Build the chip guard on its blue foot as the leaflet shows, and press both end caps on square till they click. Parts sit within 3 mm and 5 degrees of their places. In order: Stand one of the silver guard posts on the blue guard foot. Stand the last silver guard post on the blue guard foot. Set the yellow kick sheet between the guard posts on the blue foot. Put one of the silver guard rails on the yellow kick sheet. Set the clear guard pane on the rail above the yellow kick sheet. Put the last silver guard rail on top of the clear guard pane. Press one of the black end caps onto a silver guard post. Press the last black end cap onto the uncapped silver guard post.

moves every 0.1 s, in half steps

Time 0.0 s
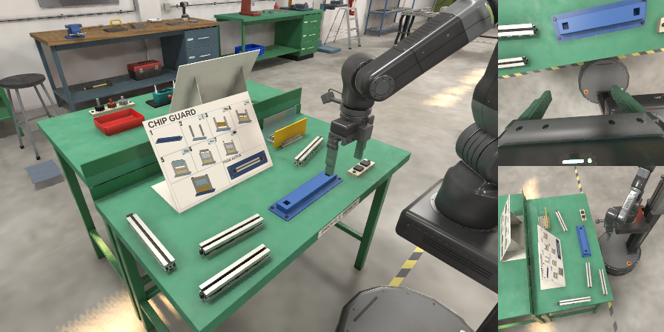C533 R564602412500600500579500562110e627478398

R501500502500500500460
R496500502500496500460
R490500502500490500460
R481502502500482500500
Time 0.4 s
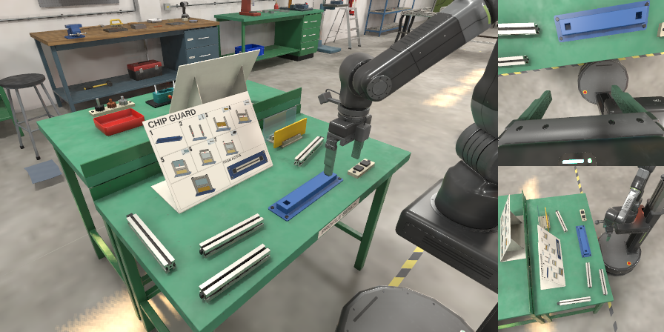C533 R562603412500600500575500566106e626478398

R471504504500474500500
R461506506500468500460
R457506506500464500477
R457504506500462500500
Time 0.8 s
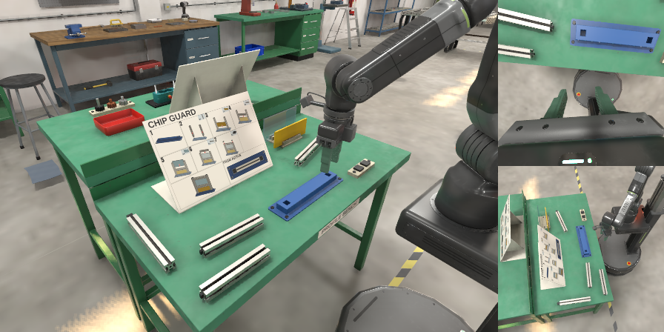C533 R554604413500600500557500582051e618480398

R457504506500460500500
R457506506501460502500
R457506506501462502500
R458504508498462501500
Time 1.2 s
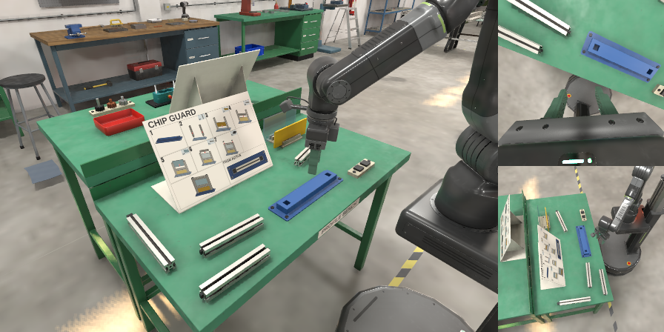C533 R544605414500600500531500595051e610482398

R456504509498462501500
R457506506500462500500
R457506506500462500500
R457504506501462502500
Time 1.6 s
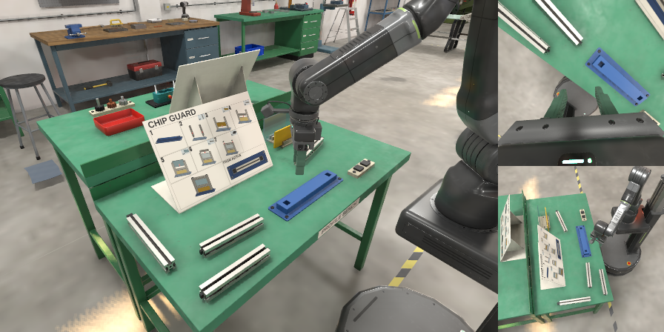C533 R534607416500600500502500600051e602485399

R457504506501462502500
R459504505500462500500
R458506508500462500500
R458506508500462500500
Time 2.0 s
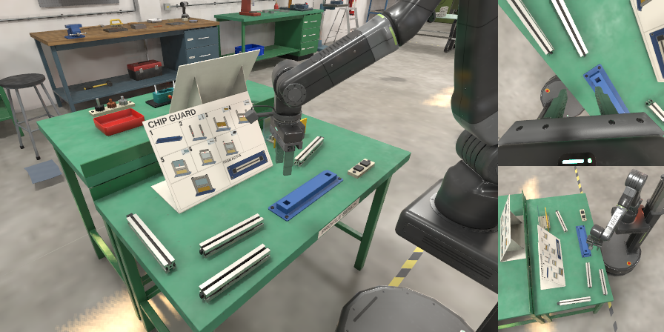C533 R524608417500600500473500596051e594489399

R459504505500462500500
R459504505501462502500
R457504506501462502500
R457504506500462500500
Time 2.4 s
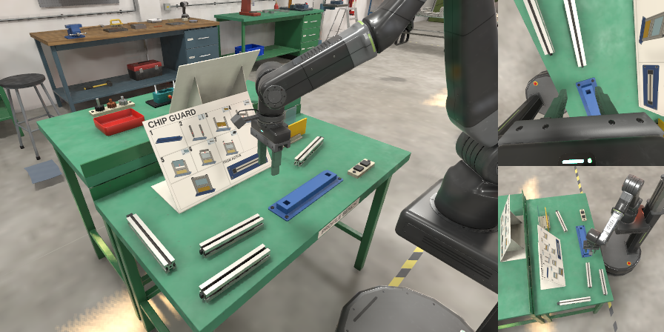C533 R515609418500600500447500585051e587493400

R457506506500462500500
R457504506499462503500
R459504505498462501500
R459504505500462500500
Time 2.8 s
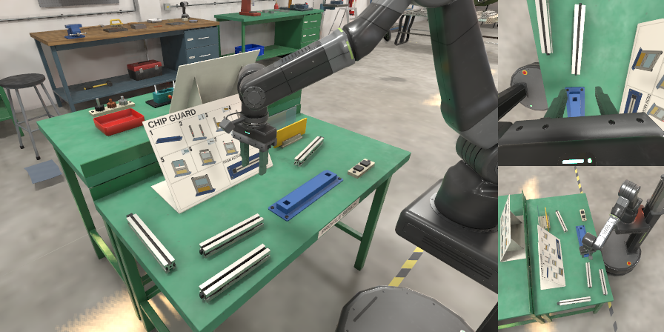C533 R505610420500600500425501566051e580498401

R457504506501462502500
R457504506501462502500
R459504505500462500500
R459504505500462500500
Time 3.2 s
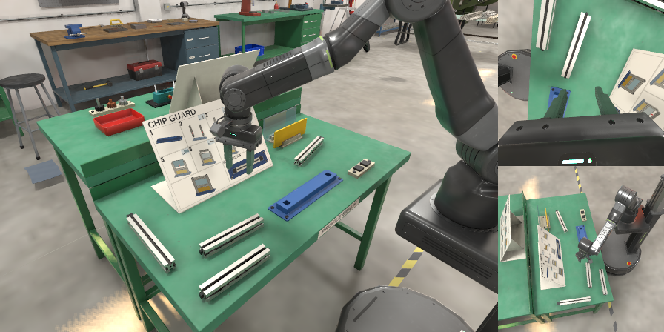C533 R495612421501600500409501542051e573504401

R457504506501462502500
R458504508501462502500
R459504505500462500500
R459506505500462500500
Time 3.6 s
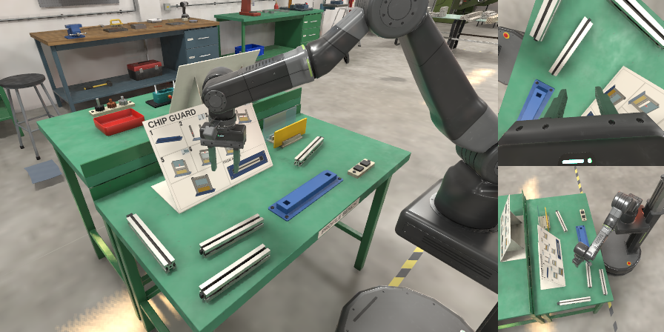C533 R486613422501600500401501515051e566510402

R459504505498462501500
R457504506499462503500
R459504505501462502500
R459504505500462500500
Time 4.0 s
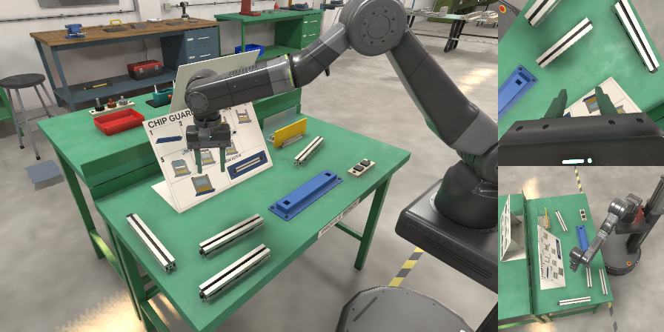C533 R476614424500600500401500486051e560518403

R459504505500462500500
R457504506501462502500
R456504504501462502500
R459504505500464500500
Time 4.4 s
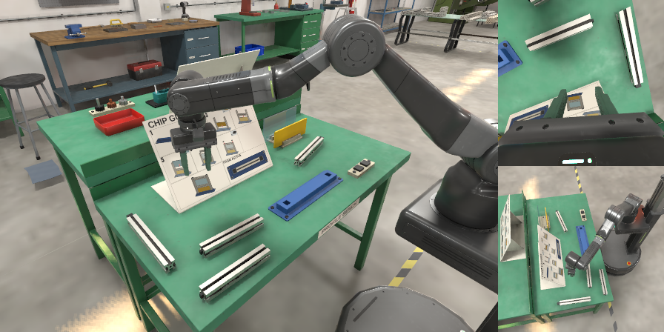C533 R466616425500600500409500458051e553528404

R463504506500464500500
R469502505498470501500
R479500503499480503500
R489500500501490502500
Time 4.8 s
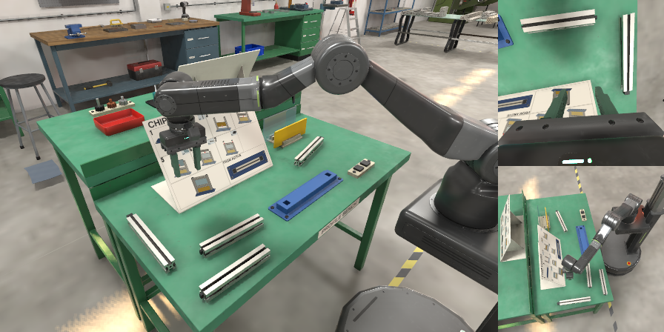C533 R460617426500600500419500442051e548537405

hold
hold
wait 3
R504496500
hold
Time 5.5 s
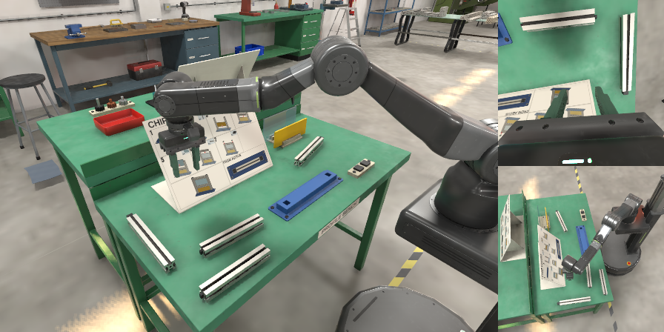C533 R460616426500600500419500441051e548537404

R504496500
hold
hold
B501501501
B505509504
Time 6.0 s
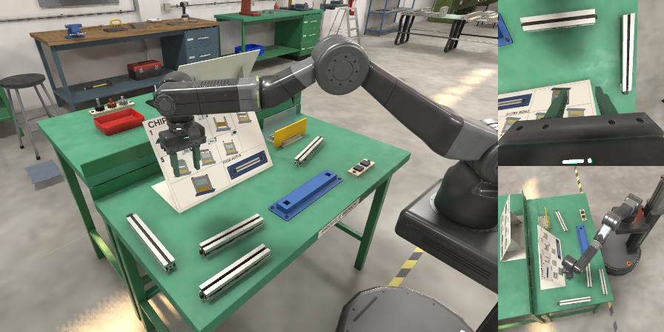C533 R460616426500600500419500441051e548537404

B513522509
B521535514
B526544518
B526546519
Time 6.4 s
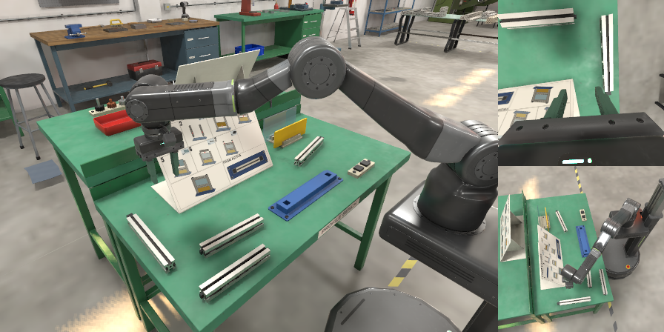C533 R443616416500600500421500438051e532537398

B524541517
B518531513
B510518508
hold
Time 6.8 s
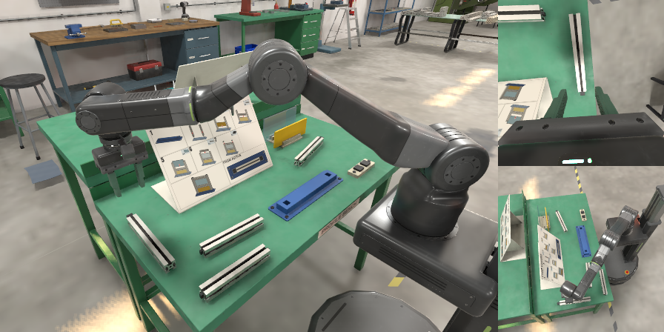C533 R426617405500600500424500435051e516536391

hold
hold
hold
hold
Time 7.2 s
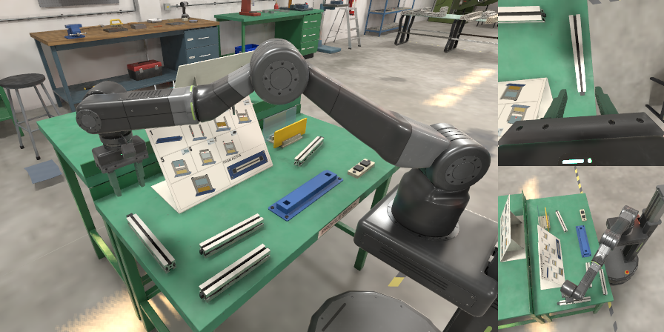C533 R427616405500600500424500435051e516537391

hold
hold
R503516501509500507500
R503534501518500515500
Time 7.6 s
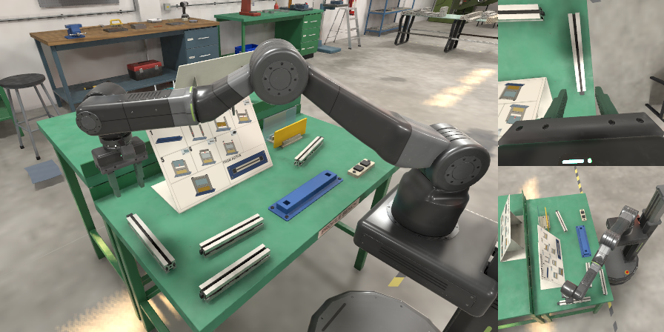C533 R426617405499600501424500435051e517536390

R506548500524500521500
R507554502528500524500
R504558501530500525500
R504558501531500527500
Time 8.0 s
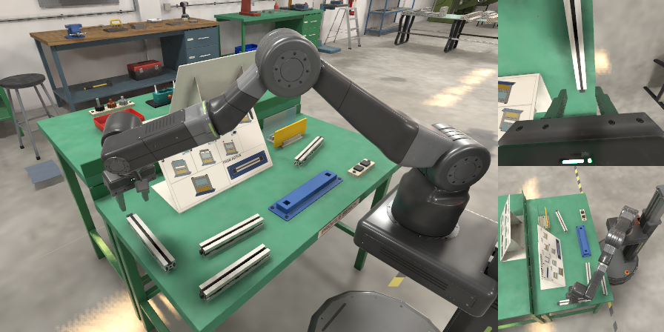C533 R427629406482596522424501435051e519531384

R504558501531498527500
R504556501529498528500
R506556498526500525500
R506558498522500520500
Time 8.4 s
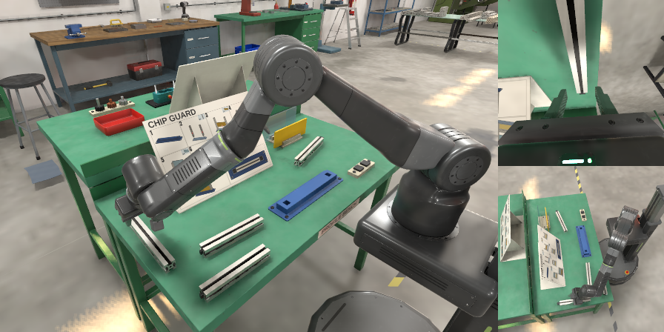C533 R427642406465584541424500435051e518534379

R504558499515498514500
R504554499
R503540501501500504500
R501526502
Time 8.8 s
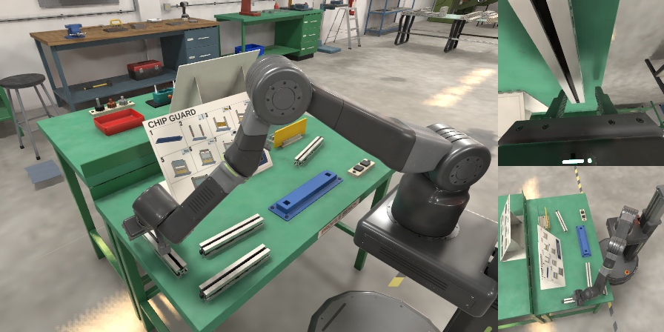C533 R427653405460579547424500435051e515542379

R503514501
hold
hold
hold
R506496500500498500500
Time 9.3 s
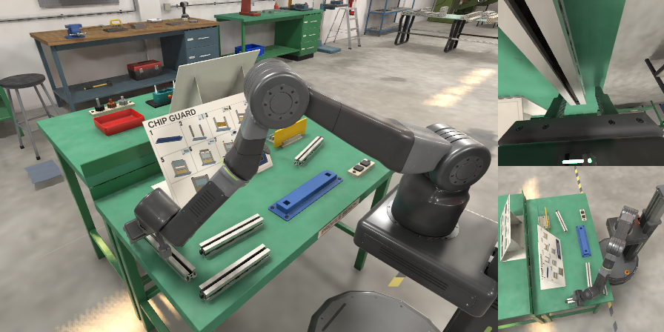C533 R428655406460579546424500435051e514543379

R510496499500496500500
R516494497500494500500
R523494492500492500500
R529496485
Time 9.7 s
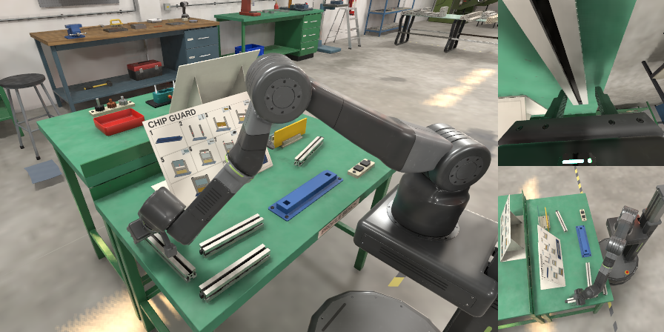C533 R430655405458579545427500431051e515540380

R532500478500496500500
R534500471500496500500
R535500468
R529500473500498500500
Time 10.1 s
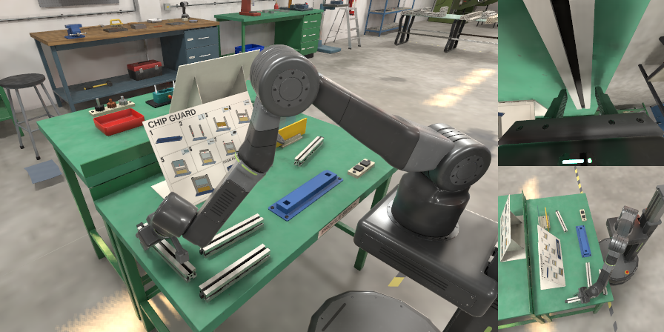C533 R437655399457579544429500430051e518537377

R521500482
hold
R506500498
R502498499
hold
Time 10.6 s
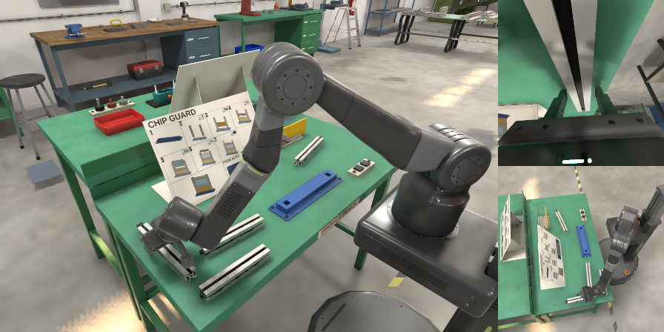C533 R440655396457579544429500429051e518536376

R502498499500500500460
R502498499500500500460
R503498501500500500460
hold
R503498501500500500468
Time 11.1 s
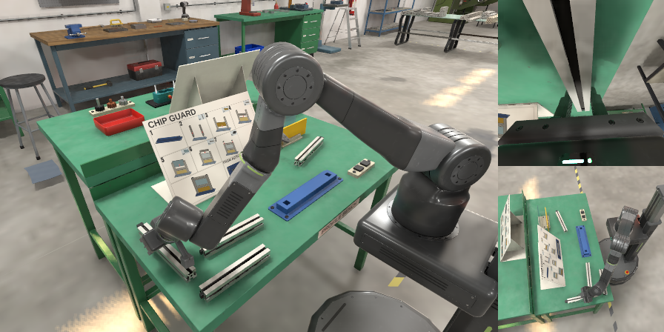C533 R440655396457579544429500429029e518536376

R502498499
R502496499
R504480501
R510464503497502499500
R528450507494508496500
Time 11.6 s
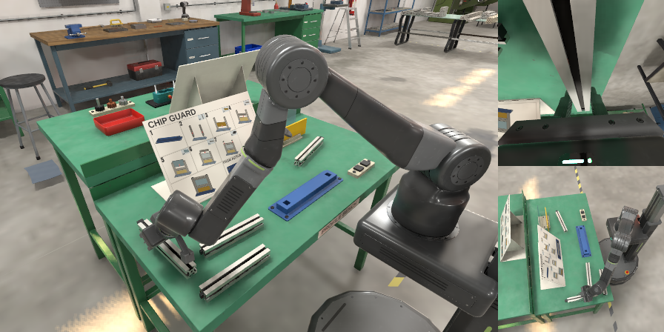C533 R441651397458580543428500430030e520533376

R548446515490514491500
R568450523484520485500
R581458526479524482500
R588460528477526483500
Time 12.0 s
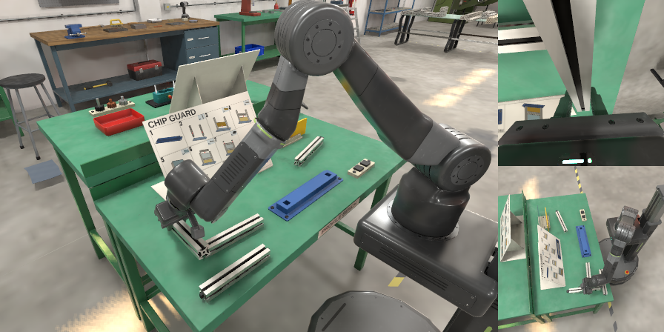C533 R455641402472589537419500442030e528520378

R591462529477528483500
R589462530475528483500
R588464528476528485500
R587466529476528485500
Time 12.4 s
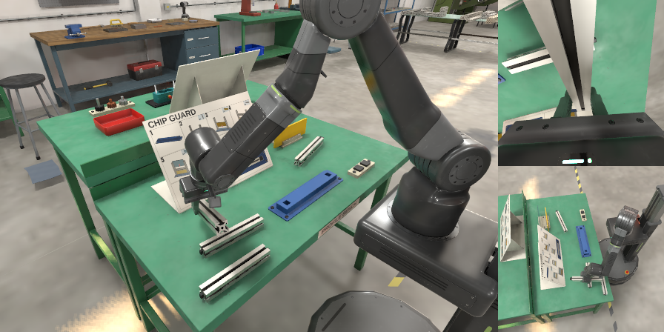C533 R474634407488596525409500459030e538508383

R585470529474528488500
R585472529473528490500
R585474531474528492500
R581476531472530493500
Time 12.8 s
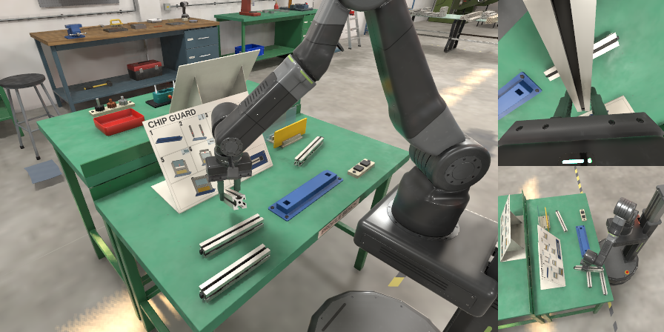C533 R491628414498600507402499479030e547499392

R581478531472530493500
R579478531473530495500
R577480532473530497500
R575482531474528499500
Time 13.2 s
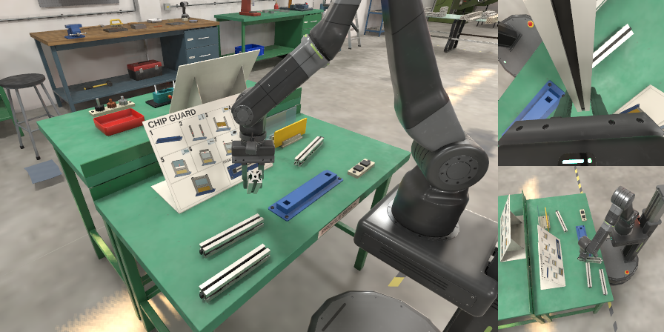C533 R506625419500599489400500498030e557493401

R571482528475528501500
R564484526473530503500
R560486525473530503500
R555488523474528505500
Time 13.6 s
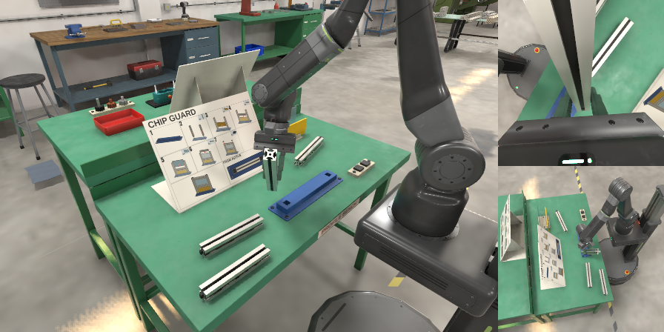C533 R521622426492595469403500523030e566489410

R548490521475528507500
R541494519475528507500
R536496517474528509500
R529498515474528511500
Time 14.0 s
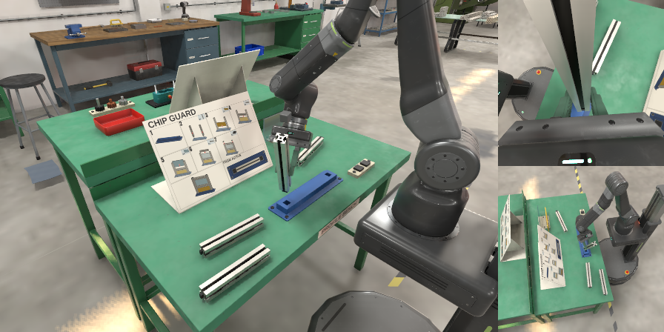C533 R529621430478586454410500543030e571488419

R524498513476528511500
R519500510477528512500
R516502509478526514500
R512502511478526516500
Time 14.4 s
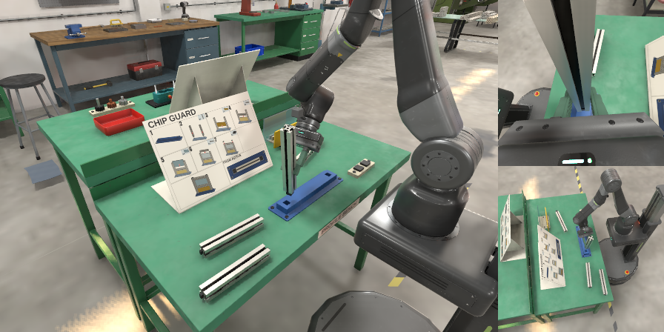C533 R533621432460575447420500560030e574490429

R510504509479528518500
R510508509483524517500
R509512507486518514500
R506514504492512507500
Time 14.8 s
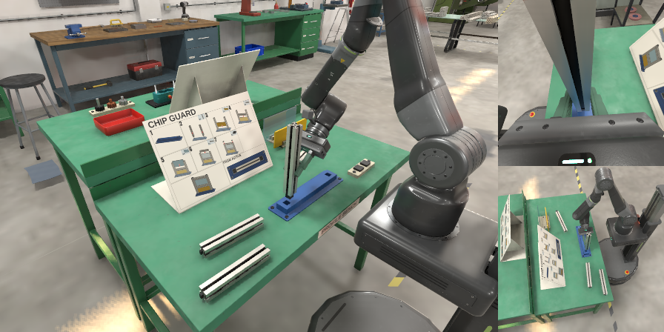C533 R534624434443563447431500573030e576495441

R503512501495506504500
R501506497
hold
hold
hold
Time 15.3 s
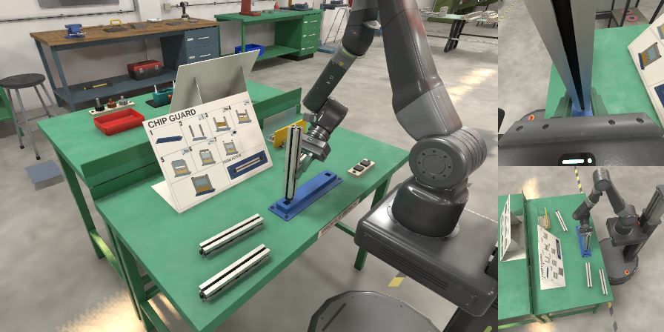C533 R534625434442562447432500574030e575497444

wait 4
R497502497
R492506496
R493510498
R496514499500502500500
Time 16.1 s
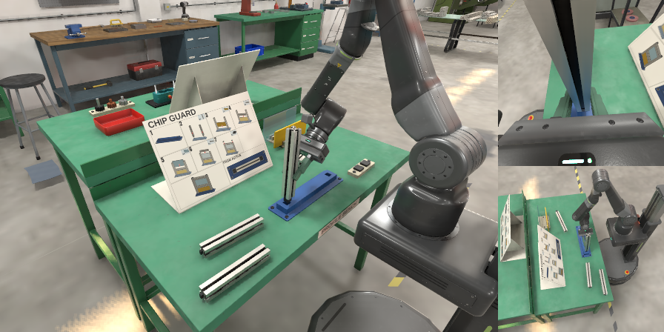C533 R533627434442562446432500573030e574498445

R497516499
R499518498
R502520499
R502522499
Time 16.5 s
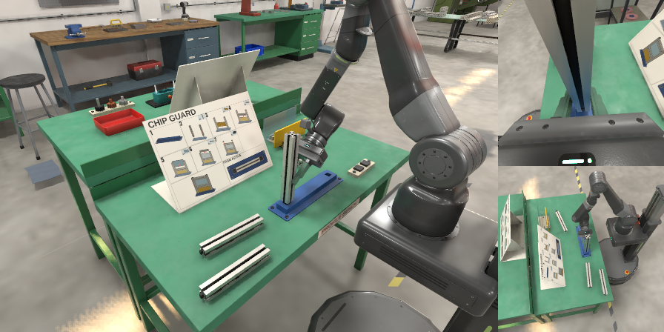C533 R532631434442562447433500574030e571502448

R502516499
R501510497
R501506497
hold
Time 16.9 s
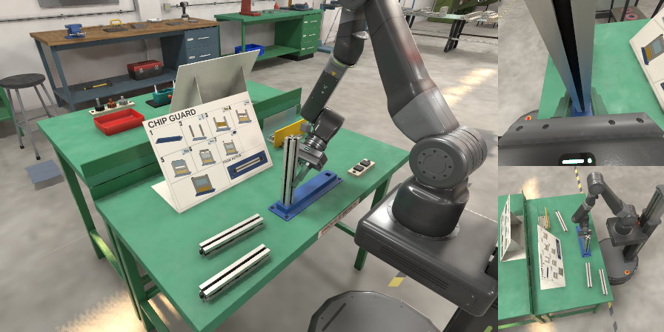C533 R533633434441561447433500574030e570504451

hold
R501504497502500499521
hold
R499502498
hold
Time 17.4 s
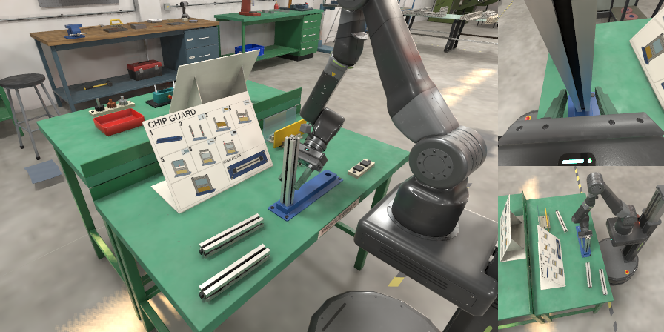C533 R532634434441561447433500574051e570504451

R502496499
R504494501
R511486507
R521476516
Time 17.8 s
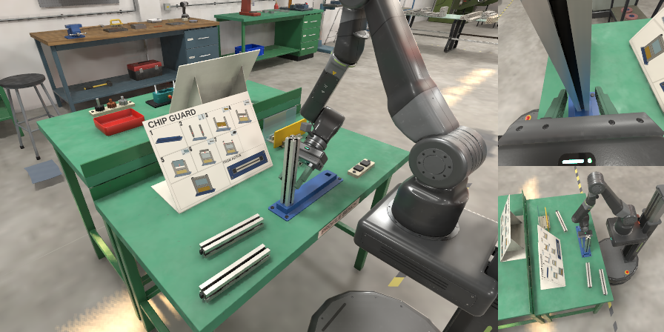C533 R533632435442562447433500574051e571503450

R527468533503498497500
R527466546507496491500
R512474557514496485500
R495484563520494480500
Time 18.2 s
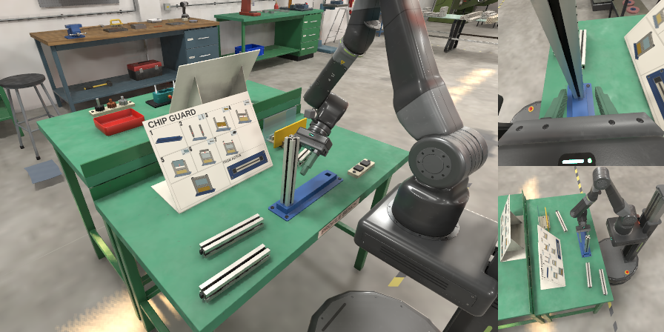C533 R538626444447568449431500573051e578497445

R484492567524492477500
R479494571527490474500
R477496572529490473500
R475494573529490475500
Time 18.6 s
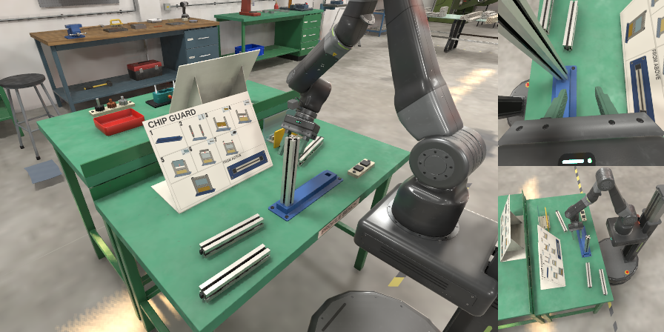C533 R534624460464584460426500568051e575494439

R477494572529490475500
R477494574532492476500
R476494575532492476500
R475492573532490476500
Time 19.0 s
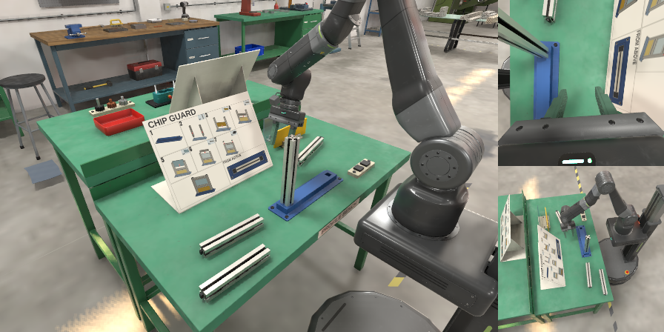C533 R529623476483596478422500563051e570496436

R476492570531490479500
R480492564529492481500
R486494550522494486500
R491496533516496490500
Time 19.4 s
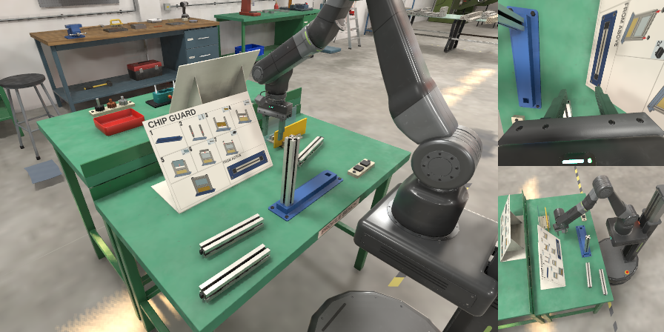C533 R525621490497600497418500558051e564498436

R495498517
hold
hold
hold
hold
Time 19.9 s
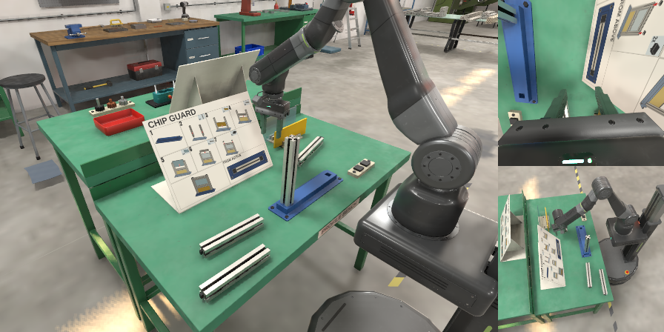C533 R524621492500600500418500557051e563499436

B500499500
B499493500
B498481500
R504498501500500500500 B496468500
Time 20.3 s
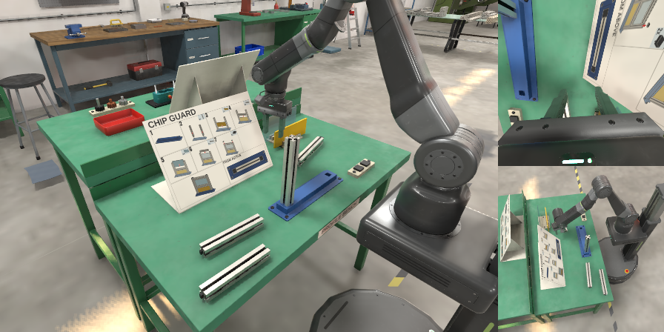C533 R528621494500600500418500557051e566499438

B494456500
B493447500
B493441500
R502500499 B492437500
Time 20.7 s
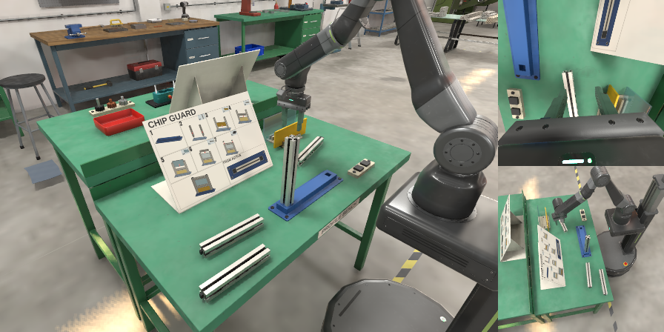C533 R547621508500600500418500557051e584499451

B492437501
B493441501
B494447500
B495456500
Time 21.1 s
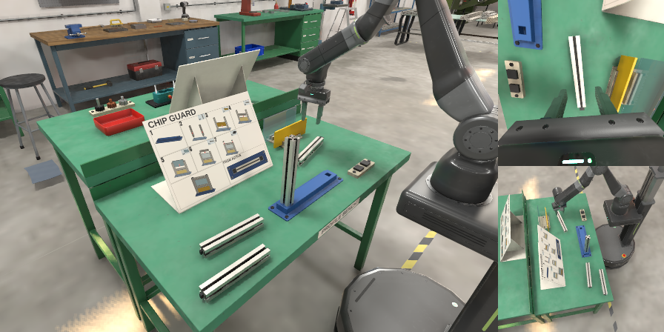C533 R567621523500600500418500557051e604499466

B496467500
B497480500
hold
hold
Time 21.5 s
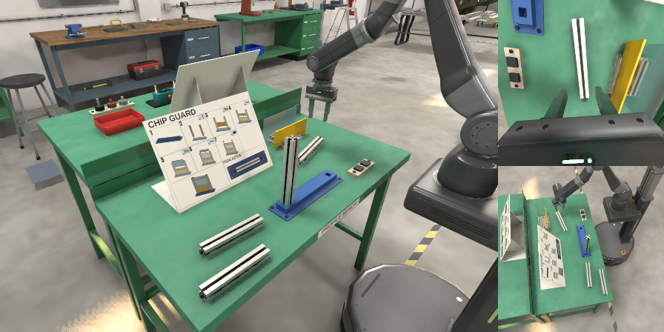C533 R573621527500600500418500557051e612499472

hold
hold
hold
hold
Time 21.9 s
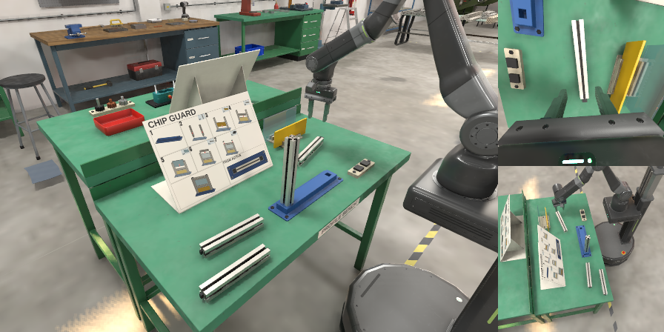C533 R573621527500600500418500557051e612499471

hold
R503514501509500495500
R503530503519500487500
R502542506527500482500
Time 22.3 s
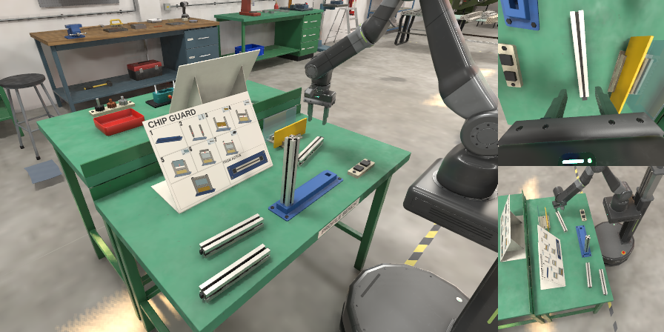C533 R573626528506599509418500557051e609501471

R505546507531500479500
R505548507532500478500
R502548506534500477500
R502548506534498477500
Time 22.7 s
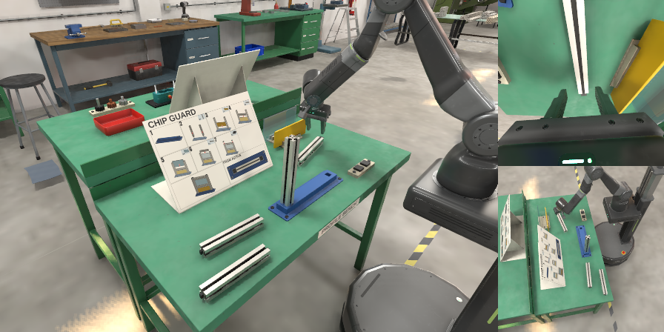C533 R574636529523592532418501557051e599508470

R502548506533498480500
R502548506530498483500
R504548505524500485500
R503552503516500490500
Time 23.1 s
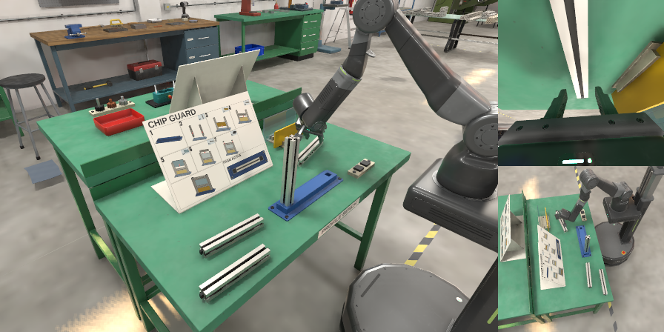C533 R574647530534580549418500557051e588519471

R503552501507500495500
R502542499
R502528499
R502514499
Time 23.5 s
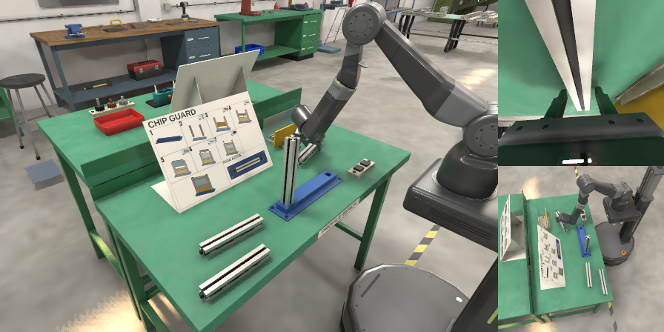C533 R574655530535579550418500557051e583527474

hold
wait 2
R502498499500500500460
R502498499502500499460
R502498499500500500460
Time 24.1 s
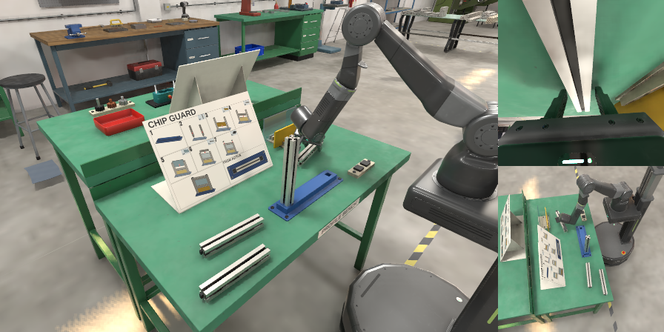C533 R574656530535579551418500557051e583528474

hold
R503498501500500500466
hold
R502492499
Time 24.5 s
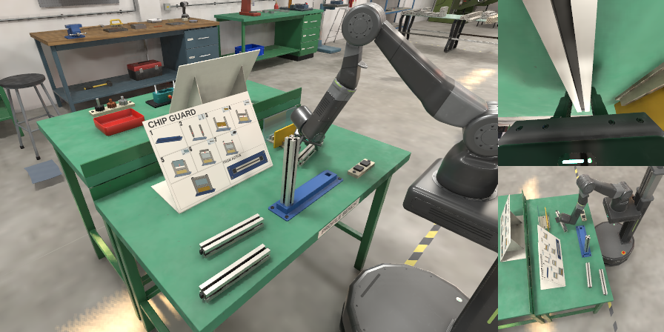C533 R574656530535579551418500557029e583528474

R502482499
R501468491499500503500
R505456477494502506500
R509448459485504512500
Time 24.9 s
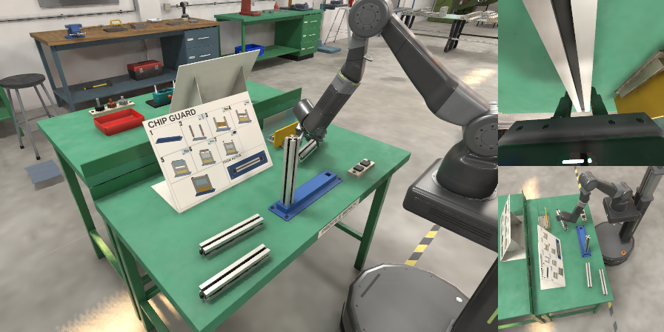C533 R574648527533581548418500557030e586522471

R512448438477504514500
R513452423473506518500
R512456415469506521500
R512458415468506524500
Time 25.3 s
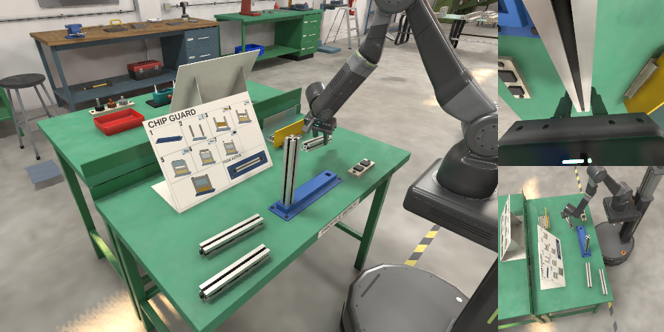C533 R577639511522593529420499560030e596507463

R511458418468506524500
R511460424468506524500
R509462429468506524500
R505466437468506524500
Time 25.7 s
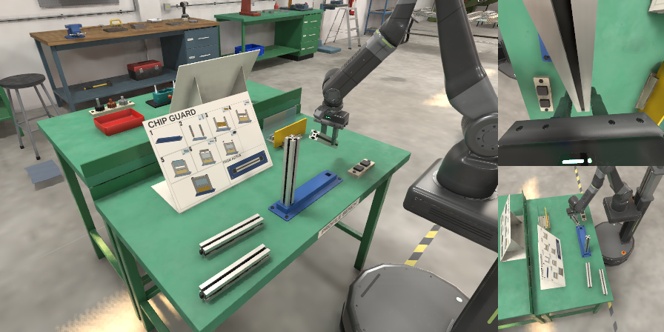C533 R578631495505600507423499564030e608495456

R503470442468504524500
R499472449468504524500
R497474456468504524500
R497478461469504526500
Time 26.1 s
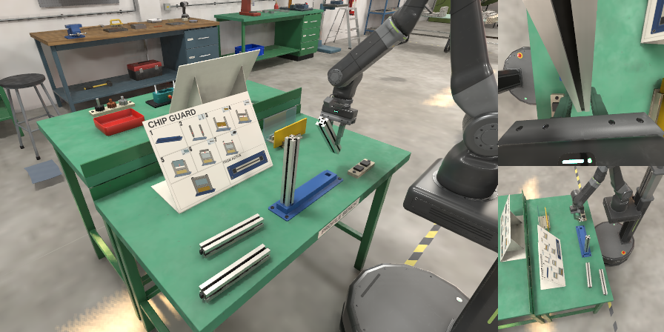C533 R578625485487598485425500566030e618490455

R496482465471504525500
R496484470471506525500
R494486472470506528500
R495490474470506528500
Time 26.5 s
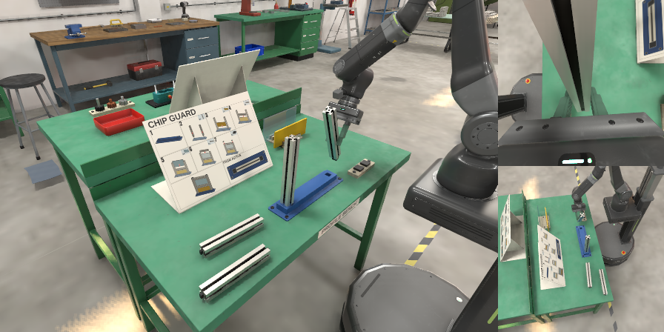C533 R576623479467588466428500569030e622489459

R496494478471504527500
R497496480471504527500
R498498482471506527500
R498502484475506526500
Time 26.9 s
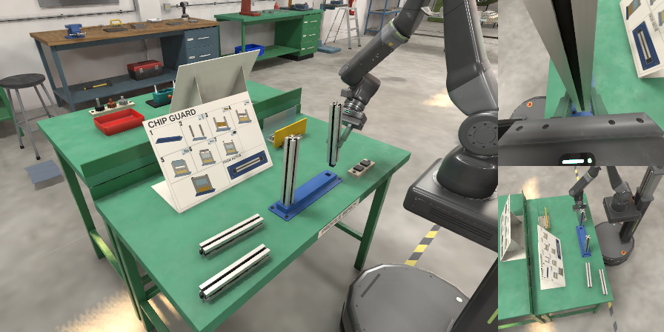C533 R575622474450572452431500572030e623492469

R498506488478506523500
R499510492484504516500
R502514495491502510500
R502510495
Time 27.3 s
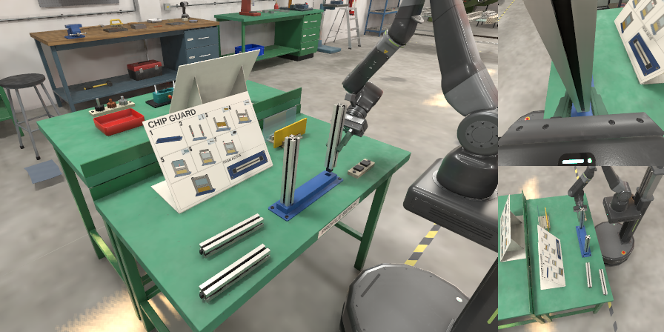C533 R575625473442562447433500574030e621498478

hold
hold
hold
R500506500
R498516501
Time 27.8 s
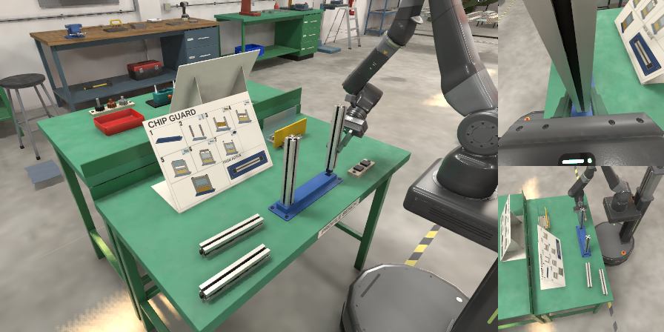C533 R575625473442562447433500574030e621499479

R500520500
R502518499
R502520499
R501522497
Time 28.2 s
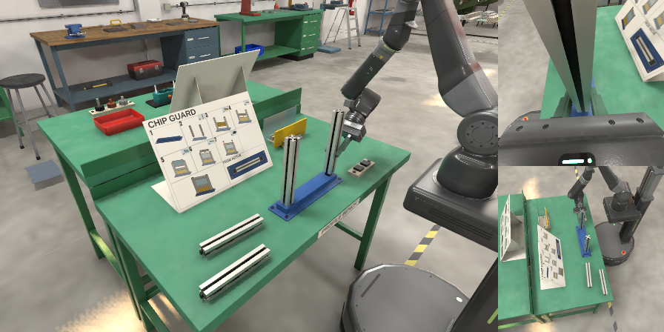C533 R575630473442562447433499574030e618503483

R502518499
R502514499
hold
R501504497500500500500
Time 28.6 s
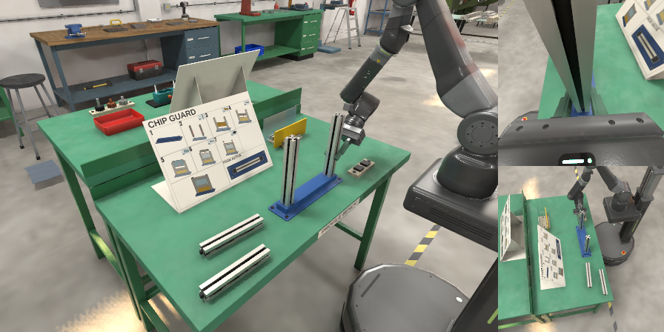C533 R575633473442561447433500574030e617505485

hold
hold
R501504497500498500521
R501502497
hold
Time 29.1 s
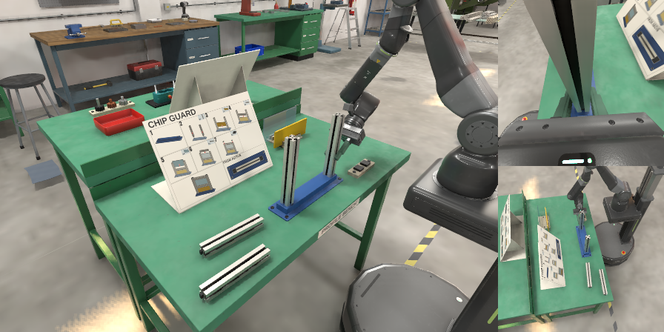C533 R575633473442561446432500573030e616505485

R501500497
hold
R502494499
R512486509
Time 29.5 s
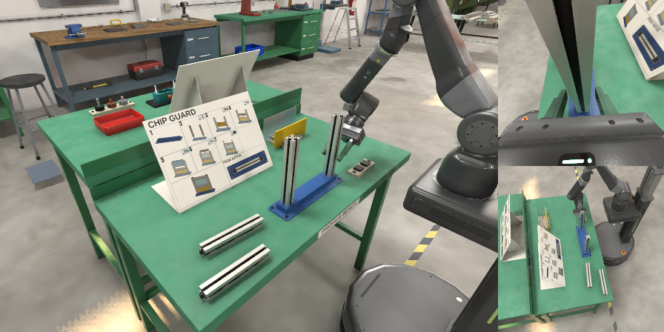C533 R575633473442561446432500573051e617505485

R522476520
R525466540505500496500
R518462557508500493500
R499468575514500485500
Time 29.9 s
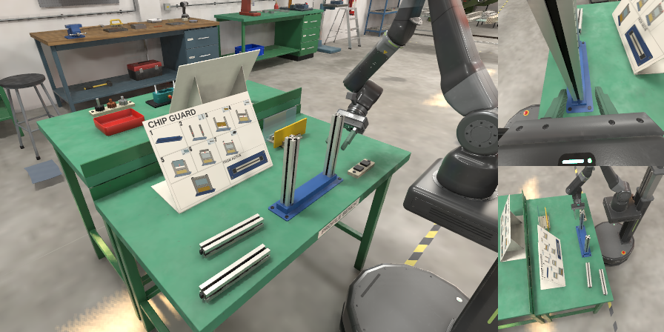C533 R579626483444565449432500573051e623500483

R479478590520500478500
R464484597525500474500
R458486604527502474500
R455486605527502474500
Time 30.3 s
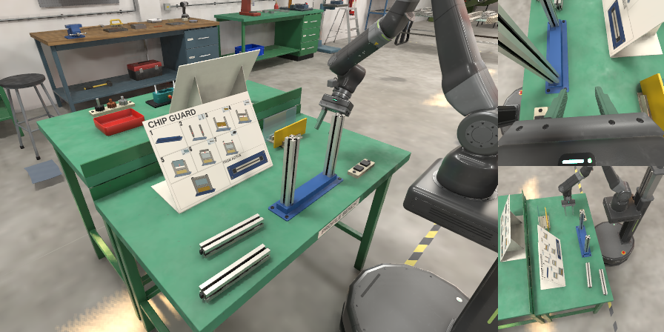C533 R572622505458582462432500574051e622498478

R456486605526500472500
R456486605528500471500
R455486607529500473500
R457484606529500473500
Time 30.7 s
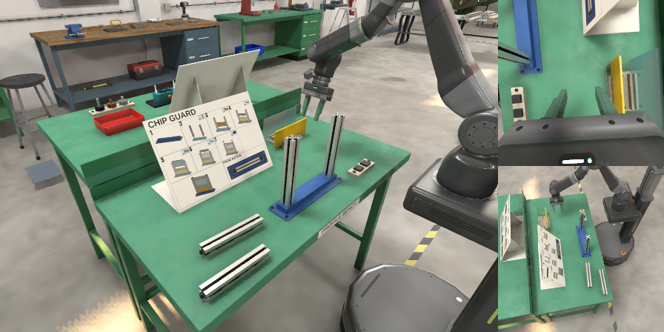C533 R563619528477595478432500573051e615502479

R456484605528500471500
R460484601527502474500
R461484592524502477500
R472488571519500481500
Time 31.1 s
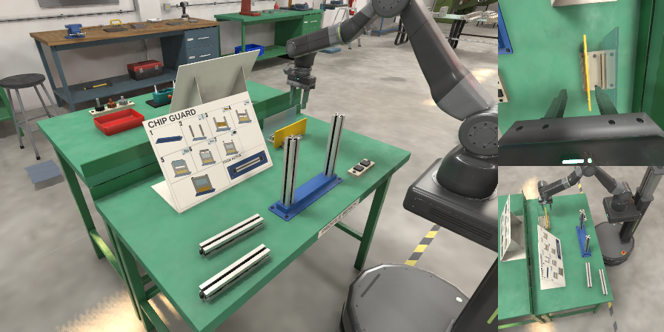C533 R555615549495600496433500574051e605512484

R482492545514500486500
R490496520
hold
hold
R502500499
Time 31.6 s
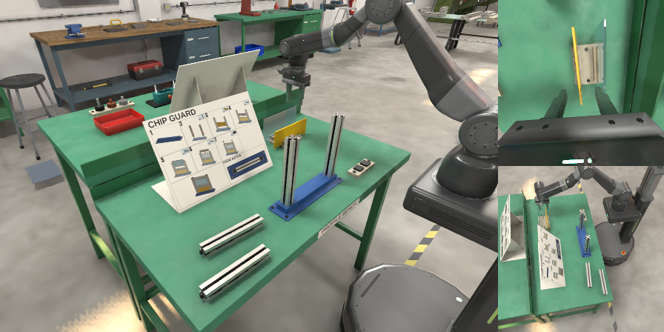C533 R553615553500600500433500574051e602516485

hold
hold
R490534484500498500478
R481572471
R477590466
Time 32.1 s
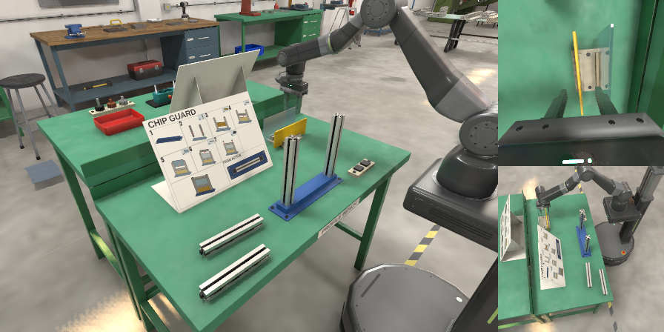C533 R550625550500600500432500573045e599519485

R480586469
R488576479500500500500
R496564489
R501546496
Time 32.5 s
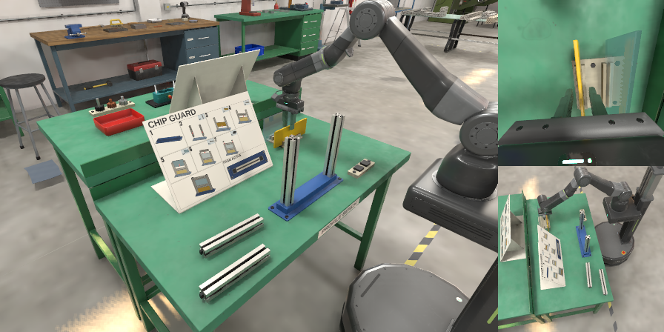C533 R548641546500600500432500573029e593526487

R501528497
R502512499
hold
hold
R502498499500500500471
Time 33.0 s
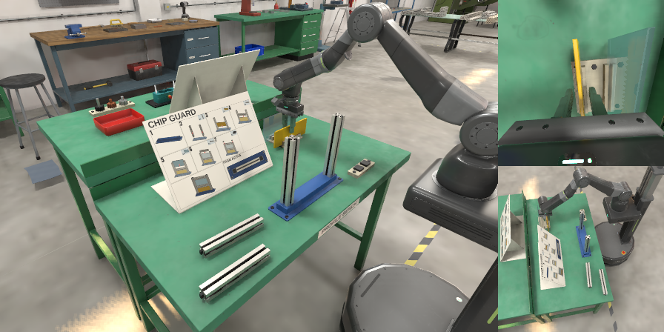C533 R548644546500600500432500573029e592528487

hold
hold
hold
hold
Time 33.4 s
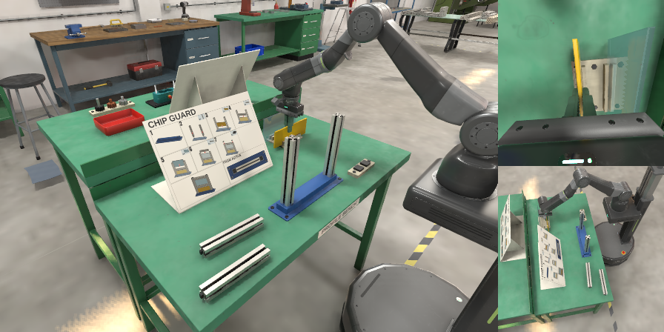C533 R548644546500600500432500573005e592528487

hold
R501496497
R501488497
R501474497
R501456485
R504440469
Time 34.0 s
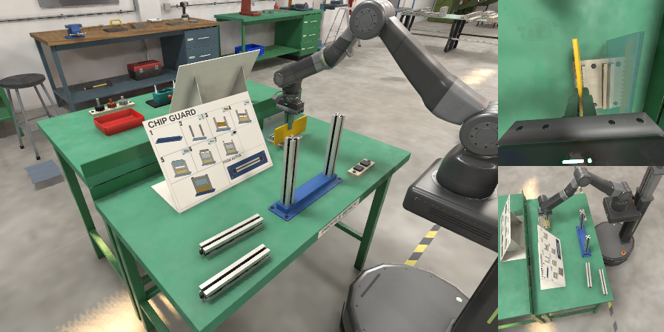C533 R547639545500600500432500573005e593525486

R507432442
R507428425
R506430415
R507430413
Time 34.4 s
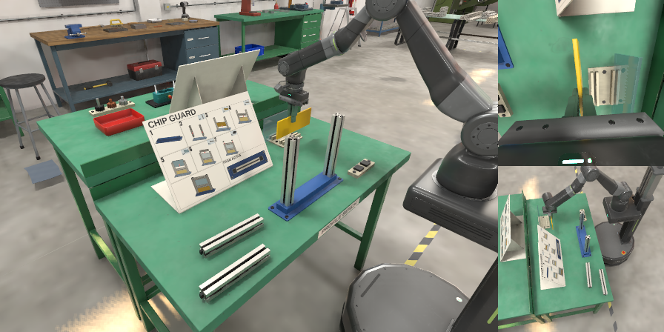C533 R549624531500600500432500573005e598511474

R508430410
R508428410
R509428412
R507428413
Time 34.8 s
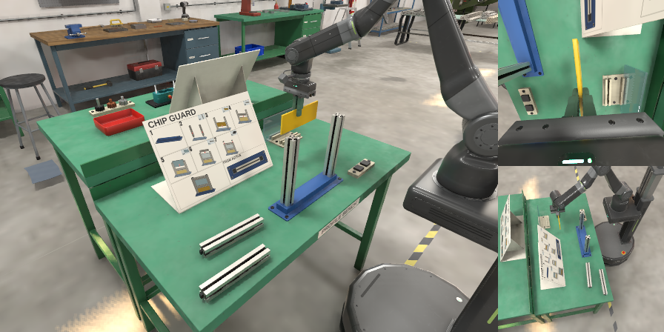C533 R550609511500600500432500573005e606498460

R507428413
R509426412
R512428413
R514430412
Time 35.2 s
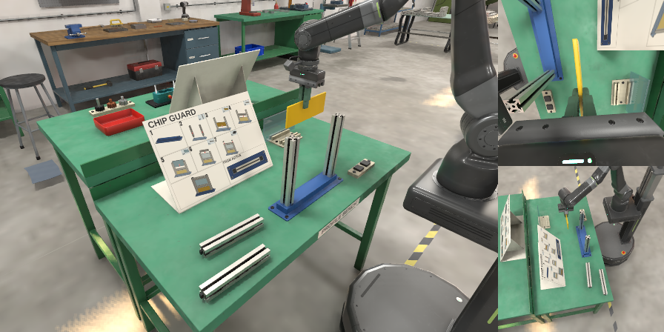C533 R551594493500600500432500573005e617488447

R515432410
R514434408500500500500
R517438411
R517444417
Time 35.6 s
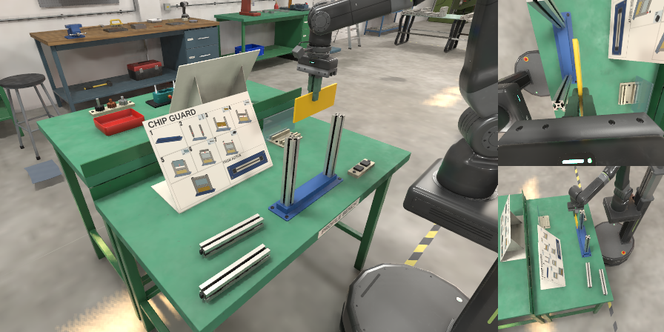C533 R554582476500600501432500573005e630482436

R514458438
R509474459
R504488482
R501494496
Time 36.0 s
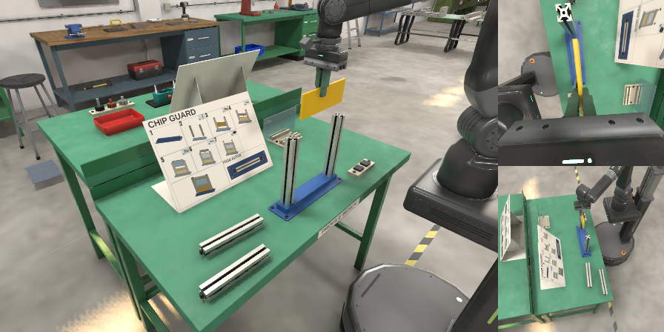C533 R556575464500600500432500573005e636480433

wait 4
R503498501
hold
hold
hold
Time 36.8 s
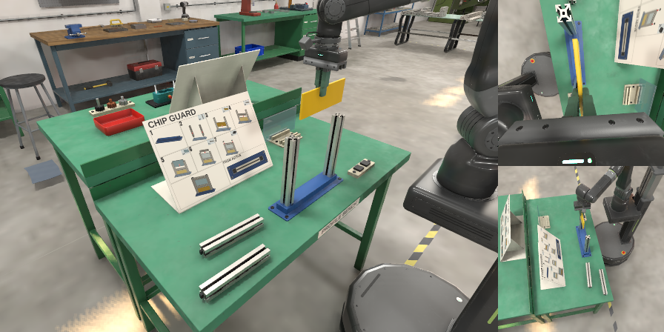C533 R556574464500600500432500573005e636480433

R493502475499502503500
R482504449496502506500
R479508440496500506500
R482510449495500504500
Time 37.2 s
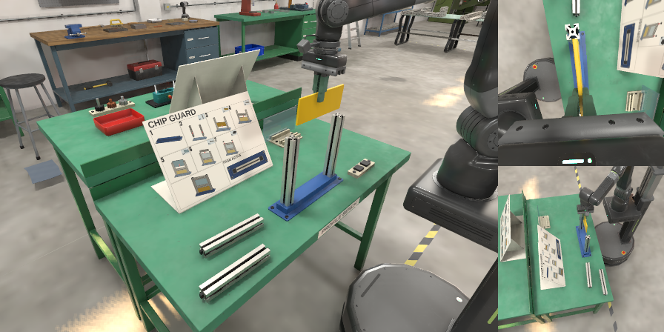C533 R553575455497600498433499574005e635480431

R489512468
R497514486
R501518497
R503518501
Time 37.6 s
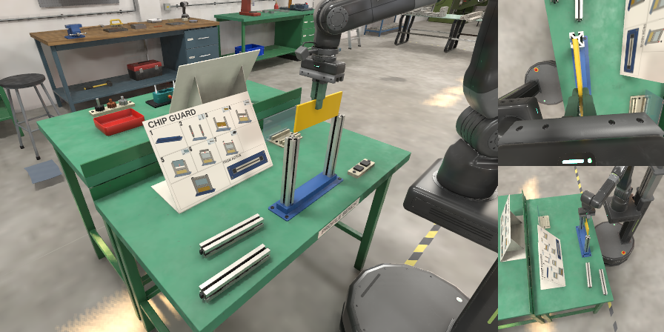C533 R551580451496600497433500574005e633480430

R506512504
R508506506
R506506504502500499500
R502508499503500497500
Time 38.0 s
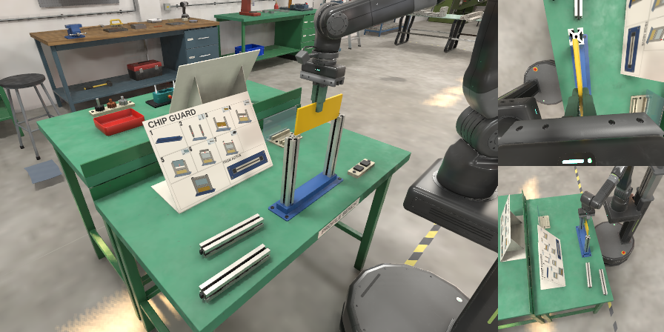C533 R552581452497600497433500574005e633480430

R499510498505500496500
R499510498505500496500
R499512498503500497500
R499512498
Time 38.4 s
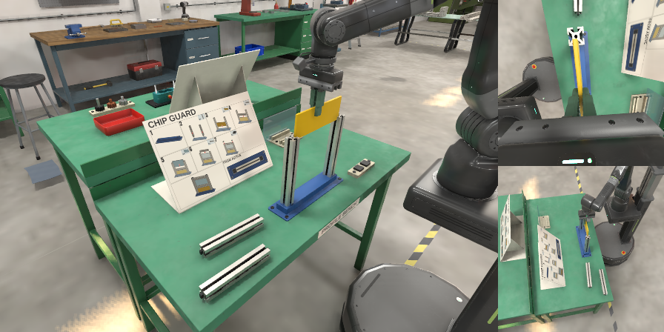C533 R551585451500600500433500574005e630481430

hold
R502500499
hold
hold
R503514501
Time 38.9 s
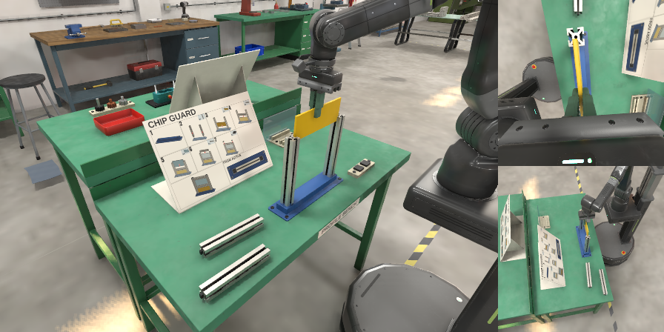C533 R551585451500600500433500574005e629482430

R503534501
R503558501
R502574499
R502586499
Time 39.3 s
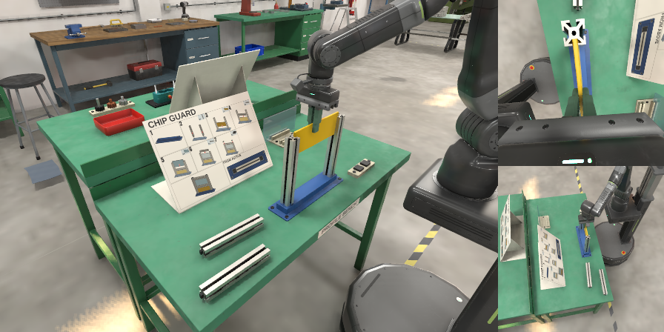C533 R551599451500600500433500574005e623484430

R503588501
R503588501
R503588501
R502588499
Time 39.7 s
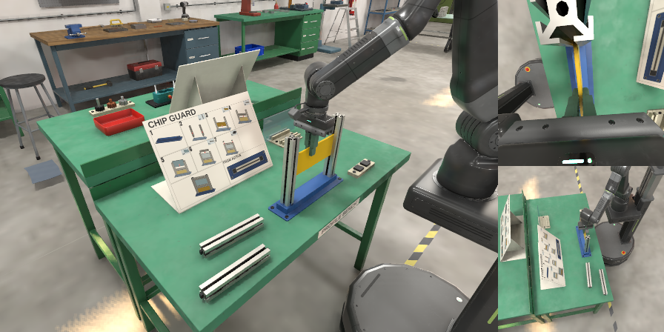C533 R551619451500600500433500574005e610490431

R500586500
R503578501
R503566501
R503546501
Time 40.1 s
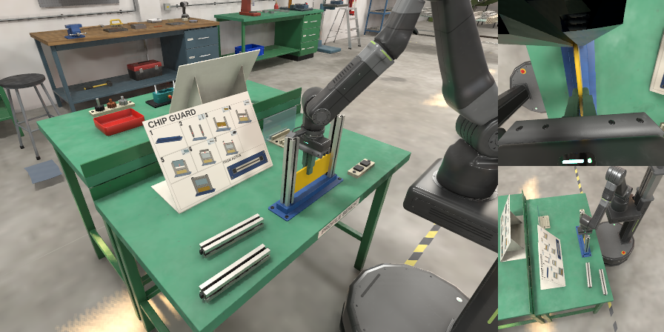C533 R551636451500600500433500574005e598498432

R502530499
R502518499
R502510499
R503504501
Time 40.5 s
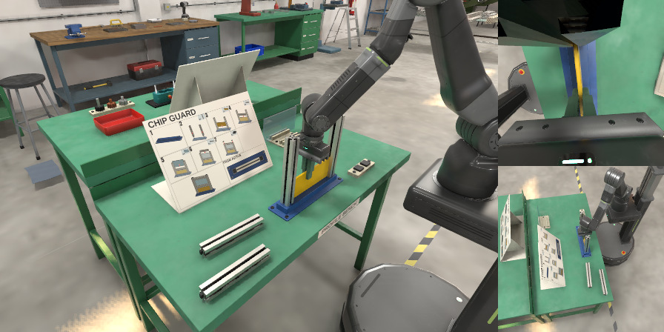C533 R550639451500600500433500574005e594501432

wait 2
R503504501500500500540
R503502501500500500540
R503502501500500500540
R503500501500500500537
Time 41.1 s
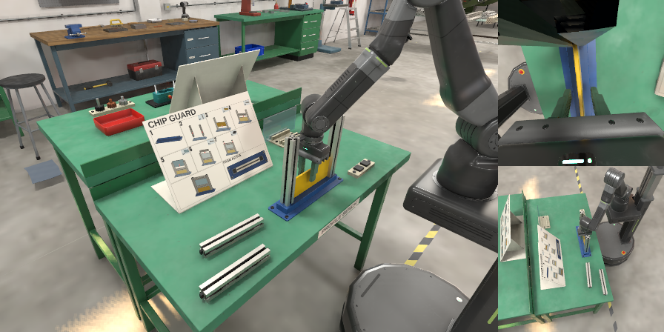C533 R550639451500600500433500574045e594501432

hold
R502492499
R502478499
R504462499
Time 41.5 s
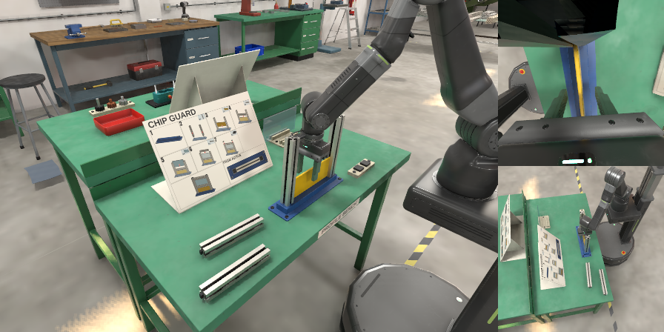C533 R550636451500600500433500574050e595500432

R504440499
R502420495
R502402487
R501396478
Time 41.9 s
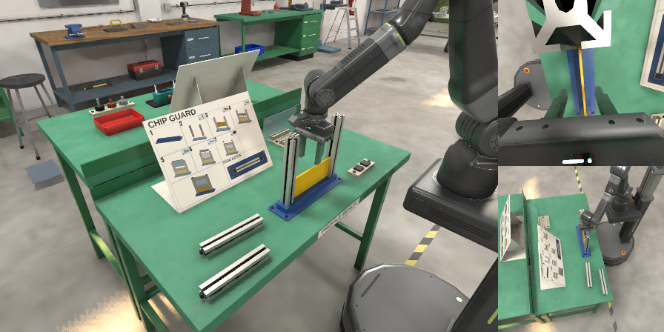C533 R550618449500600500433500574050e607491430

R499394473500502500500
R497394467
R489396462500502500500
R478404455500502500500
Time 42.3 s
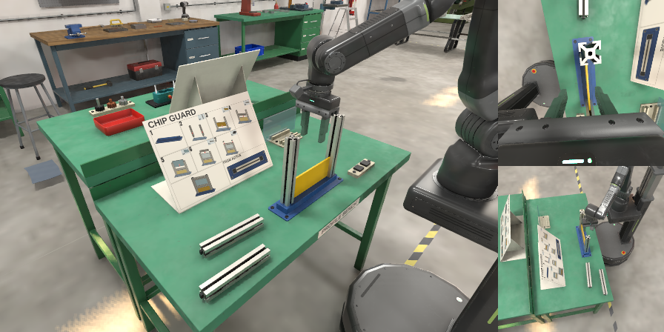C533 R548596441499600500434499575050e622484427

R460422446500504500500
R444444439
R430474436499504498500
R422502434499504498500
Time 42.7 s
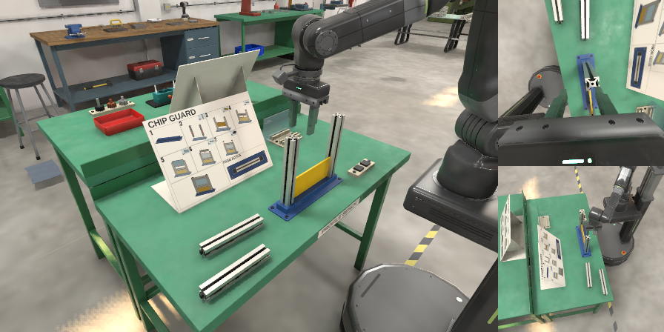C533 R535586428500600501436500577050e620485423

R419530440498504501500
R419548446498504501500
R424562453
R430572459499502503500
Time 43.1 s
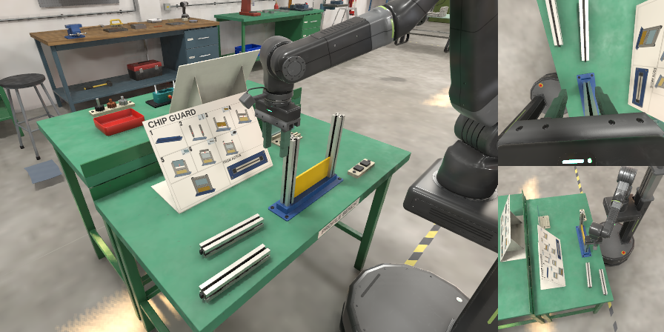C533 R520595418501600500438500578050e602495417

R434580464499504503500
R436584468
R438588469
R440588468501502502500
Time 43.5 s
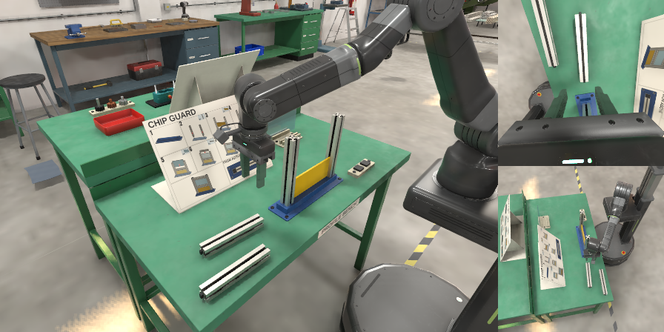C533 R504616409500600500439500580050e586509411

R443586471
R448580474
R460560482
R474538488499502503500
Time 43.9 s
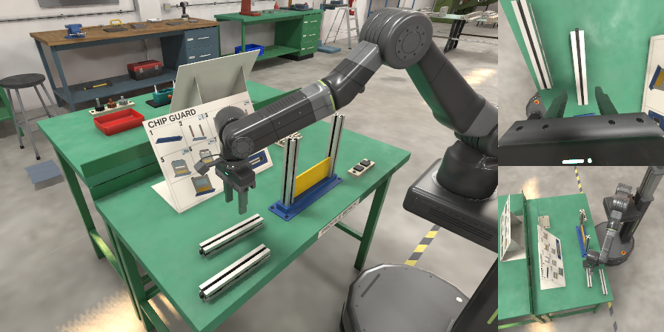C533 R493631404500600500440500580050e575525407

R490516495
R499504498
hold
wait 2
R496518495
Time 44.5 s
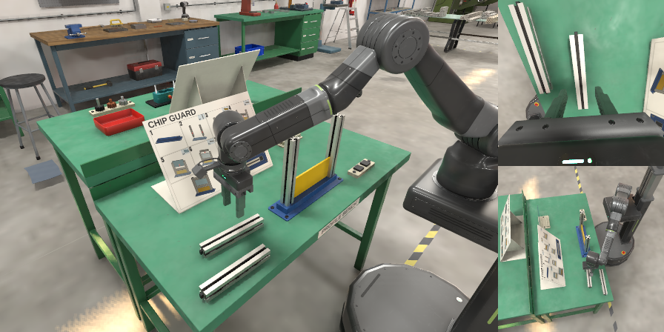C533 R492632404500600500441500580050e573527406

R487542488
R481568483
R481580481
R489576487500500500500
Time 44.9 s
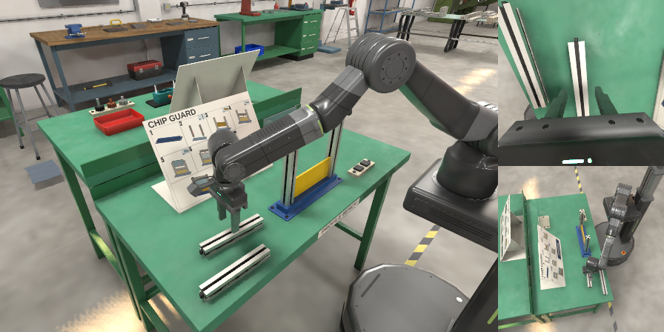C533 R488646401500600500441500580050e568538404

R495564493500500500500
R499544498
R502528499
R503512501
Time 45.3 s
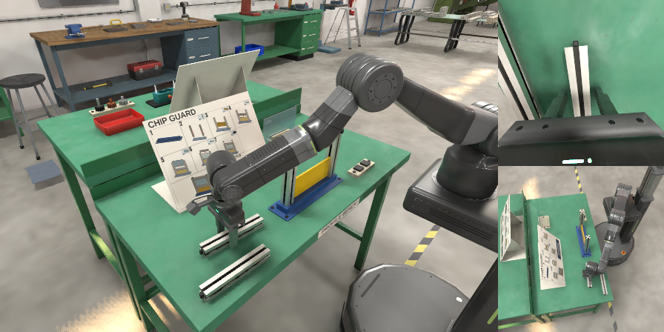C533 R488657400500600500441500580050e565546403

hold
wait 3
R502498499500500500460
R502498499500500500460
R502498499500500500460
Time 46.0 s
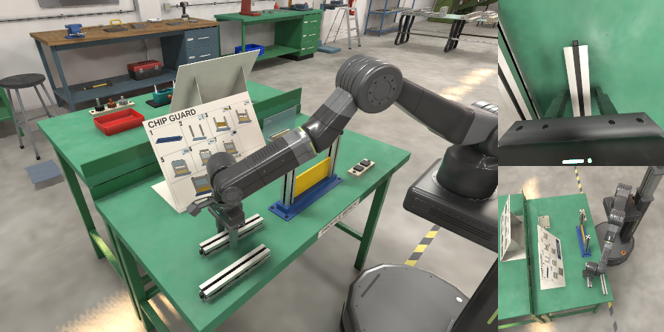C533 R488657400500600500441500580050e564546403

hold
hold
R503498501500500500470
R503494501
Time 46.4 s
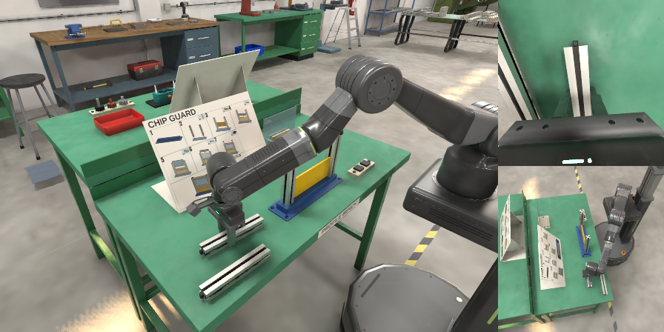C533 R488657400500600500440500580029e564546403

R503474503
R503452509500498500500
R507432527500496500500
R513422544500496500500
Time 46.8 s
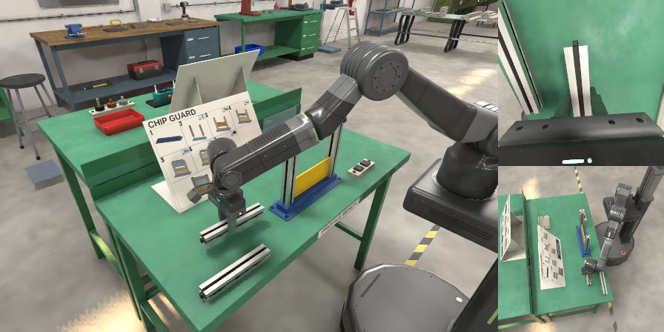C533 R488649403500600500439500580030e567540405

R519414559500494500500
R523414570500494500500
R528416573500494500500
R534416573502494499500
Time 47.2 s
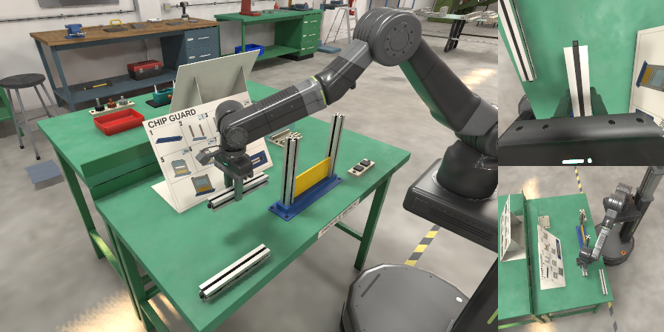C533 R492631417500600499436500577030e573525413

R541416568
R546416564
R552416562
R557418560
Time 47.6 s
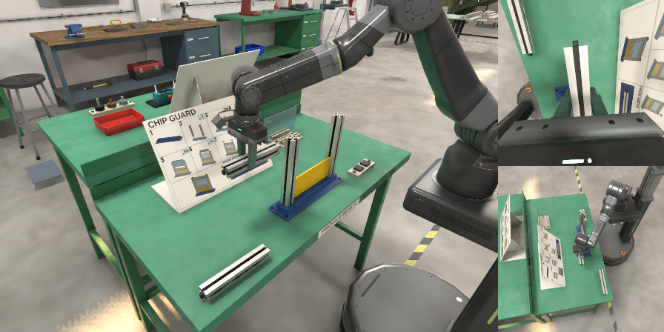C533 R503611433500600500435500576030e583511421

R561420559
R565422558
R569428556
R573434557
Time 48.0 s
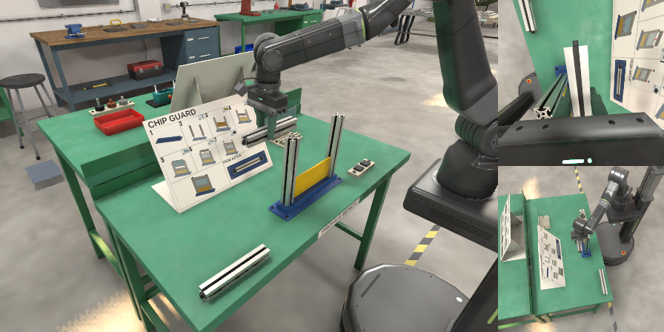C533 R517596445500600500435500576030e597498427

R580442559
R588452558499498498500
R594466556
R597476553500498500500
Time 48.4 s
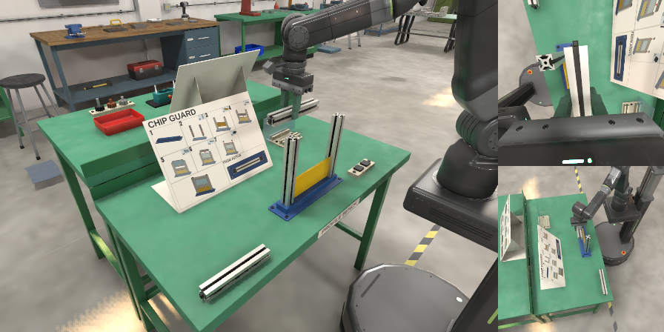C533 R536587457500600500434500575030e613488432

R596484551502496499500
R591490546502496499500
R570496535
R546498522499498498500
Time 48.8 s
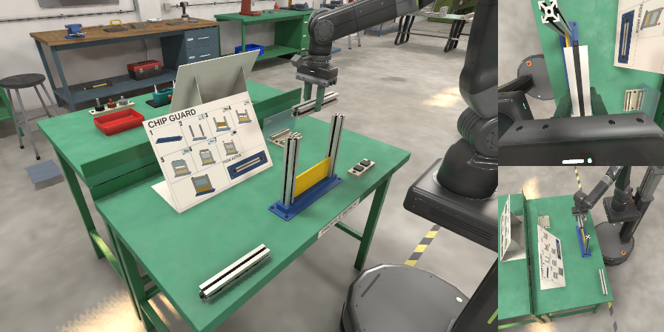C533 R552586465499600500433500574030e627482434

R523498511
hold
hold
R502498499
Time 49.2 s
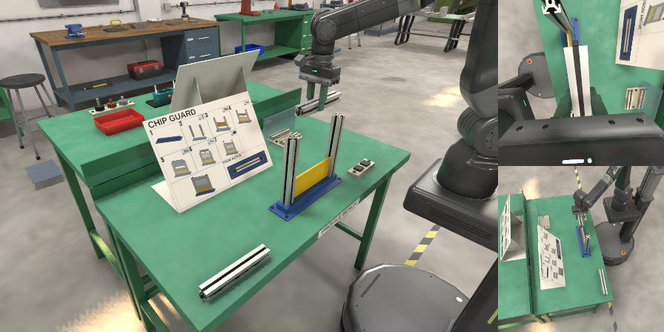C533 R554586467501600500432501573030e628482435

R503498497
R499498485501500502500
R494500472499500503500
R492504452497500503500
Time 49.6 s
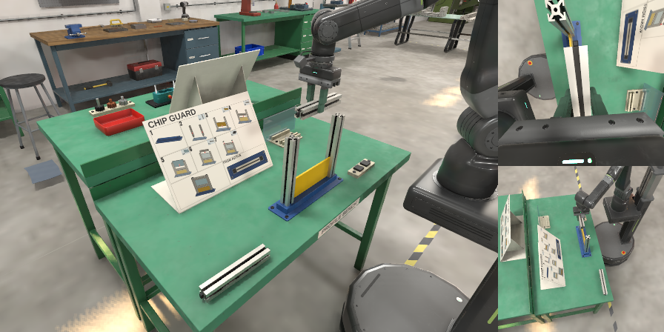C533 R553586462499600499432500573030e629482434

R489506440498500505500
R488508443498500505500
R492510452497500503500
R496514472
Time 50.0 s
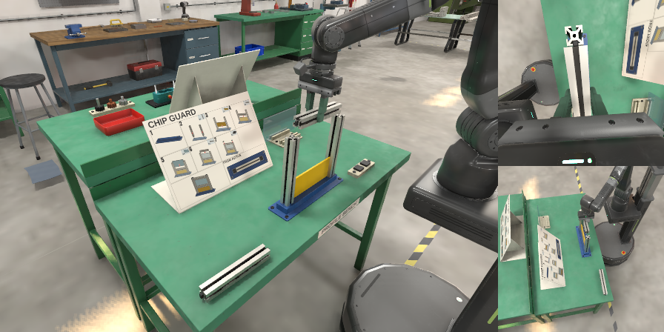C533 R551588452497600498432499573030e629482431

R500512489498500501500
R502514499
R503518501
R503514503
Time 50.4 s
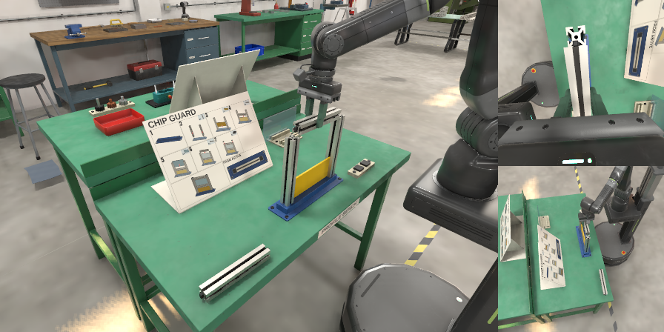C533 R551593450496600497432500574030e627482430

R506506506
R506504504502500499500
R505506502505500496500
R503508501506500494500
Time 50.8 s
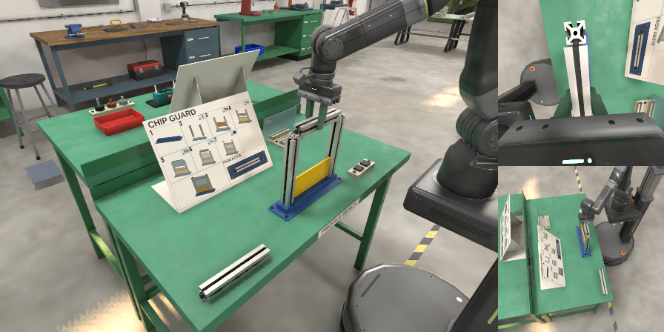C533 R551594451498600499432500573030e626483430

R502510499
R501512497
R501512497502500499500
hold
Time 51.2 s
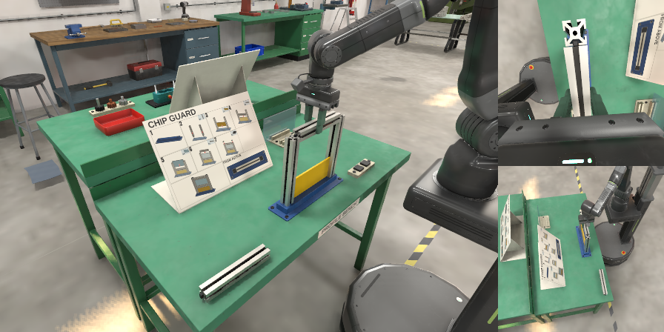C533 R551597451500600501432499573030e623484430

hold
R503498501
hold
R503502501
R503518501
R503538501
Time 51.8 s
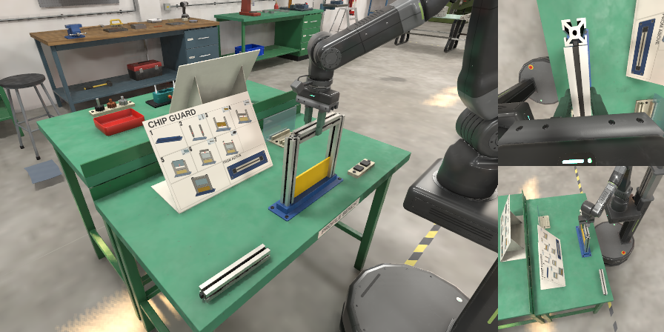C533 R551599451500600501432499574030e622484430

R500562500
R502580499
R503588501
R503588501
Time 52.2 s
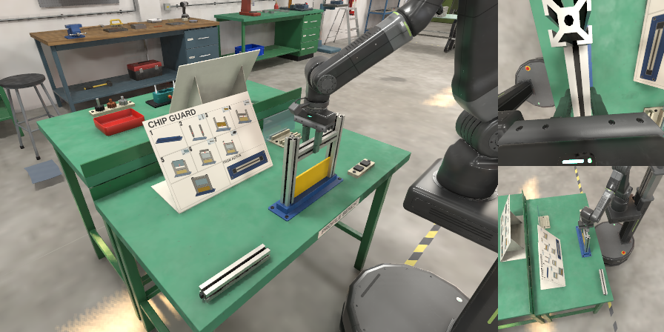C533 R551615451500600501432500573030e611489431

R503580501
R503568501
R503548501
R503530501
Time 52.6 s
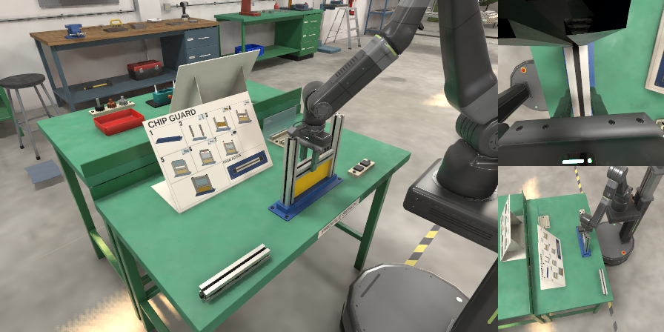C533 R551631451500600501432500574030e600496431

R502516499
R502510499
hold
R503502501
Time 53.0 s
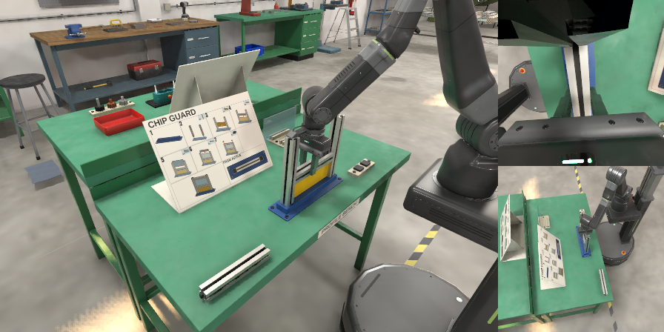C533 R551633451500600501432499574030e598497431

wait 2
R503502501500500500521
hold
R503500501
hold
R503498501
R502494499
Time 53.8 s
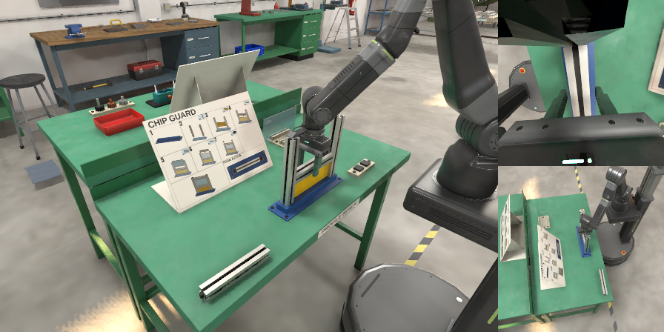C533 R551633451500600501432499574051e598497432

R502482499
R503468503
R502452516
R499444534
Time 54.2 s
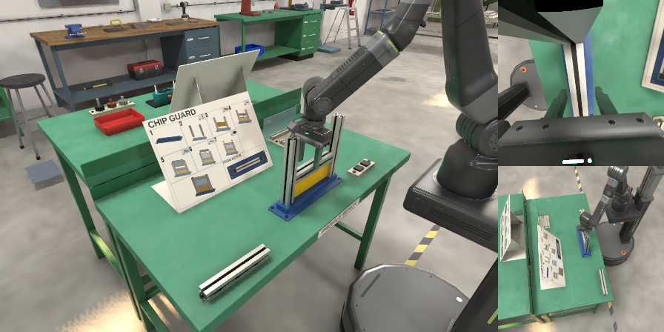C533 R550625453500600501432499574051e603494432

R497450563
R493462587
R490470603
R492474609
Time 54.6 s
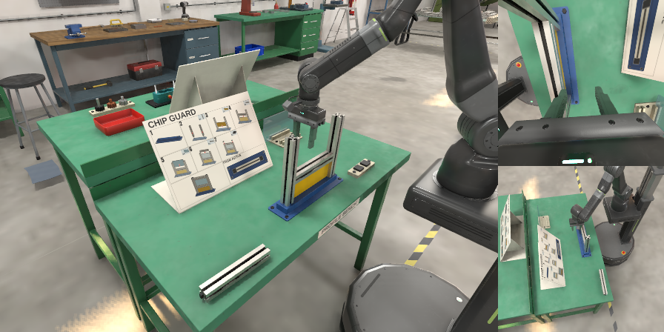C533 R548617472500600500432500574051e606493440

R493476611
R493478611
R493480611
R494482610
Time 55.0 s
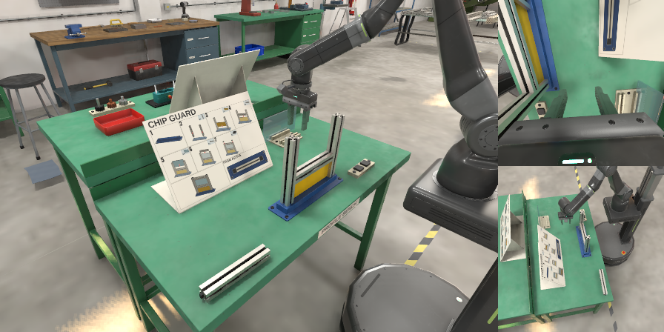C533 R547614493500600500432500574051e605496452

R494484610
R493486613
R493488613
R495488612
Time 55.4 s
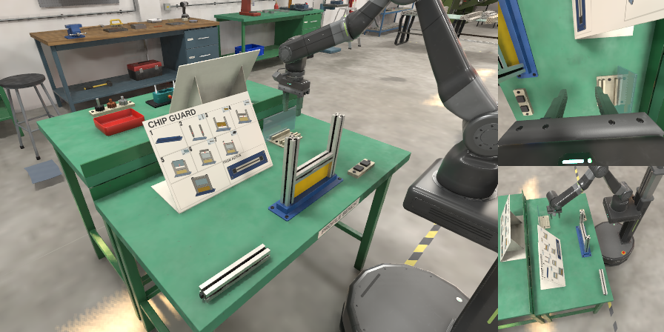C533 R545611521500600500432500573051e602502464

R494486610
R493486611
R493486611
R493484611
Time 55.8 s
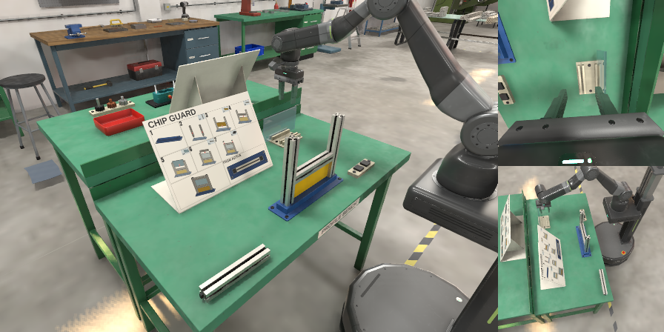C533 R543608545500600500432500573051e599512477

R493484606
R492486598
R494490574
R497492546
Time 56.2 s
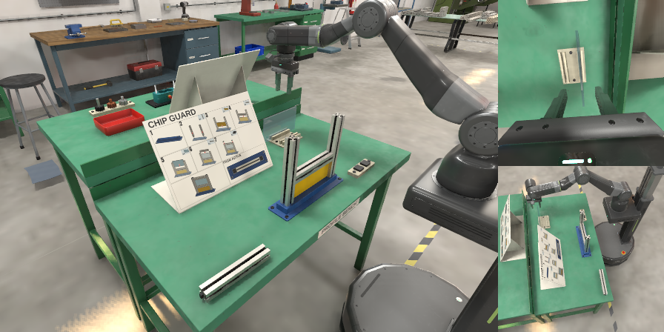C533 R542605564500600500432500574051e596526490

R501494521
hold
hold
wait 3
R499498498
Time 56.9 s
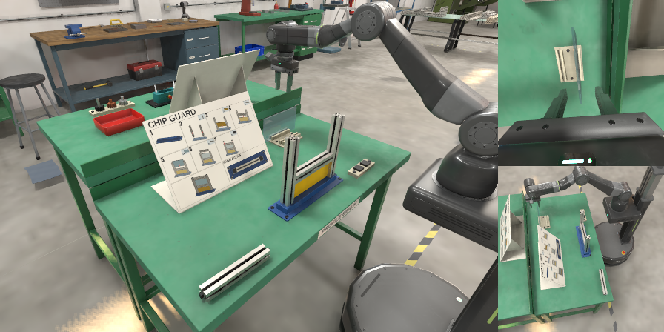C533 R542605565500600501432499574051e596528491

hold
hold
R501498497
hold
R501504497500500500478
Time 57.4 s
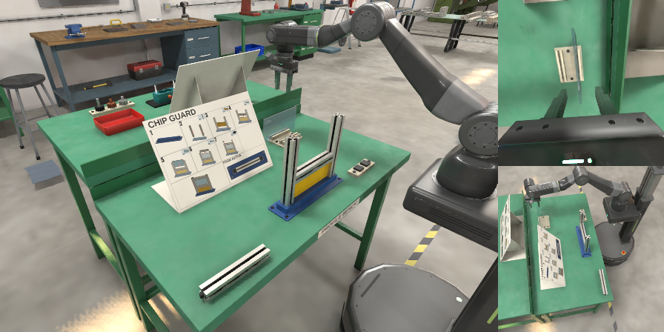C533 R541605565500600501432499574051e595528491

R505532496
R508566493498500501500
R510588492
R510592492
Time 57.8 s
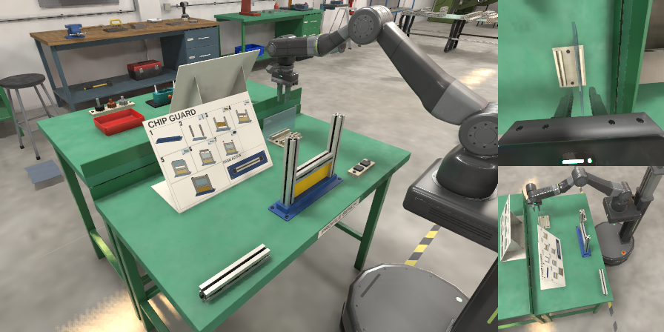C533 R543620564500600500432500574029e595531493

R508582493
R505566496
R502544499
R502528499
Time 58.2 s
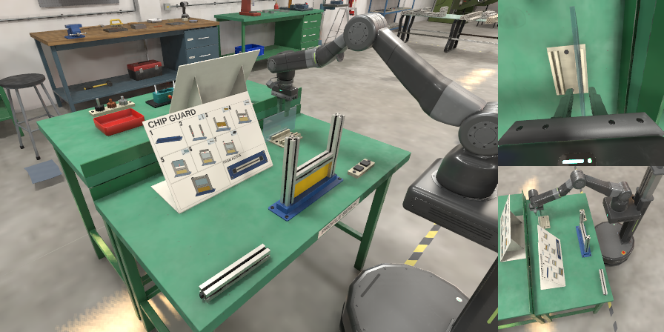C533 R543633564500600500432500574029e593535494

R501514497
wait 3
R502498499500500500471
hold
hold
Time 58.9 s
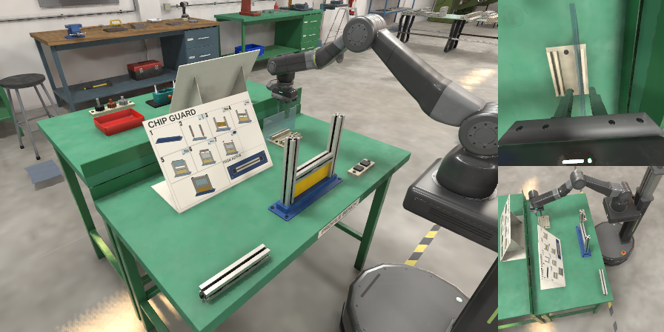C533 R543634564500600500432500574029e592536495

hold
hold
hold
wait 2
R501490497
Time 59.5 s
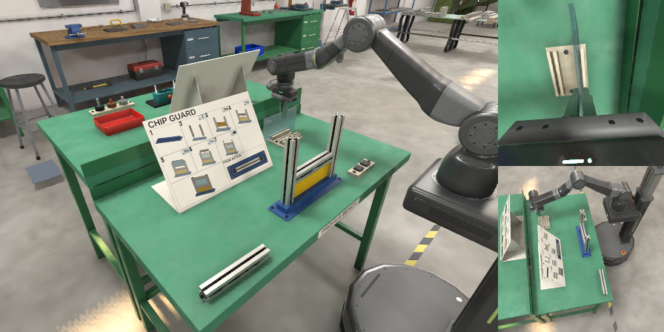C533 R543634564500600500432500574005e592536495

R501476497
R504458486
R506444470
R512436445
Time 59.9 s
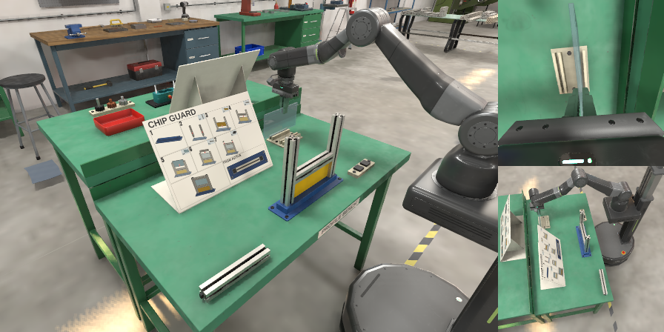C533 R544627561500600500432500574005e594530492

R514434425
R515434410
R515436405
R517436405
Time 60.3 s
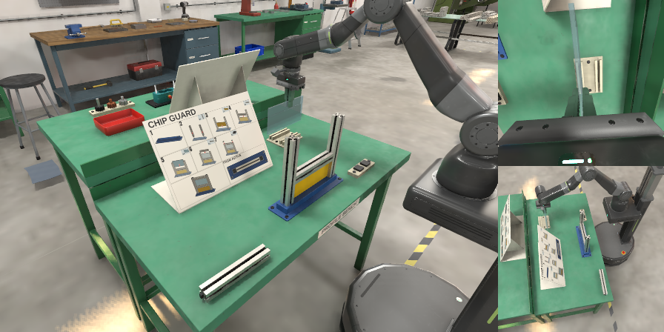C533 R546613543500600500432500574005e600513479

R515438404
R514438402
R512438402
R513436404
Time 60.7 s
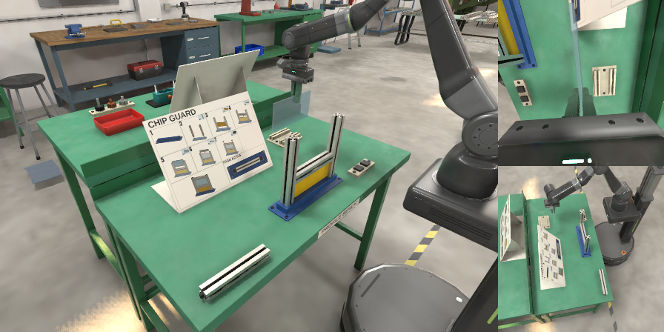C533 R549600522500600500432500574005e608499464

R510438403
R510438403
R510438403
R510438403
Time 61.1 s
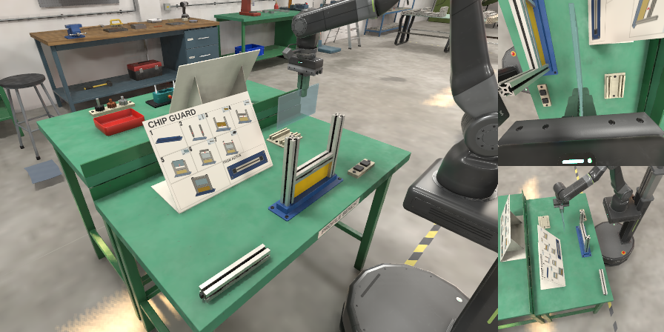C533 R551587502500600500432500574005e617489450

R510440403
R510440403
R512440402
R513440404
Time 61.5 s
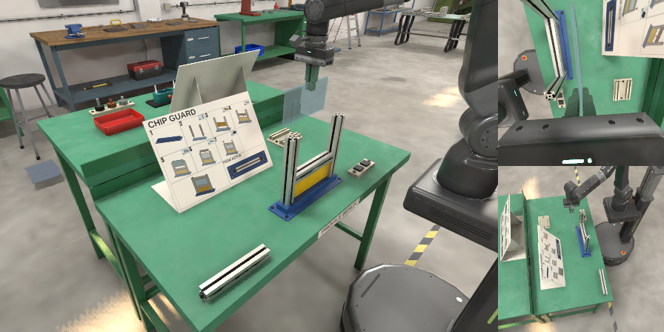C533 R553575481500600500432500574005e629482439

R514444408
R511452424
R507466447
R504480469
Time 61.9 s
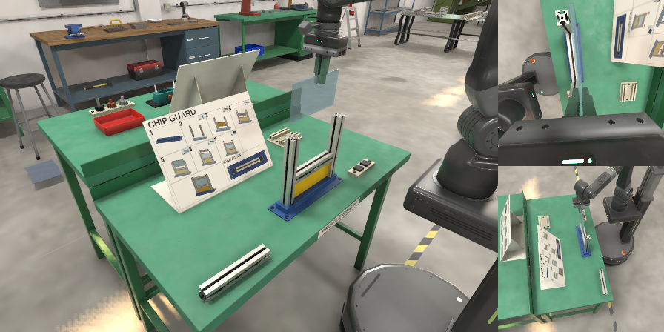C533 R555565465500600500432500574005e638479433

hold
R501496497
hold
hold
R507500491499500503500
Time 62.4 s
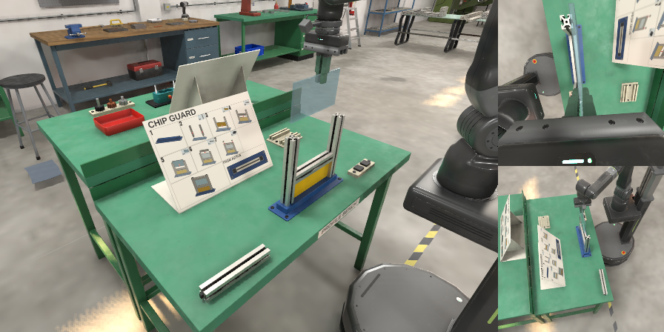C533 R555564463500600500432500574005e638479432

R512506481497500503500
R516512473496500506500
R514516474496500506500
R511514483497500503500
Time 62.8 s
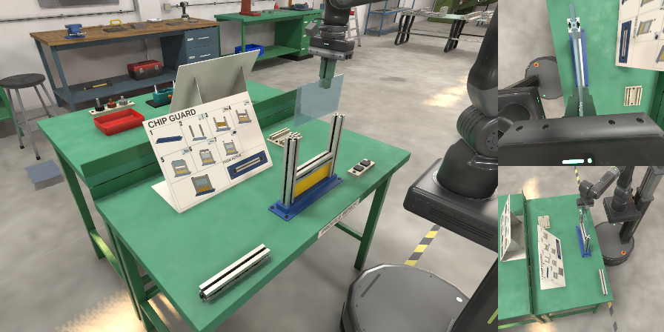C533 R557567458496600497432500574005e642478431

R506512494
R502516499498500501500
R503518501
R506512504
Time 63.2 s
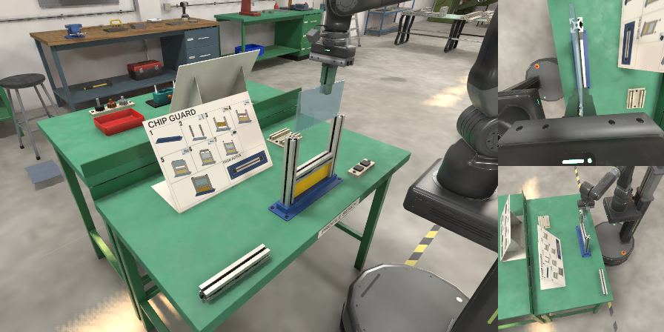C533 R558571457496600496432500574005e642478431

R506506506
R503504503502500499500
R499506498505500496500
R499506496504500494500
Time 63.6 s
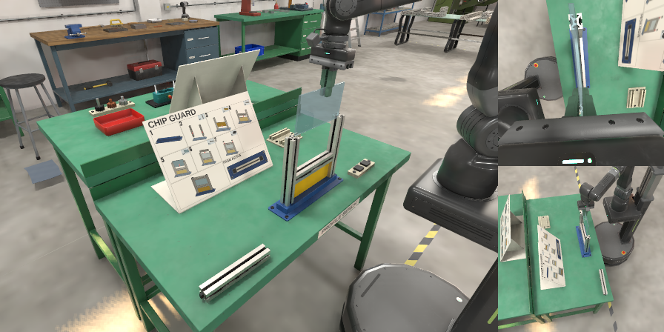C533 R558573458497600498432500574005e641479431

R497508497505500496500
R497510497
R499512496
hold
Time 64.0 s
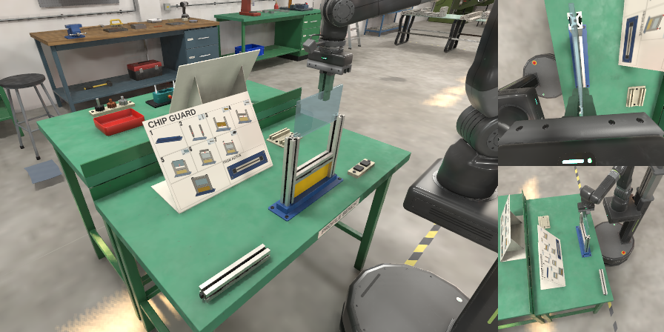C533 R557575457499600500432499574005e638479431

hold
hold
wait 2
R503500501
hold
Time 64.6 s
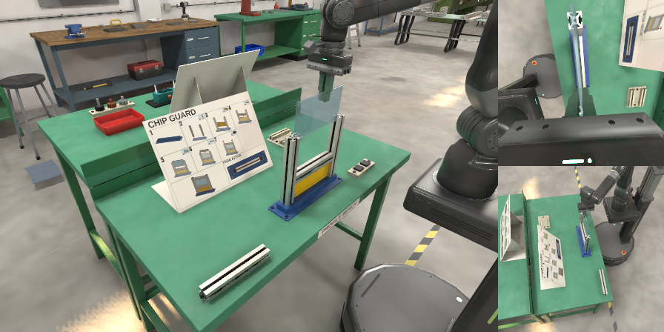C533 R557576457499600500432500574005e638479431

R503498501
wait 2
R503512501
R503530501
R502552499
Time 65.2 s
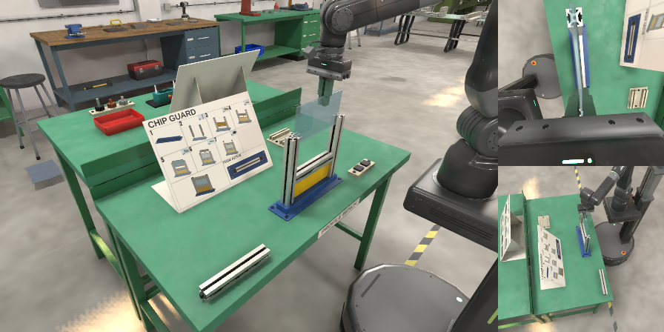C533 R557579457499600500432500574005e637479431

R502570499
R502580499
R503580501
R503570501
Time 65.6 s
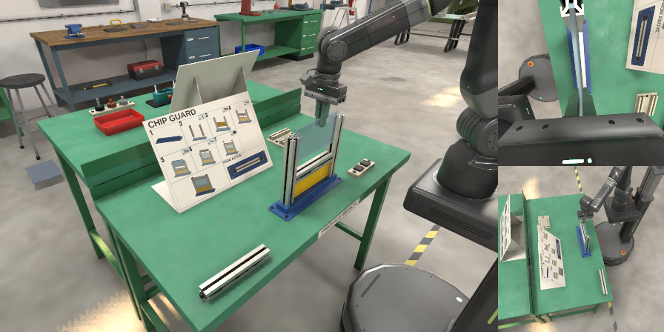C533 R557598457500600500432500574005e628482432

R503556501
R502540499
R502526499
R502514499
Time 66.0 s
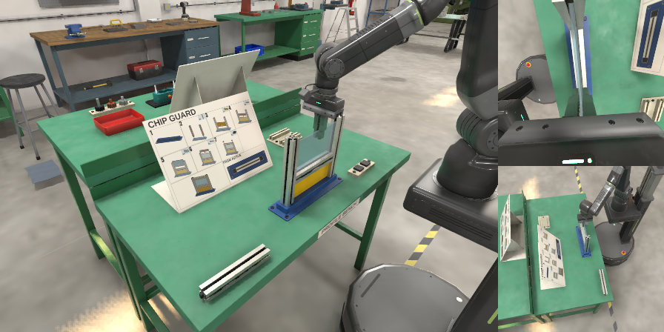C533 R557606457499600500432500574005e622484433

R503508501
hold
hold
R503504501499500498540
R503502501499500498540
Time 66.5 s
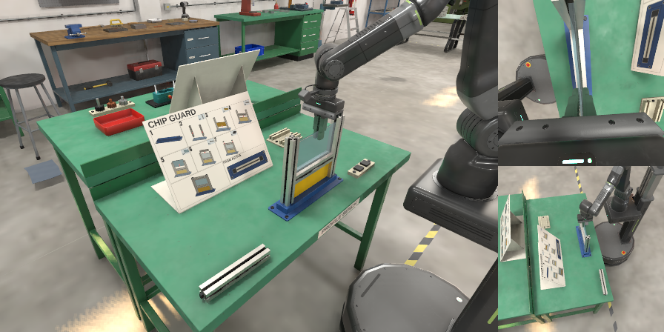C533 R557606457500600500432500574005e621485433

R503500501500500500540
R504500499500500500540
R504498499500500500540
R502492499500500500526
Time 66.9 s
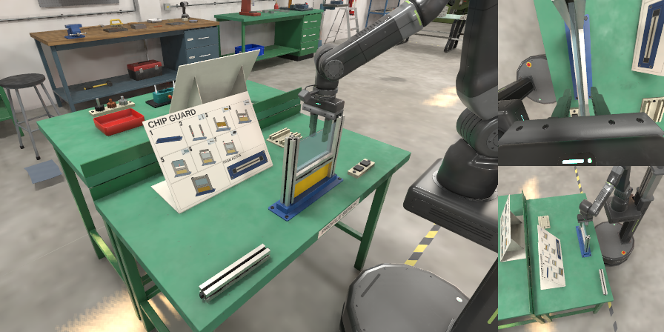C533 R557606457500600500432500574045e621485433

R499472498
R495450493
R487438475
R473440454
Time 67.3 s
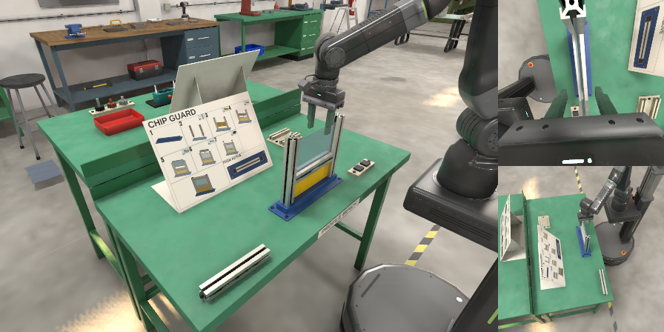C533 R556597455500600500432500574050e626483431

R459448432500502500500
R448458419
R441468413
R439476411
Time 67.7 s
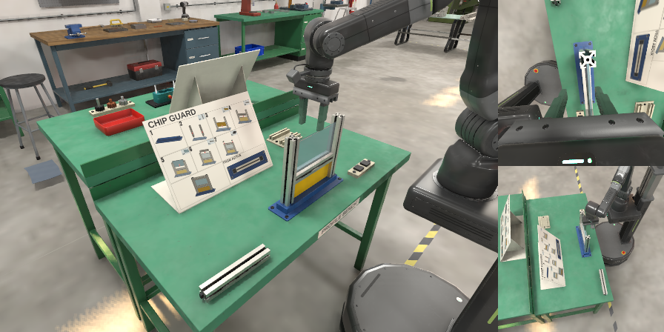C533 R545588438500600500433500574050e624483426

R437490412
R437506412500502500500
R436524415
R435536419
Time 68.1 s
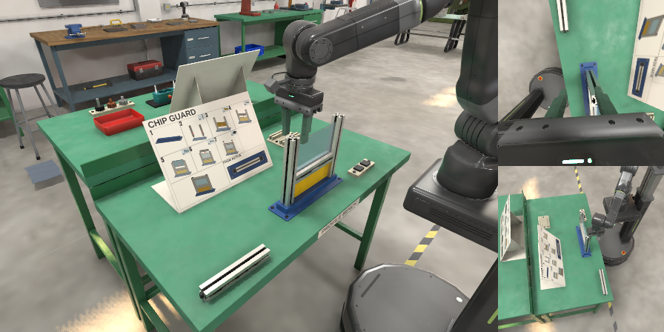C533 R530589419500600501434500575050e613489418

R439548424
R440554426498502501500
R442560427
R447566428
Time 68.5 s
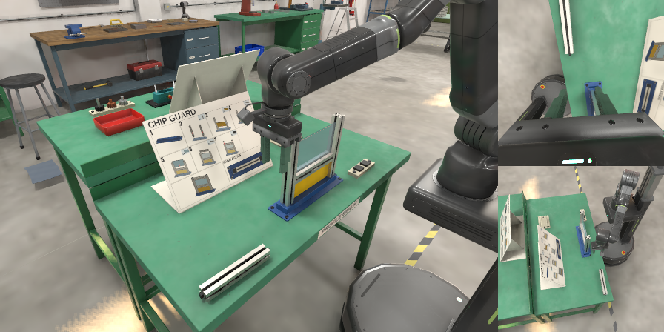C533 R518599405501600500434500575050e599499409

R451570428499500503500
R452570430499502503500
R454572431
R457574432
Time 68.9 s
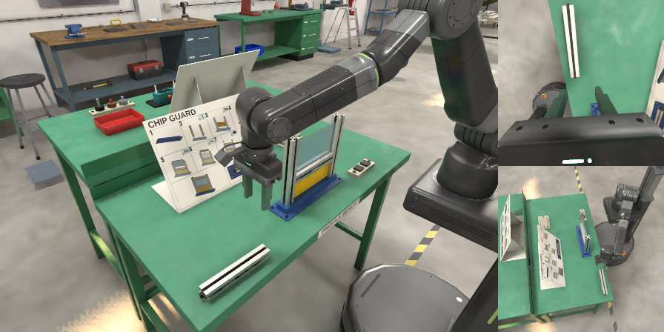C533 R506616387500600500435500576050e586513400

R460574434
R462568439
R471550455
R484532472498502501500
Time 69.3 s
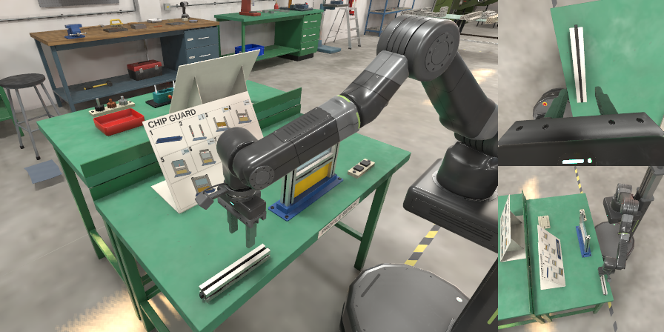C533 R498630375500600500435500576050e578528391

R493514487
hold
R500496500501500502500
hold
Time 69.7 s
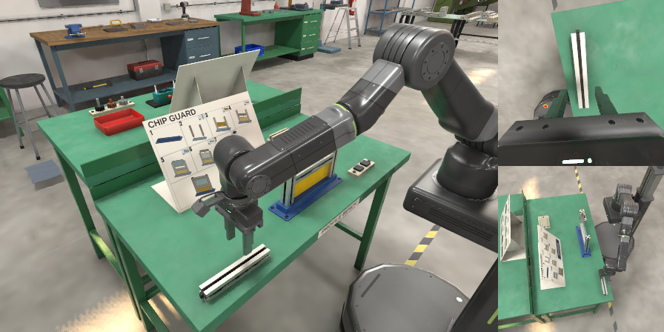C533 R496632373500600500436500577050e577530390

R503498501
R503502501
R503518503
R506540504
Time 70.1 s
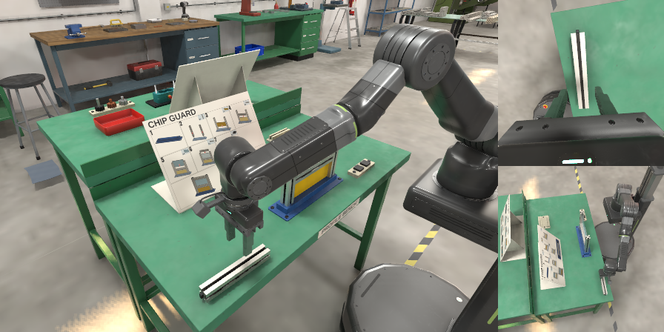C533 R497633373500600500436500577050e577531390

R507564508
R510582509
R509580507500502500500
R505566502
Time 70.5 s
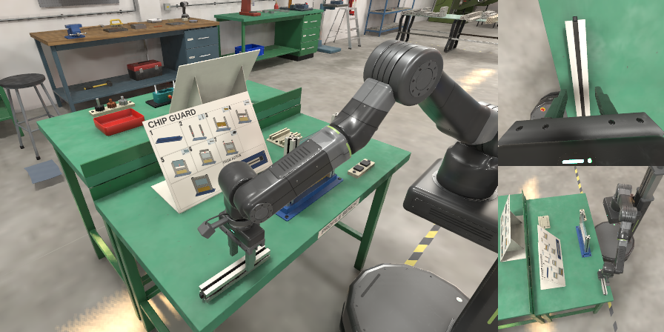C533 R498650374500600500436500577050e573538389

R503544501
R503528501
R503512501
hold
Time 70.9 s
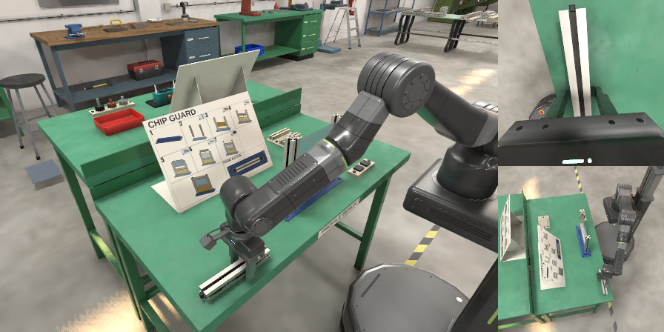C533 R498657375500600500436500577050e571542388

hold
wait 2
R500498500500500500460
R500498500500500500460
R503498501500500500460
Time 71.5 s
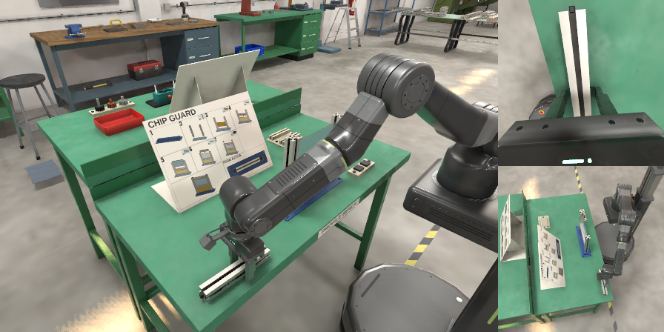C533 R498657374500600500436500577050e571542388

R503498501
R502498499500500500464
hold
R503486503
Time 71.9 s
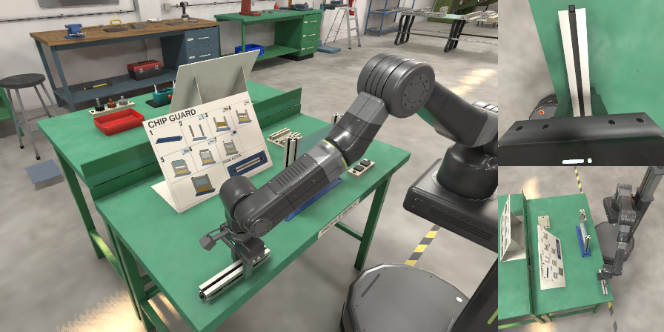C533 R498657374500600500436500577030e571542388

R506464506
R518440515
R534428530
R548424545
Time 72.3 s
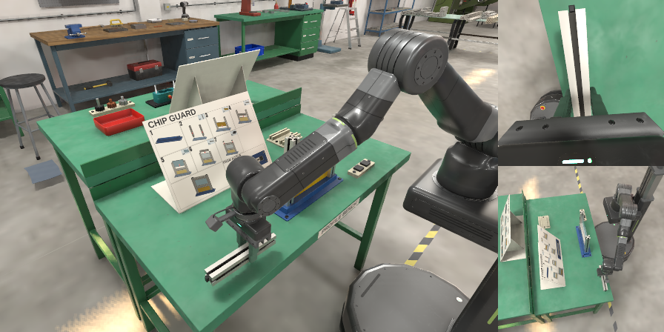C533 R503645379500600500436500577030e575532391

R559426553500498500500
R566428560
R569426563
R568428561
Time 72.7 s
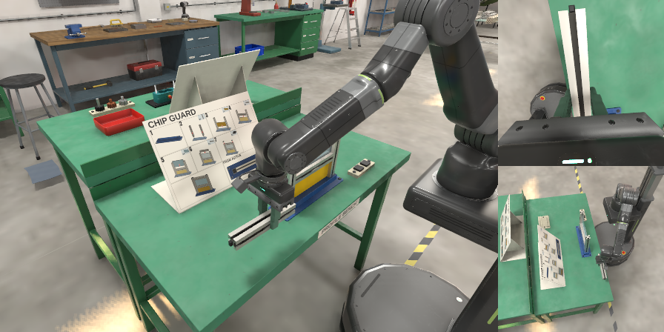C533 R517629391500600500436500577030e586513399

R568428561
R567430563500498500500
R570432564
R570436566
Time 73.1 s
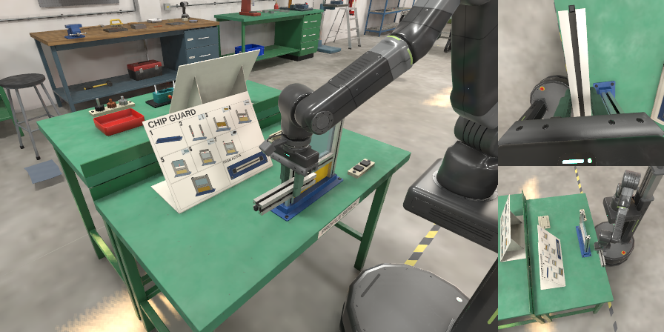C533 R531615405499600500435500576030e601498408

R571438568501498497500
R572440570
R572442570500498500500
R570444573500498500500
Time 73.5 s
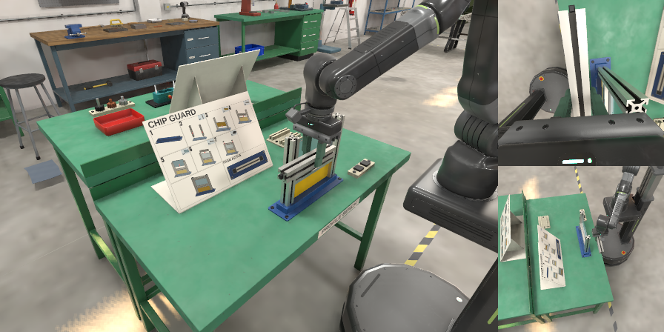C533 R546603420499600500434500575030e617487418

R570446577
R565450581
R560452585500498500500
R554456587
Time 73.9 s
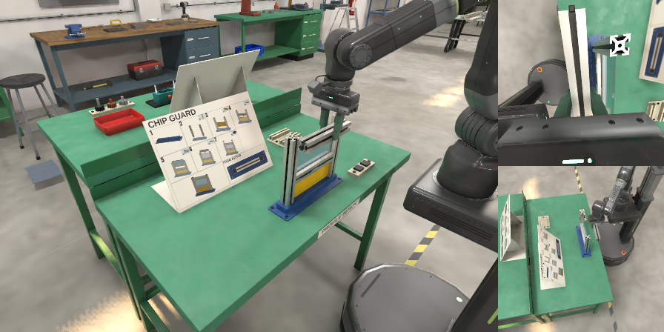C533 R560592437499600499433500574030e633480425

R552460588501498497500
R541466575
R528476556502498499500
R516486533
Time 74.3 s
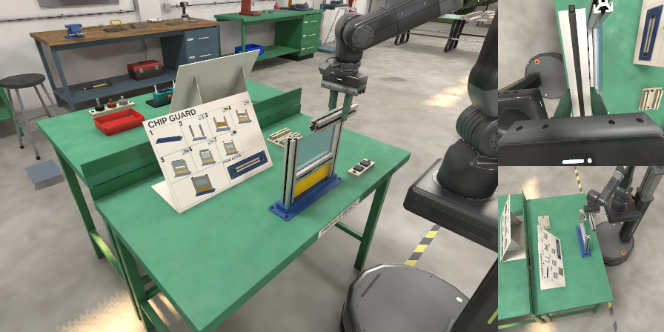C533 R567587450500600500432500573030e642478429

hold
hold
hold
hold
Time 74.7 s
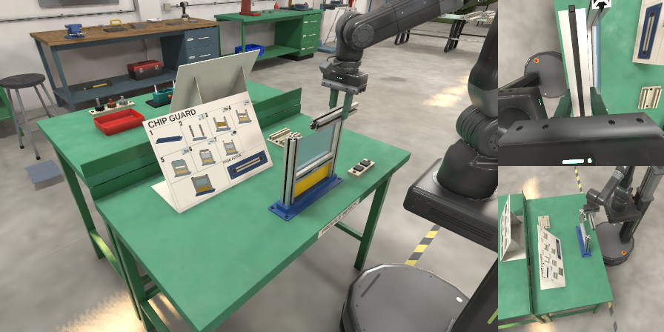C533 R568586451500600500432500573030e643478429

R482502510497500503500
R462506520495500504500
R454510525495500504500
R456512524496502506500
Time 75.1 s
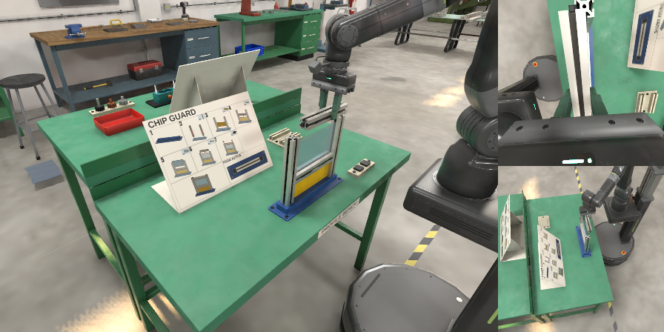C533 R560588455498600497432501573030e636480431

R472514516
R489514506499500503500
R500516500
R504516501
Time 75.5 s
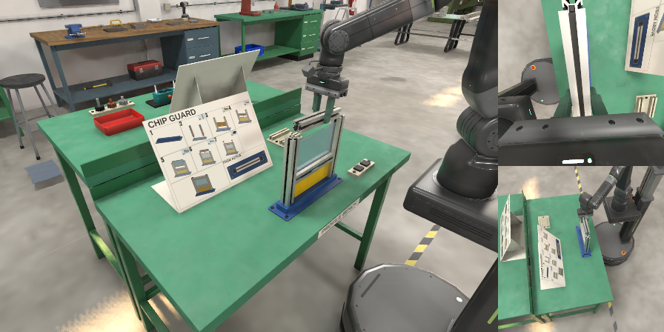C533 R557592457496600496432500574030e631481432

R505512502
R506506504
R506504504502500499500
R505504502505500496500
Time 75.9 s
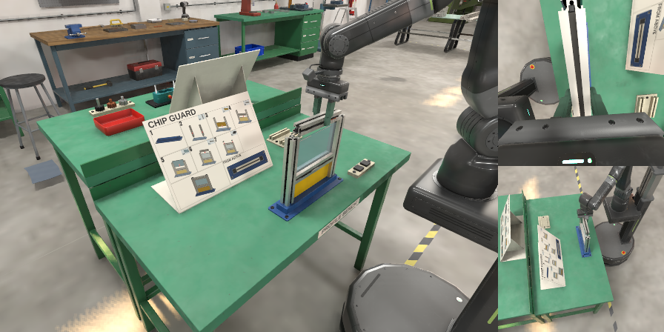C533 R558594458497600497432500574030e630481433

R502506499504500494500
R501508497504500494500
R499510498
R499512498
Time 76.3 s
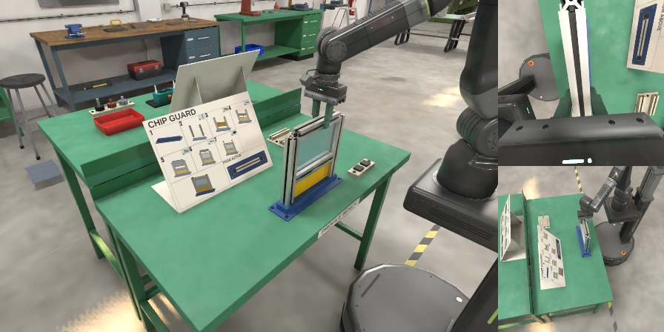C533 R558596457500600500432500574030e628482432

hold
hold
hold
R502502499
R502506499
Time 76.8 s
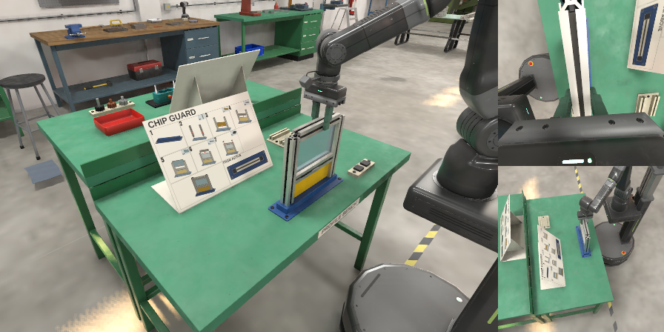C533 R557597457500600500432500574030e627482432

R503512501
R503516501
R503514501
R502508499
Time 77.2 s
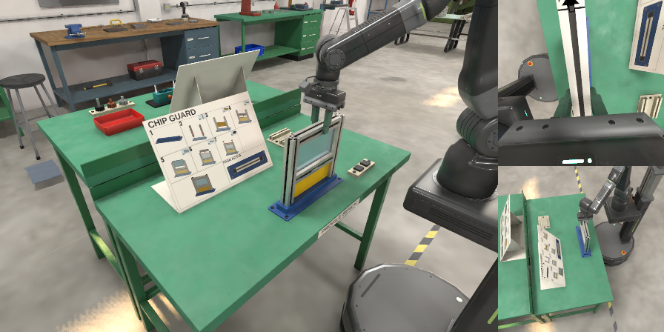C533 R557601457500600500432500574030e625483433

hold
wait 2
R502502499500500500521
hold
R502500499
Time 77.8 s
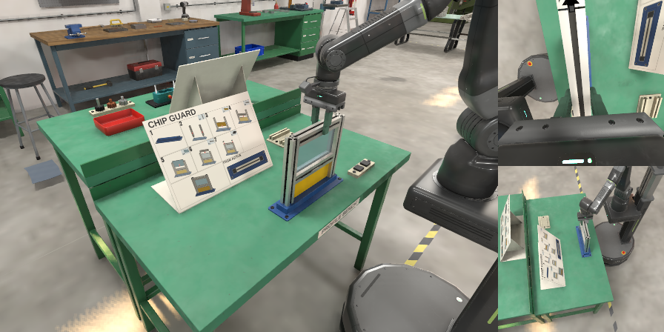C533 R558601457500600500432500574035e625483432

hold
R503496501
R503492501
R503484501
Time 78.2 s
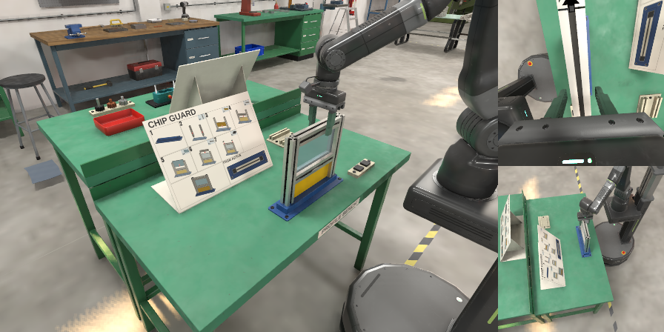C533 R558600457500600500432500574051e625483432

R503472501
R513454506
R527444516
R549446531
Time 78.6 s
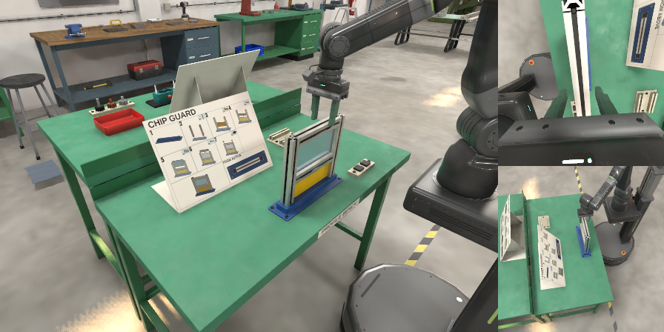C533 R560592459500600500432500574051e632481432

R568456544
R581470554
R585486559500502500500
R582508562
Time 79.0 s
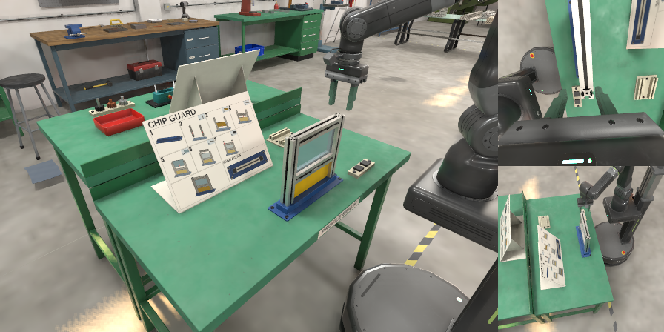C533 R576585470500600500433500574051e646478433

R578530564
R571552557
R567566551
R563578541
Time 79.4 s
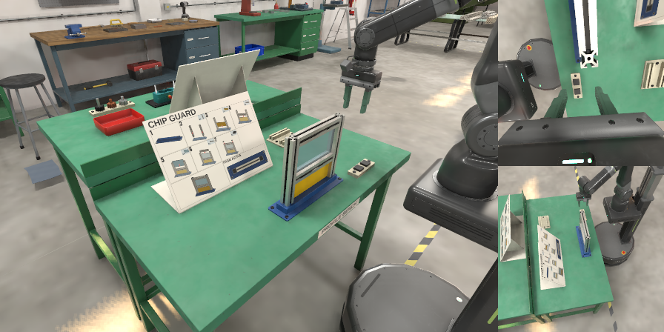C533 R591595482500600499433500574051e647478436

R560586536
R556590531
R554592527
R554592526
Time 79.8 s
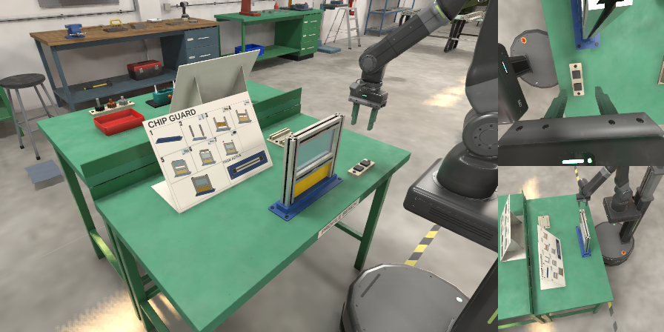C533 R604614489500600499433500574051e637481445

R553592524
R550586522500502500500
R545578520
R535560515
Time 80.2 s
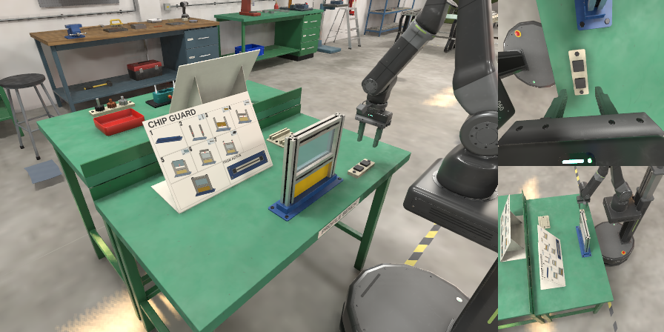C533 R614633494500600499434501575051e626488461

R524540508
R511518502
hold
R502498499
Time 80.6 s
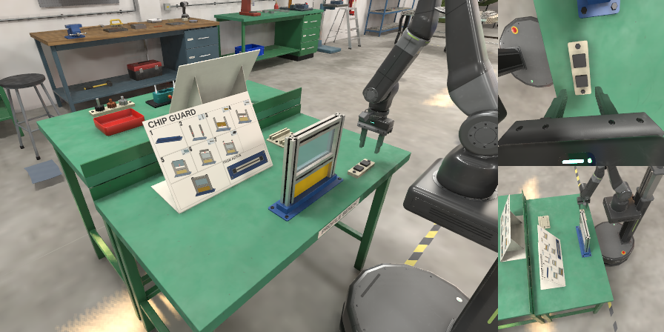C533 R617638495500600499434501575051e623492467

hold
R502504499
R500532500502498499500
R500560500502496499500
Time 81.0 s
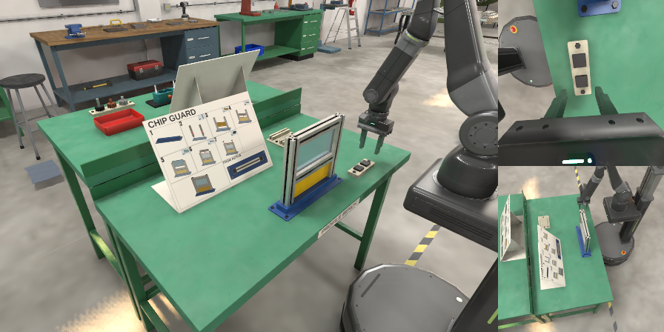C533 R617641495500600500433500574051e621494469

R498566501500496500500
R500554500501496502500
R502536499
R502522499
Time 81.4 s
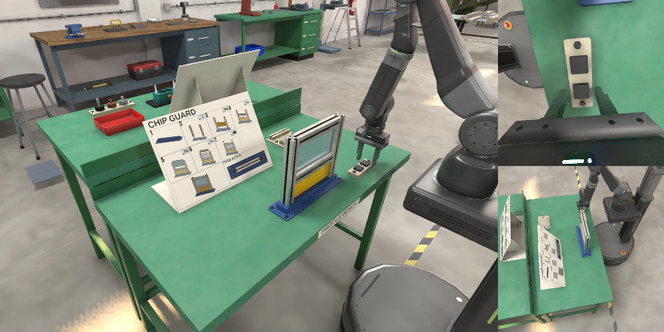C533 R617653495500600500431500573051e611503478

hold
hold
hold
hold
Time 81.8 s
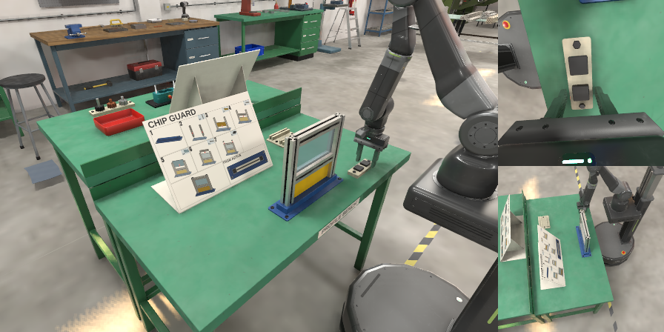C533 R617654495500600500431500573051e611504479

hold
hold
R501500497
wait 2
R499498498
hold
R502500499500500500460
R502500499500500500460
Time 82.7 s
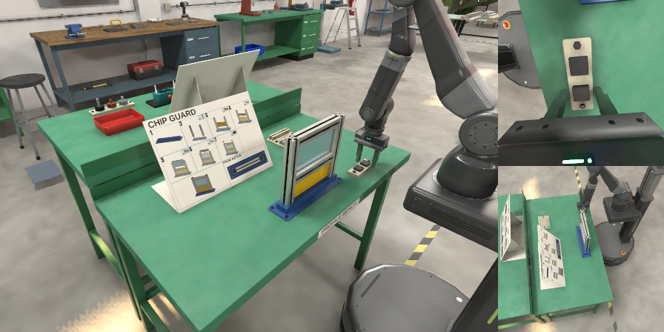C533 R617654495500600500431500573051e610505479

R502498499500500500460
R499498498
R501500497500500500468
hold
R502498499
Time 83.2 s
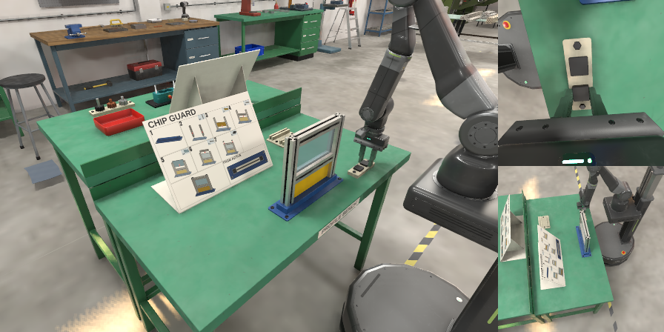C533 R617654495500600500431500573029e610504479

R502488499
R499476498
R494454496
R487434492
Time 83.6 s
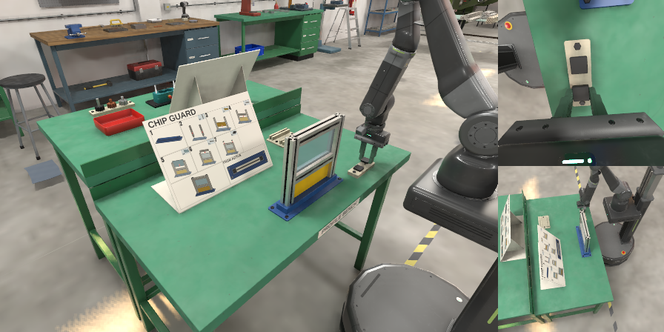C533 R616649495500600500431500573029e614500475

R478416485
R467406480
R460402478
R460402476
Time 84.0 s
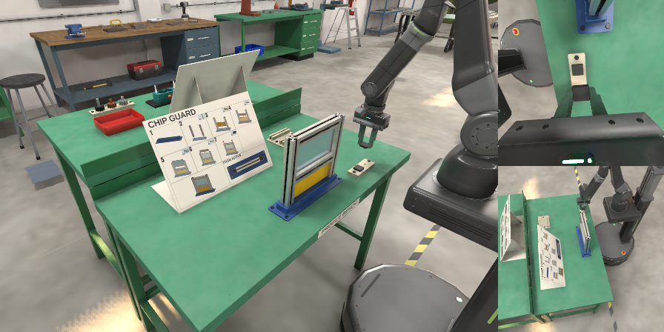C533 R610629491500600500431500573029e627487457

R457400475
R455400476500502500500
R454402478
R452404479
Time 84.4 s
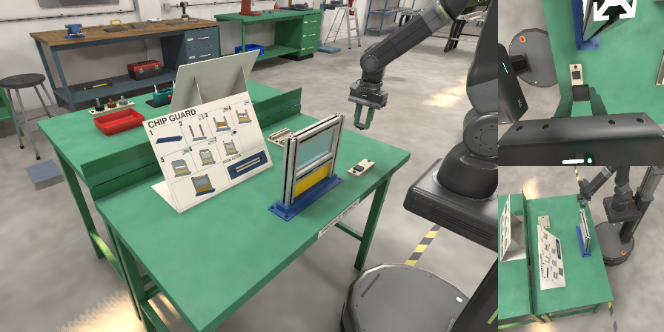C533 R600608486500600501432499573029e641479441

R449408476
R444412473
R436424470
R430440465
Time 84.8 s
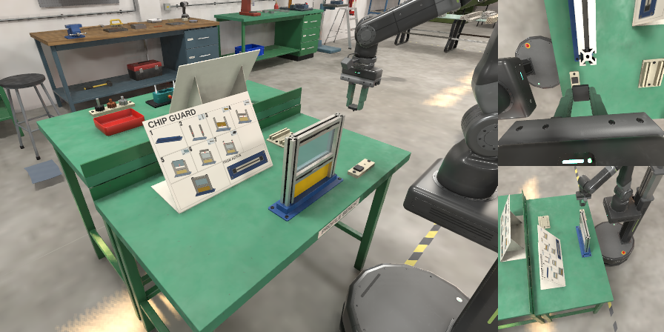C533 R588589480500600501432499573029e648477434

R434470464
R444494467498502501500
R463508479
R482512491
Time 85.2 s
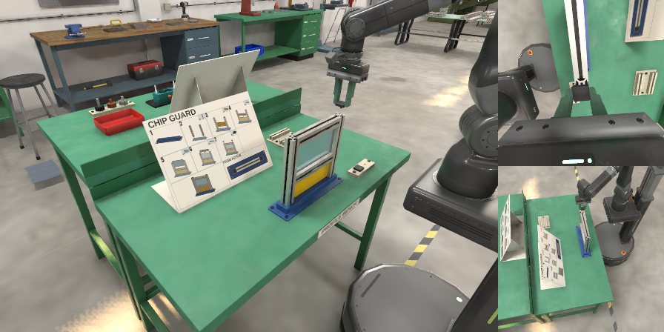C533 R577586474500600500433500574029e644478434

R497510497
hold
R502498499
hold
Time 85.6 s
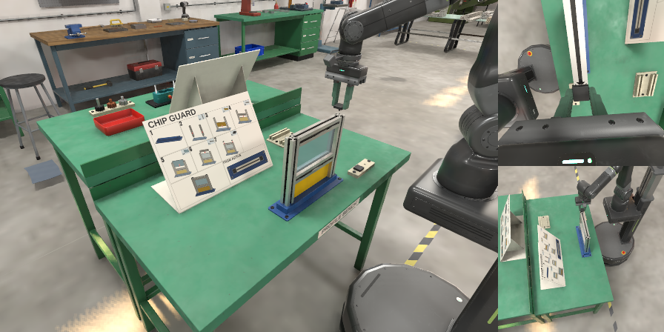C533 R575587473500600500433500574029e643478434

R502500499
R503506501
R503512503
R503514501500498500500
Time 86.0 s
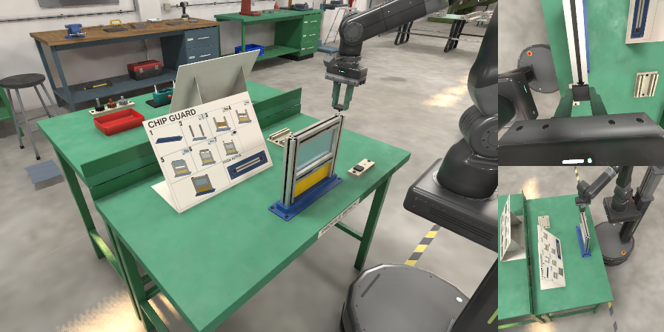C533 R576588474500600500433500574029e642478435

R502512499
R502512499
R502512499
R500512500
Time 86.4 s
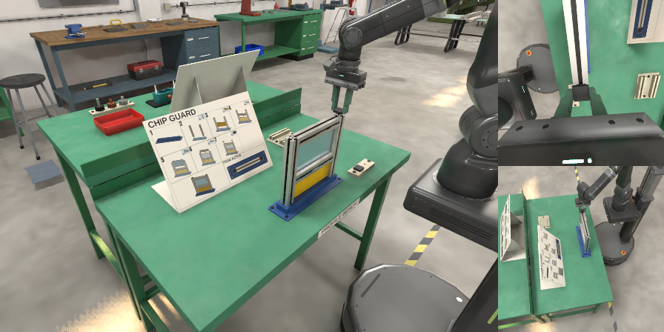C533 R576591474500600500432500573029e640479435

R500512500
R502510499
R503508501
R503506501
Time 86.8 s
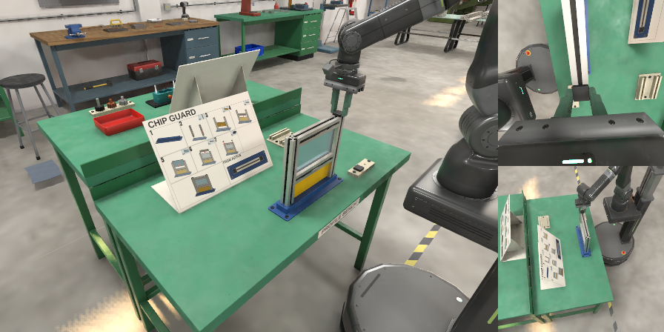C533 R576593474500600500432500573029e639479436

R502508499
hold
hold
R502506499499500498522
hold
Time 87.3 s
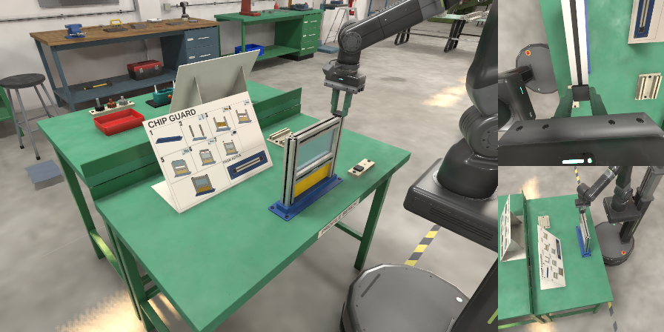C533 R576593474500600500432500573029e639479436

R502504499
hold
R500500500
R501494502
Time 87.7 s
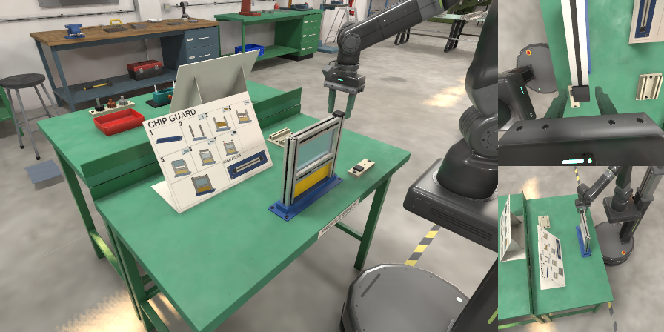C533 R576594474501600500432500573051e639479436

R503482501
R507472502
R524462508
R542464517
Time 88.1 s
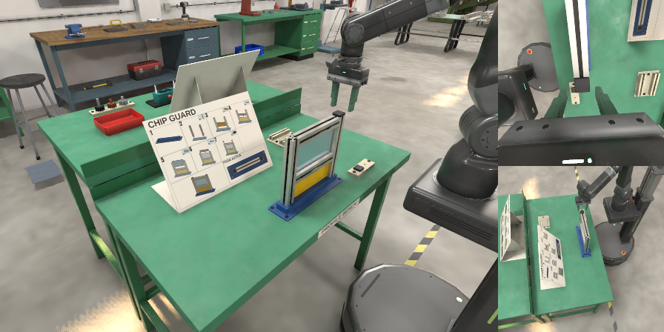C533 R579588475500600500432500573051e643478435

R556492527500502500500
R563530535500502500500
R559566534500502500500
R550588527
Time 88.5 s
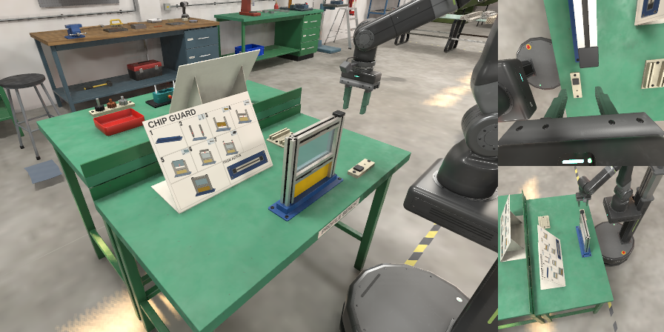C533 R591596482500600500433500574051e646478436

R543600521
R542602517
R543602512
R542602511
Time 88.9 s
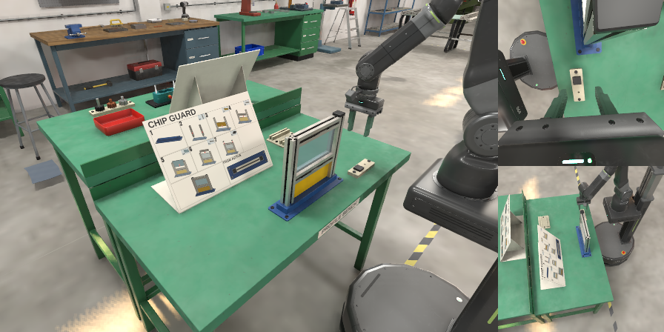C533 R600619485500600500433501574051e634482445

R541600509
R539590508
R530568506
R520544503
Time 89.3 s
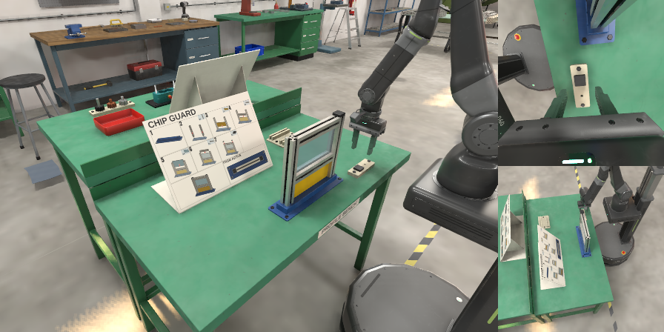C533 R607636487500600500433501574051e620489457

R511520500
hold
hold
R500534500
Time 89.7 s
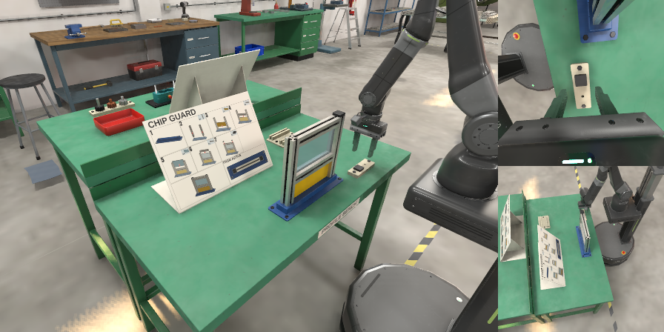C533 R608638487500600500433500574051e618491460

R500568500
R500572500500498500500
R501554497501498502500
R501536497
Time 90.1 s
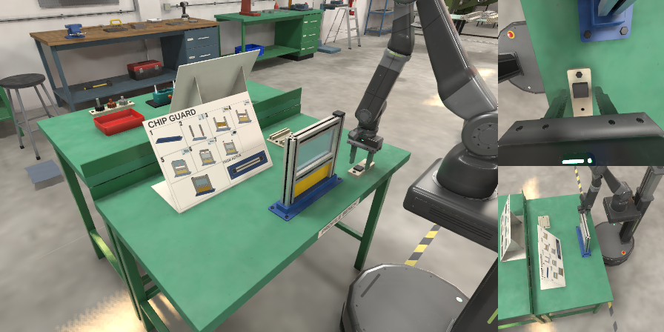C533 R608651487500600500432500574051e606502468

R502522499
hold
hold
hold
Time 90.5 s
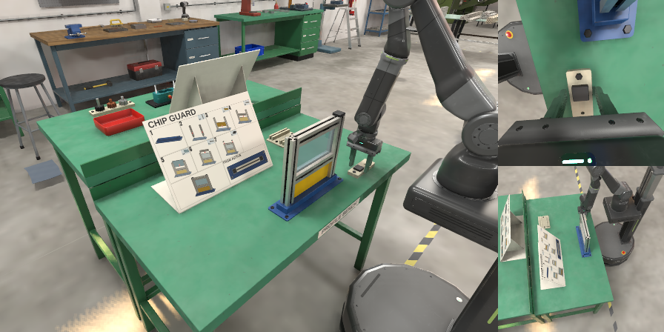C533 R608654487500600500432500574051e603505470

hold
R502500499500500500460
R502500499500500500460
R500500500500500500460
R499498498500500500460
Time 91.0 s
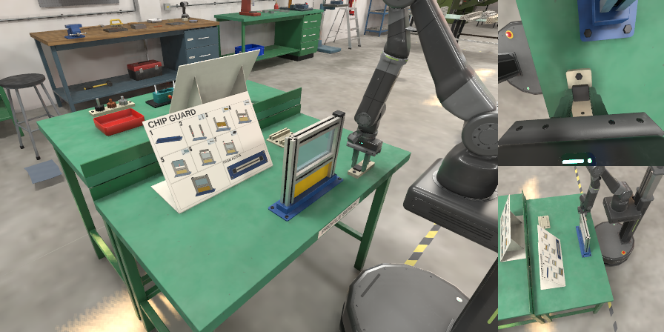C533 R608654487500600500432500574029e603505470

hold
hold
R502490499
R501474497
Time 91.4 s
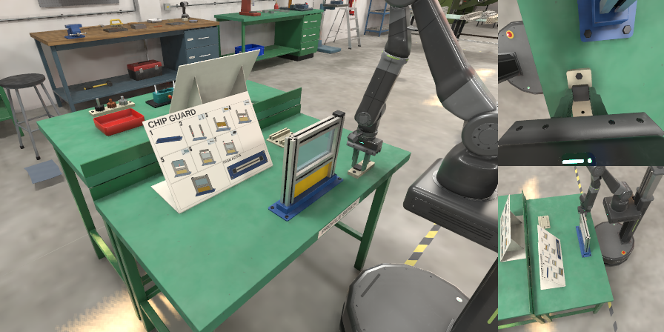C533 R608653487500600500432500574029e604504470

R502456487
R499438468
R499426449
R497422433
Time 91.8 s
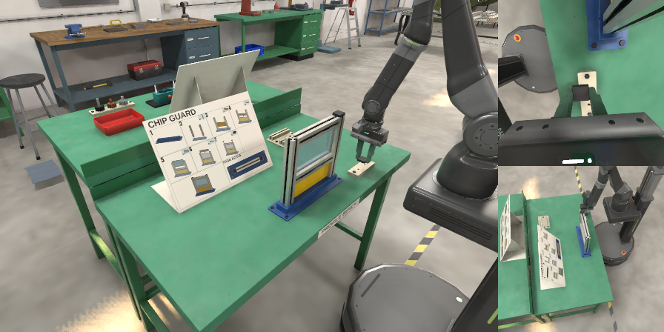C533 R607639479500600500432500574029e613493458

R492422424
R485420422
R477418428
R465416436
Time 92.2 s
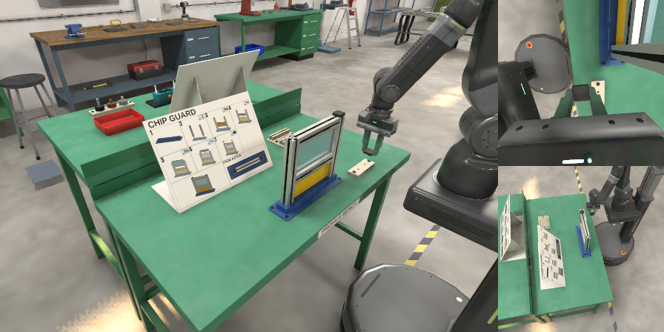C533 R604624465500600501432499574029e632481438

R451416445
R440418456
R430420463
R424420470
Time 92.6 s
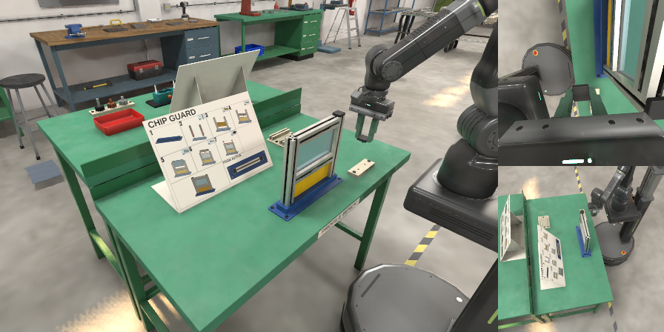C533 R590604454500600500432500574029e647477430

R420424471
R416428472
R412436474
R408444473
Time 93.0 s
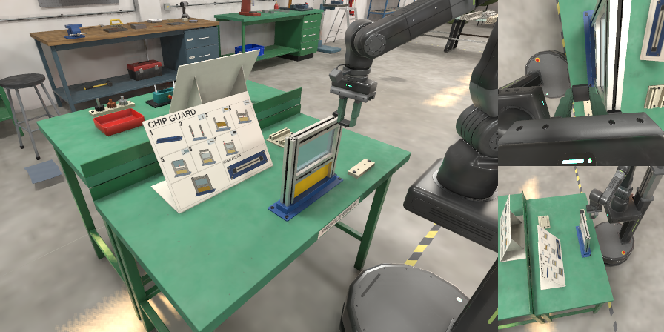C533 R571589448500600500432500574029e646478429

R404456468
R401468465
R398480464
R396492463
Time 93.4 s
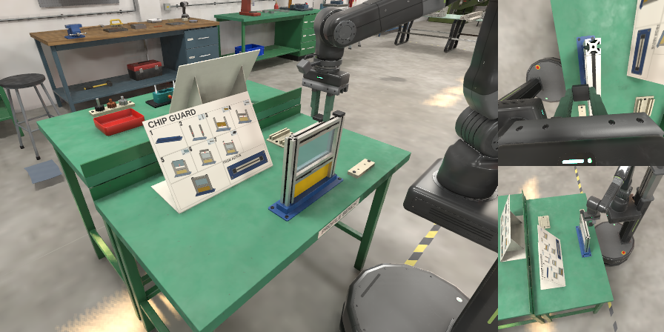C533 R549583441501600500432500574029e632481427

R404506464
R419516469
R444518480
R471516489
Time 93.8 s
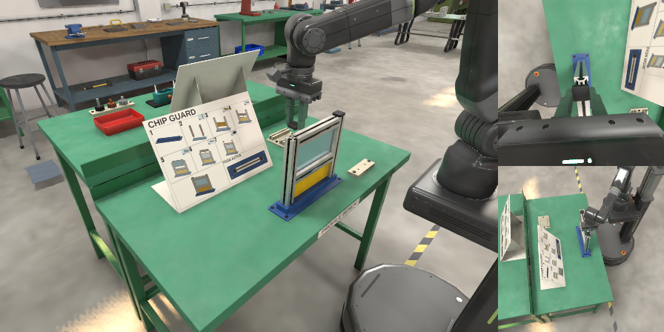C533 R534586435501600500432500574029e617486425

R490510497
hold
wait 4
R504498501
hold
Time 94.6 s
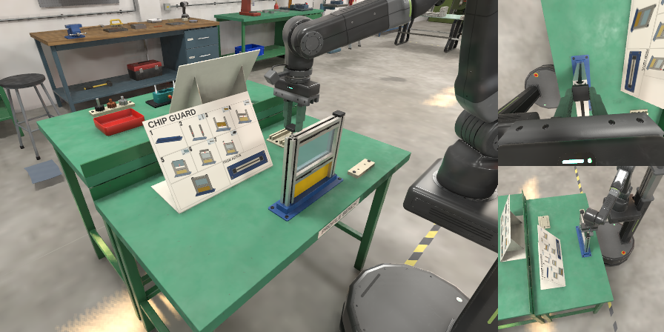C533 R533587435500600500432500574029e615487424

R503498501
hold
hold
R503504501
R504512501
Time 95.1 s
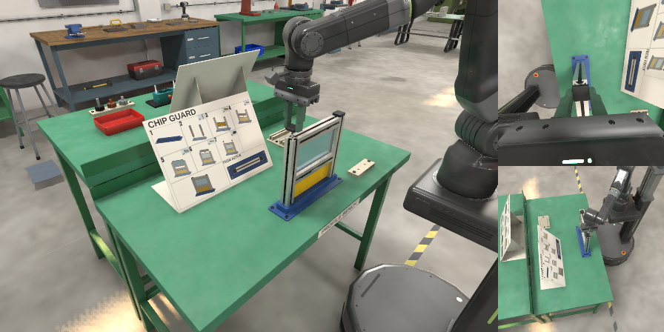C533 R533588435500600500432500574029e615487424

R504514501
R503512501
R503512501
R502514499
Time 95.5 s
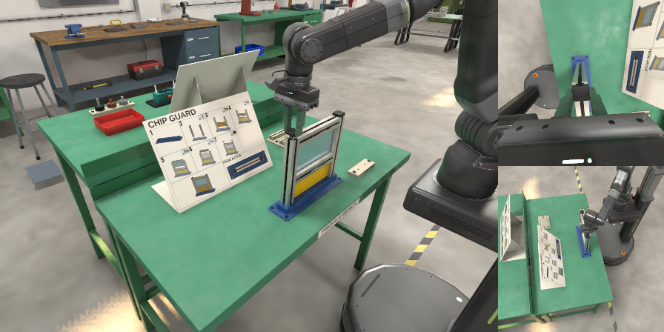C533 R533591435500600500432500574029e614488424

R502512499
R503510501
R503508501
R503508501
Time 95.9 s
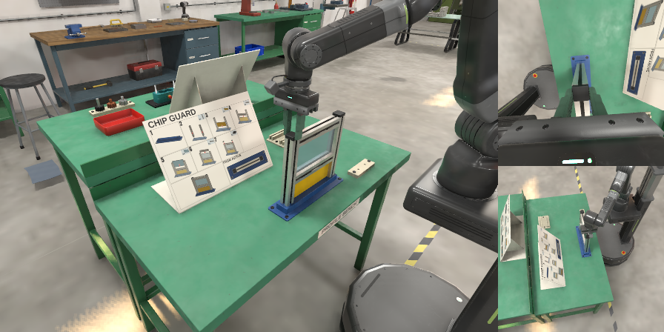C533 R533594435500600500432500574029e613488424

R502506499
R503508501
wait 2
R503506501500502500522
hold
R503504501
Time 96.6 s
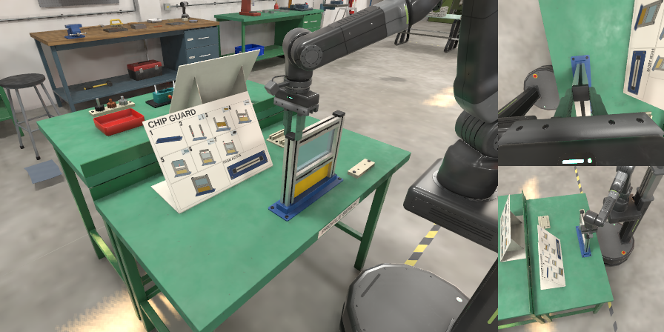C533 R533594435500600500433500574029e613488424

hold
R501496502
R503490501
R502466499
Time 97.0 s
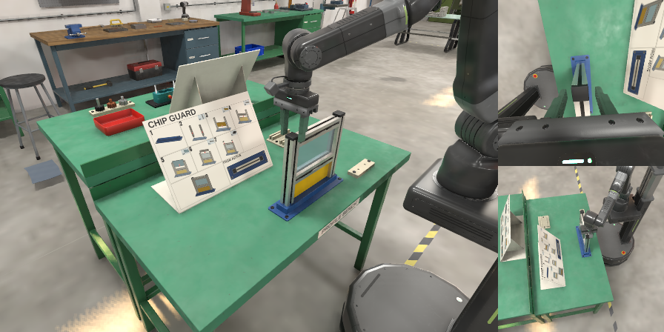C533 R533594435500600500433500574051e613488424

R502438499
R503422501
R504422501
R502438499
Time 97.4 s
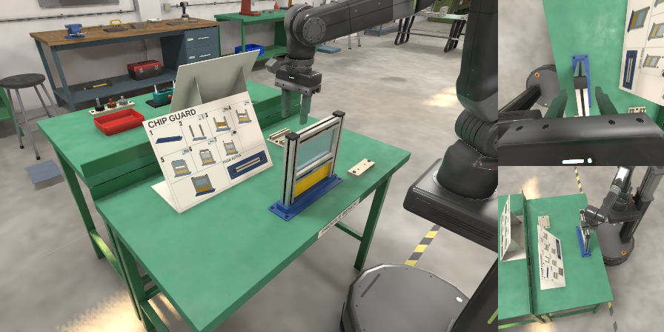C533 R533579435500600500433500574051e619486425

R502458499
R503480501
R503492501
hold
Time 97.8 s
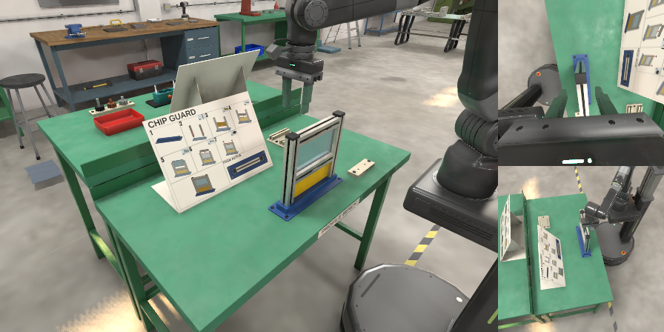C533 R533574435500600500433500574051e620485425

hold
hold
hold
hold
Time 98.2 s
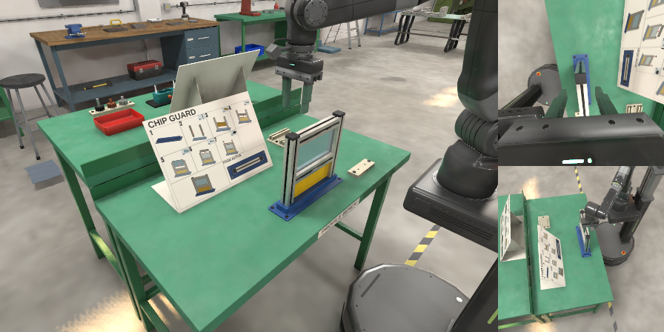C533 R533574435500600500433500574051e620485425

hold
hold
hold
hold
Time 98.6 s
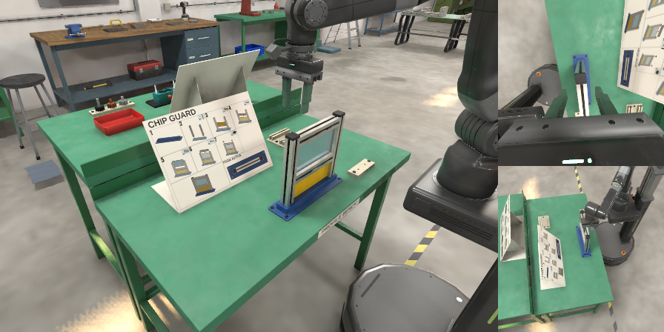C533 R533574435500600500433500574051e620485425

done
